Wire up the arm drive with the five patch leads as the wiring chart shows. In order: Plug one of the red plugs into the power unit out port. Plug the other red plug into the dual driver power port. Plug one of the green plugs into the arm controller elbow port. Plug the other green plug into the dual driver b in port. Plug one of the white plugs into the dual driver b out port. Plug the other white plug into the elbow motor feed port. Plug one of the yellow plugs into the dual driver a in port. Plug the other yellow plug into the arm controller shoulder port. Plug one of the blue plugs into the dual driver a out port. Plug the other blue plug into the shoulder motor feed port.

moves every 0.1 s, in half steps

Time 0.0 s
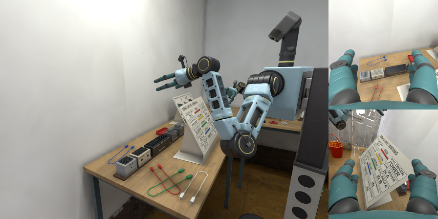C513 R612548545420520443440466573112t519434631i519566631m481566631r481434631e711572537 L510517447431535564569502573112t519566631i519434631m481434631r481566631e570566385

R502500499 L502498499t500499500i500501500m500501500r500499500
Lt500488500i500512500m500512500r500488500
Lt500488500i500512500m500512500r500488500
L502498499t500489500i500511500m500511500r500489500
Lt500489500i500511500m500511500r500489500
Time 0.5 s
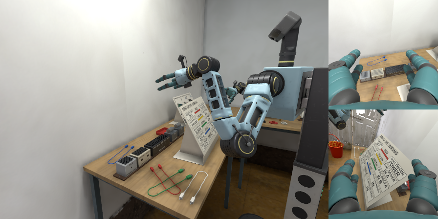C513 R612548545420520443440466573112t519434631i519566631m481566631r481434631e711572537 L509517447431535564569502573090t519553631i519446631m481446631r481554631e570566385

Lt500489500i500511500m500511500r500489500
Lt500489500i500511500m500511500r500489500
Lt500489500i500511500m500511500r500489500
Lt500489500i500511500m500511500r500489500
Lt500489500i500511500m500511500r500489500
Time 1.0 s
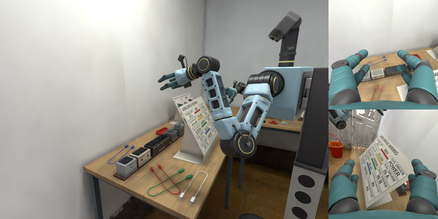C513 R612548545420520443440466573112t519434631i519566631m481566631r481434631e711572537 L509517447431535564569502573056t519535631i519463632m481463632r481537632e570566385

Lt500488500i500512500m500512500r500488500
Lt500495500i500511500m500511500r500489500
L504498498t500495500i500506500m500506500r500494500
Lt500497499i500503499m500503499r500497499
Lt500493498i500508498m500508498r500492498
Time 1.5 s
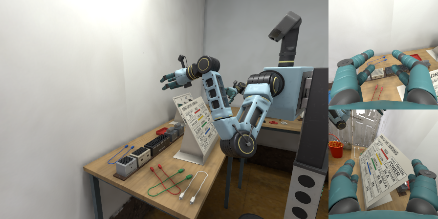C513 R612548545420520443440466573112t519434631i519566631m481566631r481434631e711572537 L509517447431535564569502573034t519525631i519474631m481474631r481526631e570566385

Lt500499500i500502500m500502500r500498500
hold
hold
R504496498 L504496498i500499500m500499500r500501500
R504486498e500488500 L504486498e500488500
R502470499e500470500 L504470498e500472500
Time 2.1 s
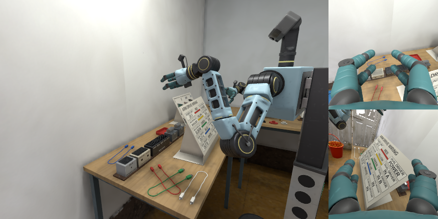C513 R612548545420520443440466573112t519434631i519566631m481566631r481434631e711572537 L510517447431535564569502573032t519524631i519476631m481476631r481524631e569565385

R502452499e498454501 L502452499e498454501
R502442499e499446503 L502440499e496444500
R504440498e499444503 L502440499e497442499
R502448499e499446498 L502448499e504448500
R502466499e501462497 L504466498e507466501
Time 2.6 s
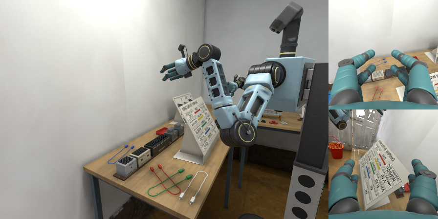C513 R612537545420520443440466573112t519434631i519566631m481566631r481434631e711561537 L509506447431535564569502573032t519524631i519475631m481475631r481525631e569554385

hold
hold
hold
hold
B504505501
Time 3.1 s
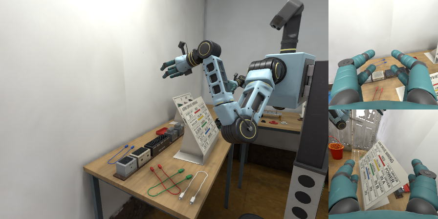C513 R612535545420520443440466573112t519434631i519566631m481566631r481434631e711559537 L510504447431535564569502573032t519524631i519475631m481475631r481525631e570553385

B513515503
B522527505
B528534506
B528534506
B523528506
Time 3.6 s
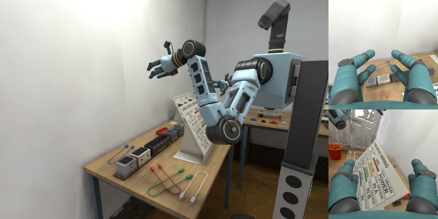C513 R591535544421520442439466571112t519434631i519566631m481566631r481434631e692559537 L491504443430536562567502574032t519524631i519475631m481475631r481525631e553553383

B513516503
hold
hold
hold
hold
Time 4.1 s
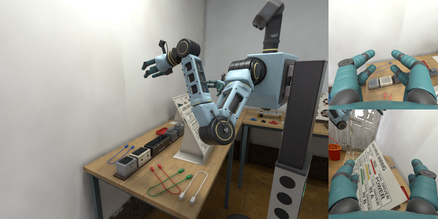C513 R589535543421519442439465571112t519434631i519566631m481566631r481434631e687559536 L489503442430535562567503574032t519524631i519475631m481475631r481525631e548552382

hold
hold
hold
hold
hold
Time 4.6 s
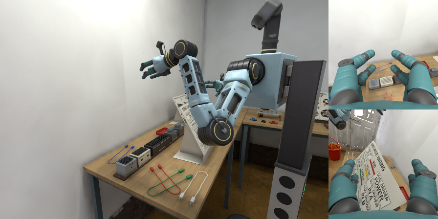C513 R587535543421520442439466571112t519434631i519566631m481566631r481434631e687559537 L487504442430535562567502574032t519524631i519475631m481475631r481525631e548553382

hold
hold
hold
hold
L504498500
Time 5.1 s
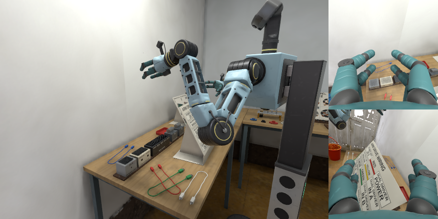C513 R587535543421520442439466571112t519434631i519566631m481566631r481434631e687559537 L487504442430535562567502574032t519524631i519475631m481475631r481525631e548552382

L509496511505504498500
L513494529514510492500e495498502
L523490551524518485500e493496503
L536486574534526478500e489496505
L550478591545536469500e488496508
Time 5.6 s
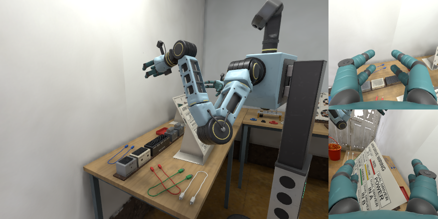C513 R587535543421520442439466571112t519434631i519566631m481566631r481434631e687558537 L490503449438533571572489568032t519524631i519475631m481475631r481525631e547552382

L569472607554544455500e484496509
L587462614562552439500e482494513
L604452617566558419500e478492514
L619442611568564399500e476492515
L624430599567570377500e475490518
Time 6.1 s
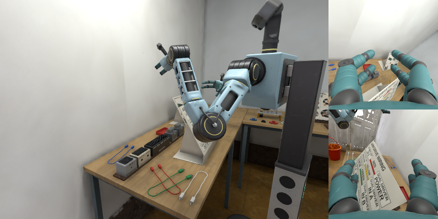C513 R587535543421520442439466571112t519434631i519566631m481566631r481434631e687558537 L508494474480515597570433525032t519524631i519475631m481475631r481525631e543550384

L621420581563576355500e475490518
L604410565554580333500e473488519
L575408549541584310500e473486519
L537412543527588290500e472484521
L490430546514590274500e472484521
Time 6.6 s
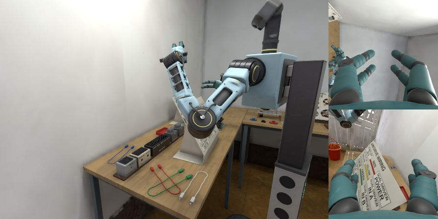C513 R587535543421520442439466571112t519434631i519566631m481566631r481434631e687559537 L529476488526469591458411482033t519524631i519475631m481475631r481525631e537546387

L443464559501590260500e474482521
L400514579488588246500e475482518
L373580597478580235500
L363656613472568225500
L370730614466546219500
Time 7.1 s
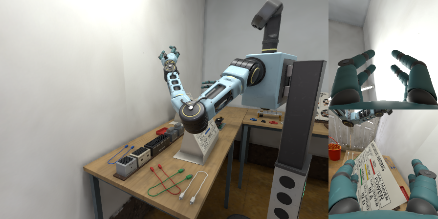C513 R587535543421520442439466571112t519434631i519566631m481566631r481434631e687558537 L509480505493450586429563531033t519524631i519475631m481475631r481525631e531542391

L396772604462518227500e477488532
L438758592458492262500e476502564
L490702584453478310500e476512601
L543638584447476355500e479512633
L592590581440482387500
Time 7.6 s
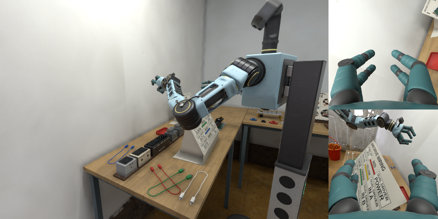C513 R587535543421520442439466571112t519434631i519566631m481566631r481434631e687559537 L495528525461522590569571513033t519524631i519475631m481475631r481525631e527543405

L633556569433492410500
L662534552425502427500
L682520529414514442500e498440666
L686516508404532458500e497410653
L663518492406550468500e495390625
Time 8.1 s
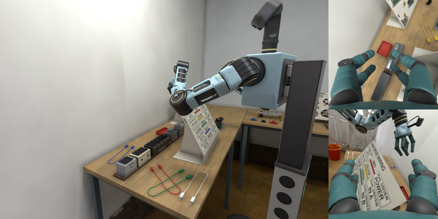C513 R587535543421520442439466571112t519434631i519566631m481566631r481434631e687559537 L528538536489579561596525485033t519524631i519475631m481475631r481525631e526536438

L623516481417556472500e496386592
L581508474431552470500e497390565
L550494471443542467500e499398547
L532478470452532467500e503406536
L519468469459522468500e505414526
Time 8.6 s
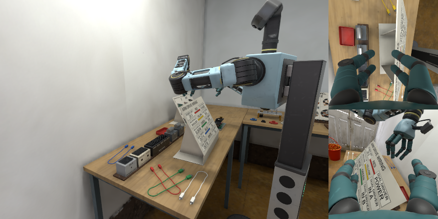C513 R587535543421520442439466571112t519434631i519566631m481566631r481434631e687559536 L547540531521597513585489449033t519524631i519475631m481475631r481525631e525514452

L512462468463512471500e506424524
Re498500501 L508460464465504476500e507434516
L503462459467500480500e508448514
L502466457468498484500e507458506
L502470462473496488500e507466506
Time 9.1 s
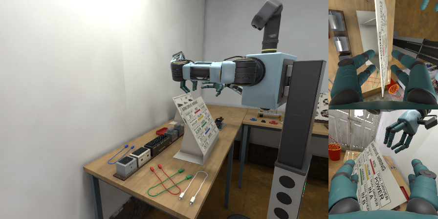C513 R587535543421519442439466571112t519434631i519566631m481566631r481434631e687559536 L550533523537592487579462452033t519524631i519475631m481475631r481525631e526501455

L502476471477496493500e509474509
L502484479485498496500e506484504
hold
hold
hold
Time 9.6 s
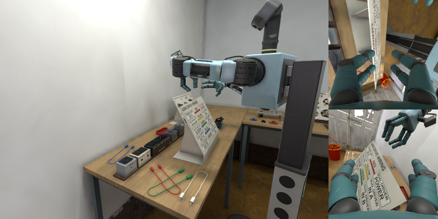C513 R587535543421520442439466571112t519434631i519566631m481566631r481434631e687559537 L550529519541589478578454457033t519524631i519475631m481475631r481525631e527497456

hold
hold
hold
L500500496
L499500494
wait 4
L496516500e502498504
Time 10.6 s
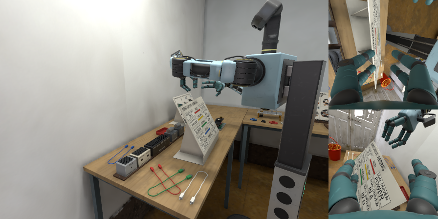C513 R587535543421520442439466571112t519434631i519566631m481566631r481434631e687559537 L550530519541589478578454457033t519524631i519475631m481475631r481525631e527497455

L491534504e502498505
L487552506
L489564505
L496574500
L506578493
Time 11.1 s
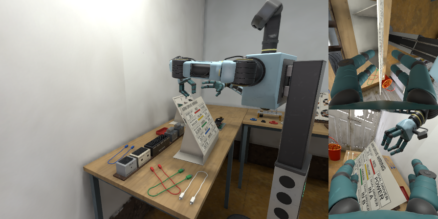C513 R587535543421520442439466571112t519434631i519566631m481566631r481434631e687559537 L548540520541589478578454457033t519524631i519475631m481475631r481525631e527500456

L517574488
L523566483
L524554485
L520544486
L517534488
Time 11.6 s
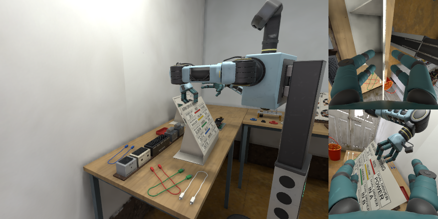C513 R587535543421520442439466571112t519434631i519566631m481566631r481434631e687559537 L552554518540589478578454457033t519524631i519475631m481475631r481525631e525507453

L513524490e498508495
L507514492
hold
hold
L501500497
hold
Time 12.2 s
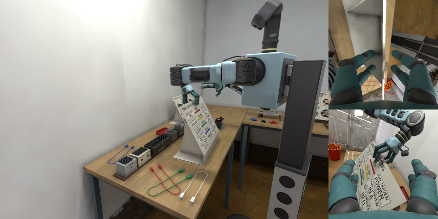C513 R587535543421520442439466571112t519434631i519566631m481566631r481434631e687558536 L553557517541589478578454457033t519524631i519475631m481475631r481525631e524508452

hold
Lt500494500i500505500m500505500r500495500
hold
Lt500494500i500505500m500505500r500495500
Lt500494500i500505500m500505500r500495500
Lt500494500i500505500m500505500r500495500
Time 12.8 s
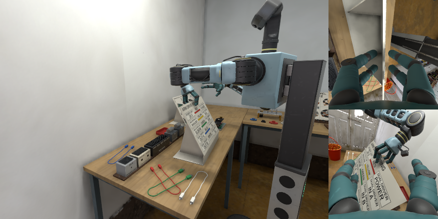C513 R587535543421520442439466571112t519434631i519566631m481566631r481434631e687558536 L553557517541589478578454457020t519517631i519481631m481481631r481519631e524508452

Lt500494500i500505500m500505500r500495500
Lt500494500i500505500m500505500r500495500
Lt500494500i500505500m500505500r500495500
Lt500494500i500505500m500505500r500495500
Lt500500499i500505500m500505500r500495500
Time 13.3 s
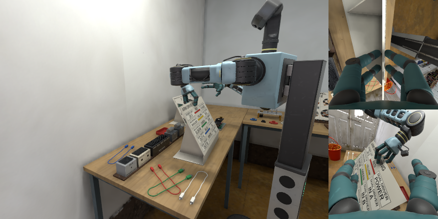C513 R587535543421520442439466571112t519434631i519566631m481566631r481434631e687558536 L553557517541589478578454457004t519509632i519488631m481488631r481512631e524508452

Li500505500m500505500r500495500
Lt500501499i500505500m500505500r500495500
L504496494i500505500m500505500r500500499
L515492489t500489495i500514493m500514493r500485492
L528486480t500480489i500527481m500527481r500471481
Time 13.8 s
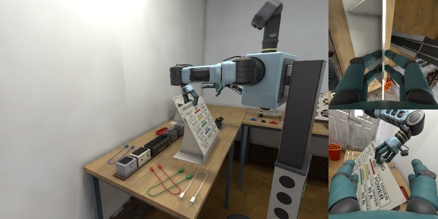C513 R587535543421520442439466571112t519434631i519566631m481566631r481434631e687558536 L554557517541589478578454458000t519509631i519494631m481494631r481509631e524508452

L543480474500500500500t500474484i500535471m500535471r500462471
L552468470r500463472
L558456467m500534473
L560452464499502498500i500534473e493478490
L563462460499506498500
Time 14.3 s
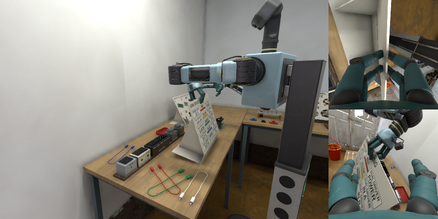C513 R587535543421520442439466571112t519434631i519566631m481566631r481434631e687558536 L564551511540589478578455457000t519507630i519495630m481495630r481508630e522506449

L558480463499508498500
L548500470499508498500
L532514479
L518518487
L502518495
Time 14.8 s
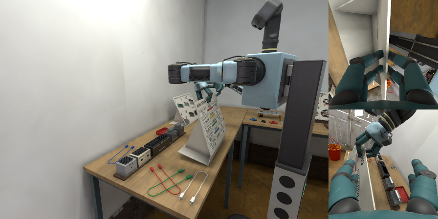C513 R587535543421520442439466571112t519434631i519566631m481566631r481434631e687558536 L573550506539589477576454454000t519507630i519495630m481495630r481508630e522506448

L486514504
L475514512499500498500
L464514518
L460516523
L456518524
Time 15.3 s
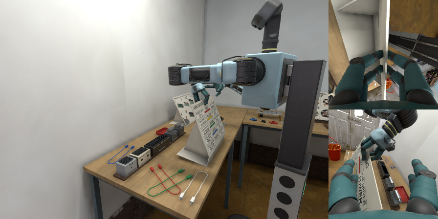C513 R587535543421520442439466571112t519434631i519566631m481566631r481434631e687558536 L568554509540588476576453454000t519507630i519495630m481495630r481508630e522507449

L460518523
L466516518
L476512511
L487508506
hold
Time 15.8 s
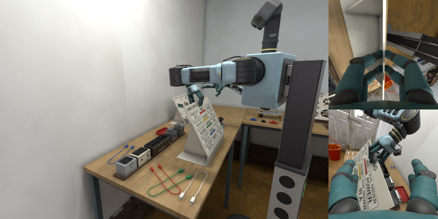C513 R587535543421520442439466571112t519434631i519566631m481566631r481434631e687558536 L561557513540588476576453454000t519507630i519495630m481495630r481507630e523509451

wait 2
L503502497501500502500t500481490i500527482m500527482r500471481
Lt500493497i500510495m500510495r500489495
Lt500501500i500499500m500499500r500501500
Lt500503500i500497500m500497500r500503500
Lt500505500i500496500m500496500r500505500
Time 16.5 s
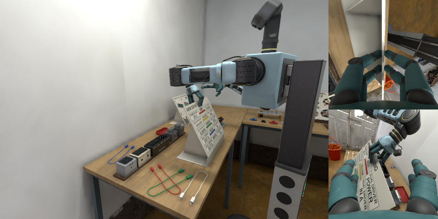C513 R587535543421520442439466571112t519434631i519566631m481566631r481434631e687558536 L561557513540589476576454454002t519510630i519492631m481492631r481510630e523509451

Lt500517501i500482500m500482500r500516500
Lt500514501i500480500m500480500
Li500485500m500485500r500510501
Li500495500m500495500r500504500
Li500501500m500501500
L499496498r500501500
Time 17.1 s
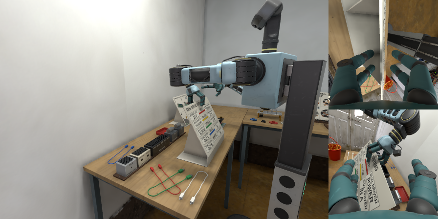C513 R587535543421520442439466571112t519434631i519566631m481566631r481434631e687558536 L561557513540589476576454454034t519524631i519474631m481474631r481524631e523509451

L496490500
L492480501
L485466507
L480452509
L475440513
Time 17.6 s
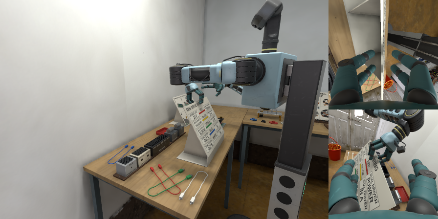C513 R587535543421520442439466571112t519434631i519566631m481566631r481434631e687558536 L559553514540589476576454454033t519524631i519476631m481476631r481524631e524507452

Re498502501 L474434514e509464516
L469442510503504501500
L467458500504510500500
L460492485511520499500
L450526477517530499500
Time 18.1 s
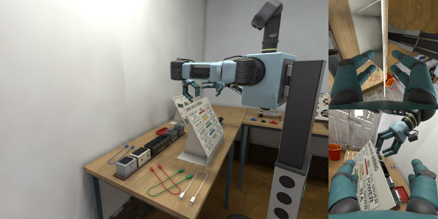C513 R587535543421519442439466571112t519434631i519566631m481566631r481434631e687558536 L552543516539589476573455449033t519524631i519476631m481476631r481524631e524501452

L434560480522540499500
L418580489523546498500
L407592498524550500500
L401596504524550500500
L398598507525550502500
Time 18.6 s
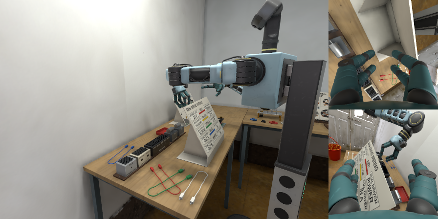C513 R587535543421520442439466571112t519434631i519566631m481566631r481434631e687558536 L535558514533592480552464422033t519525631i519476631m481476631r481524631e522508449

L398598507525552502500
L397598505524552504500
L396598503522552505500
L393596496522554505500
L389590487522556505500
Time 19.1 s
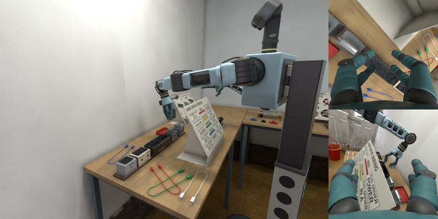C513 R587535543421520442439466571112t519434631i519566631m481566631r481434631e687558536 L513579516526595484519479404033t519525631i519476631m481476631r481524631e526516454

L385576464523558507500
L385560440523560507500
L397544409521560508500e460508432
L416530382519560509500e435498382
L447526359517558508500
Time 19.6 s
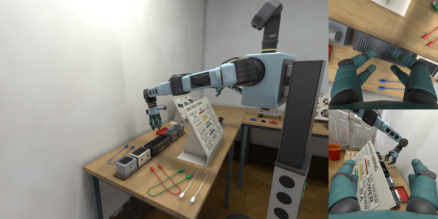C513 R587535544421519442439466571112t519434631i519566631m481566631r481434631e687559536 L490592503517598490478494403033t519525631i519476631m481476631r481524631e523519447

L474528347516558506500
L499534344514556507500
L515538346514556507500
L523538349511554506500
L527540352510554507500
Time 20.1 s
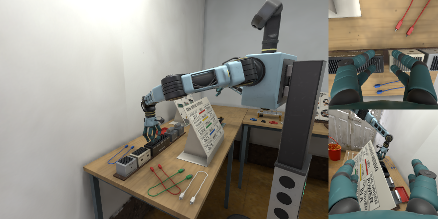C513 R587535543421520442439466571112t519434631i519566631m481566631r481434631e687559536 L488599472508600495440501420033t519525631i519476631m481476631r481524631e516518410

L526540359509552505500
L520540370507550506500
L509538390507544506500
L500534412505540506500
L490528439502530505500
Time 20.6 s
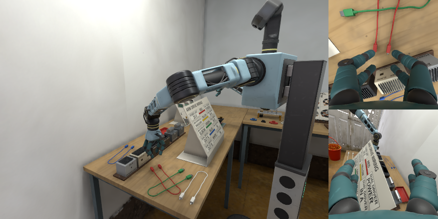C513 R587535543421520442439466571112t519434631i519566631m481566631r481434631e687559537 L491608447502600499416501445033t519525631i519476631m481476631r481524631e522515388

L486522460502522504500
L490514478501514502500
hold
hold
hold
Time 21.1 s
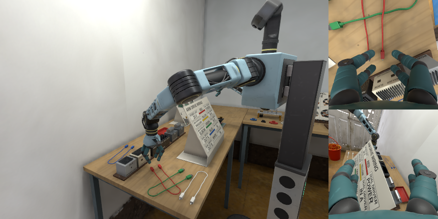C513 R587535543421520442439466571112t519434631i519566631m481566631r481434631e687559537 L489611441500600500411500455033t519525631i519476631m481476631r481524631e523515386

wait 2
L503498501
L502498504
hold
L503498503
L503498501
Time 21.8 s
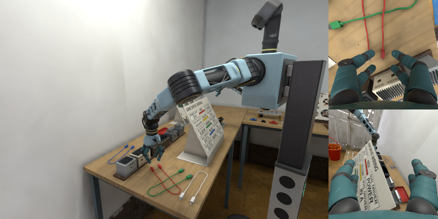C513 R587535543421520442439466571112t519434631i519566631m481566631r481434631e687559537 L489611442500600500411500455033t519525631i519476631m481476631r481524631e522515386

hold
hold
L504518498t500498499i500503499m500504499r500496499
L505540498t500491498i500514496m500514496r500486496
L506560495t500497500i500505499m500505499r500494499e493518523
L506568495501498502500t500491498i500515496m500514496r500485496e490522531
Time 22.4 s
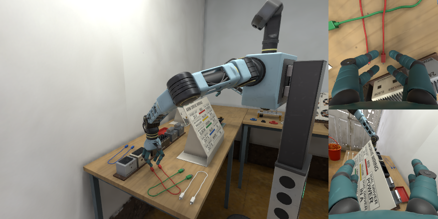C513 R587535543421520442439466571112t519434631i519566631m481566631r481434631e687559537 L490618442501600500411500454019t519519630i519484629m481484629r481516629e522517388

L505564496t500503501i500495502m500495502r500505502
L504554498r500507502
L504540498t500505502m500491503
L502526499
hold
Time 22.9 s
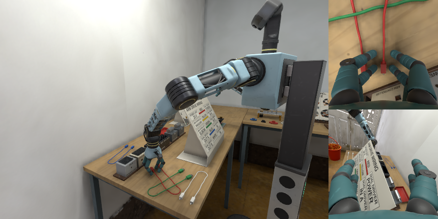C513 R587535543421520442439466571112t519434631i519566631m481566631r481434631e687559537 L490628441500600500411500454026t519522631i519479631m481479631r481521631e521521393

hold
hold
L502502499t500495500i500504500m500505500r500496500
hold
Lt500495500i500504500m500505500r500496500
Lt500495500i500504500m500505500r500496500
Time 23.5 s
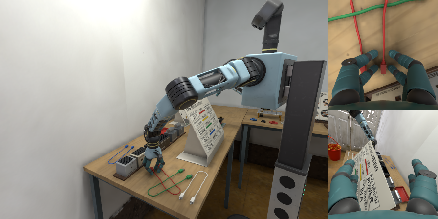C513 R587535543421520442439466571112t519434631i519566631m481566631r481434631e687559537 L490628441500600500411500454019t519518631i519482631m481482631r481518631e521521393

Lt500495500i500504500m500505500r500496500
Lt500495500i500504500m500505500r500496500
Lt500495500i500504500m500505500r500496500
Lt500495500i500504500m500505500r500496500
Lt500494500i500504500m500501500r500501500
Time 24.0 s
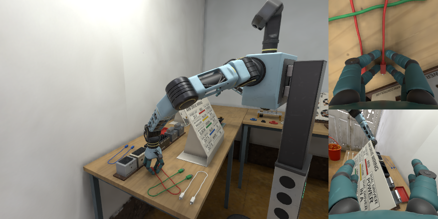C513 R587535543421520442439466571112t519434631i519566631m481566631r481434631e687559537 L490628441500600500411500454006t519511631i519488631m481487631r481513631e521521393

Lt500494500i500504501r500501500
Lt500494500i500504501
Lt500494500i500505500
Lt500494500i500506500
Lt500494499i500507499
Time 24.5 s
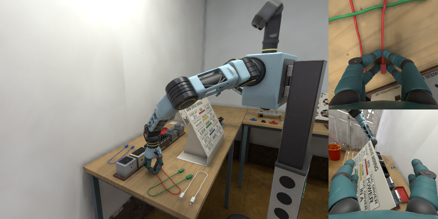C513 R587535543421520442439466571112t519434631i519566631m481566631r481434631e687559537 L490627441500600500411500454000t519505633i519490633m481486632r481515631e521521393

Lt500496499i500509499
Lt500486493i500519491m500517493r500484494
Lt500476485i500533478m500531482r500470483
Lt500468478i500542466m500539472r500461473
L502504499
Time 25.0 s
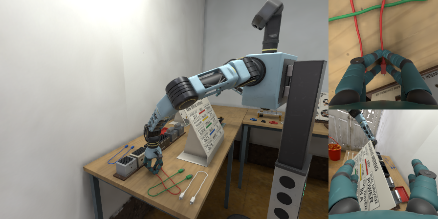C513 R587535543421520442439466571112t519434631i519566631m481566631r481434631e687559537 L490627441500600500411500454000t519503632i519493632m481490631r481512631e521521393

L501494497
L501482497
L498462496500496500500t500471480
L494446492500492500500
L487442482500480500500
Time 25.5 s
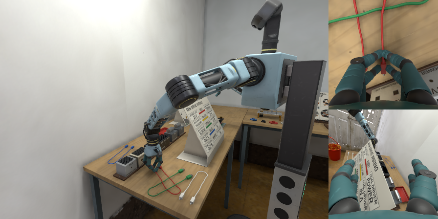C513 R587535543421520442439466571112t519434631i519566631m481566631r481434631e687559537 L489623441500600500412500452000t519503632i519493632m481490631r481512631e521519391

L480446470500468500500
L470462459500456500500
L466476454500450500500
L465490452500448500500
L465498457500450500500
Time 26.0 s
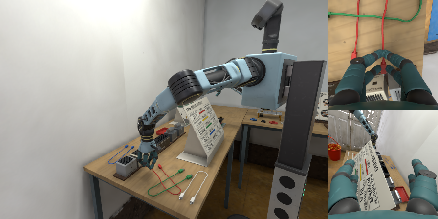C513 R587535543421520442439466571112t519434631i519566631m481566631r481434631e687559537 L483615433500600500430500429000t519503632i519493632m481490631r481512631e523515385

L462508469500458500500
L459514483500466500500
L465518496
L473516503501490502500
L485510507501496502500
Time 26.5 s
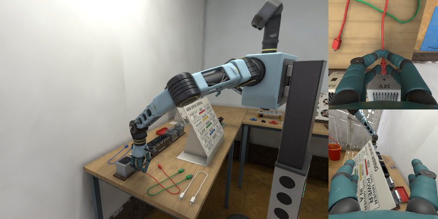C513 R587535543421520442439466571112t519434631i519566631m481566631r481434631e687559537 L475618429501600500447500415000t519503632i519493632m481490631r481512631e522518388

L495504502
hold
hold
hold
hold
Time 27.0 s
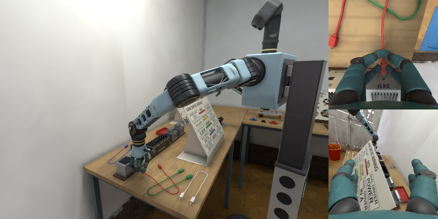C513 R587535543421520442439466571112t519434631i519566631m481566631r481434631e687559537 L474619430500600500448500415000t519503632i519493632m481490631r481512631e522519389

L497500503500502500500
L492500506500504500500
L486500508
L484498509
L485498511
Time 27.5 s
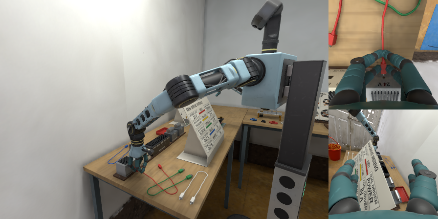C513 R587535543421520442439466571112t519434631i519566631m481566631r481434631e687559537 L472619431500600500447500415000t519503632i519493632m481490631r481512631e521520392

L484498509
L486498508
L485498511
L482498513
L480498514
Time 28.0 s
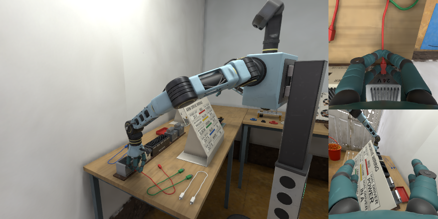C513 R587535543421520442439465571112t519434631i519566631m481566631r481434631e687559537 L470619432501600500447500415000t519503632i519494632m481490631r481512630e520521395

L482498513
hold
L488500508501502502500
hold
hold
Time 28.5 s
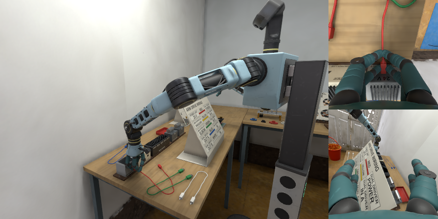C513 R588535543421519442439465571112t519434631i519566631m481566631r481434631e686559537 L469619433501600500446500416000t519503632i519494632m481490631r481512630e520522396

hold
L497502503
L503500501
L506502499
L508500499
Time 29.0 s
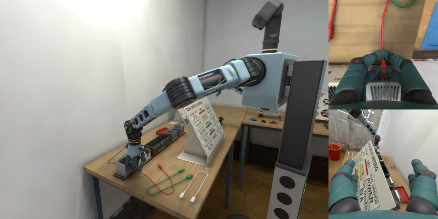C513 R587535543421520442439466571112t519434631i519566631m481566631r481434631e686559537 L469619433500600500446500416000t519503632i519494632m481490631r481512631e520521395

hold
L506500499
hold
hold
L503500501t500475483i500536472m500534476r500465477
Lt500491492i500519487m500519489r500480489
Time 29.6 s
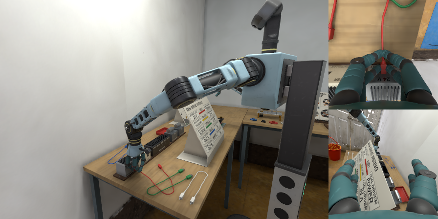C513 R587535543421520442439466571112t519434631i519566631m481566631r481434631e687559537 L469619433500600500446500416000t519503632i519494632m481490631r481512631e520521394

L501500502t500510498i500496497m500498498r500500498
L503498501t500516500i500486500m500491501r500508501
L503490501t500517501i500484501m500490501r500508501
L504480498t500509501i500489501m500491501r500508501
L507464497m500496500r500503500
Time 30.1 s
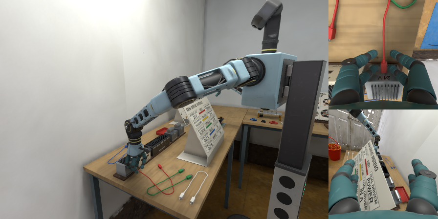C513 R587535543421520442439466571112t519434631i519566631m481566631r481434631e687559537 L470618433500600500446500416024t519521631i519480631m481479631r481521631e520520394

L514452496501502502500i500499500m500499500
L529442502501508508500m500501500r500499500
L544442509503516516500
L558454516504522529500
L567470522506528541500
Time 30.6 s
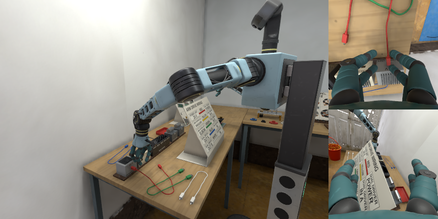C513 R587535543421520442439466571112t519434631i519566631m481566631r481434631e687559537 L476607434488599502439494421025t519521631i519480631m481480631r481520631e524514383

L585484532506534541500
L598492541505542535500
L604502545502546519500
L600512545498546505500
L584528539496538500500
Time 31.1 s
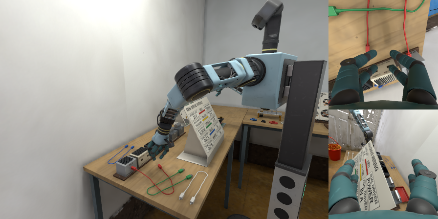C513 R587535543421520442439466571112t519434631i519566631m481566631r481434631e687559537 L495607442472596509420483442025t519521631i519480631m481480631r481520631e528511376

L566540529496530500500
L546544519498520501500
L531538510498514501500
L518524505
hold
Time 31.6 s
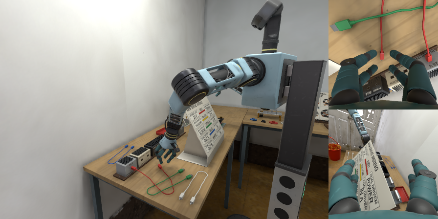C513 R587535543421520442439466571112t519434631i519566631m481566631r481434631e687559537 L503615446473596511414481453025t519521631i519480631m481480631r481520631e526515380

hold
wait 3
L500498500501500502500
L499498498
hold
hold
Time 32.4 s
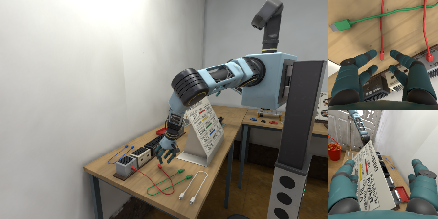C513 R587535543421520442439466571112t519434631i519566631m481566631r481434631e687559537 L503615446473595511414481453025t519521631i519480631m481480631r481520631e526515380

L501500497
hold
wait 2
L496510502494498487500e489502518
L491522504489498476500e481508535
L484534507486498465500
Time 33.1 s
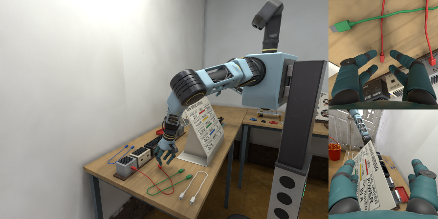C513 R587535543421520442439466571112t519434631i519566631m481566631r481434631e687559537 L502617446480598508413486453025t519521631i519480631m481480631r481520631e525515382

L482542508484498461500
L486544508487498466500
L492542506491500476500
L497532503
L500524500
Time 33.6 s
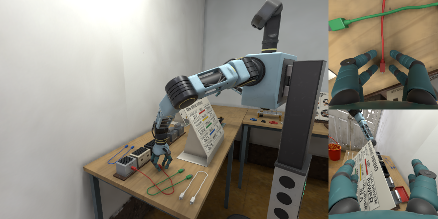C513 R587535543421520442439466571112t519434631i519566631m481566631r481434631e687558536 L500626447500600500412500453025t519521631i519480631m481480631r481520631e521520393

hold
L502506499
hold
hold
hold
Lt500495500i500505500m500505500r500495500
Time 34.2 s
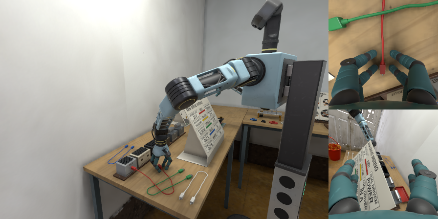C513 R587535543421520442439466571112t519434631i519566631m481566631r481434631e687558536 L500628447500600500412500453024t519520631i519480631m481480631r481520631e521521394

hold
Lt500495500i500505500r500495500
Lt500495500i500505500m500505500r500495500
Lt500495500i500505500m500505500r500495500
Lt500495500i500505500r500495500
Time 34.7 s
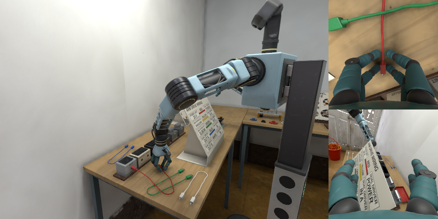C513 R587535543421520442439466571112t519434631i519566631m481566631r481434631e687558536 L500628447500600500412500453008t519512631i519488631m481486631r481513631e521521394

Lt500495500i500505500m500499500r500499500
Lt500495500i500505500m500499500r500500499
Lt500495500i500505500
Lt500495500i500505500
Lt500494500i500506500
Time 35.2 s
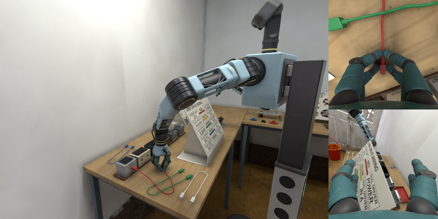C513 R587535543421520442439466571112t519434631i519566631m481566631r481434631e687558536 L500627447500600500412500453000t519507632i519492632m481485631r481514631e521521394

Lt500493499i500507499
Li500508499
Lt500486493i500519490m500517493r500485494
Lt500477486i500533478m500531483r500470484
Lt500470478i500542465m500540472r500462473
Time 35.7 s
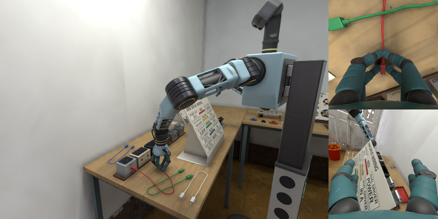C513 R587535543421520442439466571112t519434631i519566631m481566631r481434631e687558536 L500627447500600500412500453000t519504632i519493632m481488631r481511630e521521394

L501500497t500471479i500541466
L501492497500500500500
L502480499t500473481m500538473
L502460505500496500500
L504446514500490500500
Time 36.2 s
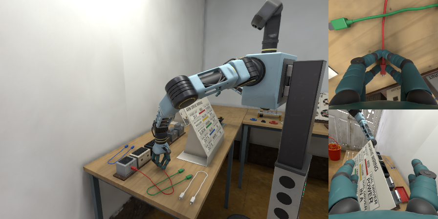C513 R587535543421520442439466571112t519434631i519566631m481566631r481434631e687558536 L500623448500600500412500452000t519503631i519494632m481489631r481511630e521520392

L509442533500478500500
L515448552500468500500
L521462570500456500500
L525478579500450500500
L525490583500448500500
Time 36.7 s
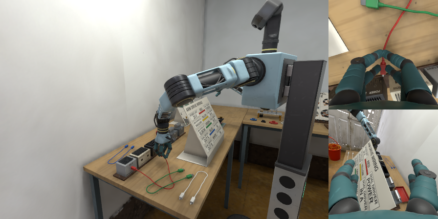C513 R587535543421520442439466571112t519434631i519566631m481566631r481434631e687558536 L503615460500600500428500431000t519503631i519494632m481489631r481511630e519519396

L520498579500450500500e486516566
L508508571502458499500
L494514560502468499500
L487518543
L484516527501492502500
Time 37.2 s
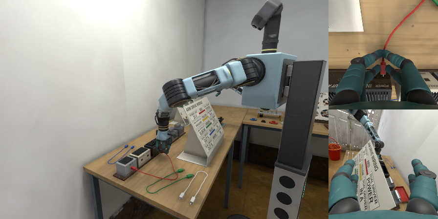C513 R587535543421520442439466571112t519434631i519566631m481566631r481434631e687559537 L503618473501600500447500415000t519503631i519494632m481489631r481511630e517523408

L489510514
hold
hold
L502500499
hold
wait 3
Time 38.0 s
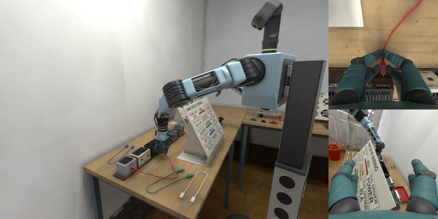C513 R587535543421520442439466571112t519434631i519566631m481566631r481434631e687559537 L502619474500600500448500415000t519503631i519494632m481489631r481511630e517524410

hold
L498500501500498500500
L493502503
L488502508
L484500509
L484500509
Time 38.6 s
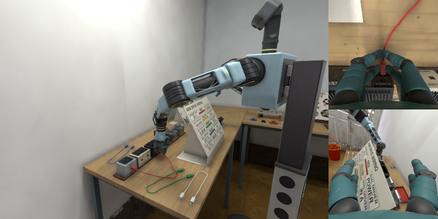C513 R587535543421520442439466571112t519434631i519566631m481566631r481434631e687559537 L500619476500600500449500414000t519503631i519494632m481489631r481511630e518525412

L484498509
L486498508
L484498509
L481498511
L479498512
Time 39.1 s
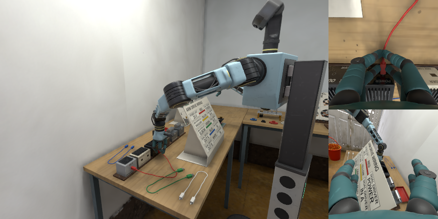C513 R587535543421520442439465571112t519434631i519566631m481566631r481434631e687559537 L498619477501600499448500414000t519503631i519494632m481489631r481511630e518526414

L479498512
hold
hold
hold
hold
L495500502
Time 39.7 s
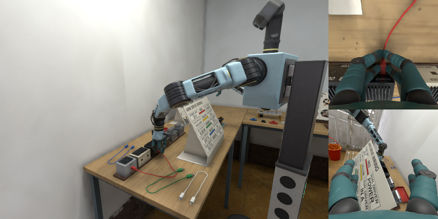C513 R588535543421519442439465571112t519434631i519566631m481566631r481434631e686559537 L497619477500600499448500414000t519503631i519494632m481489631r481511630e518526415

L500500500
L503500497
L505500496
L505500496
hold
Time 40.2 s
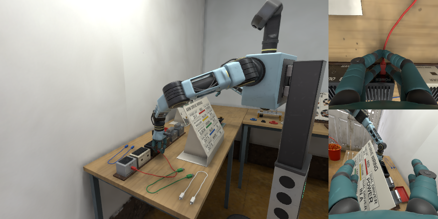C513 R587535543421520442439466571112t519434631i519566631m481566631r481434631e687559537 L497619477500600500449500414000t519502631i519494632m481489631r481511630e518526414

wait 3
L502500499t500474482i500540467m500537473r500464474
L500498500t500483488i500530478m500528482r500472483
Lt500502497i500507493m500508495r500492495
L500496500t500516500i500488498m500493500r500507500
L502490499t500517501i500485500m500491501r500510501
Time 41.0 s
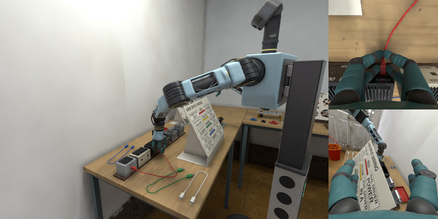C513 R587535543421520442439466571112t519434631i519566631m481566631r481434631e687559536 L497619477500600500449500414000t519508629i519493630m481487630r481513630e518526414

L504480498m500490501r500510502
L506464495500502500500t500505501i500493501m500494501r500506501
L511452491500506500500t500501500m500498500r500502500
L517448479501518502500
L522452470502534505500m500501500r500499500
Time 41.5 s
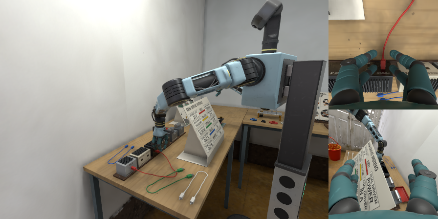C513 R587535543421520442439466571112t519434631i519566631m481566631r481434631e687559536 L498612476499600500445500416024t519521631i519480631m481479631r481521631e517522410

L526462462505548511500
L527470457506558517500
L528480454506562524500
L528486454509562529500
L528492456508562532500
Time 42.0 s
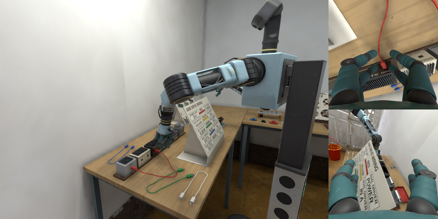C513 R587535543421520442439466571112t519434631i519566631m481566631r481434631e687559537 L503606467487599507418493444024t519521631i519480631m481479631r481521631e519517395

L527492459507562534500
L527492459502562534500
L527492459498562534500
L527492459492562530500
L527494459487564525500
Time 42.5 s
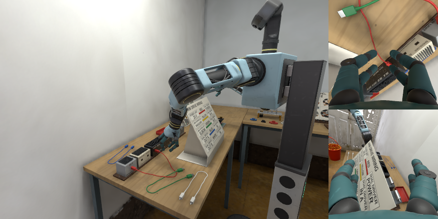C513 R587535543421520442439466571112t519434631i519566631m481566631r481434631e687559537 L508604459469593518405472485024t519521631i519480631m481479631r481520631e524514383

L527494459480564520500
L526494460476566515500
L526498462474566510500
L526500462470564507500
L527502463472564506500
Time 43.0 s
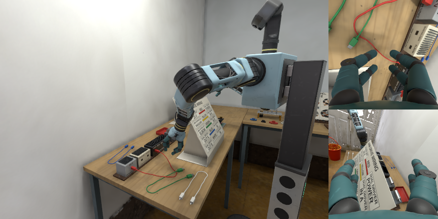C513 R587535543421520442439466571112t519434631i519566631m481566631r481434631e687559537 L513604451468593518413464534024t519521631i519480631m481479631r481521631e528511376

L528504465471566504500
L526508466471566504500
L527512468471566504500
L528518470476562504500
L527524472478558505500
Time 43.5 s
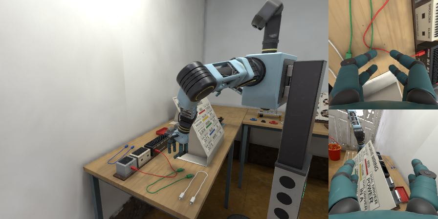C513 R587535543421520442439466571112t519434631i519566631m481566631r481434631e687559537 L519606444472595513442472576024t519521631i519480631m481479631r481521631e530510374

L524528476483550506500
L521530479485544507500
L517526484490534507500
L514522487494524505500
L510512493497514503500
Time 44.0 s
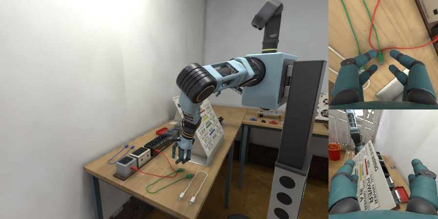C513 R587535543421520442439466571112t519434631i519566631m481566631r481434631e687559537 L523612440472595512468479592024t519521631i519480631m481479631r481521631e529511374

L505506498
hold
hold
hold
L494514501494500487500
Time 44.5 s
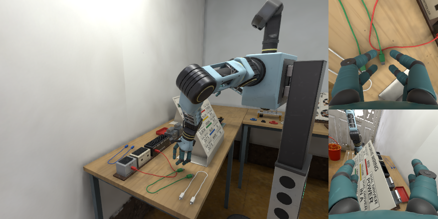C513 R587535543421520442439466571112t519434631i519566631m481566631r481434631e687559537 L523613440472595512471479593024t519521631i519480631m481479631r481521631e529512374

L488530503488500475500
L481544506483498464500
L482552508484498459500
L484552509486498465500
L491548509491500476500
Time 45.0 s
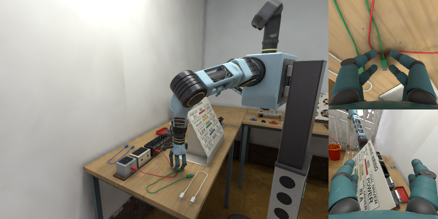C513 R587535543421520442439466571112t519434631i519566631m481566631r481434631e687559537 L520623441496600502467497595024t519521631i519480631m481479631r481520631e525516382

L495538504494500487500
L500528500498500495500
hold
L502506499
hold
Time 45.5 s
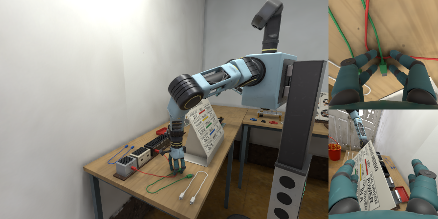C513 R587535543421520442439466571112t519434631i519566631m481566631r481434631e687559537 L519628441500600500467500595024t519521631i519480631m481479631r481520631e523519386

hold
hold
Lt500495500i500505500m500505500r500495500
hold
Lt500495500i500505500m500505500r500495500
Lt500495500i500505500m500505500r500495500
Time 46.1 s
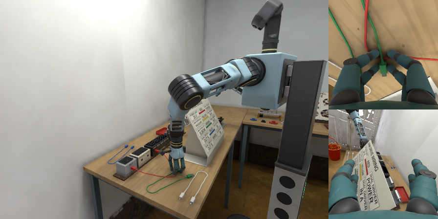C513 R587535543421520442439466571112t519434631i519566631m481566631r481434631e687559537 L519628441500600500467500595014t519515631i519485631m481484631r481516631e523519386

Lt500495500i500505500m500505500r500495500
Lt500495500i500505500m500501500r500499500
Lt500495500i500505500
Lt500495500i500505500r500500499
Lt500495500i500505500
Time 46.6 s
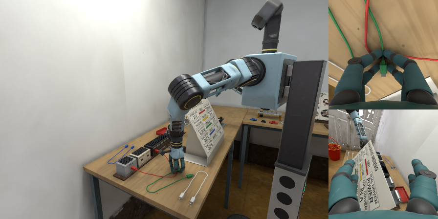C513 R587535543421520442439466571112t519434631i519566631m481566631r481434631e687559537 L519627441500600500467500595000t519507631i519491631m481485632r481516631e523519386

Lt500495500i500506500
Lt500495500i500506500
Lt500494499i500507499
Lt500496498i500505498m500503499
Lt500486493i500520489m500519492r500483493
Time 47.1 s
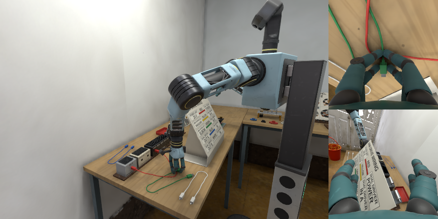C513 R587535543421520442439466571112t519434631i519566631m481566631r481434631e687559537 L519627441500600500467500595000t519506632i519492633m481486631r481516631e523519386

Lt500477486i500534477m500532482r500468483
Lt500471480i500542466m500539472r500460473
L502494499i500541467
L502482499
L498466501500494500500t500474482
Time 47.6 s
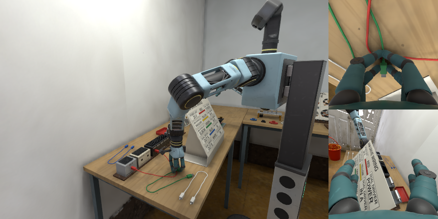C513 R587535543421520442439466571112t519434631i519566631m481566631r481434631e687559537 L519626441500600500467500594000t519503630i519493632m481488631r481513631e523519386

L494450501500484500500m500538473
L487440501500470500500
L485436505500456500500
L481442506500446500500
L478456505499440498500
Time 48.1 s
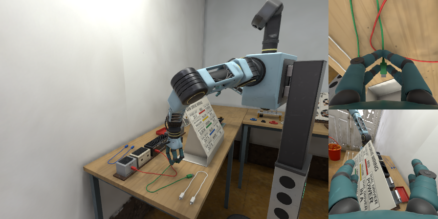C513 R587535543421520442439466571112t519434631i519566631m481566631r481434631e687559537 L516614442500600500443500582000t519503630i519494632m481488631r481513631e525514381

L476468506499436498500
L477478508500434500500
L479486507500432500500
L480490509500432500500
L480494509500432500500
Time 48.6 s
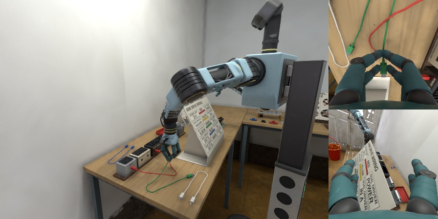C513 R587535543421520442439466571112t519434631i519566631m481566631r481434631e687559537 L511610444500600500412500547000t519503630i519494632m481488631r481513631e525513381

L481494511500434500500
L482496513500434500500
L482498515500434500500
L482498515501432502500
L482498515501432502500
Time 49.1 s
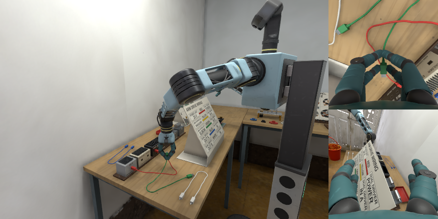C513 R587535543421520442439466571112t519434631i519566631m481566631r481434631e687559537 L507610447500600500400500500000t519503630i519494632m481488631r481513631e524515383

L482498515500432500500e489502520
L481498517500434500500
L482498519500434500500
L482500519498432501500
L480500520500432500500
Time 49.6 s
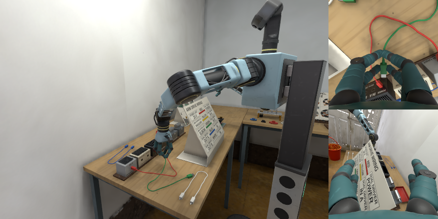C513 R587535543421520442439466571112t519434631i519566631m481566631r481434631e687559537 L503610450500600500412500452000t519503630i519494632m481488631r481513631e522515387

L479500521500432500500
L478504523501434502500
L476508524501438502500
L472520526500448500500
L470532525500460500500
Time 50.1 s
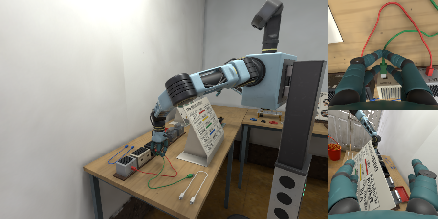C513 R587535543421520442439466571112t519434631i519566631m481566631r481434631e687559537 L497612455501600500441500419000t519503630i519494632m481488631r481513631e520518392

L471540522500474500500
L477538517
L484528509
hold
L498504501
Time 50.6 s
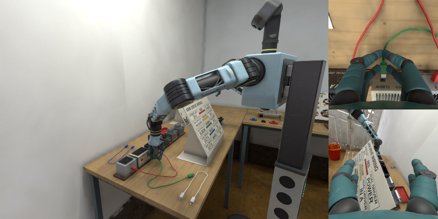C513 R587535543421520442439466571112t519434631i519566631m481566631r481434631e687559537 L493619458501600500448500415000t519503630i519494632m481488631r481513631e519523399

hold
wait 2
L497498503
L493498508501502502500
L491498509
L491498509
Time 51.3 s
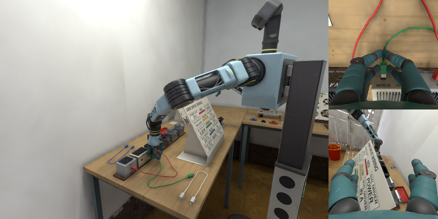C513 R587535543421520442439466571112t519434631i519566631m481566631r481434631e687559537 L492619459500600500447500415000t519503630i519494632m481488631r481513631e519523400

L492498506
L492498506
L490500507
L488500508
hold
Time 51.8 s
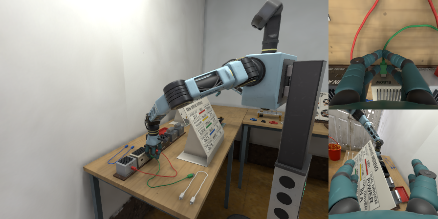C513 R587535543421520442439466571112t519434631i519566631m481566631r481434631e687559537 L489619461500600500447500415000t519503630i519494632m481488631r481513631e519524402

hold
hold
L498498501500500500500
hold
hold
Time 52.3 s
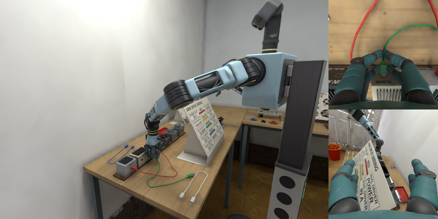C513 R587535543421520442439466571112t519434631i519566631m481566631r481434631e687559537 L489619461501600500447500415000t519503630i519494632m481488631r481513631e519524403

hold
L492496506
L485498511
L480498514
L480498514
hold
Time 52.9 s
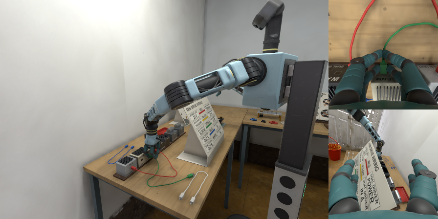C513 R587535543421520442439465571112t519434631i519566631m481566631r481434631e687559537 L487619462501600500447500415000t519503630i519494632m481488631r481513631e518525405

L486498508
hold
hold
L496498502
L502498499
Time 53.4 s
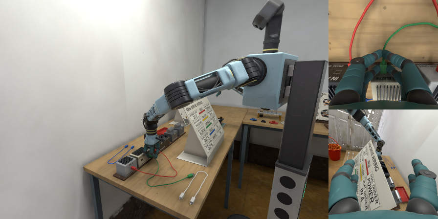C513 R587535543421520442439466571112t519434631i519566631m481566631r481434631e686559537 L487619462501600499447500415000t519503630i519494632m481488631r481513631e518525405

L504498498
L505498498
L505498498
hold
hold
hold
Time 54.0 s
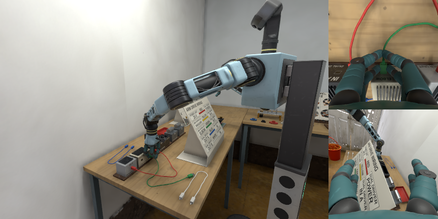C513 R587535543421520442439466571112t519434631i519566631m481566631r481434631e687559537 L487619462500600500447500415000t519503630i519494632m481488631r481513631e518524404

hold
L502498499t500478485i500537472m500535476r500465477
Lt500493494i500519487m500520489r500480489
L500498500t500511500i500495497m500499498r500499498
L500496500t500517501i500486499m500492500r500507500
L502490499t500518502m500491501r500507501e496488502
L504478498t500510501m500492501r500507501e498486495
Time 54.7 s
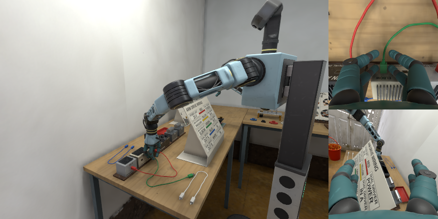C513 R587535543421520442439466571112t519434631i519566631m481566631r481434631e687559537 L487618462500600500447500415022t519520631i519483630m481481631r481519631e518524404

L509464496500502500500t500503501i500495501m500497501r500503501e498480486
L514452492500506500500t500499500
L523448483501518502500m500501500r500499500
L531450473502532504500
L539462465501548508500
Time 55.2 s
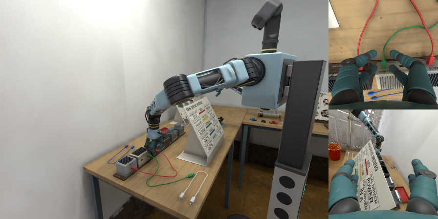C513 R587535543421520442439466571112t519434631i519566631m481566631r481434631e687559536 L491609459498600501437500422025t519521631i519480631m481479631r481521631e519519397

L545472460501558513500
L547482459504562518500
L549488458503564521500
L550492460502564523500
L548494461500566524500
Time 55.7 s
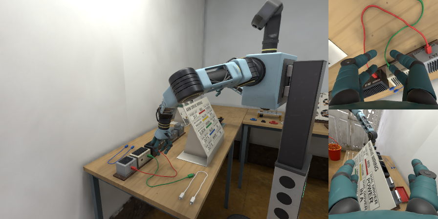C513 R587535543421520442439466571112t519434631i519566631m481566631r481434631e687559536 L500606451485599506410489457025t519521631i519480631m481479631r481521631e523514384

L548494461497566523500
L548494461494566520500
L549494462490566518500
L547494463488566512500
L547496463484566507500
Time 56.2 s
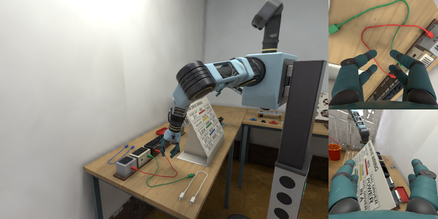C513 R587535543421520442439466571112t519434631i519566631m481566631r481434631e687559537 L510604443476597510403476505025t519521631i519480631m481479631r481521631e529510374

L546496466482566504500
L546498466481568502500
L547500468480568500500
L547502468481568498500
L546502470481566498500
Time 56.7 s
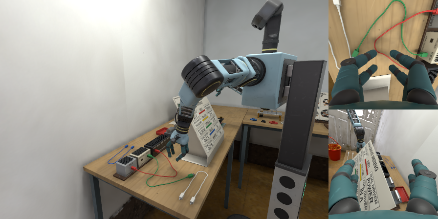C513 R587535543421520442439466571112t519434631i519566631m481566631r481434631e687559537 L519604436480598508418479553025t519521631i519480631m481479631r481521631e533506370

L546506470482566495500
L547510472482566495500
L547518474485564496500
L544524476486560498500
L539530480488552499500
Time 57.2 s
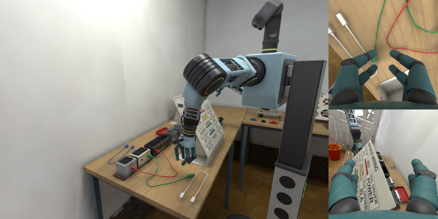C513 R587535543421520442439466571112t519434631i519566631m481566631r481434631e687559537 L528608431485599505450488586025t519521631i519480631m481479631r481521631e534505369

L536532482491544500500
L527530488496534500500
L522526490496524502500
L513518494498514501500
hold
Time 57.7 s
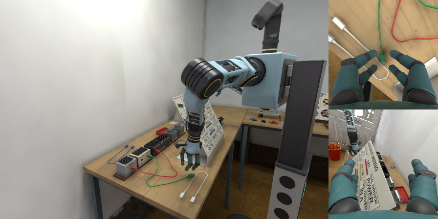C513 R587535543421520442439466571112t519434631i519566631m481566631r481434631e687559537 L533614428485599504469492595025t519521631i519480631m481479631r481521631e533508370

hold
hold
hold
L496516502497506493500
L493532503495512485500
L489548505493516479500
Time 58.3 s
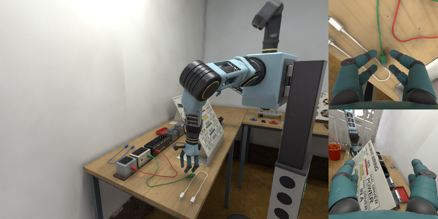C513 R587535543421520442439466571112t519434631i519566631m481566631r481434631e687559537 L532617429491600503473495596025t519521631i519480631m481479631r481521631e531509371

L490554507493516479500
L492550506495512485500
L495542504498506490500
L501530502
L502520499
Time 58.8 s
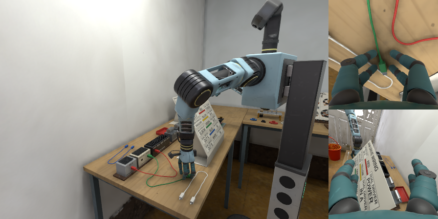C513 R587535543421520442439466571112t519434631i519566631m481566631r481434631e687559537 L531627430500600500479500598025t519521631i519480631m481479631r481521631e528515377

L502512499
hold
hold
hold
Lt500495500i500505500m500505500r500495500
hold
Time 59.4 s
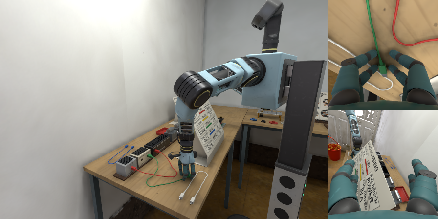C513 R587535543421520442439466571112t519434631i519566631m481566631r481434631e687559537 L531628430500600500479500598021t519518631i519481631m481482631r481519631e528516378

Lt500495500i500505500m500505500r500495500
Lt500495500i500505500m500505500r500495500
Lt500495500i500505500m500505500r500495500
Lt500495500i500505500m500501500r500499500
Lt500495500i500506500
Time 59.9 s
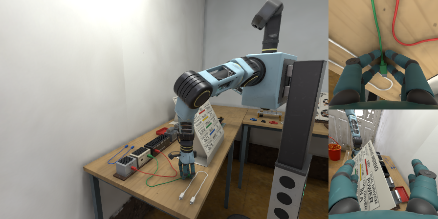C513 R587535543421520442439466571112t519434631i519566631m481566631r481434631e687559537 L531627430500600500479500598006t519511631i519488631m481485632r481515632e528516378

Lt500495500i500506500
Lt500495500i500506500
Lt500495500i500506500
L502500499t500494499i500507499
Lt500493499i500508499
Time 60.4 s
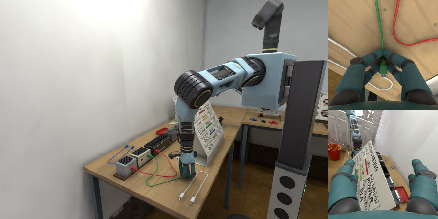C513 R587535543421520442439466571112t519434631i519566631m481566631r481434631e687559537 L531627429500600500479500598000t519507632i519492633m481485632r481516632e528516378

Lt500493497i500511495m500509497r500491497
Lt500482490i500526485m500525488r500475488
Lt500473482i500539471m500537476r500462476
Lt500471480i500542466m500540472r500460472
Li500541467m500539472
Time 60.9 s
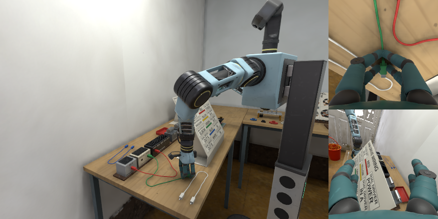C513 R587535543421520442439466571112t519434631i519566631m481566631r481434631e687559537 L531627429500600500479500598000t519503630i519494632m481488631r481513631e528516378

L503490501
L501478502
L497462508500490500500
L494452516500478500500
L490450526500464500500
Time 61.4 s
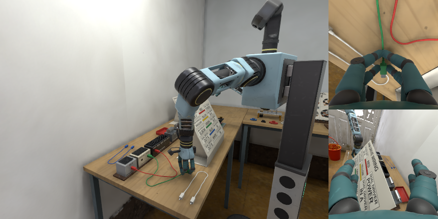C513 R587535543421520442439466571112t519434631i519566631m481566631r481434631e687559537 L530621431500600500472500596000t519503630i519494632m481488631r481513631e528514376

L490452535500454500500
L489466543500446500500
L488480547500442500500
L486490550500438500500
L484494551500436500500
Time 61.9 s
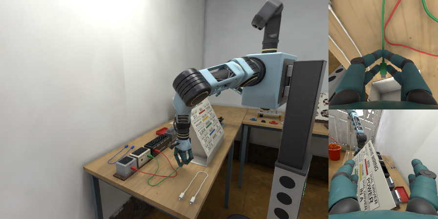C513 R587535543421520442439466571112t519434631i519566631m481566631r481434631e687559537 L527616440500600500436500577000t519503630i519494632m481488631r481513631e527515378

L480494549500436500500
L478494548500436500500
L477492546501438502500
L475490547501438502500
L475488547501438502500
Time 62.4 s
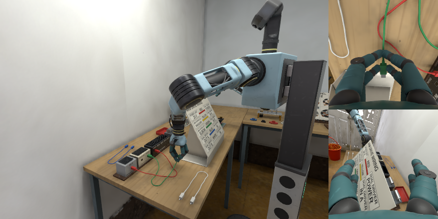C513 R587535543421520442439466571112t519434631i519566631m481566631r481434631e687559537 L522614451500600500409500541000t519503630i519494632m481488631r481513631e524519385

L475488547500436500500
L476490548500436500500
L477490550501436502500t500474482
L480492553501438502500e487516543
L483494554501438502500e488516545
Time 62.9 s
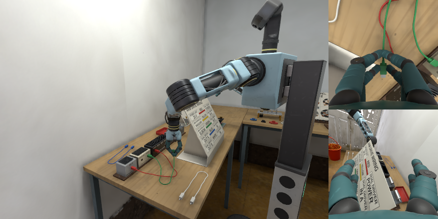C513 R587535543421520442439466571112t519434631i519566631m481566631r481434631e687559537 L517613461500600500400500496000t519503630i519494632m481488631r481513631e522523392

L486496557502436499500e489518549
L487498559503436501500e492522550
L491500561501436502500e494524553
L496504563501438502500e495526557
L499504564500436500500
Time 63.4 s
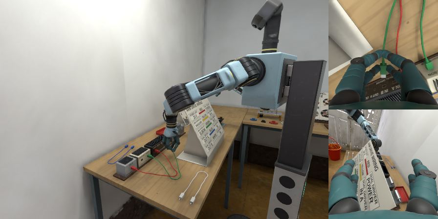C513 R587535543421520442439466571112t519434631i519566631m481566631r481434631e687558536 L514613473500600500411500455000t519503630i519494632m481488631r481513631e520527403

L499506566500438500500
L499508566500440500500
L500510562501444502500
L499512555503450501500
L498516545503460501500
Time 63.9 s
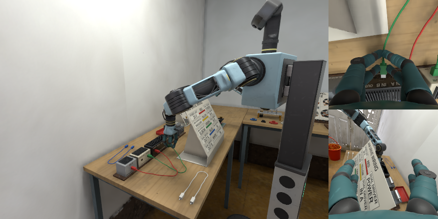C513 R587535543421520442439466571112t519434631i519566631m481566631r481434631e687558536 L514615487500600500440500420000t519503630i519494632m481488631r481513631e520533415

L495520533503472501500
L494522520501484502500
L496518511501492502500
hold
L500502500
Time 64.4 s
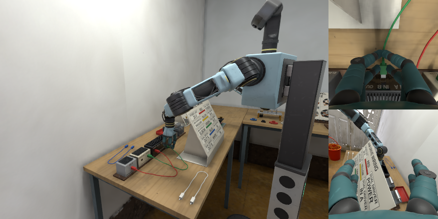C513 R587535543421520442439466571112t519434631i519566631m481566631r481434631e687558536 L513619491500600500448500415000t519503630i519494632m481488631r481513631e522536420

hold
L501498497500500500500
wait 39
L501500502
L497500503
L495498504500502500500
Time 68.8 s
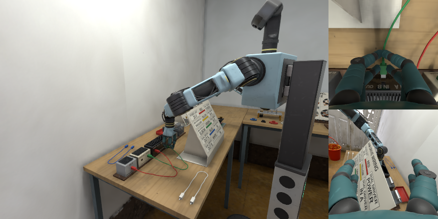C513 R587535543421520442439466571112t519434631i519566631m481566631r481434631e687559536 L512619491500600500448500415000t519503630i519494632m481488631r481513631e522536420

L494498505
L492498506
L489500505
L487498506
L487498506
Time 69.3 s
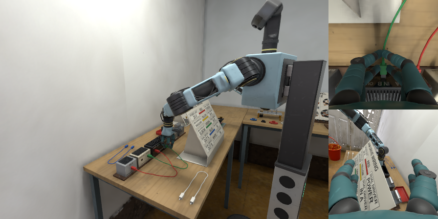C513 R587535543421520442439466571112t519434631i519566631m481566631r481434631e687558536 L510619493500600500447500415000t519503630i519494632m481488631r481513631e522536422

hold
hold
hold
L498500501
hold
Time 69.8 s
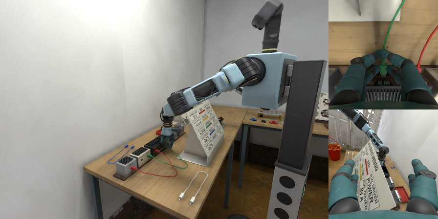C513 R587535543421520442439466571112t519434631i519566631m481566631r481434631e687558536 L510619493500600500447500415000t519503630i519494632m481488631r481513631e522536423

hold
L491498504
L484498509
L479498512
L479498512
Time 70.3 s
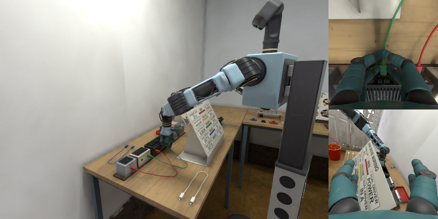C513 R587535543421520442439465571112t519434631i519566631m481566631r481434631e687558536 L508619494501600499447500415000t519503630i519494632m481488631r481513631e522536424

hold
hold
hold
hold
L496500502
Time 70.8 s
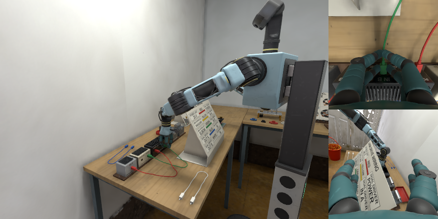C513 R587535543421520442439465571112t519434631i519566631m481566631r481434631e686558537 L508619494500600499447500415000t519503630i519494632m481488631r481513631e523536426

L502500499
L503500497
L505500496
hold
L505500498
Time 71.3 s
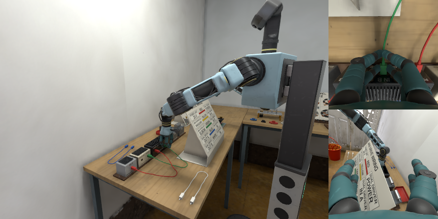C513 R587535543421520442439466571112t519434631i519566631m481566631r481434631e687558537 L508619494500600500447500415000t519503630i519494632m481488631r481513631e522536424

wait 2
L502500499t499475483i500540468m500538473r500461473
Lt500484489i500530479m500529482r500470482
L500500500t500502498i500507494m500510495r500489495
L500498500t500516501i500489499m500494500r500505500
L502490499t500517501i500486500m500492500r500507500
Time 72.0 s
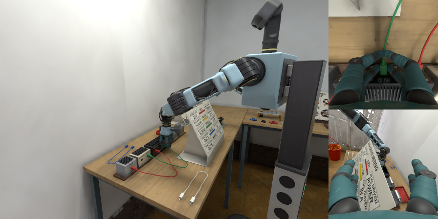C513 R587535543421520442439466571112t519434631i519566631m481566631r481434631e687559536 L508619494500600500447500415005t519512630i519490630m481485631r481516631e522536424

L504480498m500492500r500507500
L506464495t500505500r500504500
L509452487500496500500m500498500r500501500
L512444468501488502500e484470459
L509446443501476506500m500501500
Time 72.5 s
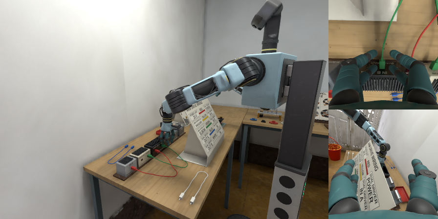C513 R587535543421520442439466571112t519434631i519566631m481566631r481434631e687559536 L509611492499600500450500413024t519521631i519480631m481479631r481521631e521533420

L493458413506462513500
L474472391511452519500
L460486378517446523500
L453492372518444525500
L456496369520442524500
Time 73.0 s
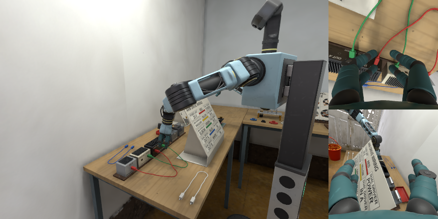C513 R587535543421520442439466571112t519434631i519566631m481566631r481434631e687558536 L502606469483598507484504401024t519521631i519480631m481480631r481520631e521525397

L463496365520442520500
L477496363517442514500
L493496365512442508500
L516496367508442503500
L538498371505442498500
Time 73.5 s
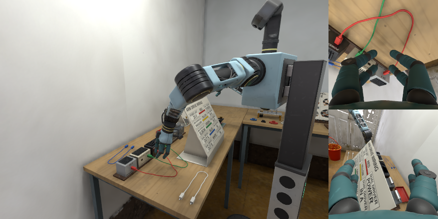C513 R587535543421520442439466571112t519434631i519566631m481566631r481434631e687558536 L499605441471596507525515404024t519521631i519480631m481480631r481520631e528512376

L558500377503442492500
L573502385502442490500
L588504394501442488500
L597506403502442490500e538456467
L595510409502444490500
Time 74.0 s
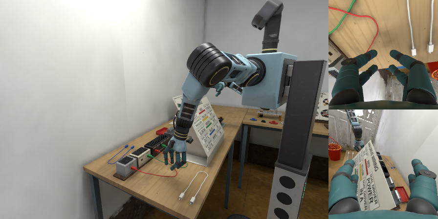C513 R587535543421520442439466571112t519434631i519566631m481566631r481434631e687558537 L516606418476597499562514423024t519521631i519480631m481480631r481520631e536499367

L587518416503448492500
L568528427502456495500
L550536440501466497500
L530538455499476498500
L518534468500484500500
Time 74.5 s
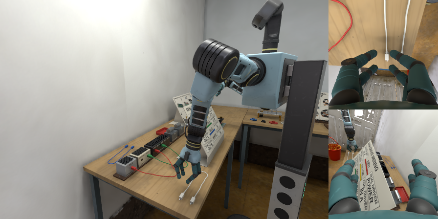C513 R587535543421520442439466571112t519434631i519566631m481566631r481434631e686558537 L527613404480598494581513443024t519521631i519480631m481480631r481520631e540496364

L510522482
L505510491500496500500
hold
L504500498
hold
hold
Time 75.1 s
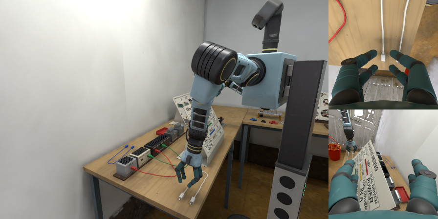C513 R587535543421520442439466571112t519434631i519566631m481566631r481434631e687558537 L528615403480598493583513445024t519521631i519480631m481480631r481520631e539497365

L497512497504500489500
L490526493506498480500
L484540490509498472500
L482546490511498471500
L485546496510498478500
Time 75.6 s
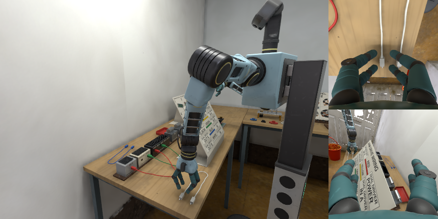C513 R587535543421520442439466571112t519434631i519566631m481566631r481434631e687558537 L526622402496600498584503447024t519521631i519480631m481480631r481520631e537499366

L490540498507498486500
L496530500
L500520500
L502510499
hold
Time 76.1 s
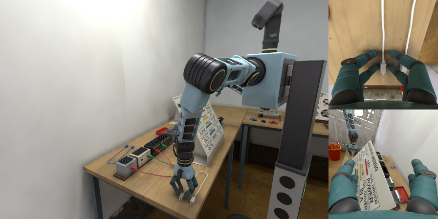C513 R587535543421520442439466571112t519434631i519566631m481566631r481434631e687558537 L525627402500600500585500447024t519521631i519480631m481480631r481520631e534504368

hold
L502500499
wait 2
Lt500496500i500506500m500504500r500495500
hold
Lt500496501i500506500r500495500
Lt500496501i500506500m500504501r500495500
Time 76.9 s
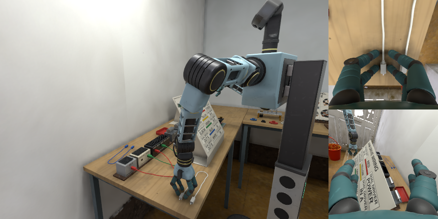C513 R587535543421520442439466571112t519434631i519566631m481566631r481434631e687558537 L525627402500600500585500447015t519517631i519485631m481483631r481516631e534504368

Lt500495500i500506500m500504501r500495500
Lt500494500i500506500m500504500r500495500
Lt500494500i500506500m500506500r500495500
Lt500494500i500506500m500501500r500500499
Lt500494499i500506499r500500499
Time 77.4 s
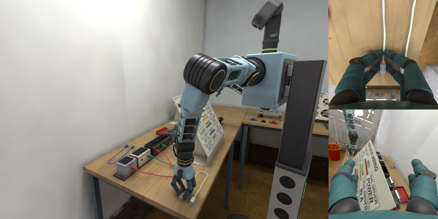C513 R587535543421520442439466571112t519434631i519566631m481566631r481434631e687558537 L525627402500600500585500447000t519509632i519493632m481486632r481513632e534504368

Lt500494499i500507499
Lt500493499
Lt500497498i500504498m500504498r500498499
Lt500486493i500520489m500520491r500482492
Lt500476486i500534477m500534481r500468482
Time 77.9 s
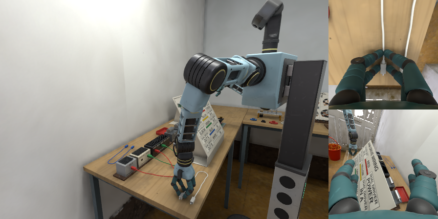C513 R587535543421520442439466571112t519434631i519566631m481566631r481434631e687558537 L525627402500600500585500447000t519507632i519494632m481488631r481513631e534504368

Lt500471480i500541466m500540471r500460472
Lt500472481
L502494499
L502484499500498500500i500540467
L503474501499492498500
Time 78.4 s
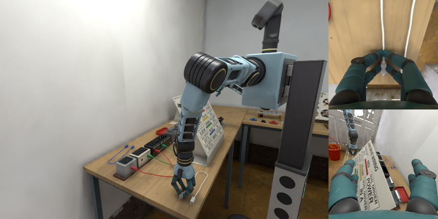C513 R587535543421520442439466571112t519434631i519566631m481566631r481434631e687558537 L525626401500600500585500448000t519505631i519494632m481490631r481512631e535503368

L501468502499486498500
L502462504500478496500
L500456504500474496500
L500446504499468494500
L500432504498466490500
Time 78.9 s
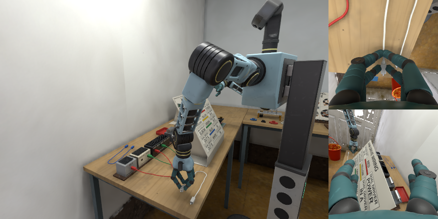C513 R587535543421520442439466571112t519434631i519566631m481566631r481434631e687558536 L524617402503600500593497463000t519505631i519495632m481490631r481512631e537498366

L501422506498462486500
L501414508496458482500
L502404510495454478500e539460480
L504392514493452475500
L507382515491454471500
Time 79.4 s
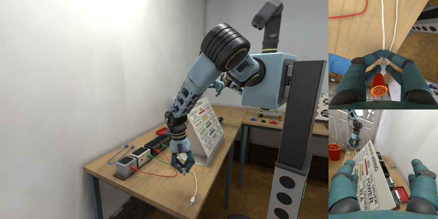C513 R587535543421520442439466571112t519434631i519566631m481566631r481434631e686559537 L524598404517599499598483494000t519505631i519495632m481490631r481512631e545488362

L507374515493460470500
L509372516492464468500
L509370516494464468500
L509366516495466469500
L508358514498466470500
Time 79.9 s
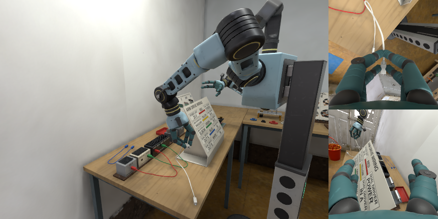C513 R587535543421520442439466571112t519434631i519566631m481566631r481434631e686559537 L526570407537593502591464521000t519505631i519495632m481490631r481512631e552482360

L508352514500470476500
L508348514504472485500e545482488
L508348514508476494500e552486485
L507350515516480501500
L502354514523482507500
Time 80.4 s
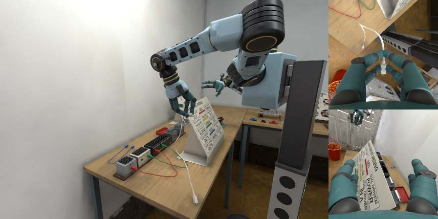C513 R587535543421520442439466571112t519434631i519566631m481566631r481434631e687559537 L527539411541590514583457535000t519505631i519495632m481490631r481512631e563477357

L499362516527484512500
L493368519532484518500e541528479
L488372521535484524500e529542478
L477376526538486531500e509560476
L467384533541490536500e494554483
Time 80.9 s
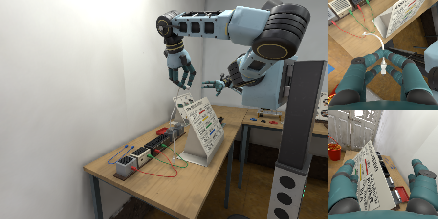C513 R587535543421520442439466571112t519434631i519566631m481566631r481434631e686558537 L524512416523589539586463535000t519505630i519495632m481490631r481512631e572482353

L459394541542494540500
L456408544543498542500
L456420544541500541500
L456432544538502540500
L455440542534502537500
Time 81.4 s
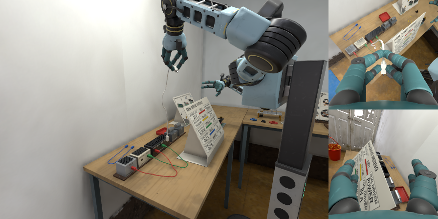C513 R587535543421520442439466571112t519434631i519566631m481566631r481434631e687558537 L514495425498578563594480527000t519505630i519495632m481490631r481512631e569489351

L456450540530502532500
L457458537524502529500
L461468535520502524500
L466474531515500519500
L472480526514500516500
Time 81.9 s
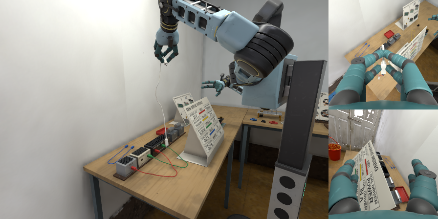C513 R587535543421520442439466571112t519434631i519566631m481566631r481434631e687558537 L505487433487566574597493524000t519505630i519495632m481490631r481512631e563492352

L480486518509500511500
L492490510
hold
hold
hold
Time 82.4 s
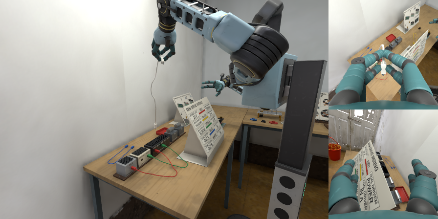C513 R587535543421520442439466571112t519434631i519566631m481566631r481434631e687558537 L503486435484563576597496523000t519505630i519495632m481490631r481512631e561492353

hold
hold
hold
hold
L504500498
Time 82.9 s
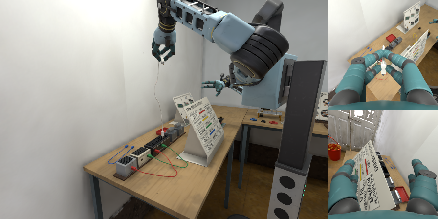C513 R587535543421520442439466571112t519434631i519566631m481566631r481434631e687558537 L503486435484563576597496523000t519505630i519495632m481490631r481512631e561492353

hold
hold
hold
hold
hold
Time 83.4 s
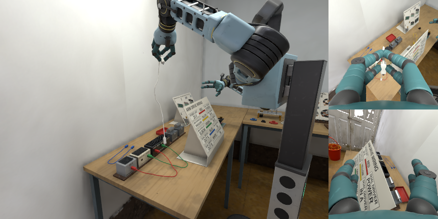C513 R587535543421520442439466571112t519434631i519566631m481566631r481434631e687558537 L503486435484563576597496523000t519505630i519495632m481490631r481512631e561492353

hold
hold
hold
hold
hold
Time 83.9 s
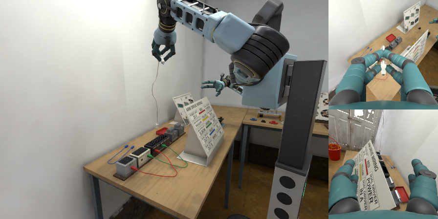C513 R587535543421520442439466571112t519434631i519566631m481566631r481434631e687558537 L503486435484563576597496523000t519505630i519495632m481490631r481512631e561492353

hold
hold
Lt500474483
L504498500
hold
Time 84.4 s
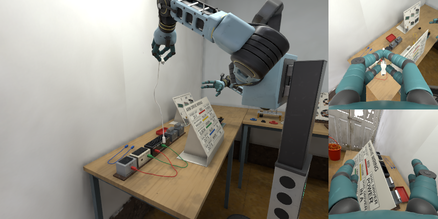C513 R587535543421520442439466571112t519434631i519566631m481566631r481434631e687558537 L503486435484563576597496523000t519504630i519495632m481490631r481512631e561492353

hold
hold
hold
Lt499479487i500534475m500533479r500467479
Lt499485491i500526483m500526486r500474486
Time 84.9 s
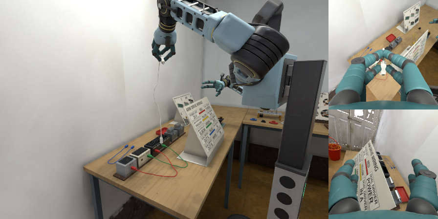C513 R587535543421520442439466571112t519434631i519566631m481566631r481434631e687558537 L503486435484563576597496523000t519504630i519495632m481489631r481512631e561492353

Lt500492495i500517490m500517492r500483492
Lt500498498i500507496m500508497r500493497
Lt500499499i500504497m500506498r500494498
Lt500499499
Li500504498r500493498
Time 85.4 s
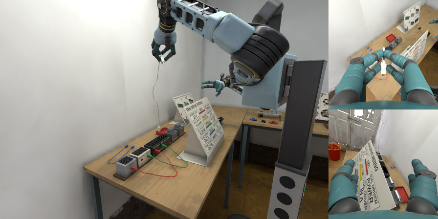C513 R587535543421520442439466571112t519434631i519566631m481566631r481434631e687558537 L503486435484563576597496523000t519507630i519494631m481488631r481514631e561492353

hold
hold
hold
hold
hold
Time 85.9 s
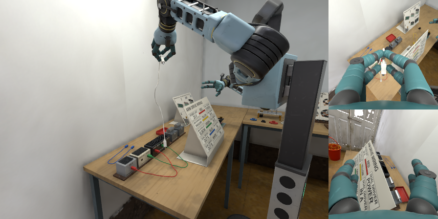C513 R587535543421520442439466571112t519434631i519566631m481566631r481434631e687558537 L503486435484563576597496523000t519507630i519494631m481488631r481514631e561492353

hold
Lt500499499i500504498
hold
hold
hold
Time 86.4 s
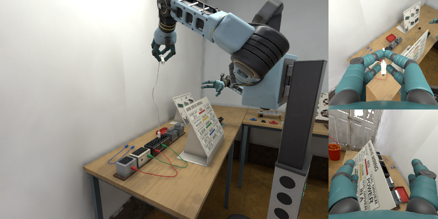C513 R587535543421520442439466571112t519434631i519566631m481566631r481434631e687558537 L503486435484563576597496523000t519508630i519495631m481488631r481514631e561492353

hold
hold
hold
B506498492
B518495477
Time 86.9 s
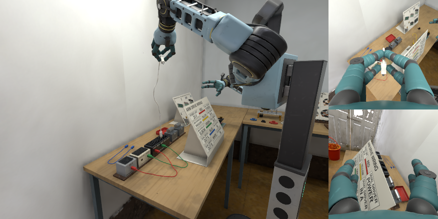C513 R588534544420520443440465572112t519434631i519566631m481566631r481434631e687558537 L503485438485563576598496522000t519508630i519495631m481488631r481514631e560492354

B527492466
B527492466
B518495478
hold
B500500499
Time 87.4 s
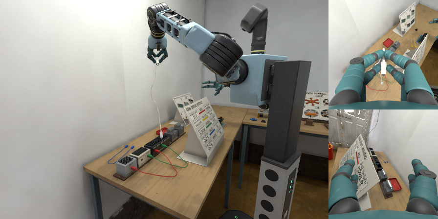C513 R591536560416519449446466577112t519434631i519566631m481566631r481434631e690558542 L497486461492564576599496514000t519508630i519495631m481488631r481514631e548493371

B500500499
B501500498
B502499497
B504499495
B505499494
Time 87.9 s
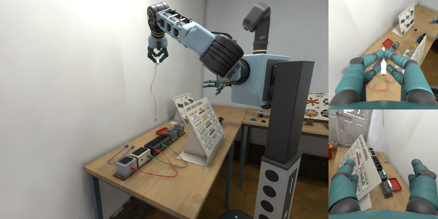C513 R592535560415520451447466578112t519434631i519566631m481566631r481434631e691558542 L497486462493564577599496513000t519508630i519495631m481488631r481514631e546492373

B505498494
B505498493
B506498492
B507499492
B508498491
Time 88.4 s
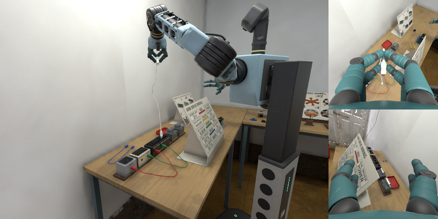C513 R594535564414520453449466579112t519434631i519566631m481566631r481434631e692558543 L497486468495563577599496510000t519508630i519495631m481488631r481514631e543492378

B508498490
B508498489
B508498489
B509497489
B510497488
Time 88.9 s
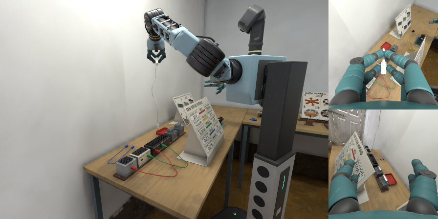C513 R597535569412520457452466581112t519434631i519566631m481566631r481434631e694558545 L495486478498563577600496506000t519508630i519495631m481488631r481514631e538492386

B510497487
B510497487
B510497487
B510497487
B510497487
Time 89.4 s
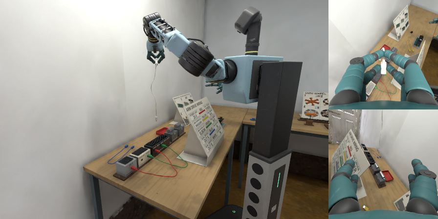C513 R600535577410520461456466583112t519434631i519566631m481566631r481434631e696558548 L495486491502563577600496501000t519508630i519495631m481488631r481514631e533492396

B511497487
B511497486
B511497486
B510497487
B510497487
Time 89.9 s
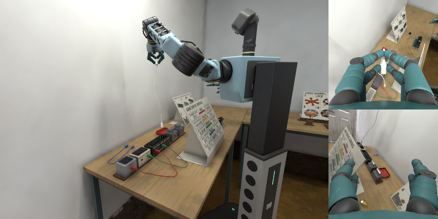C513 R604535584408520466461466585112t519434631i519566631m481566631r481434631e698558550 L494486503506563577600496496000t519508630i519495631m481488631r481514631e528492407

B510498487
B510498487
B510497488
B510497488
B509497488
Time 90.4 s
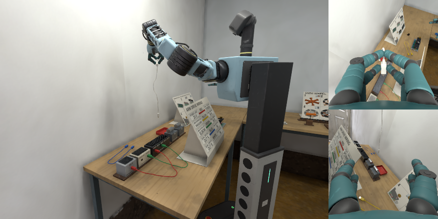C513 R608535590407520470465466587112t519434631i519566631m481566631r481434631e701558552 L495486515509563577600496491000t519508630i519495631m481488631r481514631e523492417

B509498489
B508498490
B508498490
B507498490
B507498491
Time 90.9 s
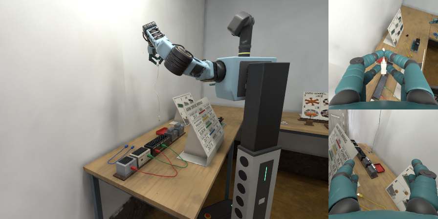C513 R612535595406520474468466588112t519434631i519566631m481566631r481434631e703558553 L495486524512563576599496487000t519508630i519495631m481488631r481514631e520492426

B506498492
B506498493
B505499494
B504499495
B503499496
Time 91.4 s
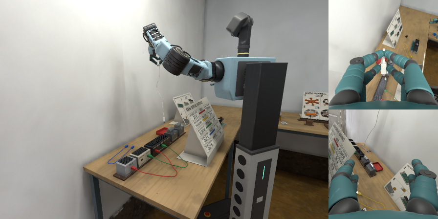C513 R614535598405520476470466589112t519434631i519566631m481566631r481434631e704558554 L496486530514563576599496485000t519508630i519495631m481488631r481514631e519492431

B503499496
hold
B502500498
hold
hold
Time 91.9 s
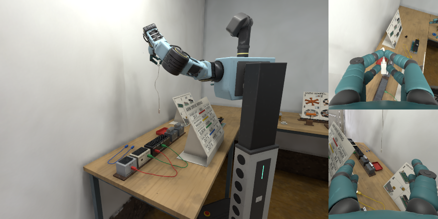C513 R615535599405520477471466589112t519434631i519566631m481566631r481434631e704558555 L496486532515563576599496484000t519508630i519495631m481488631r481514631e518492433

hold
hold
hold
hold
hold
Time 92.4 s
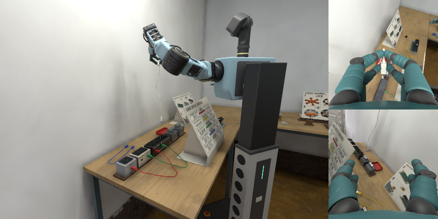C513 R615535599405520477471466589112t519434631i519566631m481566631r481434631e704558555 L496486532515563576599496484000t519508630i519495631m481488631r481514631e518492433

hold
hold
hold
hold
hold
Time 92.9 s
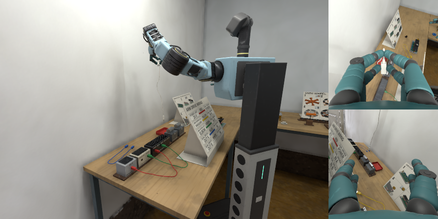C513 R615535599405520477471466589112t519434631i519566631m481566631r481434631e704558555 L496486532515563576599496484000t519508630i519495631m481488631r481514631e518492433

hold
hold
hold
hold
hold
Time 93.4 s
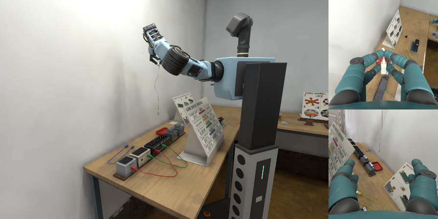C513 R615535599405520477471466589112t519434631i519566631m481566631r481434631e704558555 L496486532515563576599496484000t519508630i519495631m481488631r481514631e518492433

hold
hold
hold
hold
hold
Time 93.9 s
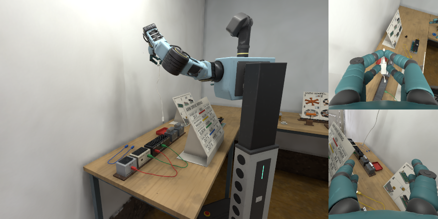C513 R615535599405520477471466589112t519434631i519566631m481566631r481434631e704558555 L496486532515563576599496484000t519508630i519495631m481488631r481514631e518492433

hold
hold
hold
hold
hold
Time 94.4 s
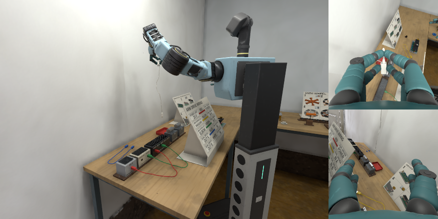C513 R615535599405520477471466589112t519434631i519566631m481566631r481434631e704558555 L496486532515563576599496484000t519508630i519495631m481488631r481514631e518492433

hold
hold
hold
hold
hold
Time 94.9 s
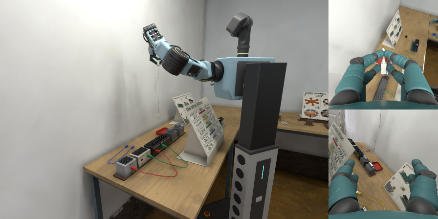C513 R615535599405520477471466589112t519434631i519566631m481566631r481434631e704558555 L496486532515563576599496484000t519508630i519495631m481488631r481514631e518492433

hold
hold
hold
hold
hold
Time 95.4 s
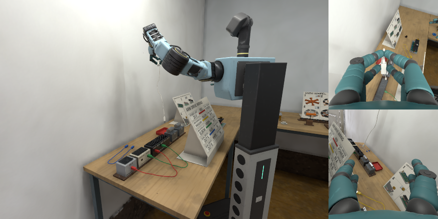C513 R615535599405520477471466589112t519434631i519566631m481566631r481434631e704558555 L496486532515563576599496484000t519508630i519495631m481488631r481514631e518492433

hold
hold
hold
hold
hold
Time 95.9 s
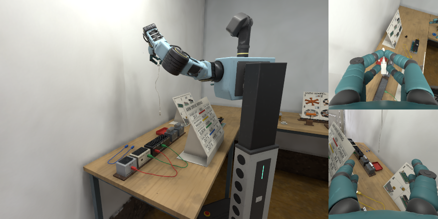C513 R615535599405520477471466589112t519434631i519566631m481566631r481434631e704558555 L496486532515563576599496484000t519508630i519495631m481488631r481514631e518492433

hold
L511500502500504500500
L520500508500508503500
L530502517500512503500
L539504523500516503500
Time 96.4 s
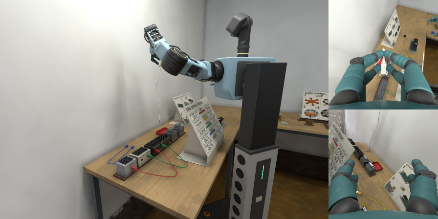C513 R615535599405520477471466589112t519434631i519566631m481566631r481434631e704558555 L499486534517564575598497480000t519508630i519495631m481488631r481514631e517493434

L548506528502520504500
L555506532503522503500
L564506540504528504500i500503499
L574508547506532505500
L584510553509536505500
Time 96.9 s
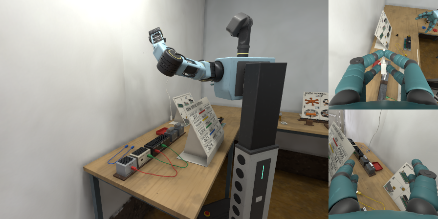C513 R615535599405520477471466589112t519434631i519566631m481566631r481434631e704558555 L512488542529563572592501462000t519508630i519494631m481488631r481514631e512494439

L593512556509540505500i500503498
L601512561513544504500
L607514564516546504500
L612514568519546504500
L612516568521546503500
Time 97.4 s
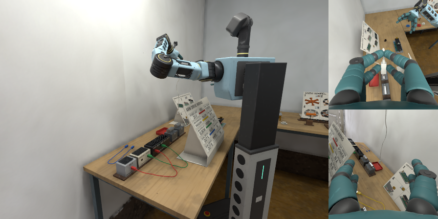C513 R615535599405520477471466589112t519434631i519566631m481566631r481434631e704558555 L533491556549558565576509435000t519508630i519494630m481488631r481514631e503496452

L610520567523546502500
L609528565524546503500
L601542558521544506500
L593556553517542508500
L578568542512538511500
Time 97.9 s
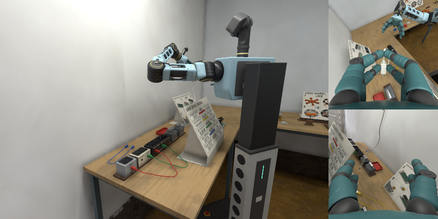C513 R615535599405520477471466589112t519434631i519566631m481566631r481434631e704558554 L554499569566552554551522417000t519508630i519494630m481488631r481514631e495503472

L563576532506536511500
L549582515502534513500
L535584503498534514500
L519588488495532517500i500504499
L505594474489532520500
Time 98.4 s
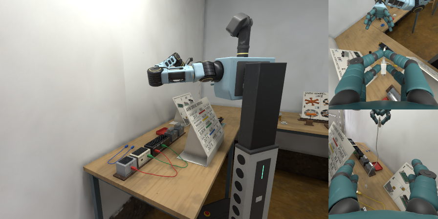C513 R615535599405520477471466589112t519434631i519566631m481566631r481434631e705558554 L563517571572559537527525407000t519508630i519494631m481488631r481514631e494510484

L489604459483530525500e500508500
L475610447476526529500
L462612435473526532500
L453612427472524534500
L447608418472526534500
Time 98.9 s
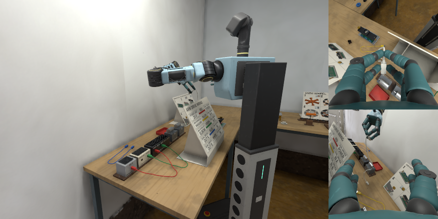C513 R615535599405520477471466589112t519434631i519566631m481566631r481434631e705558554 L556540558563577512504512401000t519508630i519495631m481488631r481514631e494511482

L444602413472526534500
L443600409474526534500
L443602409477526533500
L446606409484526535500
L447610410490528534500
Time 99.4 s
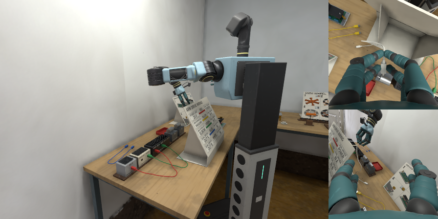C513 R615535599405520476471466589112t519434631i519566631m481566631r481434631e704558554 L544563540543590490485496401000t519508630i519495631m481488631r481514631e495510474

L449614411496528534500
L450616413501530534500
L451618414507530534500
L454616414512530531500t500488495i500518490m500521490r500479491
L459614424514528526500t500478488i500531477m500534478r500466479
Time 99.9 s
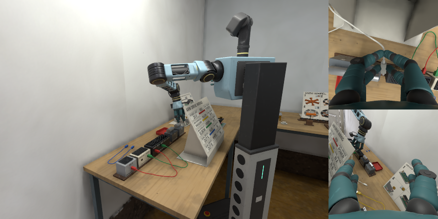C513 R615535599405520476471466589112t519434631i519566631m481566631r481434631e704558554 L533588522519597486466494406000t519506629i519495630m481489631r481513631e497506464

L464608433514526524500t500474483i500537469m500539470r500460471
L470600445514522521500t500475484m500539471
L471592452515520519500r500461472
L476580456518518516500i500538470
L477568457516516515500
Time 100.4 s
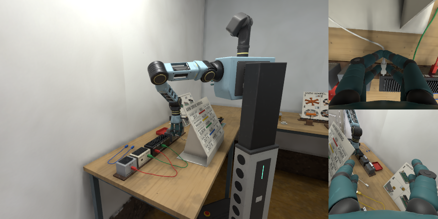C513 R615535599405520476471466589112t519434631i519566631m481566631r481434631e704558554 L526608511504600495453498412000t519504629i519495631m481490631r481512631e498505461

L483558465513514512500t500475485
L489550476i500538469
L494542489504504504500t500475485i500539469
L496534496
Lt500475484
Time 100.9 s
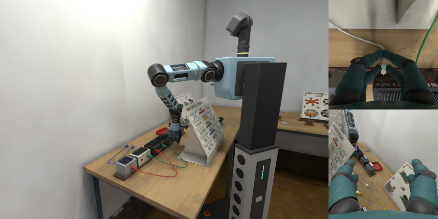C513 R615535599405520477471466589112t519434631i519566631m481566631r481434631e704558554 L523618508500600500448500414000t519504629i519495631m481490631r481512631e498507462

L501510499
hold
hold
L501498499
hold
L497498503
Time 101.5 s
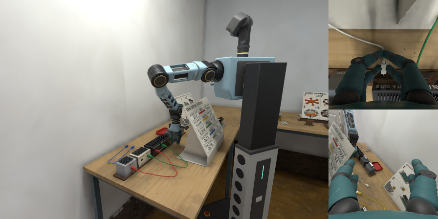C513 R615535599405520477471466589112t519434631i519566631m481566631r481434631e704558554 L523619508500600500448500414000t519504629i519495631m481490631r481512631e498508462

L490498507
L486498512
L483498512
L485500510
L485500508
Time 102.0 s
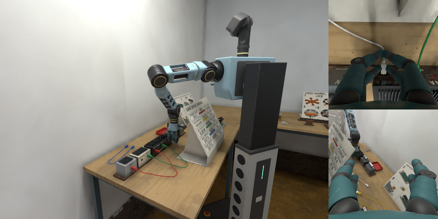C513 R615535599405520477471466589112t519434631i519566631m481566631r481434631e704558554 L520619510500600500448500414000t519504629i519495631m481490631r481512631e498509463

L485500508
L483498509
L482498511
L478500512
L478500512
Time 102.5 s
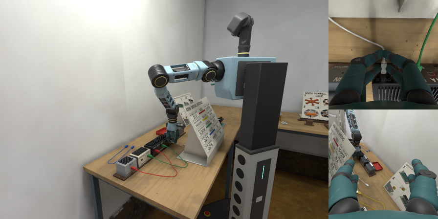C513 R616535599405519477471465589112t519434631i519566631m481566631r481434631e704558554 L518619511500600499448500414000t519504629i519495631m481490631r481512631e497509463

hold
hold
hold
L496500502
L501500499
L506502497
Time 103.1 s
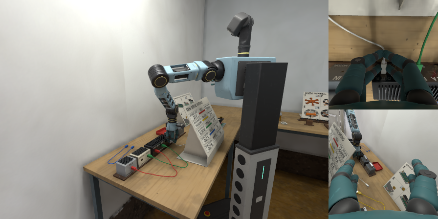C513 R615535599405519477471466589112t519434631i519566631m481566631r481434631e704558554 L518619512500600499448500414000t519504629i519495631m481490631r481512631e497509463

L507500495
L507500495
hold
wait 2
L503500497t500477486i500538471m500536474r500462474
L501500499t500489493i500523484m500523486r500475486
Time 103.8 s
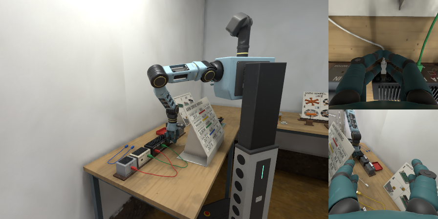C513 R615535599405520477471466589112t519434631i519566631m481566631r481434631e704558554 L518619512500600500448500414000t519504629i519495631m481490631r481512631e497509463

Lt500507500i500498497m500502497r500496497
L501498499t500515502i500486500m500491500r500507500
L503490497t500514502i500485501m500490501r500508500
L504480498i500488501m500490500r500508500
L508464497m500495500r500504500
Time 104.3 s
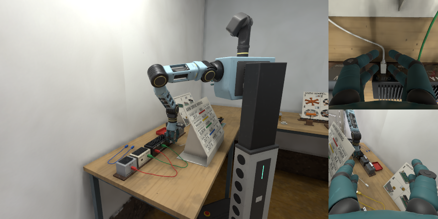C513 R615535599405520477471466589112t519434631i519566631m481566631r481434631e704558554 L518618511500600500448500414020t519519631i519482631m481481631r481519631e498508462

L514452499500504500500m500499500r500501500
L526444516500514500500
L541446538500526500500r500499500
L560460564500540500500
L574476588500554500500
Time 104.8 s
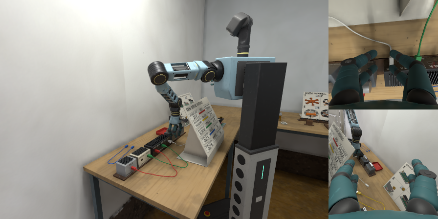C513 R615535599405520477471466589112t519434631i519566631m481566631r481434631e704558554 L524608516500600500438500421024t519520631i519480631m481479631r481520631e498506462

L585488603500562500500e490596581
L588496609500564500500
L589498610500566500500
L589498610500566500500
L589498613501566499500
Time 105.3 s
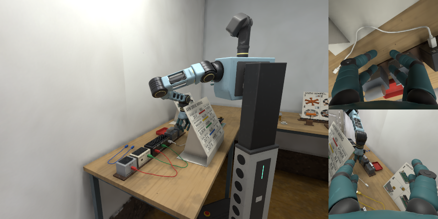C513 R615535599405520477471466589112t519434631i519566631m481566631r481434631e704558555 L542607539500600499410499457024t519520631i519480631m481480631r481520631e498526482

L589498613503566500500
L588498614503566500500
L588498614503566500500
L582504609503562500500
L574514599503558500500
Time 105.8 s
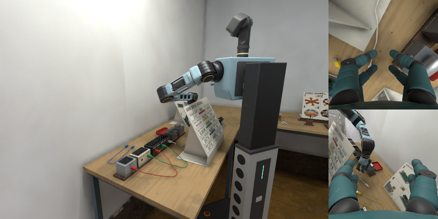C513 R615535599405520477471466589112t519434631i519566631m481566631r481434631e705558554 L560607563500600499400500503024t519520631i519480631m481480631r481520631e508538508

L561528581503548500500
L548540563503536500500
L531542543503524500500
L519538526501516499500
L509526511
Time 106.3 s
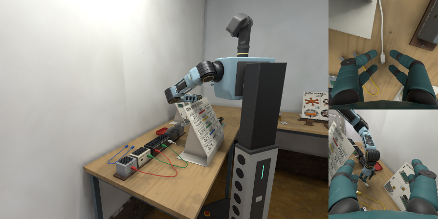C513 R615535599405520477471466589112t519434631i519566631m481566631r481434631e705558554 L570614576500600499404500529024t519520631i519480631m481480631r481520631e519542521

hold
hold
hold
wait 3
L499500499
L496500499
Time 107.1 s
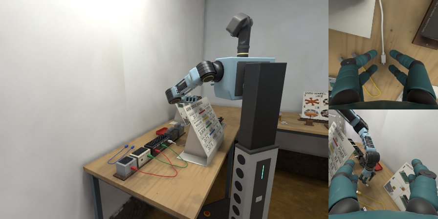C513 R615535599405520477471466589112t519434631i519566631m481566631r481434631e705558554 L570616577500600500405500531024t519520631i519480631m481480631r481520631e520543522

hold
hold
hold
hold
L503520497501496501500e507502504
L503542497501492501500
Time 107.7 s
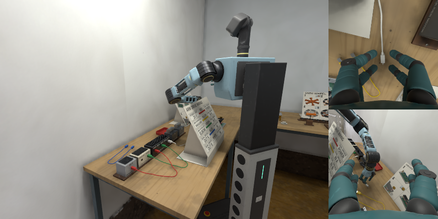C513 R615535599405520477471466589112t519434631i519566631m481566631r481434631e705558554 L570616577500600500405500530024t519520631i519480631m481480631r481520631e520543522

L504556496500490500500
L503554497500492500500
L501544496
L500530497
L499516499
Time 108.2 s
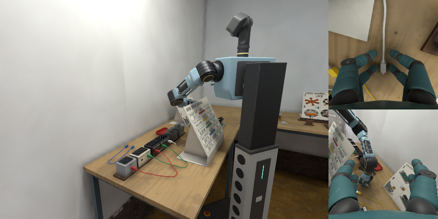C513 R615535599405520477471466589112t519434631i519566631m481566631r481434631e705558554 L570627577500600499403500526024t519520631i519480631m481480631r481520631e524546522

hold
hold
hold
Lt500495500i500505500m500505500r500496500
hold
Lt500495500m500505500r500496500
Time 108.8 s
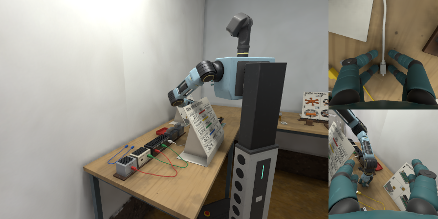C513 R615535599405520477471466589112t519434631i519566631m481566631r481434631e705558554 L570628577500600500403500526017t519517631i519483631m481483631r481518631e524546522

Lt500495500i500505500m500505500r500496500
Lt500495500i500505500m500505500r500496500
Lt500495500m500505500r500496500
Lt500495500i500505500m500502500r500495500
Lt500495500i500505500m500500499r500501500
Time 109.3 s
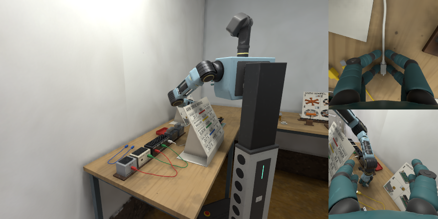C513 R615535599405520477471466589112t519434631i519566631m481566631r481434631e705558554 L570627577500600500403500526004t519509631i519489631m481487632r481514631e524546522

Lt500494500r500501500
L500500497t500494500i500505500
Lt500493499i500506499
Lt500496498i500505499m500499500
Lt500486493i500519491m500515494r500483493
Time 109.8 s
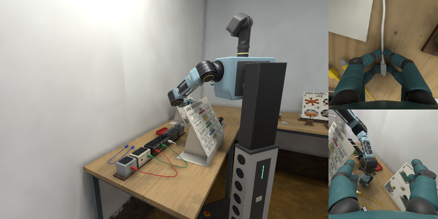C513 R615535599405520477471466589112t519434631i519566631m481566631r481434631e705558554 L570627577500600500403500526001t519507633i519490633m481486631r481515632e524546522

Lt500476486i500532480m500529484r500469483
L500500497t500469479i500541468m500538474r500461473
L500490497
L500478494500498500500
L492458488500492500500
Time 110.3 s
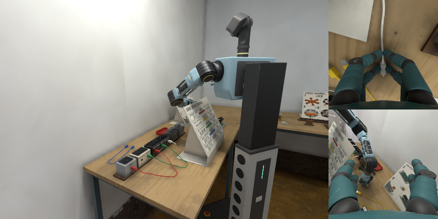C513 R615535599405520477471466589112t519434631i519566631m481566631r481434631e705558554 L570626577500600500403500525000t519507632i519492632m481489630r481511631e523546522

L485446475500482500500
L470444456500468500500
L459452438500456500500
L450466424500446500500
L446482414500440500500
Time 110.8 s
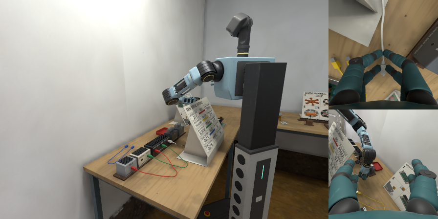C513 R615535599405519476471466589112t519434631i519566631m481566631r481434631e705558554 L564616568500600500400500503000t519507632i519492632m481489630r481511631e514543513

L441492410500436500500
L440498409499434499500
L440498412497432500500
L440500412497434500500
L440500414499434501500
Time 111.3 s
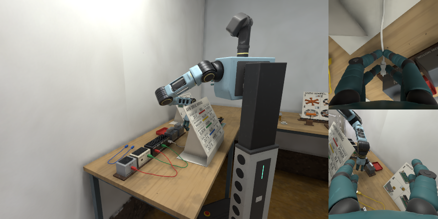C513 R615535599405520476471466589112t519434631i519566631m481566631r481434631e704558554 L552615550500600500410500457000t519506632i519492632m481489630r481511631e504538494

L440500414500434500500
L443500420500438500500
L446500426499442499500
L452504437497450500500
L457510449499458501500
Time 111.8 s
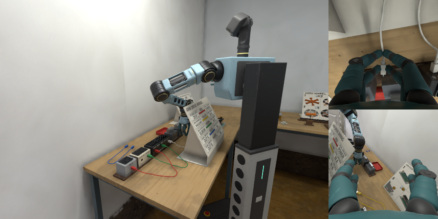C513 R615535599405520476471466589112t519434631i519566631m481566631r481434631e704558554 L540615534500600500437500422000t519506632i519492632m481489630r481511631e499529478

L468518467499472501500
L477522481500484500500
L488518492
hold
L500502497
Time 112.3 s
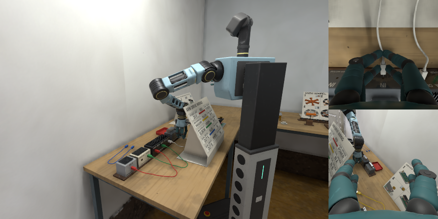C513 R615535599405520477471466589112t519434631i519566631m481566631r481434631e704558554 L535619530500600500448500415000t519505632i519492631m481489630r481511631e498526474

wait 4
L503498500
hold
hold
hold
L499502501
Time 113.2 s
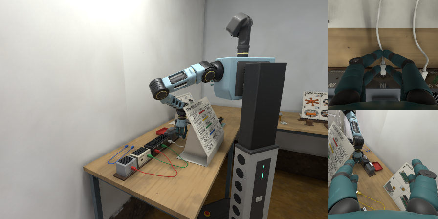C513 R615535599405520477471466589112t519434631i519566631m481566631r481434631e704558554 L536619530500600500448500415000t519505632i519492631m481489630r481511631e498526474

L493502505
L489502506500502500500
L486500509
L485500508
L485500508
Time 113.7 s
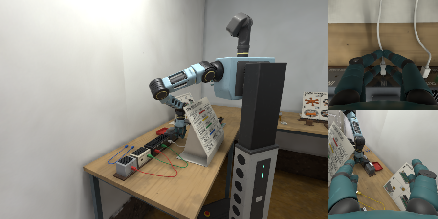C513 R615535599405520477471466589112t519434631i519566631m481566631r481434631e704558554 L533619531500600500447500415000t519505632i519492631m481489630r481511631e498526475

L485498508
L483498509
L481498512
L478500512
hold
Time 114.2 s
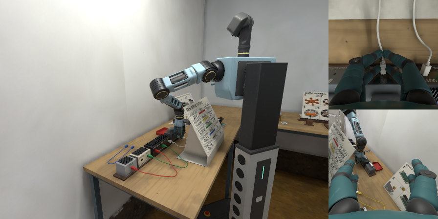C513 R616535599405519477471465589112t519434631i519566631m481566631r481434631e704558555 L532619532501600499447500415000t519505632i519492631m481489630r481511631e498526475

L482500511
hold
hold
hold
hold
L494500503
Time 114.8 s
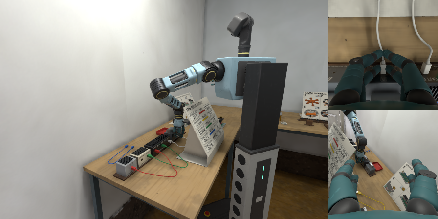C513 R616535599405519477471465589112t519434631i519566631m481566631r481434631e704558554 L531619533501600499447500415000t519505632i519492631m481489630r481511631e498526475

L500500500
L504500498
L506500497
hold
hold
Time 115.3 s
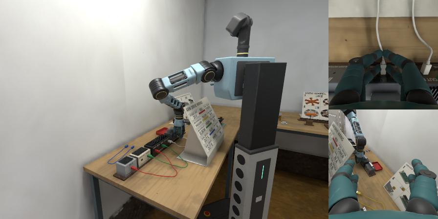C513 R615535599405520477471466589112t519434631i519566631m481566631r481434631e704558555 L531619533500600500447500415000t519505632i519492631m481489630r481511631e498526475

hold
L501500499t500472481i500538470m500536475r500463474
L500500500t500481488i500529481m500527484r500472483
Lt500500496i500507494m500508496r500492495
L500498500t500513499i500489499m500492500r500507500
L501490499t500515500i500486500m500490501r500509500
L503480497t500515501i500485501m500489501r500509501
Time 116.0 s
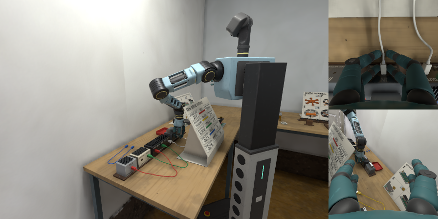C513 R615535599405520477471466589112t519434631i519566631m481566631r481434631e704558554 L531619533500600500447500415014t519516630i519486630m481484630r481516630e498526475

L507466495t500506501i500493501m500494501r500505501
L511452497500498500500t500500501m500498500
L516440504501488499500t500498500i500501500m500501500r500499500
L519436515503478494500i500501500r500499500
L524442530507464487500
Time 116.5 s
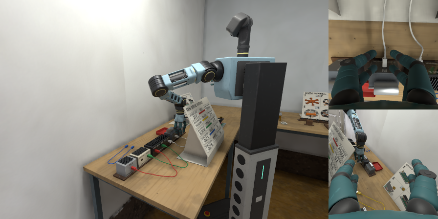C513 R615535599405520476471466589112t519434631i519566631m481566631r481434631e704558554 L533609533501600501452501412025t519521631i519479631m481479631r481521631e497522473

L523450543509452481500
L522456553512444475500
L520460554510440471500
L519462556509440470500
L516462556507442469500
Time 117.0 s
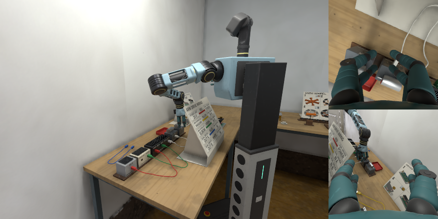C513 R615535599405520477471466589112t519434631i519566631m481566631r481434631e704558554 L538600544515598510489512401025t519521631i519479631m481480631r481520631e497520474

L515462557506442467500e498494511
L514464559503442467500
L512464560499442466500
L509466563496442466500
L507468569492442468500
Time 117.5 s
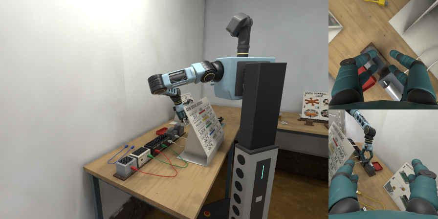C513 R615535599405520477471466589112t519434631i519566631m481566631r481434631e704558554 L541592557531593521534510406025t519521631i519479631m481480631r481520631e496520477

L506472573488442469500
L509478576481442474500
L514486576475442477500
L531494570471442484500
L549504562468442490500
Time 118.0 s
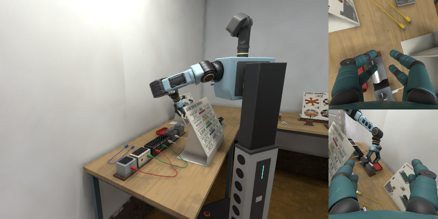C513 R615535599405520477471466589112t519434631i519566631m481566631r481434631e704558554 L543588573539589523569488429025t519521631i519479631m481480631r481520631e498528488

L573516551467442497500
L591526540466442504500
L607536531467444513500e552542603
L618542522468446520500
L627548516470446527500
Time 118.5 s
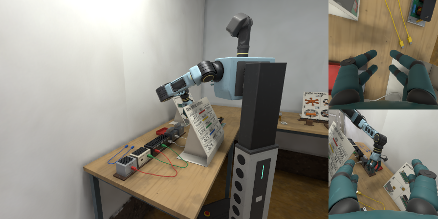C513 R615535599405520477471466589112t519434631i519566631m481566631r481434631e705558554 L562594582529595513592477467025t519521631i519479631m481480631r481520631e507537508

L629552511473448532500
L625556507477452533500
L615558503481458532500
L589562501487466526500
L564564499491476519500
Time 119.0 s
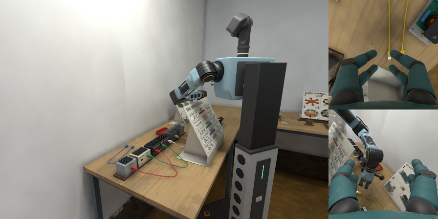C513 R615535599405520477471466589112t519434631i519566631m481566631r481434631e705558554 L586606584505600502600495502025t519521631i519479631m481480631r481520631e530546528

L535558497496486510500
L515546495
L504530496
hold
hold
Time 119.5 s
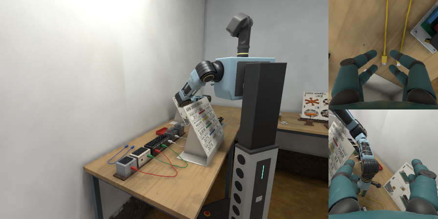C513 R615535599405520477471466589112t519434631i519566631m481566631r481434631e705558554 L590615584500600500600500508025t519521631i519479631m481480631r481520631e537549529

hold
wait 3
L496498496
hold
hold
hold
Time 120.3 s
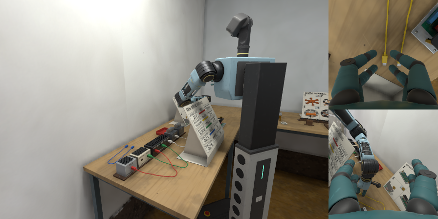C513 R615535599405520477471466589112t519434631i519566631m481566631r481434631e705558554 L590616583500600500600500508025t519521631i519479631m481480631r481520631e537549529

hold
L504522496500502500500e507500504
L507544493500506500500
L508556491
L504554493500506500500
L503542494
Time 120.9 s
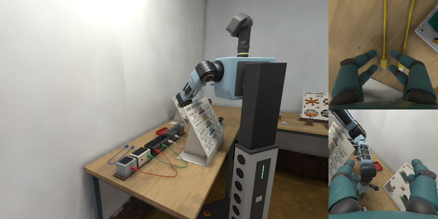C513 R615535599405520477471466589112t519434631i519566631m481566631r481434631e705558554 L591623583500600499600500505025t519521631i519479631m481480631r481520631e539551529

L501530496
L500516497
hold
hold
hold
Lt500495500i500504500m500504500r500495500
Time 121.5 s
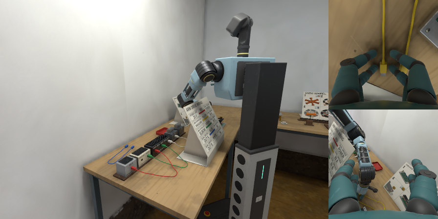C513 R615535599405520477471466589112t519434631i519566631m481566631r481434631e705558554 L591627582500600500600500504025t519521631i519479631m481480631r481520631e541552529

hold
Lt500495500i500504500m500504500r500495500
Lt500495500i500504500m500504500r500495500
Lt500495500i500504500m500504500r500495500
Lt500495500i500504500m500504500r500497500
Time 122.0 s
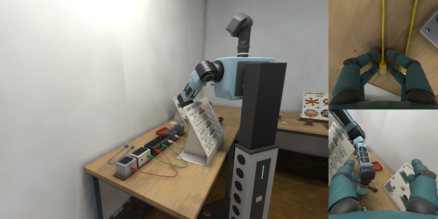C513 R615535599405520477471466589112t519434631i519566631m481566631r481434631e705558554 L591627582500600500600500504011t519513631i519485631m481484631r481514632e541552528

Lt500495500i500504500m500499500r500500499
Lt500495500i500504500r500500499
Lt500495500i500504500
Lt500496500i500504500
Lt500495500i500504500
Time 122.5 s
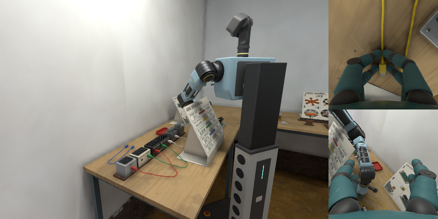C513 R615535599405520477471466589112t519434631i519566631m481566631r481434631e705558554 L591627582500600500600500504000t519506631i519490631m481483631r481515631e541552528

Lt500494500i500505500
Li500506499
Li500507499
L497502497i500509498
Lt500491496i500512495m500508498r500492498
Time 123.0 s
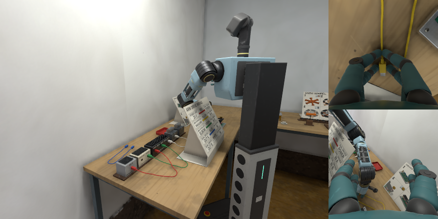C513 R615535599405520477471466589112t519434631i519566631m481566631r481434631e705558554 L591627582500600500600500504000t519505633i519490633m481483631r481515631e541552528

Lt500480489i500527484m500524489r500477489
Lt500472481i500539472m500536478r500465478
L499500499t500470478i500541467m500538474r500462473
L500490497t500471479r500463474
L500480497500502500500
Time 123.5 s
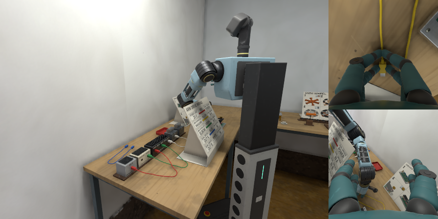C513 R615535599405520476471466589112t519434631i519566631m481566631r481434631e705558554 L591627582500600500600500504000t519502632i519492632m481486630r481512630e541552528

L501464499501506499500
L501454499501508499500
L501440501503512494500
L497430506504516490500e469476507
L495418512506520484500e459470503
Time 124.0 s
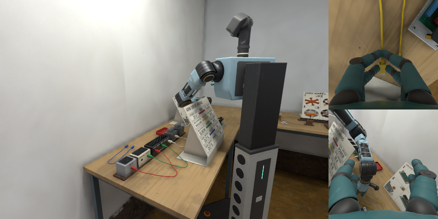C513 R615535599405519476471466589112t519434631i519566631m481566631r481434631e705558554 L592617583503600501600497498000t519502632i519492632m481486630r481512630e536549529

L491408516508522480500
L489396520510526477500
L488386522513530477500
L487376523517534472500
L484366526522538471500
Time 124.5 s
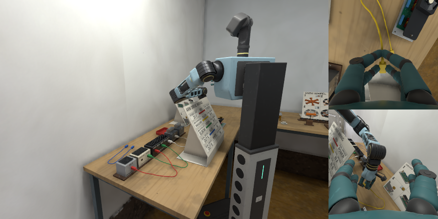C513 R615535599405519476471466589112t519434631i519566631m481566631r481434631e705558554 L590598587517598507597485481000t519502631i519492632m481486630r481512630e526543528

L481362529528540466500e446460485
L480360530534540466500
L480362528538540465500
L480360525543540466500
L481362518547538467500
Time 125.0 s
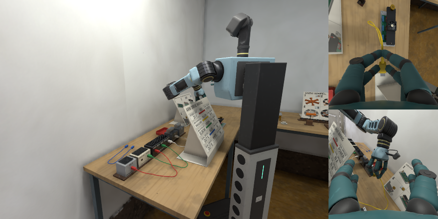C513 R615535599405519476471466589112t519434631i519566631m481566631r481434631e705558554 L587567594545587521580471447000t519502631i519492632m481486630r481512630e516536523

L483362512550536470500
L489362503554534474500
L491364497556530478500
L494374492555526482500
L495390487549522485500
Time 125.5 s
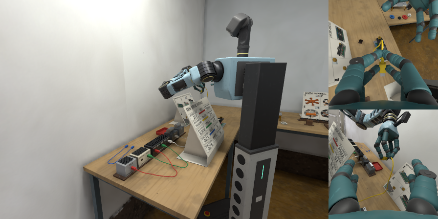C513 R615535599405520476471466589112t519434631i519566631m481566631r481434631e705558554 L585538595565566537560485421000t519502631i519492632m481486630r481512630e510533517

L497414489538516489500
L498438490529512492500
L500462494
hold
hold
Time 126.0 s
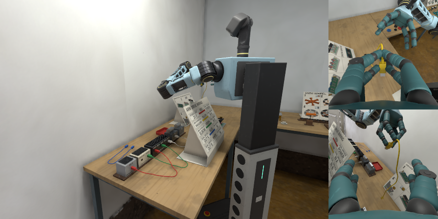C513 R615535599405520476471466589112t519434631i519566631m481566631r481434631e704558554 L585525594572555543552498415000t519502631i519492632m481486630r481512630e508532515

hold
hold
hold
hold
hold
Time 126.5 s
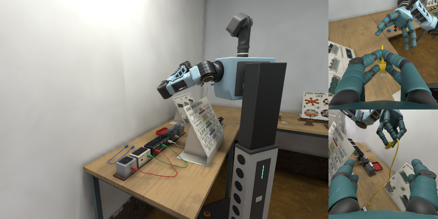C513 R615535599405520477471466589112t519434631i519566631m481566631r481434631e705558554 L585525594572555543552498415000t519502631i519492632m481486630r481512630e508532515

hold
L497484492507500498500
L495466487513502498500
L492444479520504496500e485488484
L488428472525506496500
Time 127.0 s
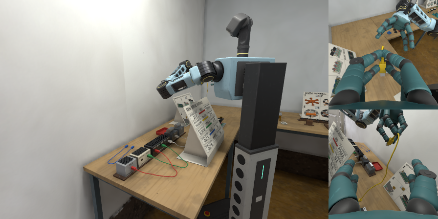C513 R615535599405520476471466589112t519434631i519566631m481566631r481434631e705558554 L584521593573551545552502414000t519502631i519492632m481486630r481512630e507532513

L480414460524504495500
L471410452520500496500
L465414446511498497500
L464422445506496497500
L460430443497494497500
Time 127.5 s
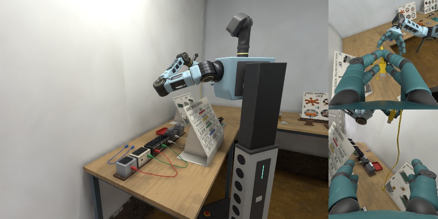C513 R615535599405520476471466589112t519434631i519566631m481566631r481434631e705558554 L578503584574544551552512415000t519502631i519492632m481486630r481512630e502526507

L454442441489494498500
L445462438473490500500
L441484437458488502500
L443512444445486503500
L446534450436486504500
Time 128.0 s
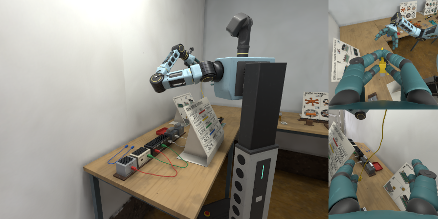C513 R615535599405520476471466589112t519434631i519566631m481566631r481434631e705558554 L567497572570553547558495419000t519502631i519492632m481486630r481512630e497519499

L447548454432488505500
L447554451431490507500
L443558444431492510500
L440562436430494511500
L439570433434500512500
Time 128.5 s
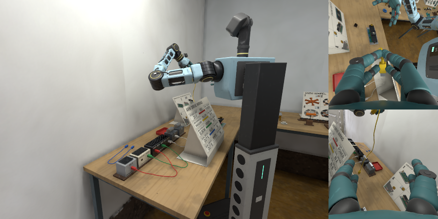C513 R615535599405520477471466589112t519434631i519566631m481566631r481434631e704558554 L555508561565573522565462434000t519502631i519492632m481486630r481512630e496515494

L442580433437506512500
L445588433448510512500
L446594428457512512500i500540468
L442592422468514508500
L439590413476518508500
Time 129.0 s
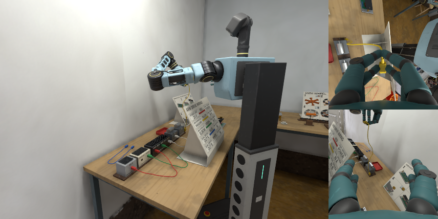C513 R615535599405520476471466589112t519434631i519566631m481566631r481434631e705558554 L543526546559580491565446447000t519501631i519492632m481486630r481512630e495515484

L437590409486520506500
L436592408495522506500
L439598410506526505500
L443602412516530506500e531396408
L449606414526534508500e537404425
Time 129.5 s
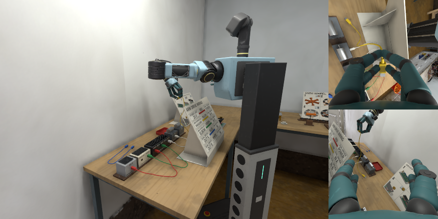C513 R615535599405520476471466589112t519434631i519566631m481566631r481434631e704558554 L530547528555581480557447438000t519501631i519492632m481486630r481512630e498499462

L453606418533538509500
L457604422537540510500
L463600425539542511500
L466598428537546513500
L469594428537548516500
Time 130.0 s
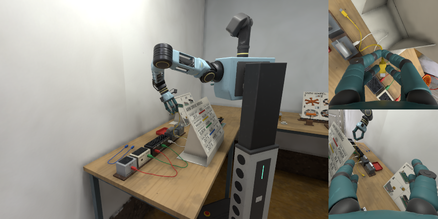C513 R615535599405520476471466589112t519434631i519566631m481566631r481434631e704558555 L521569512545589488538469413000t519501631i519492632m481486630r481512630e505485452

L473590429535552519500
L476586429532554521500
L479580431528556523500
L481576433526558524500
L481572436522558526500
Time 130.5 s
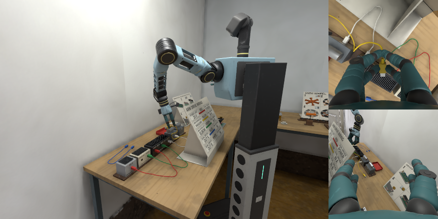C513 R615535599405520476471466589112t519434631i519566631m481566631r481434631e704558555 L515586500531595494508491401000t519501631i519492632m481486630r481512630e509480449

L482572440518558528500
L484574447514552526500
L486574454511546524500
L487572461509540519500
L490564466506534517500
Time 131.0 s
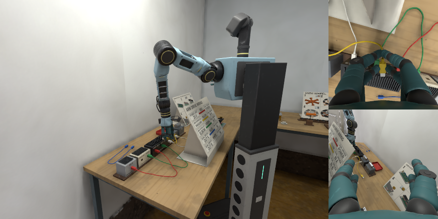C513 R615535599405520477471466589112t519434631i519566631m481566631r481434631e704558555 L511604488511599498468502405000t519501631i519492632m481486630r481512630e506483451

L490554469505532515500
L493544472503528514500
L492542476502524513500
L494542483502518510500
L495538490
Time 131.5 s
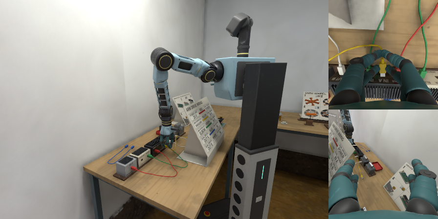C513 R615535599405520477471466589112t519434631i519566631m481566631r481434631e704558555 L508615482501600500450500413000t519501631i519492632m481486630r481512630e503489453

L497532494
L499520499
hold
hold
hold
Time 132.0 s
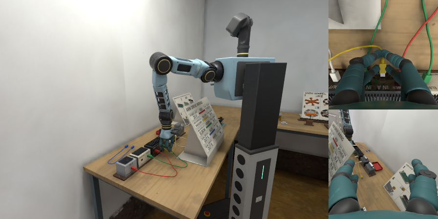C513 R615535599405520477471466589112t519434631i519566631m481566631r481434631e704558555 L508619482500600500448500414000t519501631i519492632m481486630r481512630e502493454

hold
hold
hold
L504498498
hold
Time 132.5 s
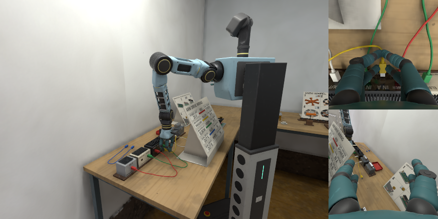C513 R615535599405520477471466589112t519434631i519566631m481566631r481434631e704558555 L508619482500600500448500414000t519501631i519492632m481486630r481512630e502493454

hold
hold
hold
hold
hold
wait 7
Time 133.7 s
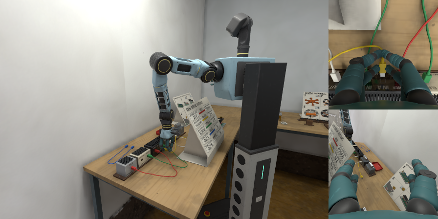C513 R615535599405520477471466589112t519434631i519566631m481566631r481434631e704558555 L508619482500600500448500414000t519501631i519492632m481486630r481512630e502493454

hold
hold
hold
hold
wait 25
L493500505500502500500
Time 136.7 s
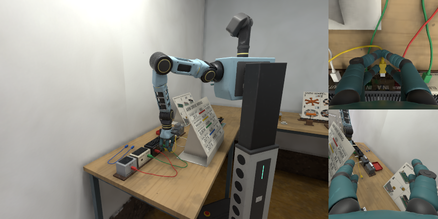C513 R615535599405520477471466589112t519434631i519566631m481566631r481434631e704558555 L508619482500600500448500414000t519501631i519492632m481486630r481512630e502493454

L485500508
L485500508
L488500508
L489498506
L489498506
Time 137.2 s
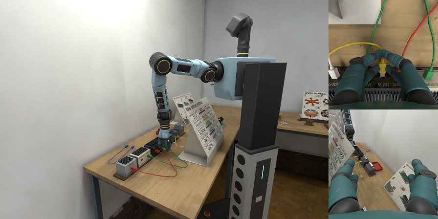C513 R615535599405520477471466589112t519434631i519566631m481566631r481434631e704558555 L505619484500600500447500415000t519501631i519492632m481486630r481512630e502494455

L489498506
L488500508
hold
hold
hold
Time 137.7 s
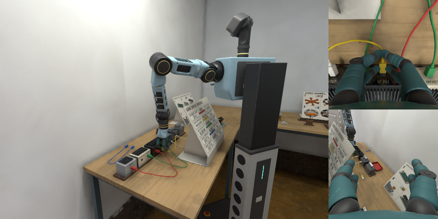C513 R615535599405520477471466589112t519434631i519566631m481566631r481434631e704558555 L504619485500600500448500415000t519501631i519492632m481486630r481512630e501494455

hold
L490498505
L483498509
L478498512
L478500512
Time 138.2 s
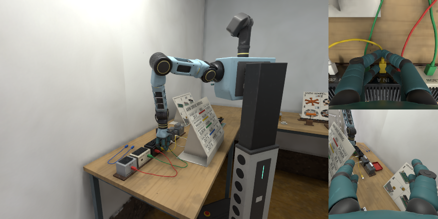C513 R615535599405520477471466589112t519434631i519566631m481566631r481434631e704558555 L502619485501600499448500415000t519501631i519492632m481486630r481512630e501494455

hold
L483500509
hold
hold
hold
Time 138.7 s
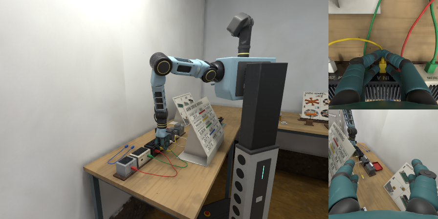C513 R615535599405519477471465589112t519434631i519566631m481566631r481434631e704558555 L501619486501600499448500415000t519501631i519492632m481486630r481512630e501494455

L496502502
L501502499
L504502498
L506500497
L506500497
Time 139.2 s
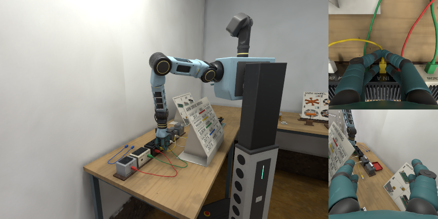C513 R615535599405520477471466589112t519434631i519566631m481566631r481434631e704558555 L501619486500600500448500415000t519501631i519492632m481486630r481512630e501494455

L506500497
hold
hold
L504500498t500473481i500539469m500537475
L501500499t500483488i500530479m500528483r500472483
Lt500503497i500507494m500510496r500492496
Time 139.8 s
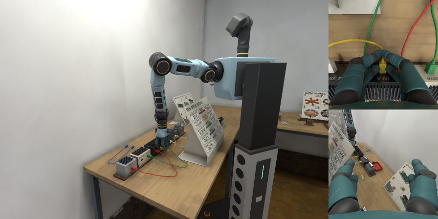C513 R615535599405520477471466589112t519434631i519566631m481566631r481434631e704558555 L502619486500600500448500415000t519502631i519492632m481486630r481512630e501494455

L501498499t500516500i500489499m500495500r500507500
L501492499t500519501i500487500m500493501r500509501
L503482497t500514502m500492501r500509501
L508466497i500493501m500495501r500505501e513474483
L514452499501504501500t500501500m500499500r500501500e518462481
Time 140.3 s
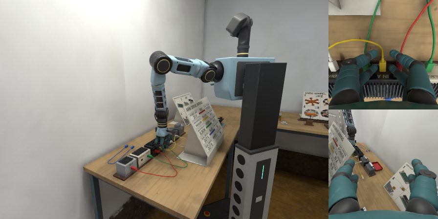C513 R615535599405520477471466589112t519434631i519566631m481566631r481434631e704558555 L502617486500600500447500415024t519521632i519481631m481479631r481521631e502492454

L527444515500514500500e518462484
L541444535500528500500
L555458562500544500500
L567474584500556500500
L574488596500564500500
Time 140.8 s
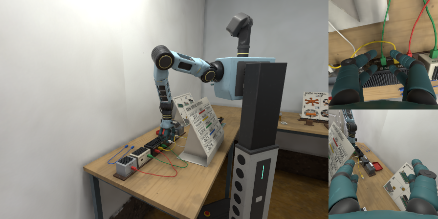C513 R615535599405520477471466589112t519434631i519566631m481566631r481434631e704558555 L510607494500600500430499428025t519521631i519480631m481479631r481521631e504488453

L577496602500566500500
L579498603501568499500
L579498606501568499500
L579498606501568499500
L578498607501568501500
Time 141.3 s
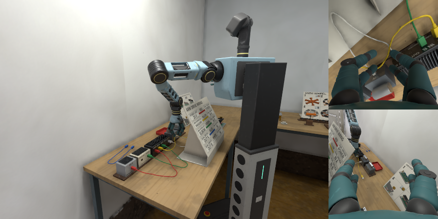C513 R615535599405520477471466589112t519434631i519566631m481566631r481434631e704558555 L526606516500600499405500470025t519521631i519480631m481479631r481521631e498506462

L578500607501568501500
L578498610501568501500
L578498610501568499500e514602603
L578500610501568499500e523590611
L573506606500564500500
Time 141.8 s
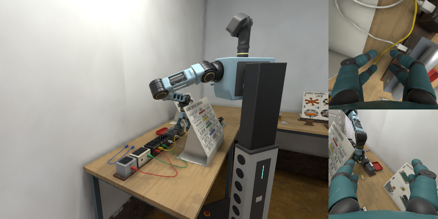C513 R615535599405520477471466589112t519434631i519566631m481566631r481434631e704558555 L542607539500600499402500519025t519521631i519480631m481479631r481521631e498529481

L567514598501558501500
L558528581501548501500
L545538563503538500500
L531542543503528500500
L519536526503518500500
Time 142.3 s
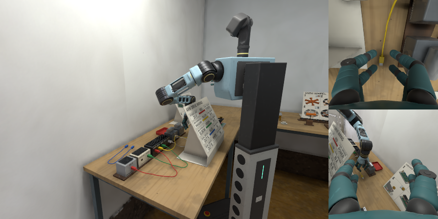C513 R615535599405520477471466589112t519434631i519566631m481566631r481434631e705558554 L553612556500600499414500551025t519521631i519480631m481479631r481521631e506540499

L510524512
hold
hold
hold
hold
Le495488509
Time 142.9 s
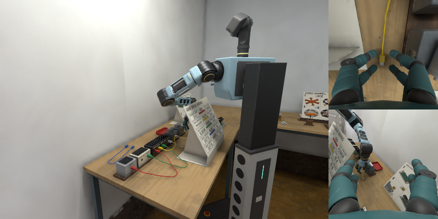C513 R615535599405520477471466589112t519434631i519566631m481566631r481434631e705558554 L555616558500600500416500554025t519521631i519480631m481479631r481521631e508542501

Le487468523
Le483452536
Le483442542
Le488440546
Le490436548
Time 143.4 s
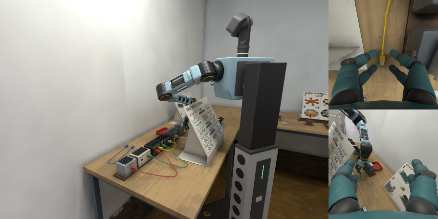C513 R615535599405520477471466589112t519434631i519566631m481566631r481434631e704558554 L555616558499600500416499554025t519521631i519480631m481479631r481521631e505533507

Le495434550
Le499444543
hold
hold
hold
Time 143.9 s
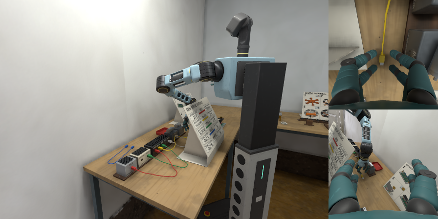C513 R615535599405520477471466589112t519434631i519566631m481566631r481434631e705558554 L554616558499600500416499554025t519521631i519480631m481479631r481521631e504523514

hold
L504522498500504500500
L507544498500508500500
L507556498500510500500
L506554497500508500500
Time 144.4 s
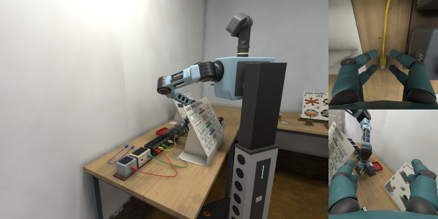C513 R615535599405520477471466589112t519434631i519566631m481566631r481434631e705558554 L555621558500600500418500557025t519521631i519480631m481479631r481521631e506526516

L504542498
L503532497
hold
L500508497
hold
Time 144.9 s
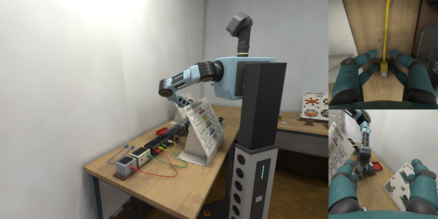C513 R615535599405520477471466589112t519434631i519566631m481566631r481434631e705558554 L556628558500600500419500558025t519521631i519480631m481479631r481521631e508529517

hold
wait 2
Lt500494500i500505500m500505500r500495500
hold
Lt500494500i500505500m500505500r500495500
Lt500494500i500505500m500505500r500495500
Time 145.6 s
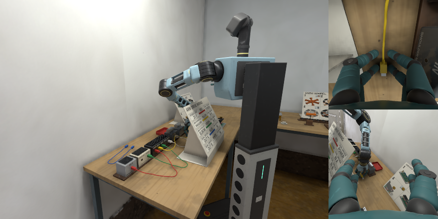C513 R615535599405520477471466589112t519434631i519566631m481566631r481434631e705558554 L556628558500600500419500558015t519515631i519484631m481484631r481516631e508529517

Lt500494500i500505500m500505500r500495500
Lt500494500i500505500m500502500r500498500
Lt500494500i500505500m500500499r500500499
Lt500495500i500505500
Lt500494500i500506500
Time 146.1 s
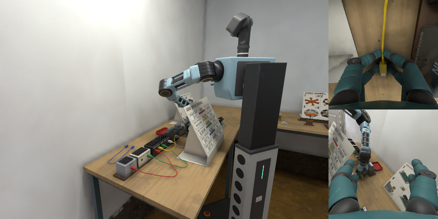C513 R615535599405520477471466589112t519434631i519566631m481566631r481434631e705558554 L556627558500600500419500558001t519507632i519490632m481484631r481515631e508529517

Lt500493499i500506499
Li500508499
Lt500491495i500512494m500509497r500491497
Lt500481489i500528484m500525489r500475489
Lt500472481i500540471m500536478r500464478
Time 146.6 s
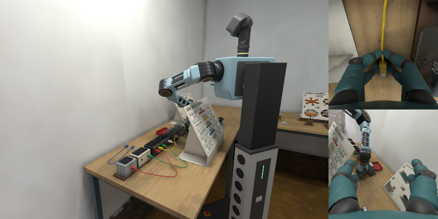C513 R615535599405520477471466589112t519434631i519566631m481566631r481434631e704558554 L556627558499600500419500558000t519506632i519491632m481487630r481513630e508529517

L501500499t500470479i500541467m500538474r500462474
L500490497i500541468
L500476497t500471480
L497456494500498500500
L494438489500496500500e478466485
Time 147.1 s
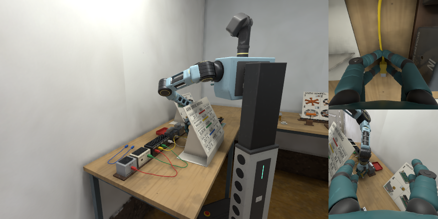C513 R615535599405520476471466589112t519434631i519566631m481566631r481434631e705558554 L556624558500600500419500558000t519504631i519492632m481488630r481513630e507528516

L489416482499492499500e469454474
L485402469497488497500e462444459
L471398449494478492500
L461406428490468488500
L450430407484458479500
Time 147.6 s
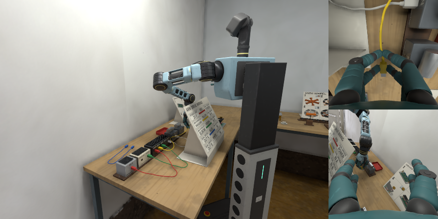C513 R615535599405519476471466589112t519434631i519566631m481566631r481434631e705558554 L551605551503600498413504548000t519504631i519492632m481488630r481513630e498517505

L444452396479450478500
L438470388478446477500
L438480382478444480500t500472481
L436486378480444484500
L437488376481444488500
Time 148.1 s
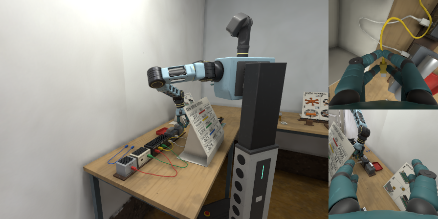C513 R615535599405520476471466589112t519434631i519566631m481566631r481434631e704558554 L539598528521597490403522511000t519504631i519492632m481488630r481513630e495510473

L439492375484444491500
L439496375484446494500
L442498375487446496500e567464372
L442500375489448500500e578464381
L446502376492450503500e584464395
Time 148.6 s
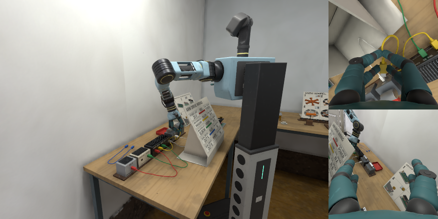C513 R615535599405520476471466589112t519434631i519566631m481566631r481434631e704558554 L526597502529595491408526471000t519504631i519492632m481488630r481513630e507502444

L449504373492454506500e584462412
L450508372492456509500e586460422
L453510372495456512500
L456512371496458513500e577454452
L456514371498460517500e556440475
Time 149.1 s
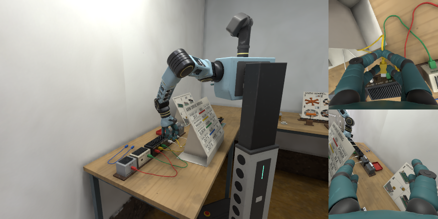C513 R615535599405520476471466589112t519434631i519566631m481566631r481434631e704558555 L515599476526596496421520442000t519504631i519492632m481488630r481513630e525494427

L454518373499460518500e532432497
L449522376498462520500e506436514
L435528385498462523500e491460519
L423534398497464527500e477482522
L414546423495468528500e464510521
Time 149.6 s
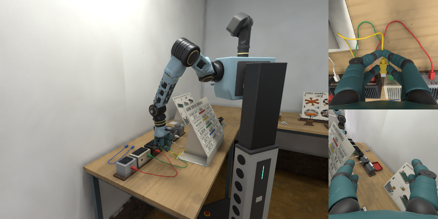C513 R615535599405520477471466589112t519434631i519566631m481566631r481434631e704558555 L503604452513599502438509422000t519504631i519492632m481488630r481513630e527484429

L412554448495474526500e454530523
L424558476496484519500e451542523
L439558498496490513500e453546524
L461550510e458542524
L474538514e467532521
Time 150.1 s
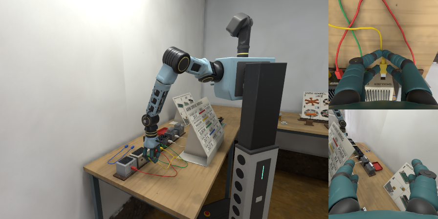C513 R615535599405520477471466589112t519434631i519566631m481566631r481434631e704558555 L488616446501600500448500414000t519504631i519492632m481488630r481513630e518492433

L488522510
hold
hold
hold
hold
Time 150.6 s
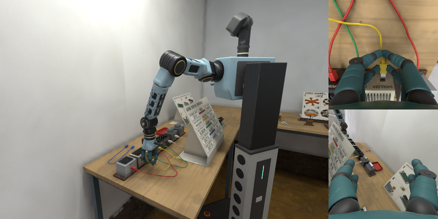C513 R615535599405520477471466589112t519434631i519566631m481566631r481434631e704558554 L486619447500600500448500414000t519504631i519492632m481488630r481513630e516494435

hold
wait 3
L496500504500502500500
L490500507500504500500
L488500510
L490500507
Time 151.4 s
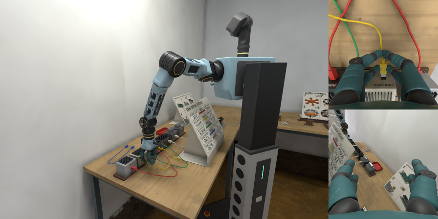C513 R615535599405520477471466589112t519434631i519566631m481566631r481434631e704558554 L484619448500600500447500415000t519504631i519492632m481488630r481513630e515495435

L490500507
L490498505
L489498506
L488498508
hold
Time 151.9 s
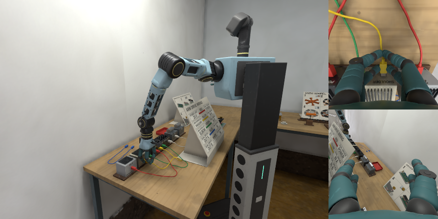C513 R615535599405520477471466589112t519434631i519566631m481566631r481434631e704558554 L482619450500600499447500415000t518504631i519492632m481488630r481513630e514496436

hold
hold
hold
hold
L492498506
L485498510
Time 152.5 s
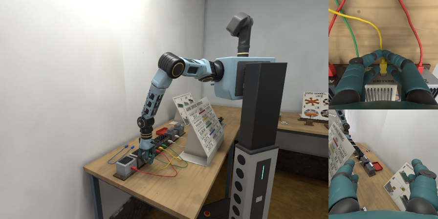C513 R615535599405520477471466589112t519434631i519566631m481566631r481434631e704558554 L481619450500600499447500415000t518504631i519492632m481488630r481513630e514496436

L479498514
L479500514
hold
L483500512
hold
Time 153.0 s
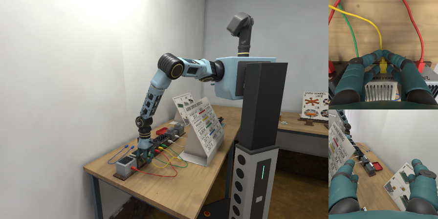C513 R615535599405520477471465589112t519434631i519566631m481566631r481434631e704558554 L479619451501600499447500415000t518504631i519492632m481488630r481513630e513497437

hold
L496500504
L501500501
L504500498
L506500497
hold
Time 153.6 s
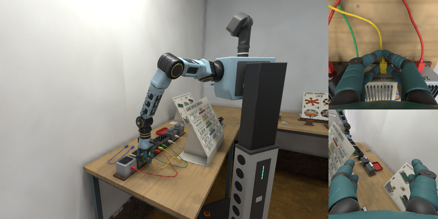C513 R615535599405520477471466589112t519434631i519566631m481566631r481434631e704558554 L480619451500600499447500415000t518504631i519492632m481488630r481513630e513497437

hold
hold
L503498500t500476484i500536473m500533478r500466478
L501498501t500491493i500519487m500519490r500480490
Lt500509499i500497498m500500499r500499499
L501498501t500516500i500488500m500493501r500507501
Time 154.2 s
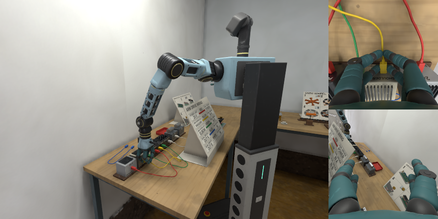C513 R615535599405520477471466589112t519434631i519566631m481566631r481434631e704558554 L480619451500600499447500415001t519508630i519491630m481486630r481515631e513497437

L503490500t500516501i500486501m500492501r500507501
L503480500501502501500i500489501m500492501r500506501
L506464497t500503500i500496500m500497500r500503500
L507452498501504501500r500501500
L501446514500514506500t500499500m500501500r500499500
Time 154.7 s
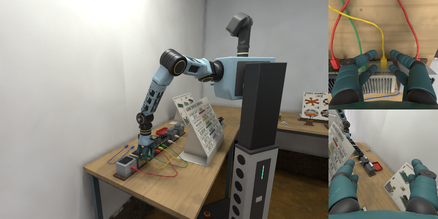C513 R615535599405520477471466589112t519434631i519566631m481566631r481434631e704558554 L480613451499600500445500416025t519521631i519480631m481479631r481521631e516493435

L488446533499526510500t500499500
L478456553496540519500
L470468565492548526500
L467480573491554530500e485492516
L465488579488556533500
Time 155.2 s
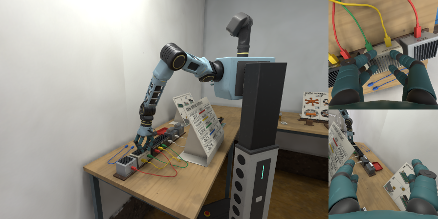C513 R615535599405520477471466589112t519434631i519566631m481566631r481434631e704558554 L475606462484599498424486437024t519520631i519480631m481480631r481520631e516487436

L462490582488558530500
L458492586488558527500
L455494589488560519500
L453498592489562512500e463528537
L450502595489564506500e462530541
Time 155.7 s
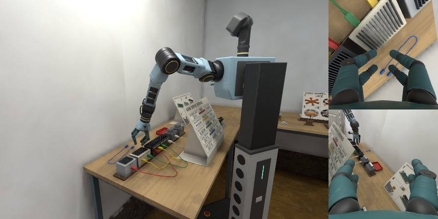C513 R615535599405520477471466589112t519434631i519566631m481566631r481434631e704558554 L465605481469595500408470476024t519520631i519480631m481480631r481520631e510491442

L451504597490564505500
L454510591490560505500
L458516584490556505500
L463526572492548506500
L470532562492540506500
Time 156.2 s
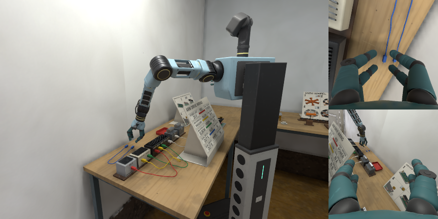C513 R615535599405520477471466589112t519434631i519566631m481566631r481434631e704558554 L455609499468595506407467517024t519520631i519480631m481480631r481520631e502499452

L479534546495530506500
L486530530495520506500
L494520516499512504500
hold
hold
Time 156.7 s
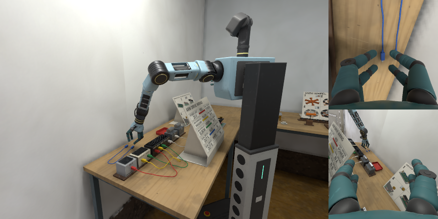C513 R615535599405520477471466589112t519434631i519566631m481566631r481434631e704558554 L452614505467594508411466529024t519520631i519480631m481480631r481520631e499504458

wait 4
L503498497
hold
hold
L491510497494500486500
L482524499490502472500
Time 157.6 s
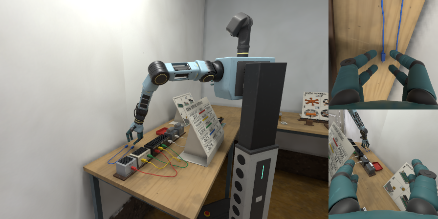C513 R615535599405520477471466589112t519434631i519566631m481566631r481434631e704558554 L452615504470595506410469530024t519520631i519480631m481480631r481520631e499505459

L473538502487504458500
L472544510490504452500
L478546512493504458500
L486546509496504469500
L493538505
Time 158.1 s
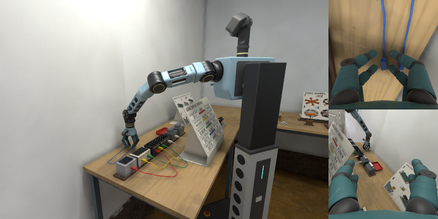C513 R614535599405520477471466589112t519434631i519566631m481566631r481434631e704558554 L447625505498600500406498533024t519520631i519480631m481480631r481520631e496517473

L499528501
hold
L501506499500500500500
hold
hold
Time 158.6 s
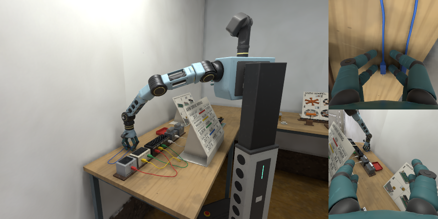C513 R615535599405520477471466589112t519434631i519566631m481566631r481434631e704558554 L447628506500600500406500534024t519520631i519480631m481480631r481520631e497521477

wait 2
Lt500496500i500505500m500505500r500494500
hold
Lt500496500i500505500m500505500r500494500
Lt500496500i500505500m500505500r500494500
Lt500496500i500505500m500505500r500494500
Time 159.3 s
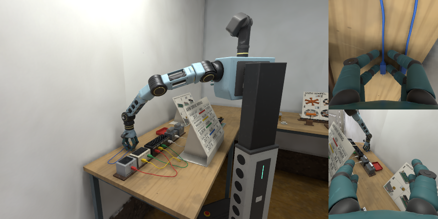C513 R615535599405520477471466589112t519434631i519566631m481566631r481434631e704558554 L447628506500600500406500534014t519515631i519485631m481485631r481513631e497521477

Lt500496500i500505500m500505500r500497500
Lt500496500i500505500m500500499r500499499
Lt500496500i500505500m500499499
Lt500496500i500505500r500499499
Lt500496500i500505500
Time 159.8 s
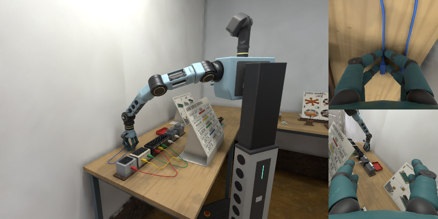C513 R615535599405520477471466589112t519434631i519566631m481566631r481434631e704558554 L447628506500600500406500534001t519509631i519492631m481485631r481513631e497521477

Lt500496500i500505500
Lt500495500i500506500
Lt500494499i500507499
Lt500493499
Lt500492497i500511495m500508498r500491497
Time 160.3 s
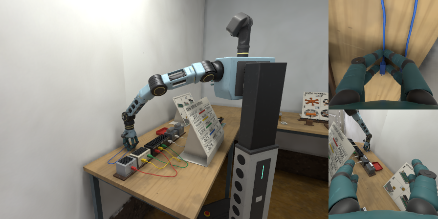C513 R615535599405520477471466589112t519434631i519566631m481566631r481434631e704558554 L447627506500600500406500534000t519507633i519494633m481485631r481513631e497521477

Lt500482490i500527484m500524489r500475488
Lt500473482i500539470m500536478r500464476
Lt500471480i500542466m500538474r500461472
L501494499i500541466r500462472
L501484499500498500500
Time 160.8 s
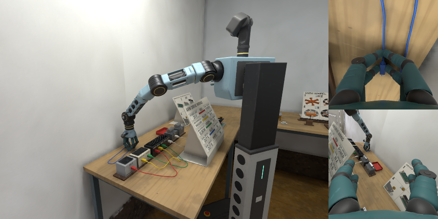C513 R615535599405520477471466589112t519434631i519566631m481566631r481434631e704558554 L447627506500600500406500534000t519505631i519495632m481487631r481510631e497521477

L503470500
L504456498500496500500
L504444496500492500500
L501434493500488500500
L501420490500482497500
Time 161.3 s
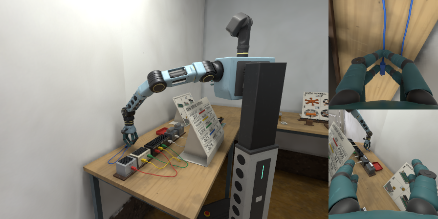C513 R615535599405520476471466589112t519434631i519566631m481566631r481434631e704558554 L447619505500600500404500530000t519505631i519495632m481487631r481510631e496515471

L499408486498480496500
L501394482500476494500
L501382482500472494500
L502370480500470494500
L503358479503466494500e523460437
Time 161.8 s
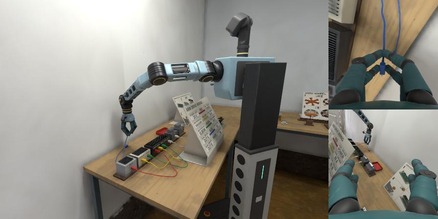C513 R615535599405520476471466589112t519434631i519566631m481566631r481434631e704558554 L447597502502600500401502512000t519505631i519495632m481488631r481510631e498504460

L503350476505464494500
L506348476510460495500
L508348474513460495500
L509348478517460497500
L512348481521462498500
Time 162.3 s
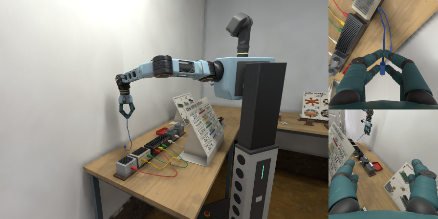C513 R615535599405520476471466589112t519434631i519566631m481566631r481434631e704558554 L447569498503600506401504488000t519505631i519495632m481488630r481510631e505497447

L515350487527466498500
L518358489531470499500
L520372494533474500500
L517394497530478500500
L513420498523484499500
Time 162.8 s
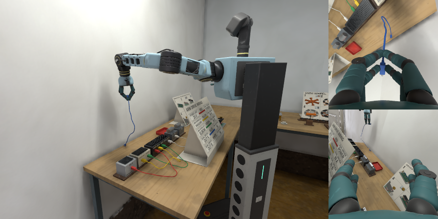C513 R615535599405520476471466589112t519434631i519566631m481566631r481434631e704558555 L450538496499596528407509465000t519505631i519495632m481488630r481510631e513493437

L508446500517490499500
hold
hold
L504496498
hold
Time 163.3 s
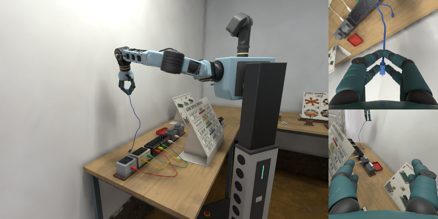C513 R615535599405520477471466589112t519434631i519566631m481566631r481434631e704558555 L451531497498594535408512462000t519505631i519495632m481488630r481510631e515493436

hold
hold
hold
hold
hold
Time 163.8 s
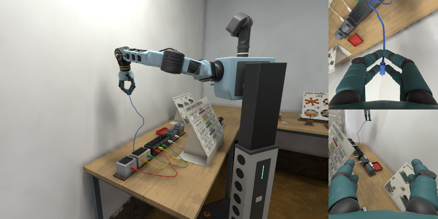C513 R615535599405520477471466589112t519434631i519566631m481566631r481434631e704558555 L451531497498594535408512462000t519505631i519495632m481488630r481510631e515493436

L506482500504498501500
L511462502511494502500
L516438504520490502500
L523420508528488502500
L536400514537488501500
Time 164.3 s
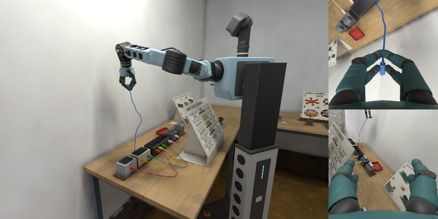C513 R615535599405520476471466589112t519434631i519566631m481566631r481434631e704558555 L453523498495590543410515459000t519504631i519495632m481488630r481510631e517493433

L548388525541490500500
L559386536542494498500
L568394544541498497500
L575408551535502497500
L580420555531506496500
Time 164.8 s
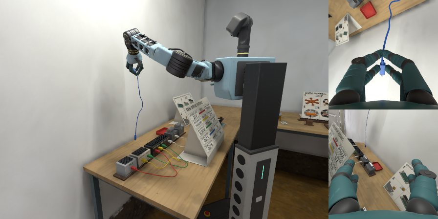C513 R615535599405520476471466589112t519434631i519566631m481566631r481434631e704558555 L464501506493575566412526460000t519504631i519495632m481488631r481510631e522496429

L587430565527512495500
L597438571524516495500
L606452580518520495500
L614466586514524497500
L618480590508530497500
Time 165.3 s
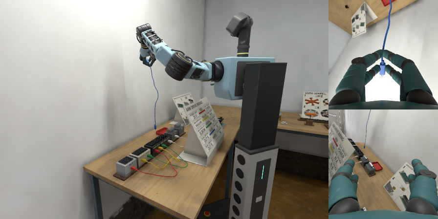C513 R615535599405520477471466589112t519434631i519566631m481566631r481434631e704558555 L484489521502564576409533474000t519504631i519495632m481488630r481510631e521498430

L620490595506532497500
L621496596506532497500e460494537
L621500596506532497500e458490543
L622500594508532497500e454494550
L622500594508534497500
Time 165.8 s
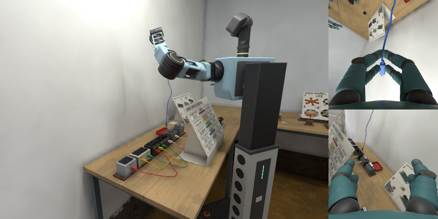C513 R615535599405520477471466589112t519434631i519566631m481566631r481434631e704558555 L508488541519562576407535495000t519504631i519495632m481488630r481510631e512497438

L622502594511534497500
L621502596511532497500
L621504596511530497500
L621508593510530495500
L619520589505526491500
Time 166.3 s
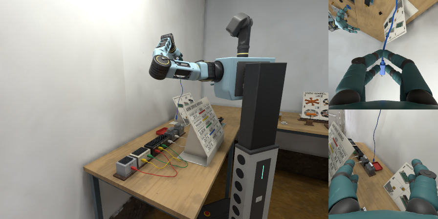C513 R615535599405520477471466589112t519434631i519566631m481566631r481434631e704558555 L533489561537557574409536518000t519504631i519495632m481488630r481510631e499498458

L612536582497522489500
L597548569490516488500
L583558555483510487500t500474482
L568562541477506487500e493520587
L558566529471504487500e498516572
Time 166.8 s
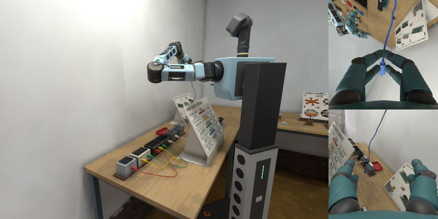C513 R615535599405520477471466589112t519434631i519566631m481566631r481434631e704558554 L553498575550559564415546524000t519504631i519495632m481488630r481510631e494504482

L544572514463500487500
L531580496454498488500
L510586474443490491500
L491590454436484492500
L477592440432478497500
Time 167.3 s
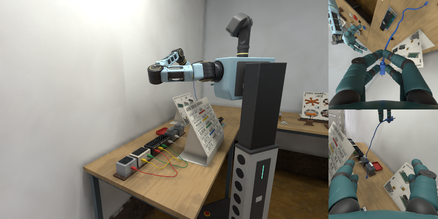C513 R615535599405520477471466589112t519434631i519566631m481566631r481434631e705558554 L558516574553573543419558503000t519504631i519495632m481488630r481510631e494507489

L466592431432476500500
L462590424432474503500
L457588417434472504500
L453586410434470507500t500479486i500535474m500531480r500468479
L450584404435470511500t500485491i500527483m500524488r500476487
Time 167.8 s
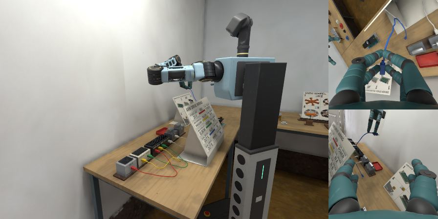C513 R615535599405520476471466589112t519434631i519566631m481566631r481434631e704558554 L550535558548587514422549461000t519504631i519495632m481487631r481510631e494508482

L448586403438468514500t500491495i500517490m500515494r500485493
L450590404444468516500t500498498i500507496m500505498r500494498
L451596408450466519500t500499499i500505497m500504499r500495499
L454602408457468523500m500505498r500495498
L456608410464470524500
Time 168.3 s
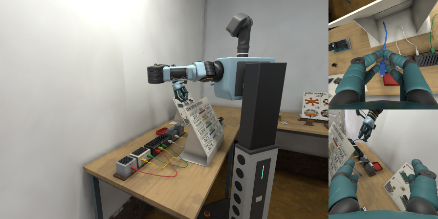C513 R615535599405520476471466589112t519434631i519566631m481566631r481434631e704558554 L539555538538592489432520429000t519507631i519494632m481486631r481511632e495506471

L456612410474472525500i500505497
L457614411484474526500
L458616410491478527500
L458616410500484530500t500498499
L460616411505488530500e521468451
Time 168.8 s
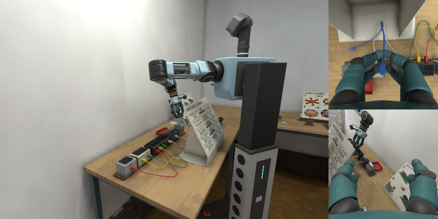C513 R615535599405520476471466589112t519434631i519566631m481566631r481434631e704558555 L529580520524596484445499417000t519507631i519494631m481486631r481511631e499501459

L463614419508490527500i500505498e517482464
L469610430511494524500e509488481
L472604442512496519500e504500493
L477594449513500518500
L478582453516502518500t500498499
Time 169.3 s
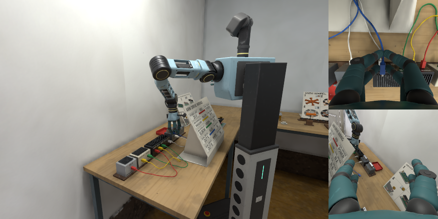C513 R615535599405520477471466589112t519434631i519566631m481566631r481434631e704558555 L522603506508599491449497414000t519507631i519494631m481486631r481511631e501499454

L481570455516504515500t500493497i500512494m500512496r500487495
L486560465513502512500t500483490i500527483m500526486r500473485
L491552475509502508500t500474483i500538469m500538474r500462472
L495542487t500474483i500538468m500538473r500462471
L497534494
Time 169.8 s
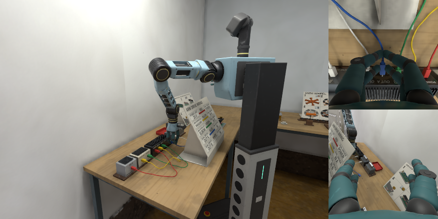C513 R615535599405520477471466589112t519434631i519566631m481566631r481434631e704558555 L518616499501600500448500415000t519504629i519495631m481488630r481510631e500501456

L499520499i500539469
Lt499475484
L501502499i500539468
Lt500474484
hold
Lt500474484i500540468
hold
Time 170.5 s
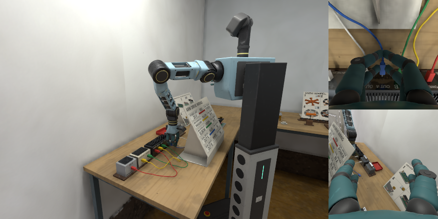C513 R615535599405520477471466589112t519434631i519566631m481566631r481434631e704558555 L518619499500600500448500415000t519504630i519495632m481488630r481510631e499503457

hold
Li500541467
hold
L497500500t500474483
L490504505500498500500
L488504508
L489502506
L490500505501498501500
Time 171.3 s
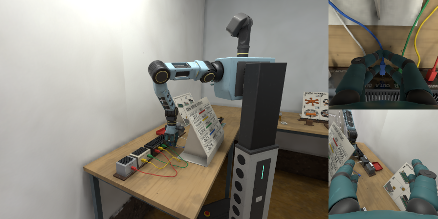C513 R615535599405520477471466589112t519434631i519566631m481566631r481434631e704558555 L516620500500600500449500414000t519504630i519495632m481488630r481510631e499504457

L492498503
L490498505
L489498506
L488500508
L485500510
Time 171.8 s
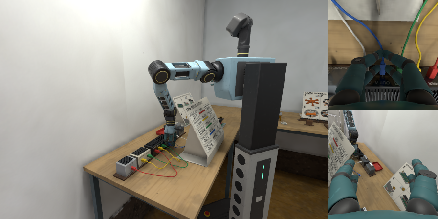C513 R615535599405520477471466589112t519434631i519566631m481566631r481434631e704558555 L514619501500600500449500414000t519504630i519495632m481488630r481510631e499504458

L481500512
L478498512
L478500512
hold
hold
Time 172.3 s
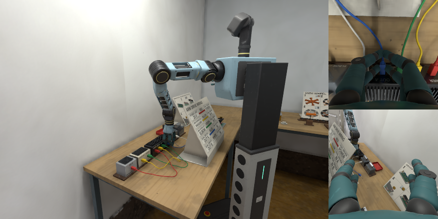C513 R616535599405519477471465589112t519434631i519566631m481566631r481434631e704558555 L513619502500600500449500414000t519504630i519495632m481488630r481510631e499504458

hold
hold
L494502503
L501502499
L504502498
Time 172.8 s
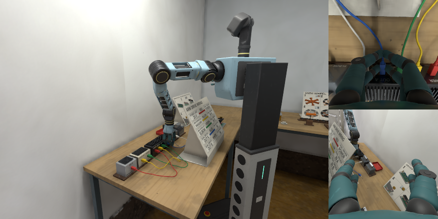C513 R615535599405519477471466589112t519434631i519566631m481566631r481434631e704558555 L513619502500600500449500414000t519504630i519495632m481488630r481510631e499504458

L506502497500500500500
hold
L506500497m500537474
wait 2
L501500499i500540467r500463472
Lt500483490i500530479m500528483r500472482
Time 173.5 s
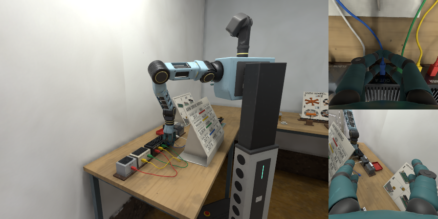C513 R615535599405520477471466589112t519434631i519566631m481566631r481434631e704558555 L513619502500600500449500414000t519504630i519495632m481488630r481510631e499504458

Lt500501498i500506494m500509495r500492495
L501498499t500514501i500487499m500494500r500508500
L501490499t500515501i500484499m500492500r500510500
L504480498i500486501m500492501r500511501
L508464497m500495501r500506501
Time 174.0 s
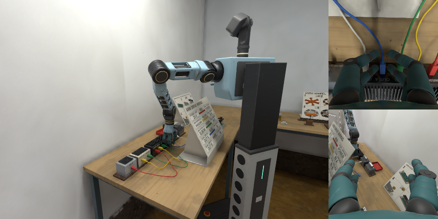C513 R615535599405520477471466589112t519434631i519566631m481566631r481434631e704558555 L513618502500600500449500414020t519519631i519482631m481481630r481519631e499503457

L513452498500504500500m500499500r500502500
L526444510500516500500i500499500r500499500
L538446527500530500500m500501500
L551458548500546500500
L560472564500560500500
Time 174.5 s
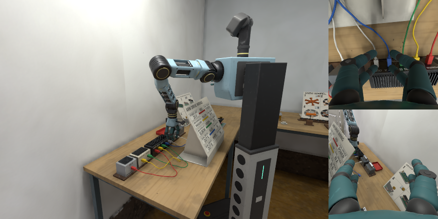C513 R615535599405520477471466589112t519434631i519566631m481566631r481434631e704558555 L519608506500600500438500422024t519520631i519480631m481480631r481520631e501499455

L566486573500566500500
L569494575500570500500
L569498578500570500500
L569498578500570500500
L570498581500570500500
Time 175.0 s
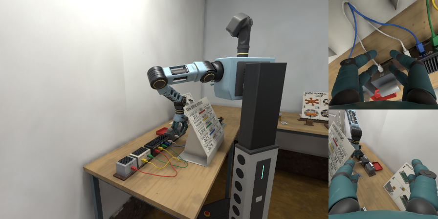C513 R615535599405520477471466589112t519434631i519566631m481566631r481434631e704558555 L532606522500600499408500461024t519520631i519480631m481480631r481520631e497512467

L568498580500570500500e498568591
L568498582501570499500
L565500582501570499500
L565506580501566499500
L559516574501562501500
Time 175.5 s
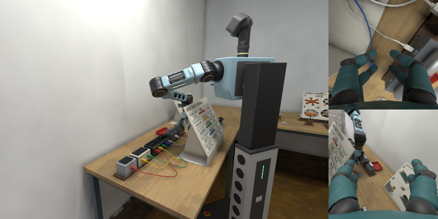C513 R615535599405520477471466589112t519434631i519566631m481566631r481434631e704558554 L546607539500600499401500511024t519520631i519480631m481480631r481520631e497526486

L552528565501552501500
L542538552501544501500
L531540537501532499500
L521536525501522499500
L512524511
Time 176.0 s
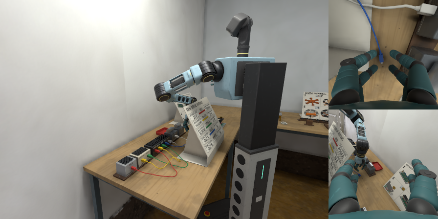C513 R615535599405520477471466589112t519434631i519566631m481566631r481434631e705558554 L554614550500600499408500540024t519520631i519480631m481480631r481520631e503534500

hold
hold
hold
hold
L501522499500496500500
L504542496500492500500
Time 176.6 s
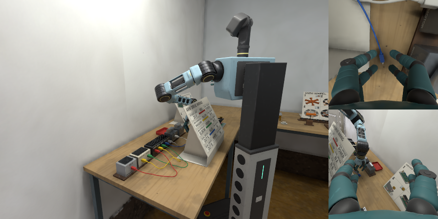C513 R615535599405520477471466589112t519434631i519566631m481566631r481434631e704558554 L555616551500600500409500541024t519520631i519480631m481480631r481520631e504535501

L503556494500492500500
L503554494501494501500
L501542496
L500530497
L500516497
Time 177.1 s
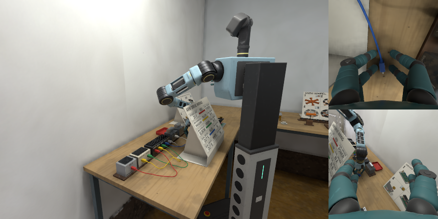C513 R615535599405520477471466589112t519434631i519566631m481566631r481434631e704558554 L555626550500600500407500538024t519520631i519480631m481480631r481520631e506540501

hold
hold
L501500499
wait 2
Lt500495500i500504500m500504500r500495500
hold
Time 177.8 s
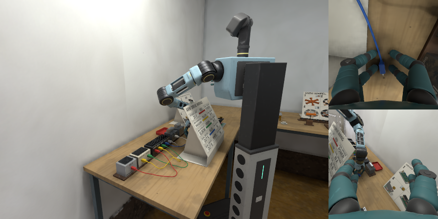C513 R615535599405520477471466589112t519434631i519566631m481566631r481434631e704558554 L555627550499600500407500538023t519519631i519480631m481481631r481519631e507540501

Lt500495500i500504500m500504500r500495500
Lt500495500i500504500m500504500r500495500
Lt500495500i500504500m500504500r500495500
Lt500495500i500504500m500504500r500495500
Lt500495500i500505500m500499500r500499500
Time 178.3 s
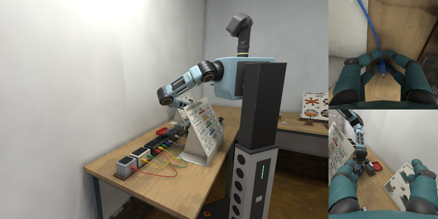C513 R615535599405520477471466589112t519434631i519566631m481566631r481434631e704558554 L555627550499600500407500538008t519511631i519486631m481486631r481513632e507540501

Lt500495500i500505500m500499500
Lt500495500i500505500r500500499
Lt500495500i500505500
Lt500495500i500506500
Lt500494500
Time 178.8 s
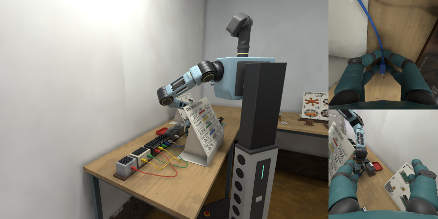C513 R615535599405520477471466589112t519434631i519566631m481566631r481434631e704558554 L555627550499600500407500538000t519506632i519490632m481485631r481513631e507540501

Lt500494499
Lt500487493i500519490m500517493r500484493
Lt500477485i500534478m500532483r500469483
Lt500470478i500543466m500540472r500461472
L499494499i500542467m500539473r500462473
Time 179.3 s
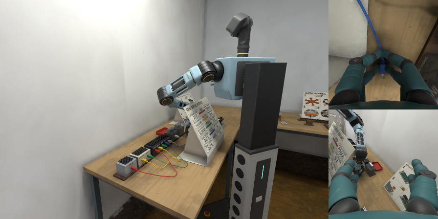C513 R615535599405520477471466589112t519434631i519566631m481566631r481434631e704558554 L555627550499600500407500538000t519504632i519491632m481488630r481510630e507540501

L499484499500498500500t500471480i500541468m500538473
L499470499500494500500
L500456500500484500500
L499452499500472500500
L499458499500462500500
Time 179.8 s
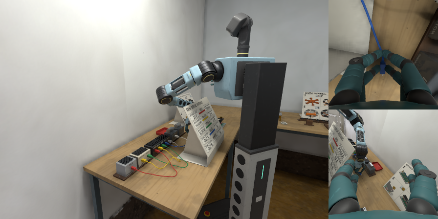C513 R615535599405520476471466589112t519434631i519566631m481566631r481434631e704558554 L555621550499600500405500530000t519504632i519492632m481488630r481510630e505538500

L497468500500452500500e493490496
L497480500500446500500
L497486503500442500500
L497492503500440500500
L497494503500440500500
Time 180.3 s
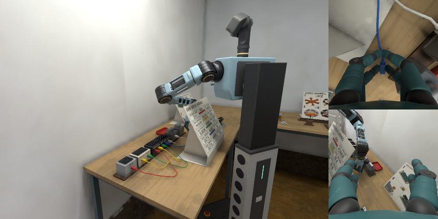C513 R615535599405520476471466589112t519434631i519566631m481566631r481434631e704558554 L555617551500600500400500493000t519504632i519492632m481488630r481510630e504537499

L497494503500438500500
L499496504500438500500
L497498506500440500500
L496500507500440500500
L496502507500440500500
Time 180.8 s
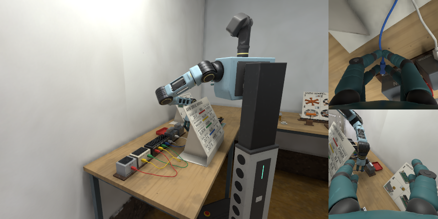C513 R615535599405520477471466589112t519434631i519566631m481566631r481434631e704558554 L554616552500600499413499450000t518503632i519492632m481488630r481510630e505539498

L495502509501440501500
L495502509501444501500
L493504507503450500500
L493506507501458499500
L493508507500466500500
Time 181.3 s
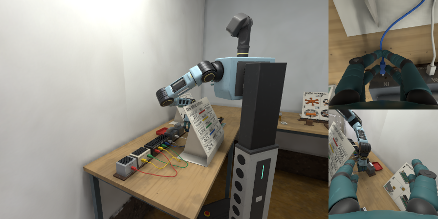C513 R615535599405520477471466589112t519434631i519566631m481566631r481434631e704558554 L553617554500600500439500421000t518504632i519492632m481488630r481510630e506541497

L495512506500476500500
L494510503501486501500
L496508502
hold
hold
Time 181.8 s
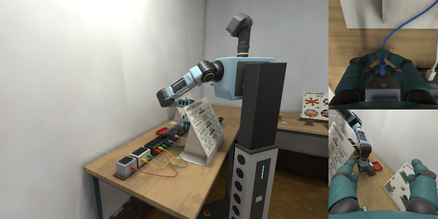C513 R615535599405520477471466589112t519434631i519566631m481566631r481434631e704558554 L552619555500600500448500415000t519503631i519493631m481488630r481510630e507542497

hold
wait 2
L496498499500498500500
L492498500
L487498505
L485498508
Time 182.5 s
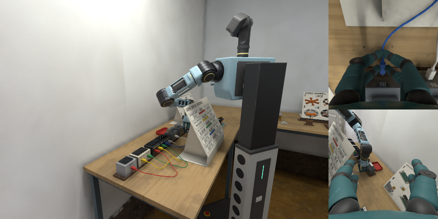C513 R615535599405520477471466589112t519434631i519566631m481566631r481434631e704558554 L550619556500600500449500414000t519503631i519493631m481488630r481510630e507542497

L483498509
L483498509
L485498508
L483498509
L482498511
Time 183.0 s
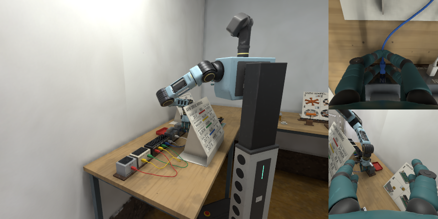C513 R615535599405520477471466589112t519434631i519566631m481566631r481434631e704558554 L548619557500600500449500414000t519503631i519493631m481488630r481510630e506541497

L479500514
L481500512
hold
hold
hold
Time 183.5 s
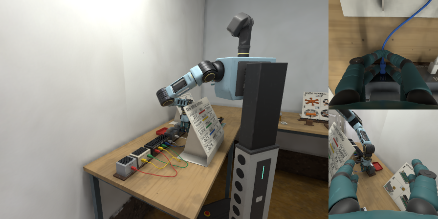C513 R615535599405519477471465589112t519434631i519566631m481566631r481434631e704558555 L546619558500600500449500414000t519503631i519493631m481488630r481510630e506541497

L496500502e496492504
L501500499e497494503
L504500496
L507500495
L507498495500500500500
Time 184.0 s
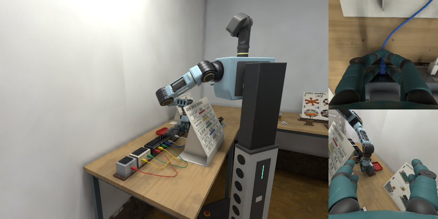C513 R615535599405520476471466589112t519434631i519566631m481566631r481434631e704558555 L547619558500600500449500414000t519503631i519493631m481488630r481510630e506540498

L506498497
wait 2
L503498497t500476484i500536473m500535477r500466477
L501498499t500492493i500519488m500520490r500481490
Lt500511499i500495498m500500499r500502499
Lt500517500i500486500m500492501r500510501
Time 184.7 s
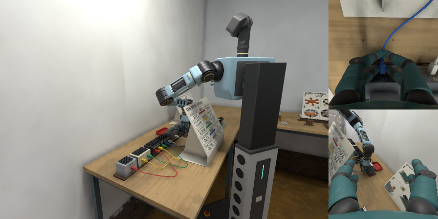C513 R615535599405520477471466589112t519434631i519566631m481566631r481434631e705558554 L547619558500600500449500414000t519506630i519493630m481487631r481512630e506540498

L501490499t500517501i500484501m500491501r500511501
L503480497t500510501i500489501m500492500r500510501
L504464496t500503500m500496500r500504500
L504450493501500501500i500499500m500499500r500501500
L487434491507500507500t500499500m500501500r500499500
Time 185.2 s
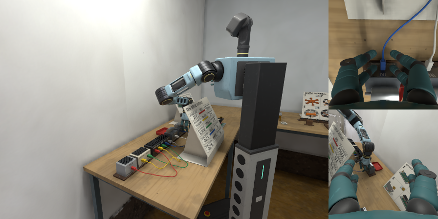C513 R615535599405520476471466589112t519434631i519566631m481566631r481434631e705558554 L547614558500600500449500414026t519521631i519479631m481479631r481522631e505539497

L463424490513500512500
L429418489522500520500r500499500
L400418487531500529500
L379422486537500534500
L371426484540500537500
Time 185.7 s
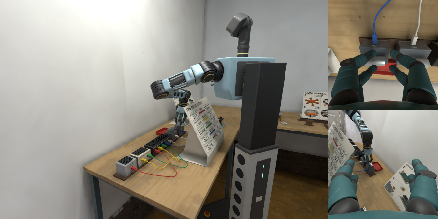C513 R615535599405520476471466589112t519434631i519566631m481566631r481434631e704558554 L532598556485597517448507415025t519521631i519479631m481479631r481521631e498527485

L372430485540500537500
L379438486537500537500
L393448488531500531500
L410460491526500527500
L430474493522500520500
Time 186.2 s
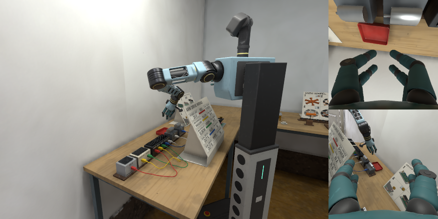C513 R615535599405520476471466589112t519434631i519566631m481566631r481434631e704558554 L507585554463584540446515418025t519521631i519479631m481479631r481521631e496511468

L449486493516500515500
L472494495510500510500
L487496496
hold
hold
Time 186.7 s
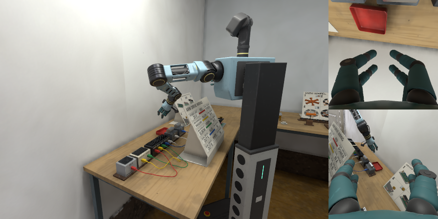C513 R615535599405520477471466589112t519434631i519566631m481566631r481434631e704558554 L501583554458578546444518419025t519521631i519479631m481479631r481521631e497507465

hold
hold
hold
hold
hold
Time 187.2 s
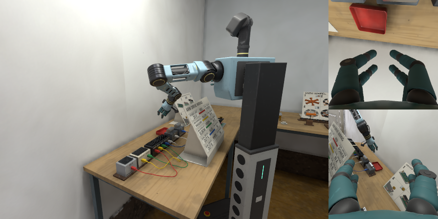C513 R615535599405520477471466589112t519434631i519566631m481566631r481434631e704558554 L500583554458578546445518419025t519521631i519479631m481479631r481521631e497507465

hold
hold
hold
hold
hold
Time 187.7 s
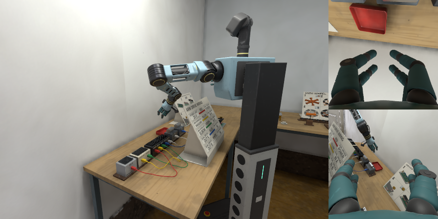C513 R615535599405520477471466589112t519434631i519566631m481566631r481434631e704558554 L500583554458578546445518419025t519521631i519479631m481479631r481521631e497507465

done
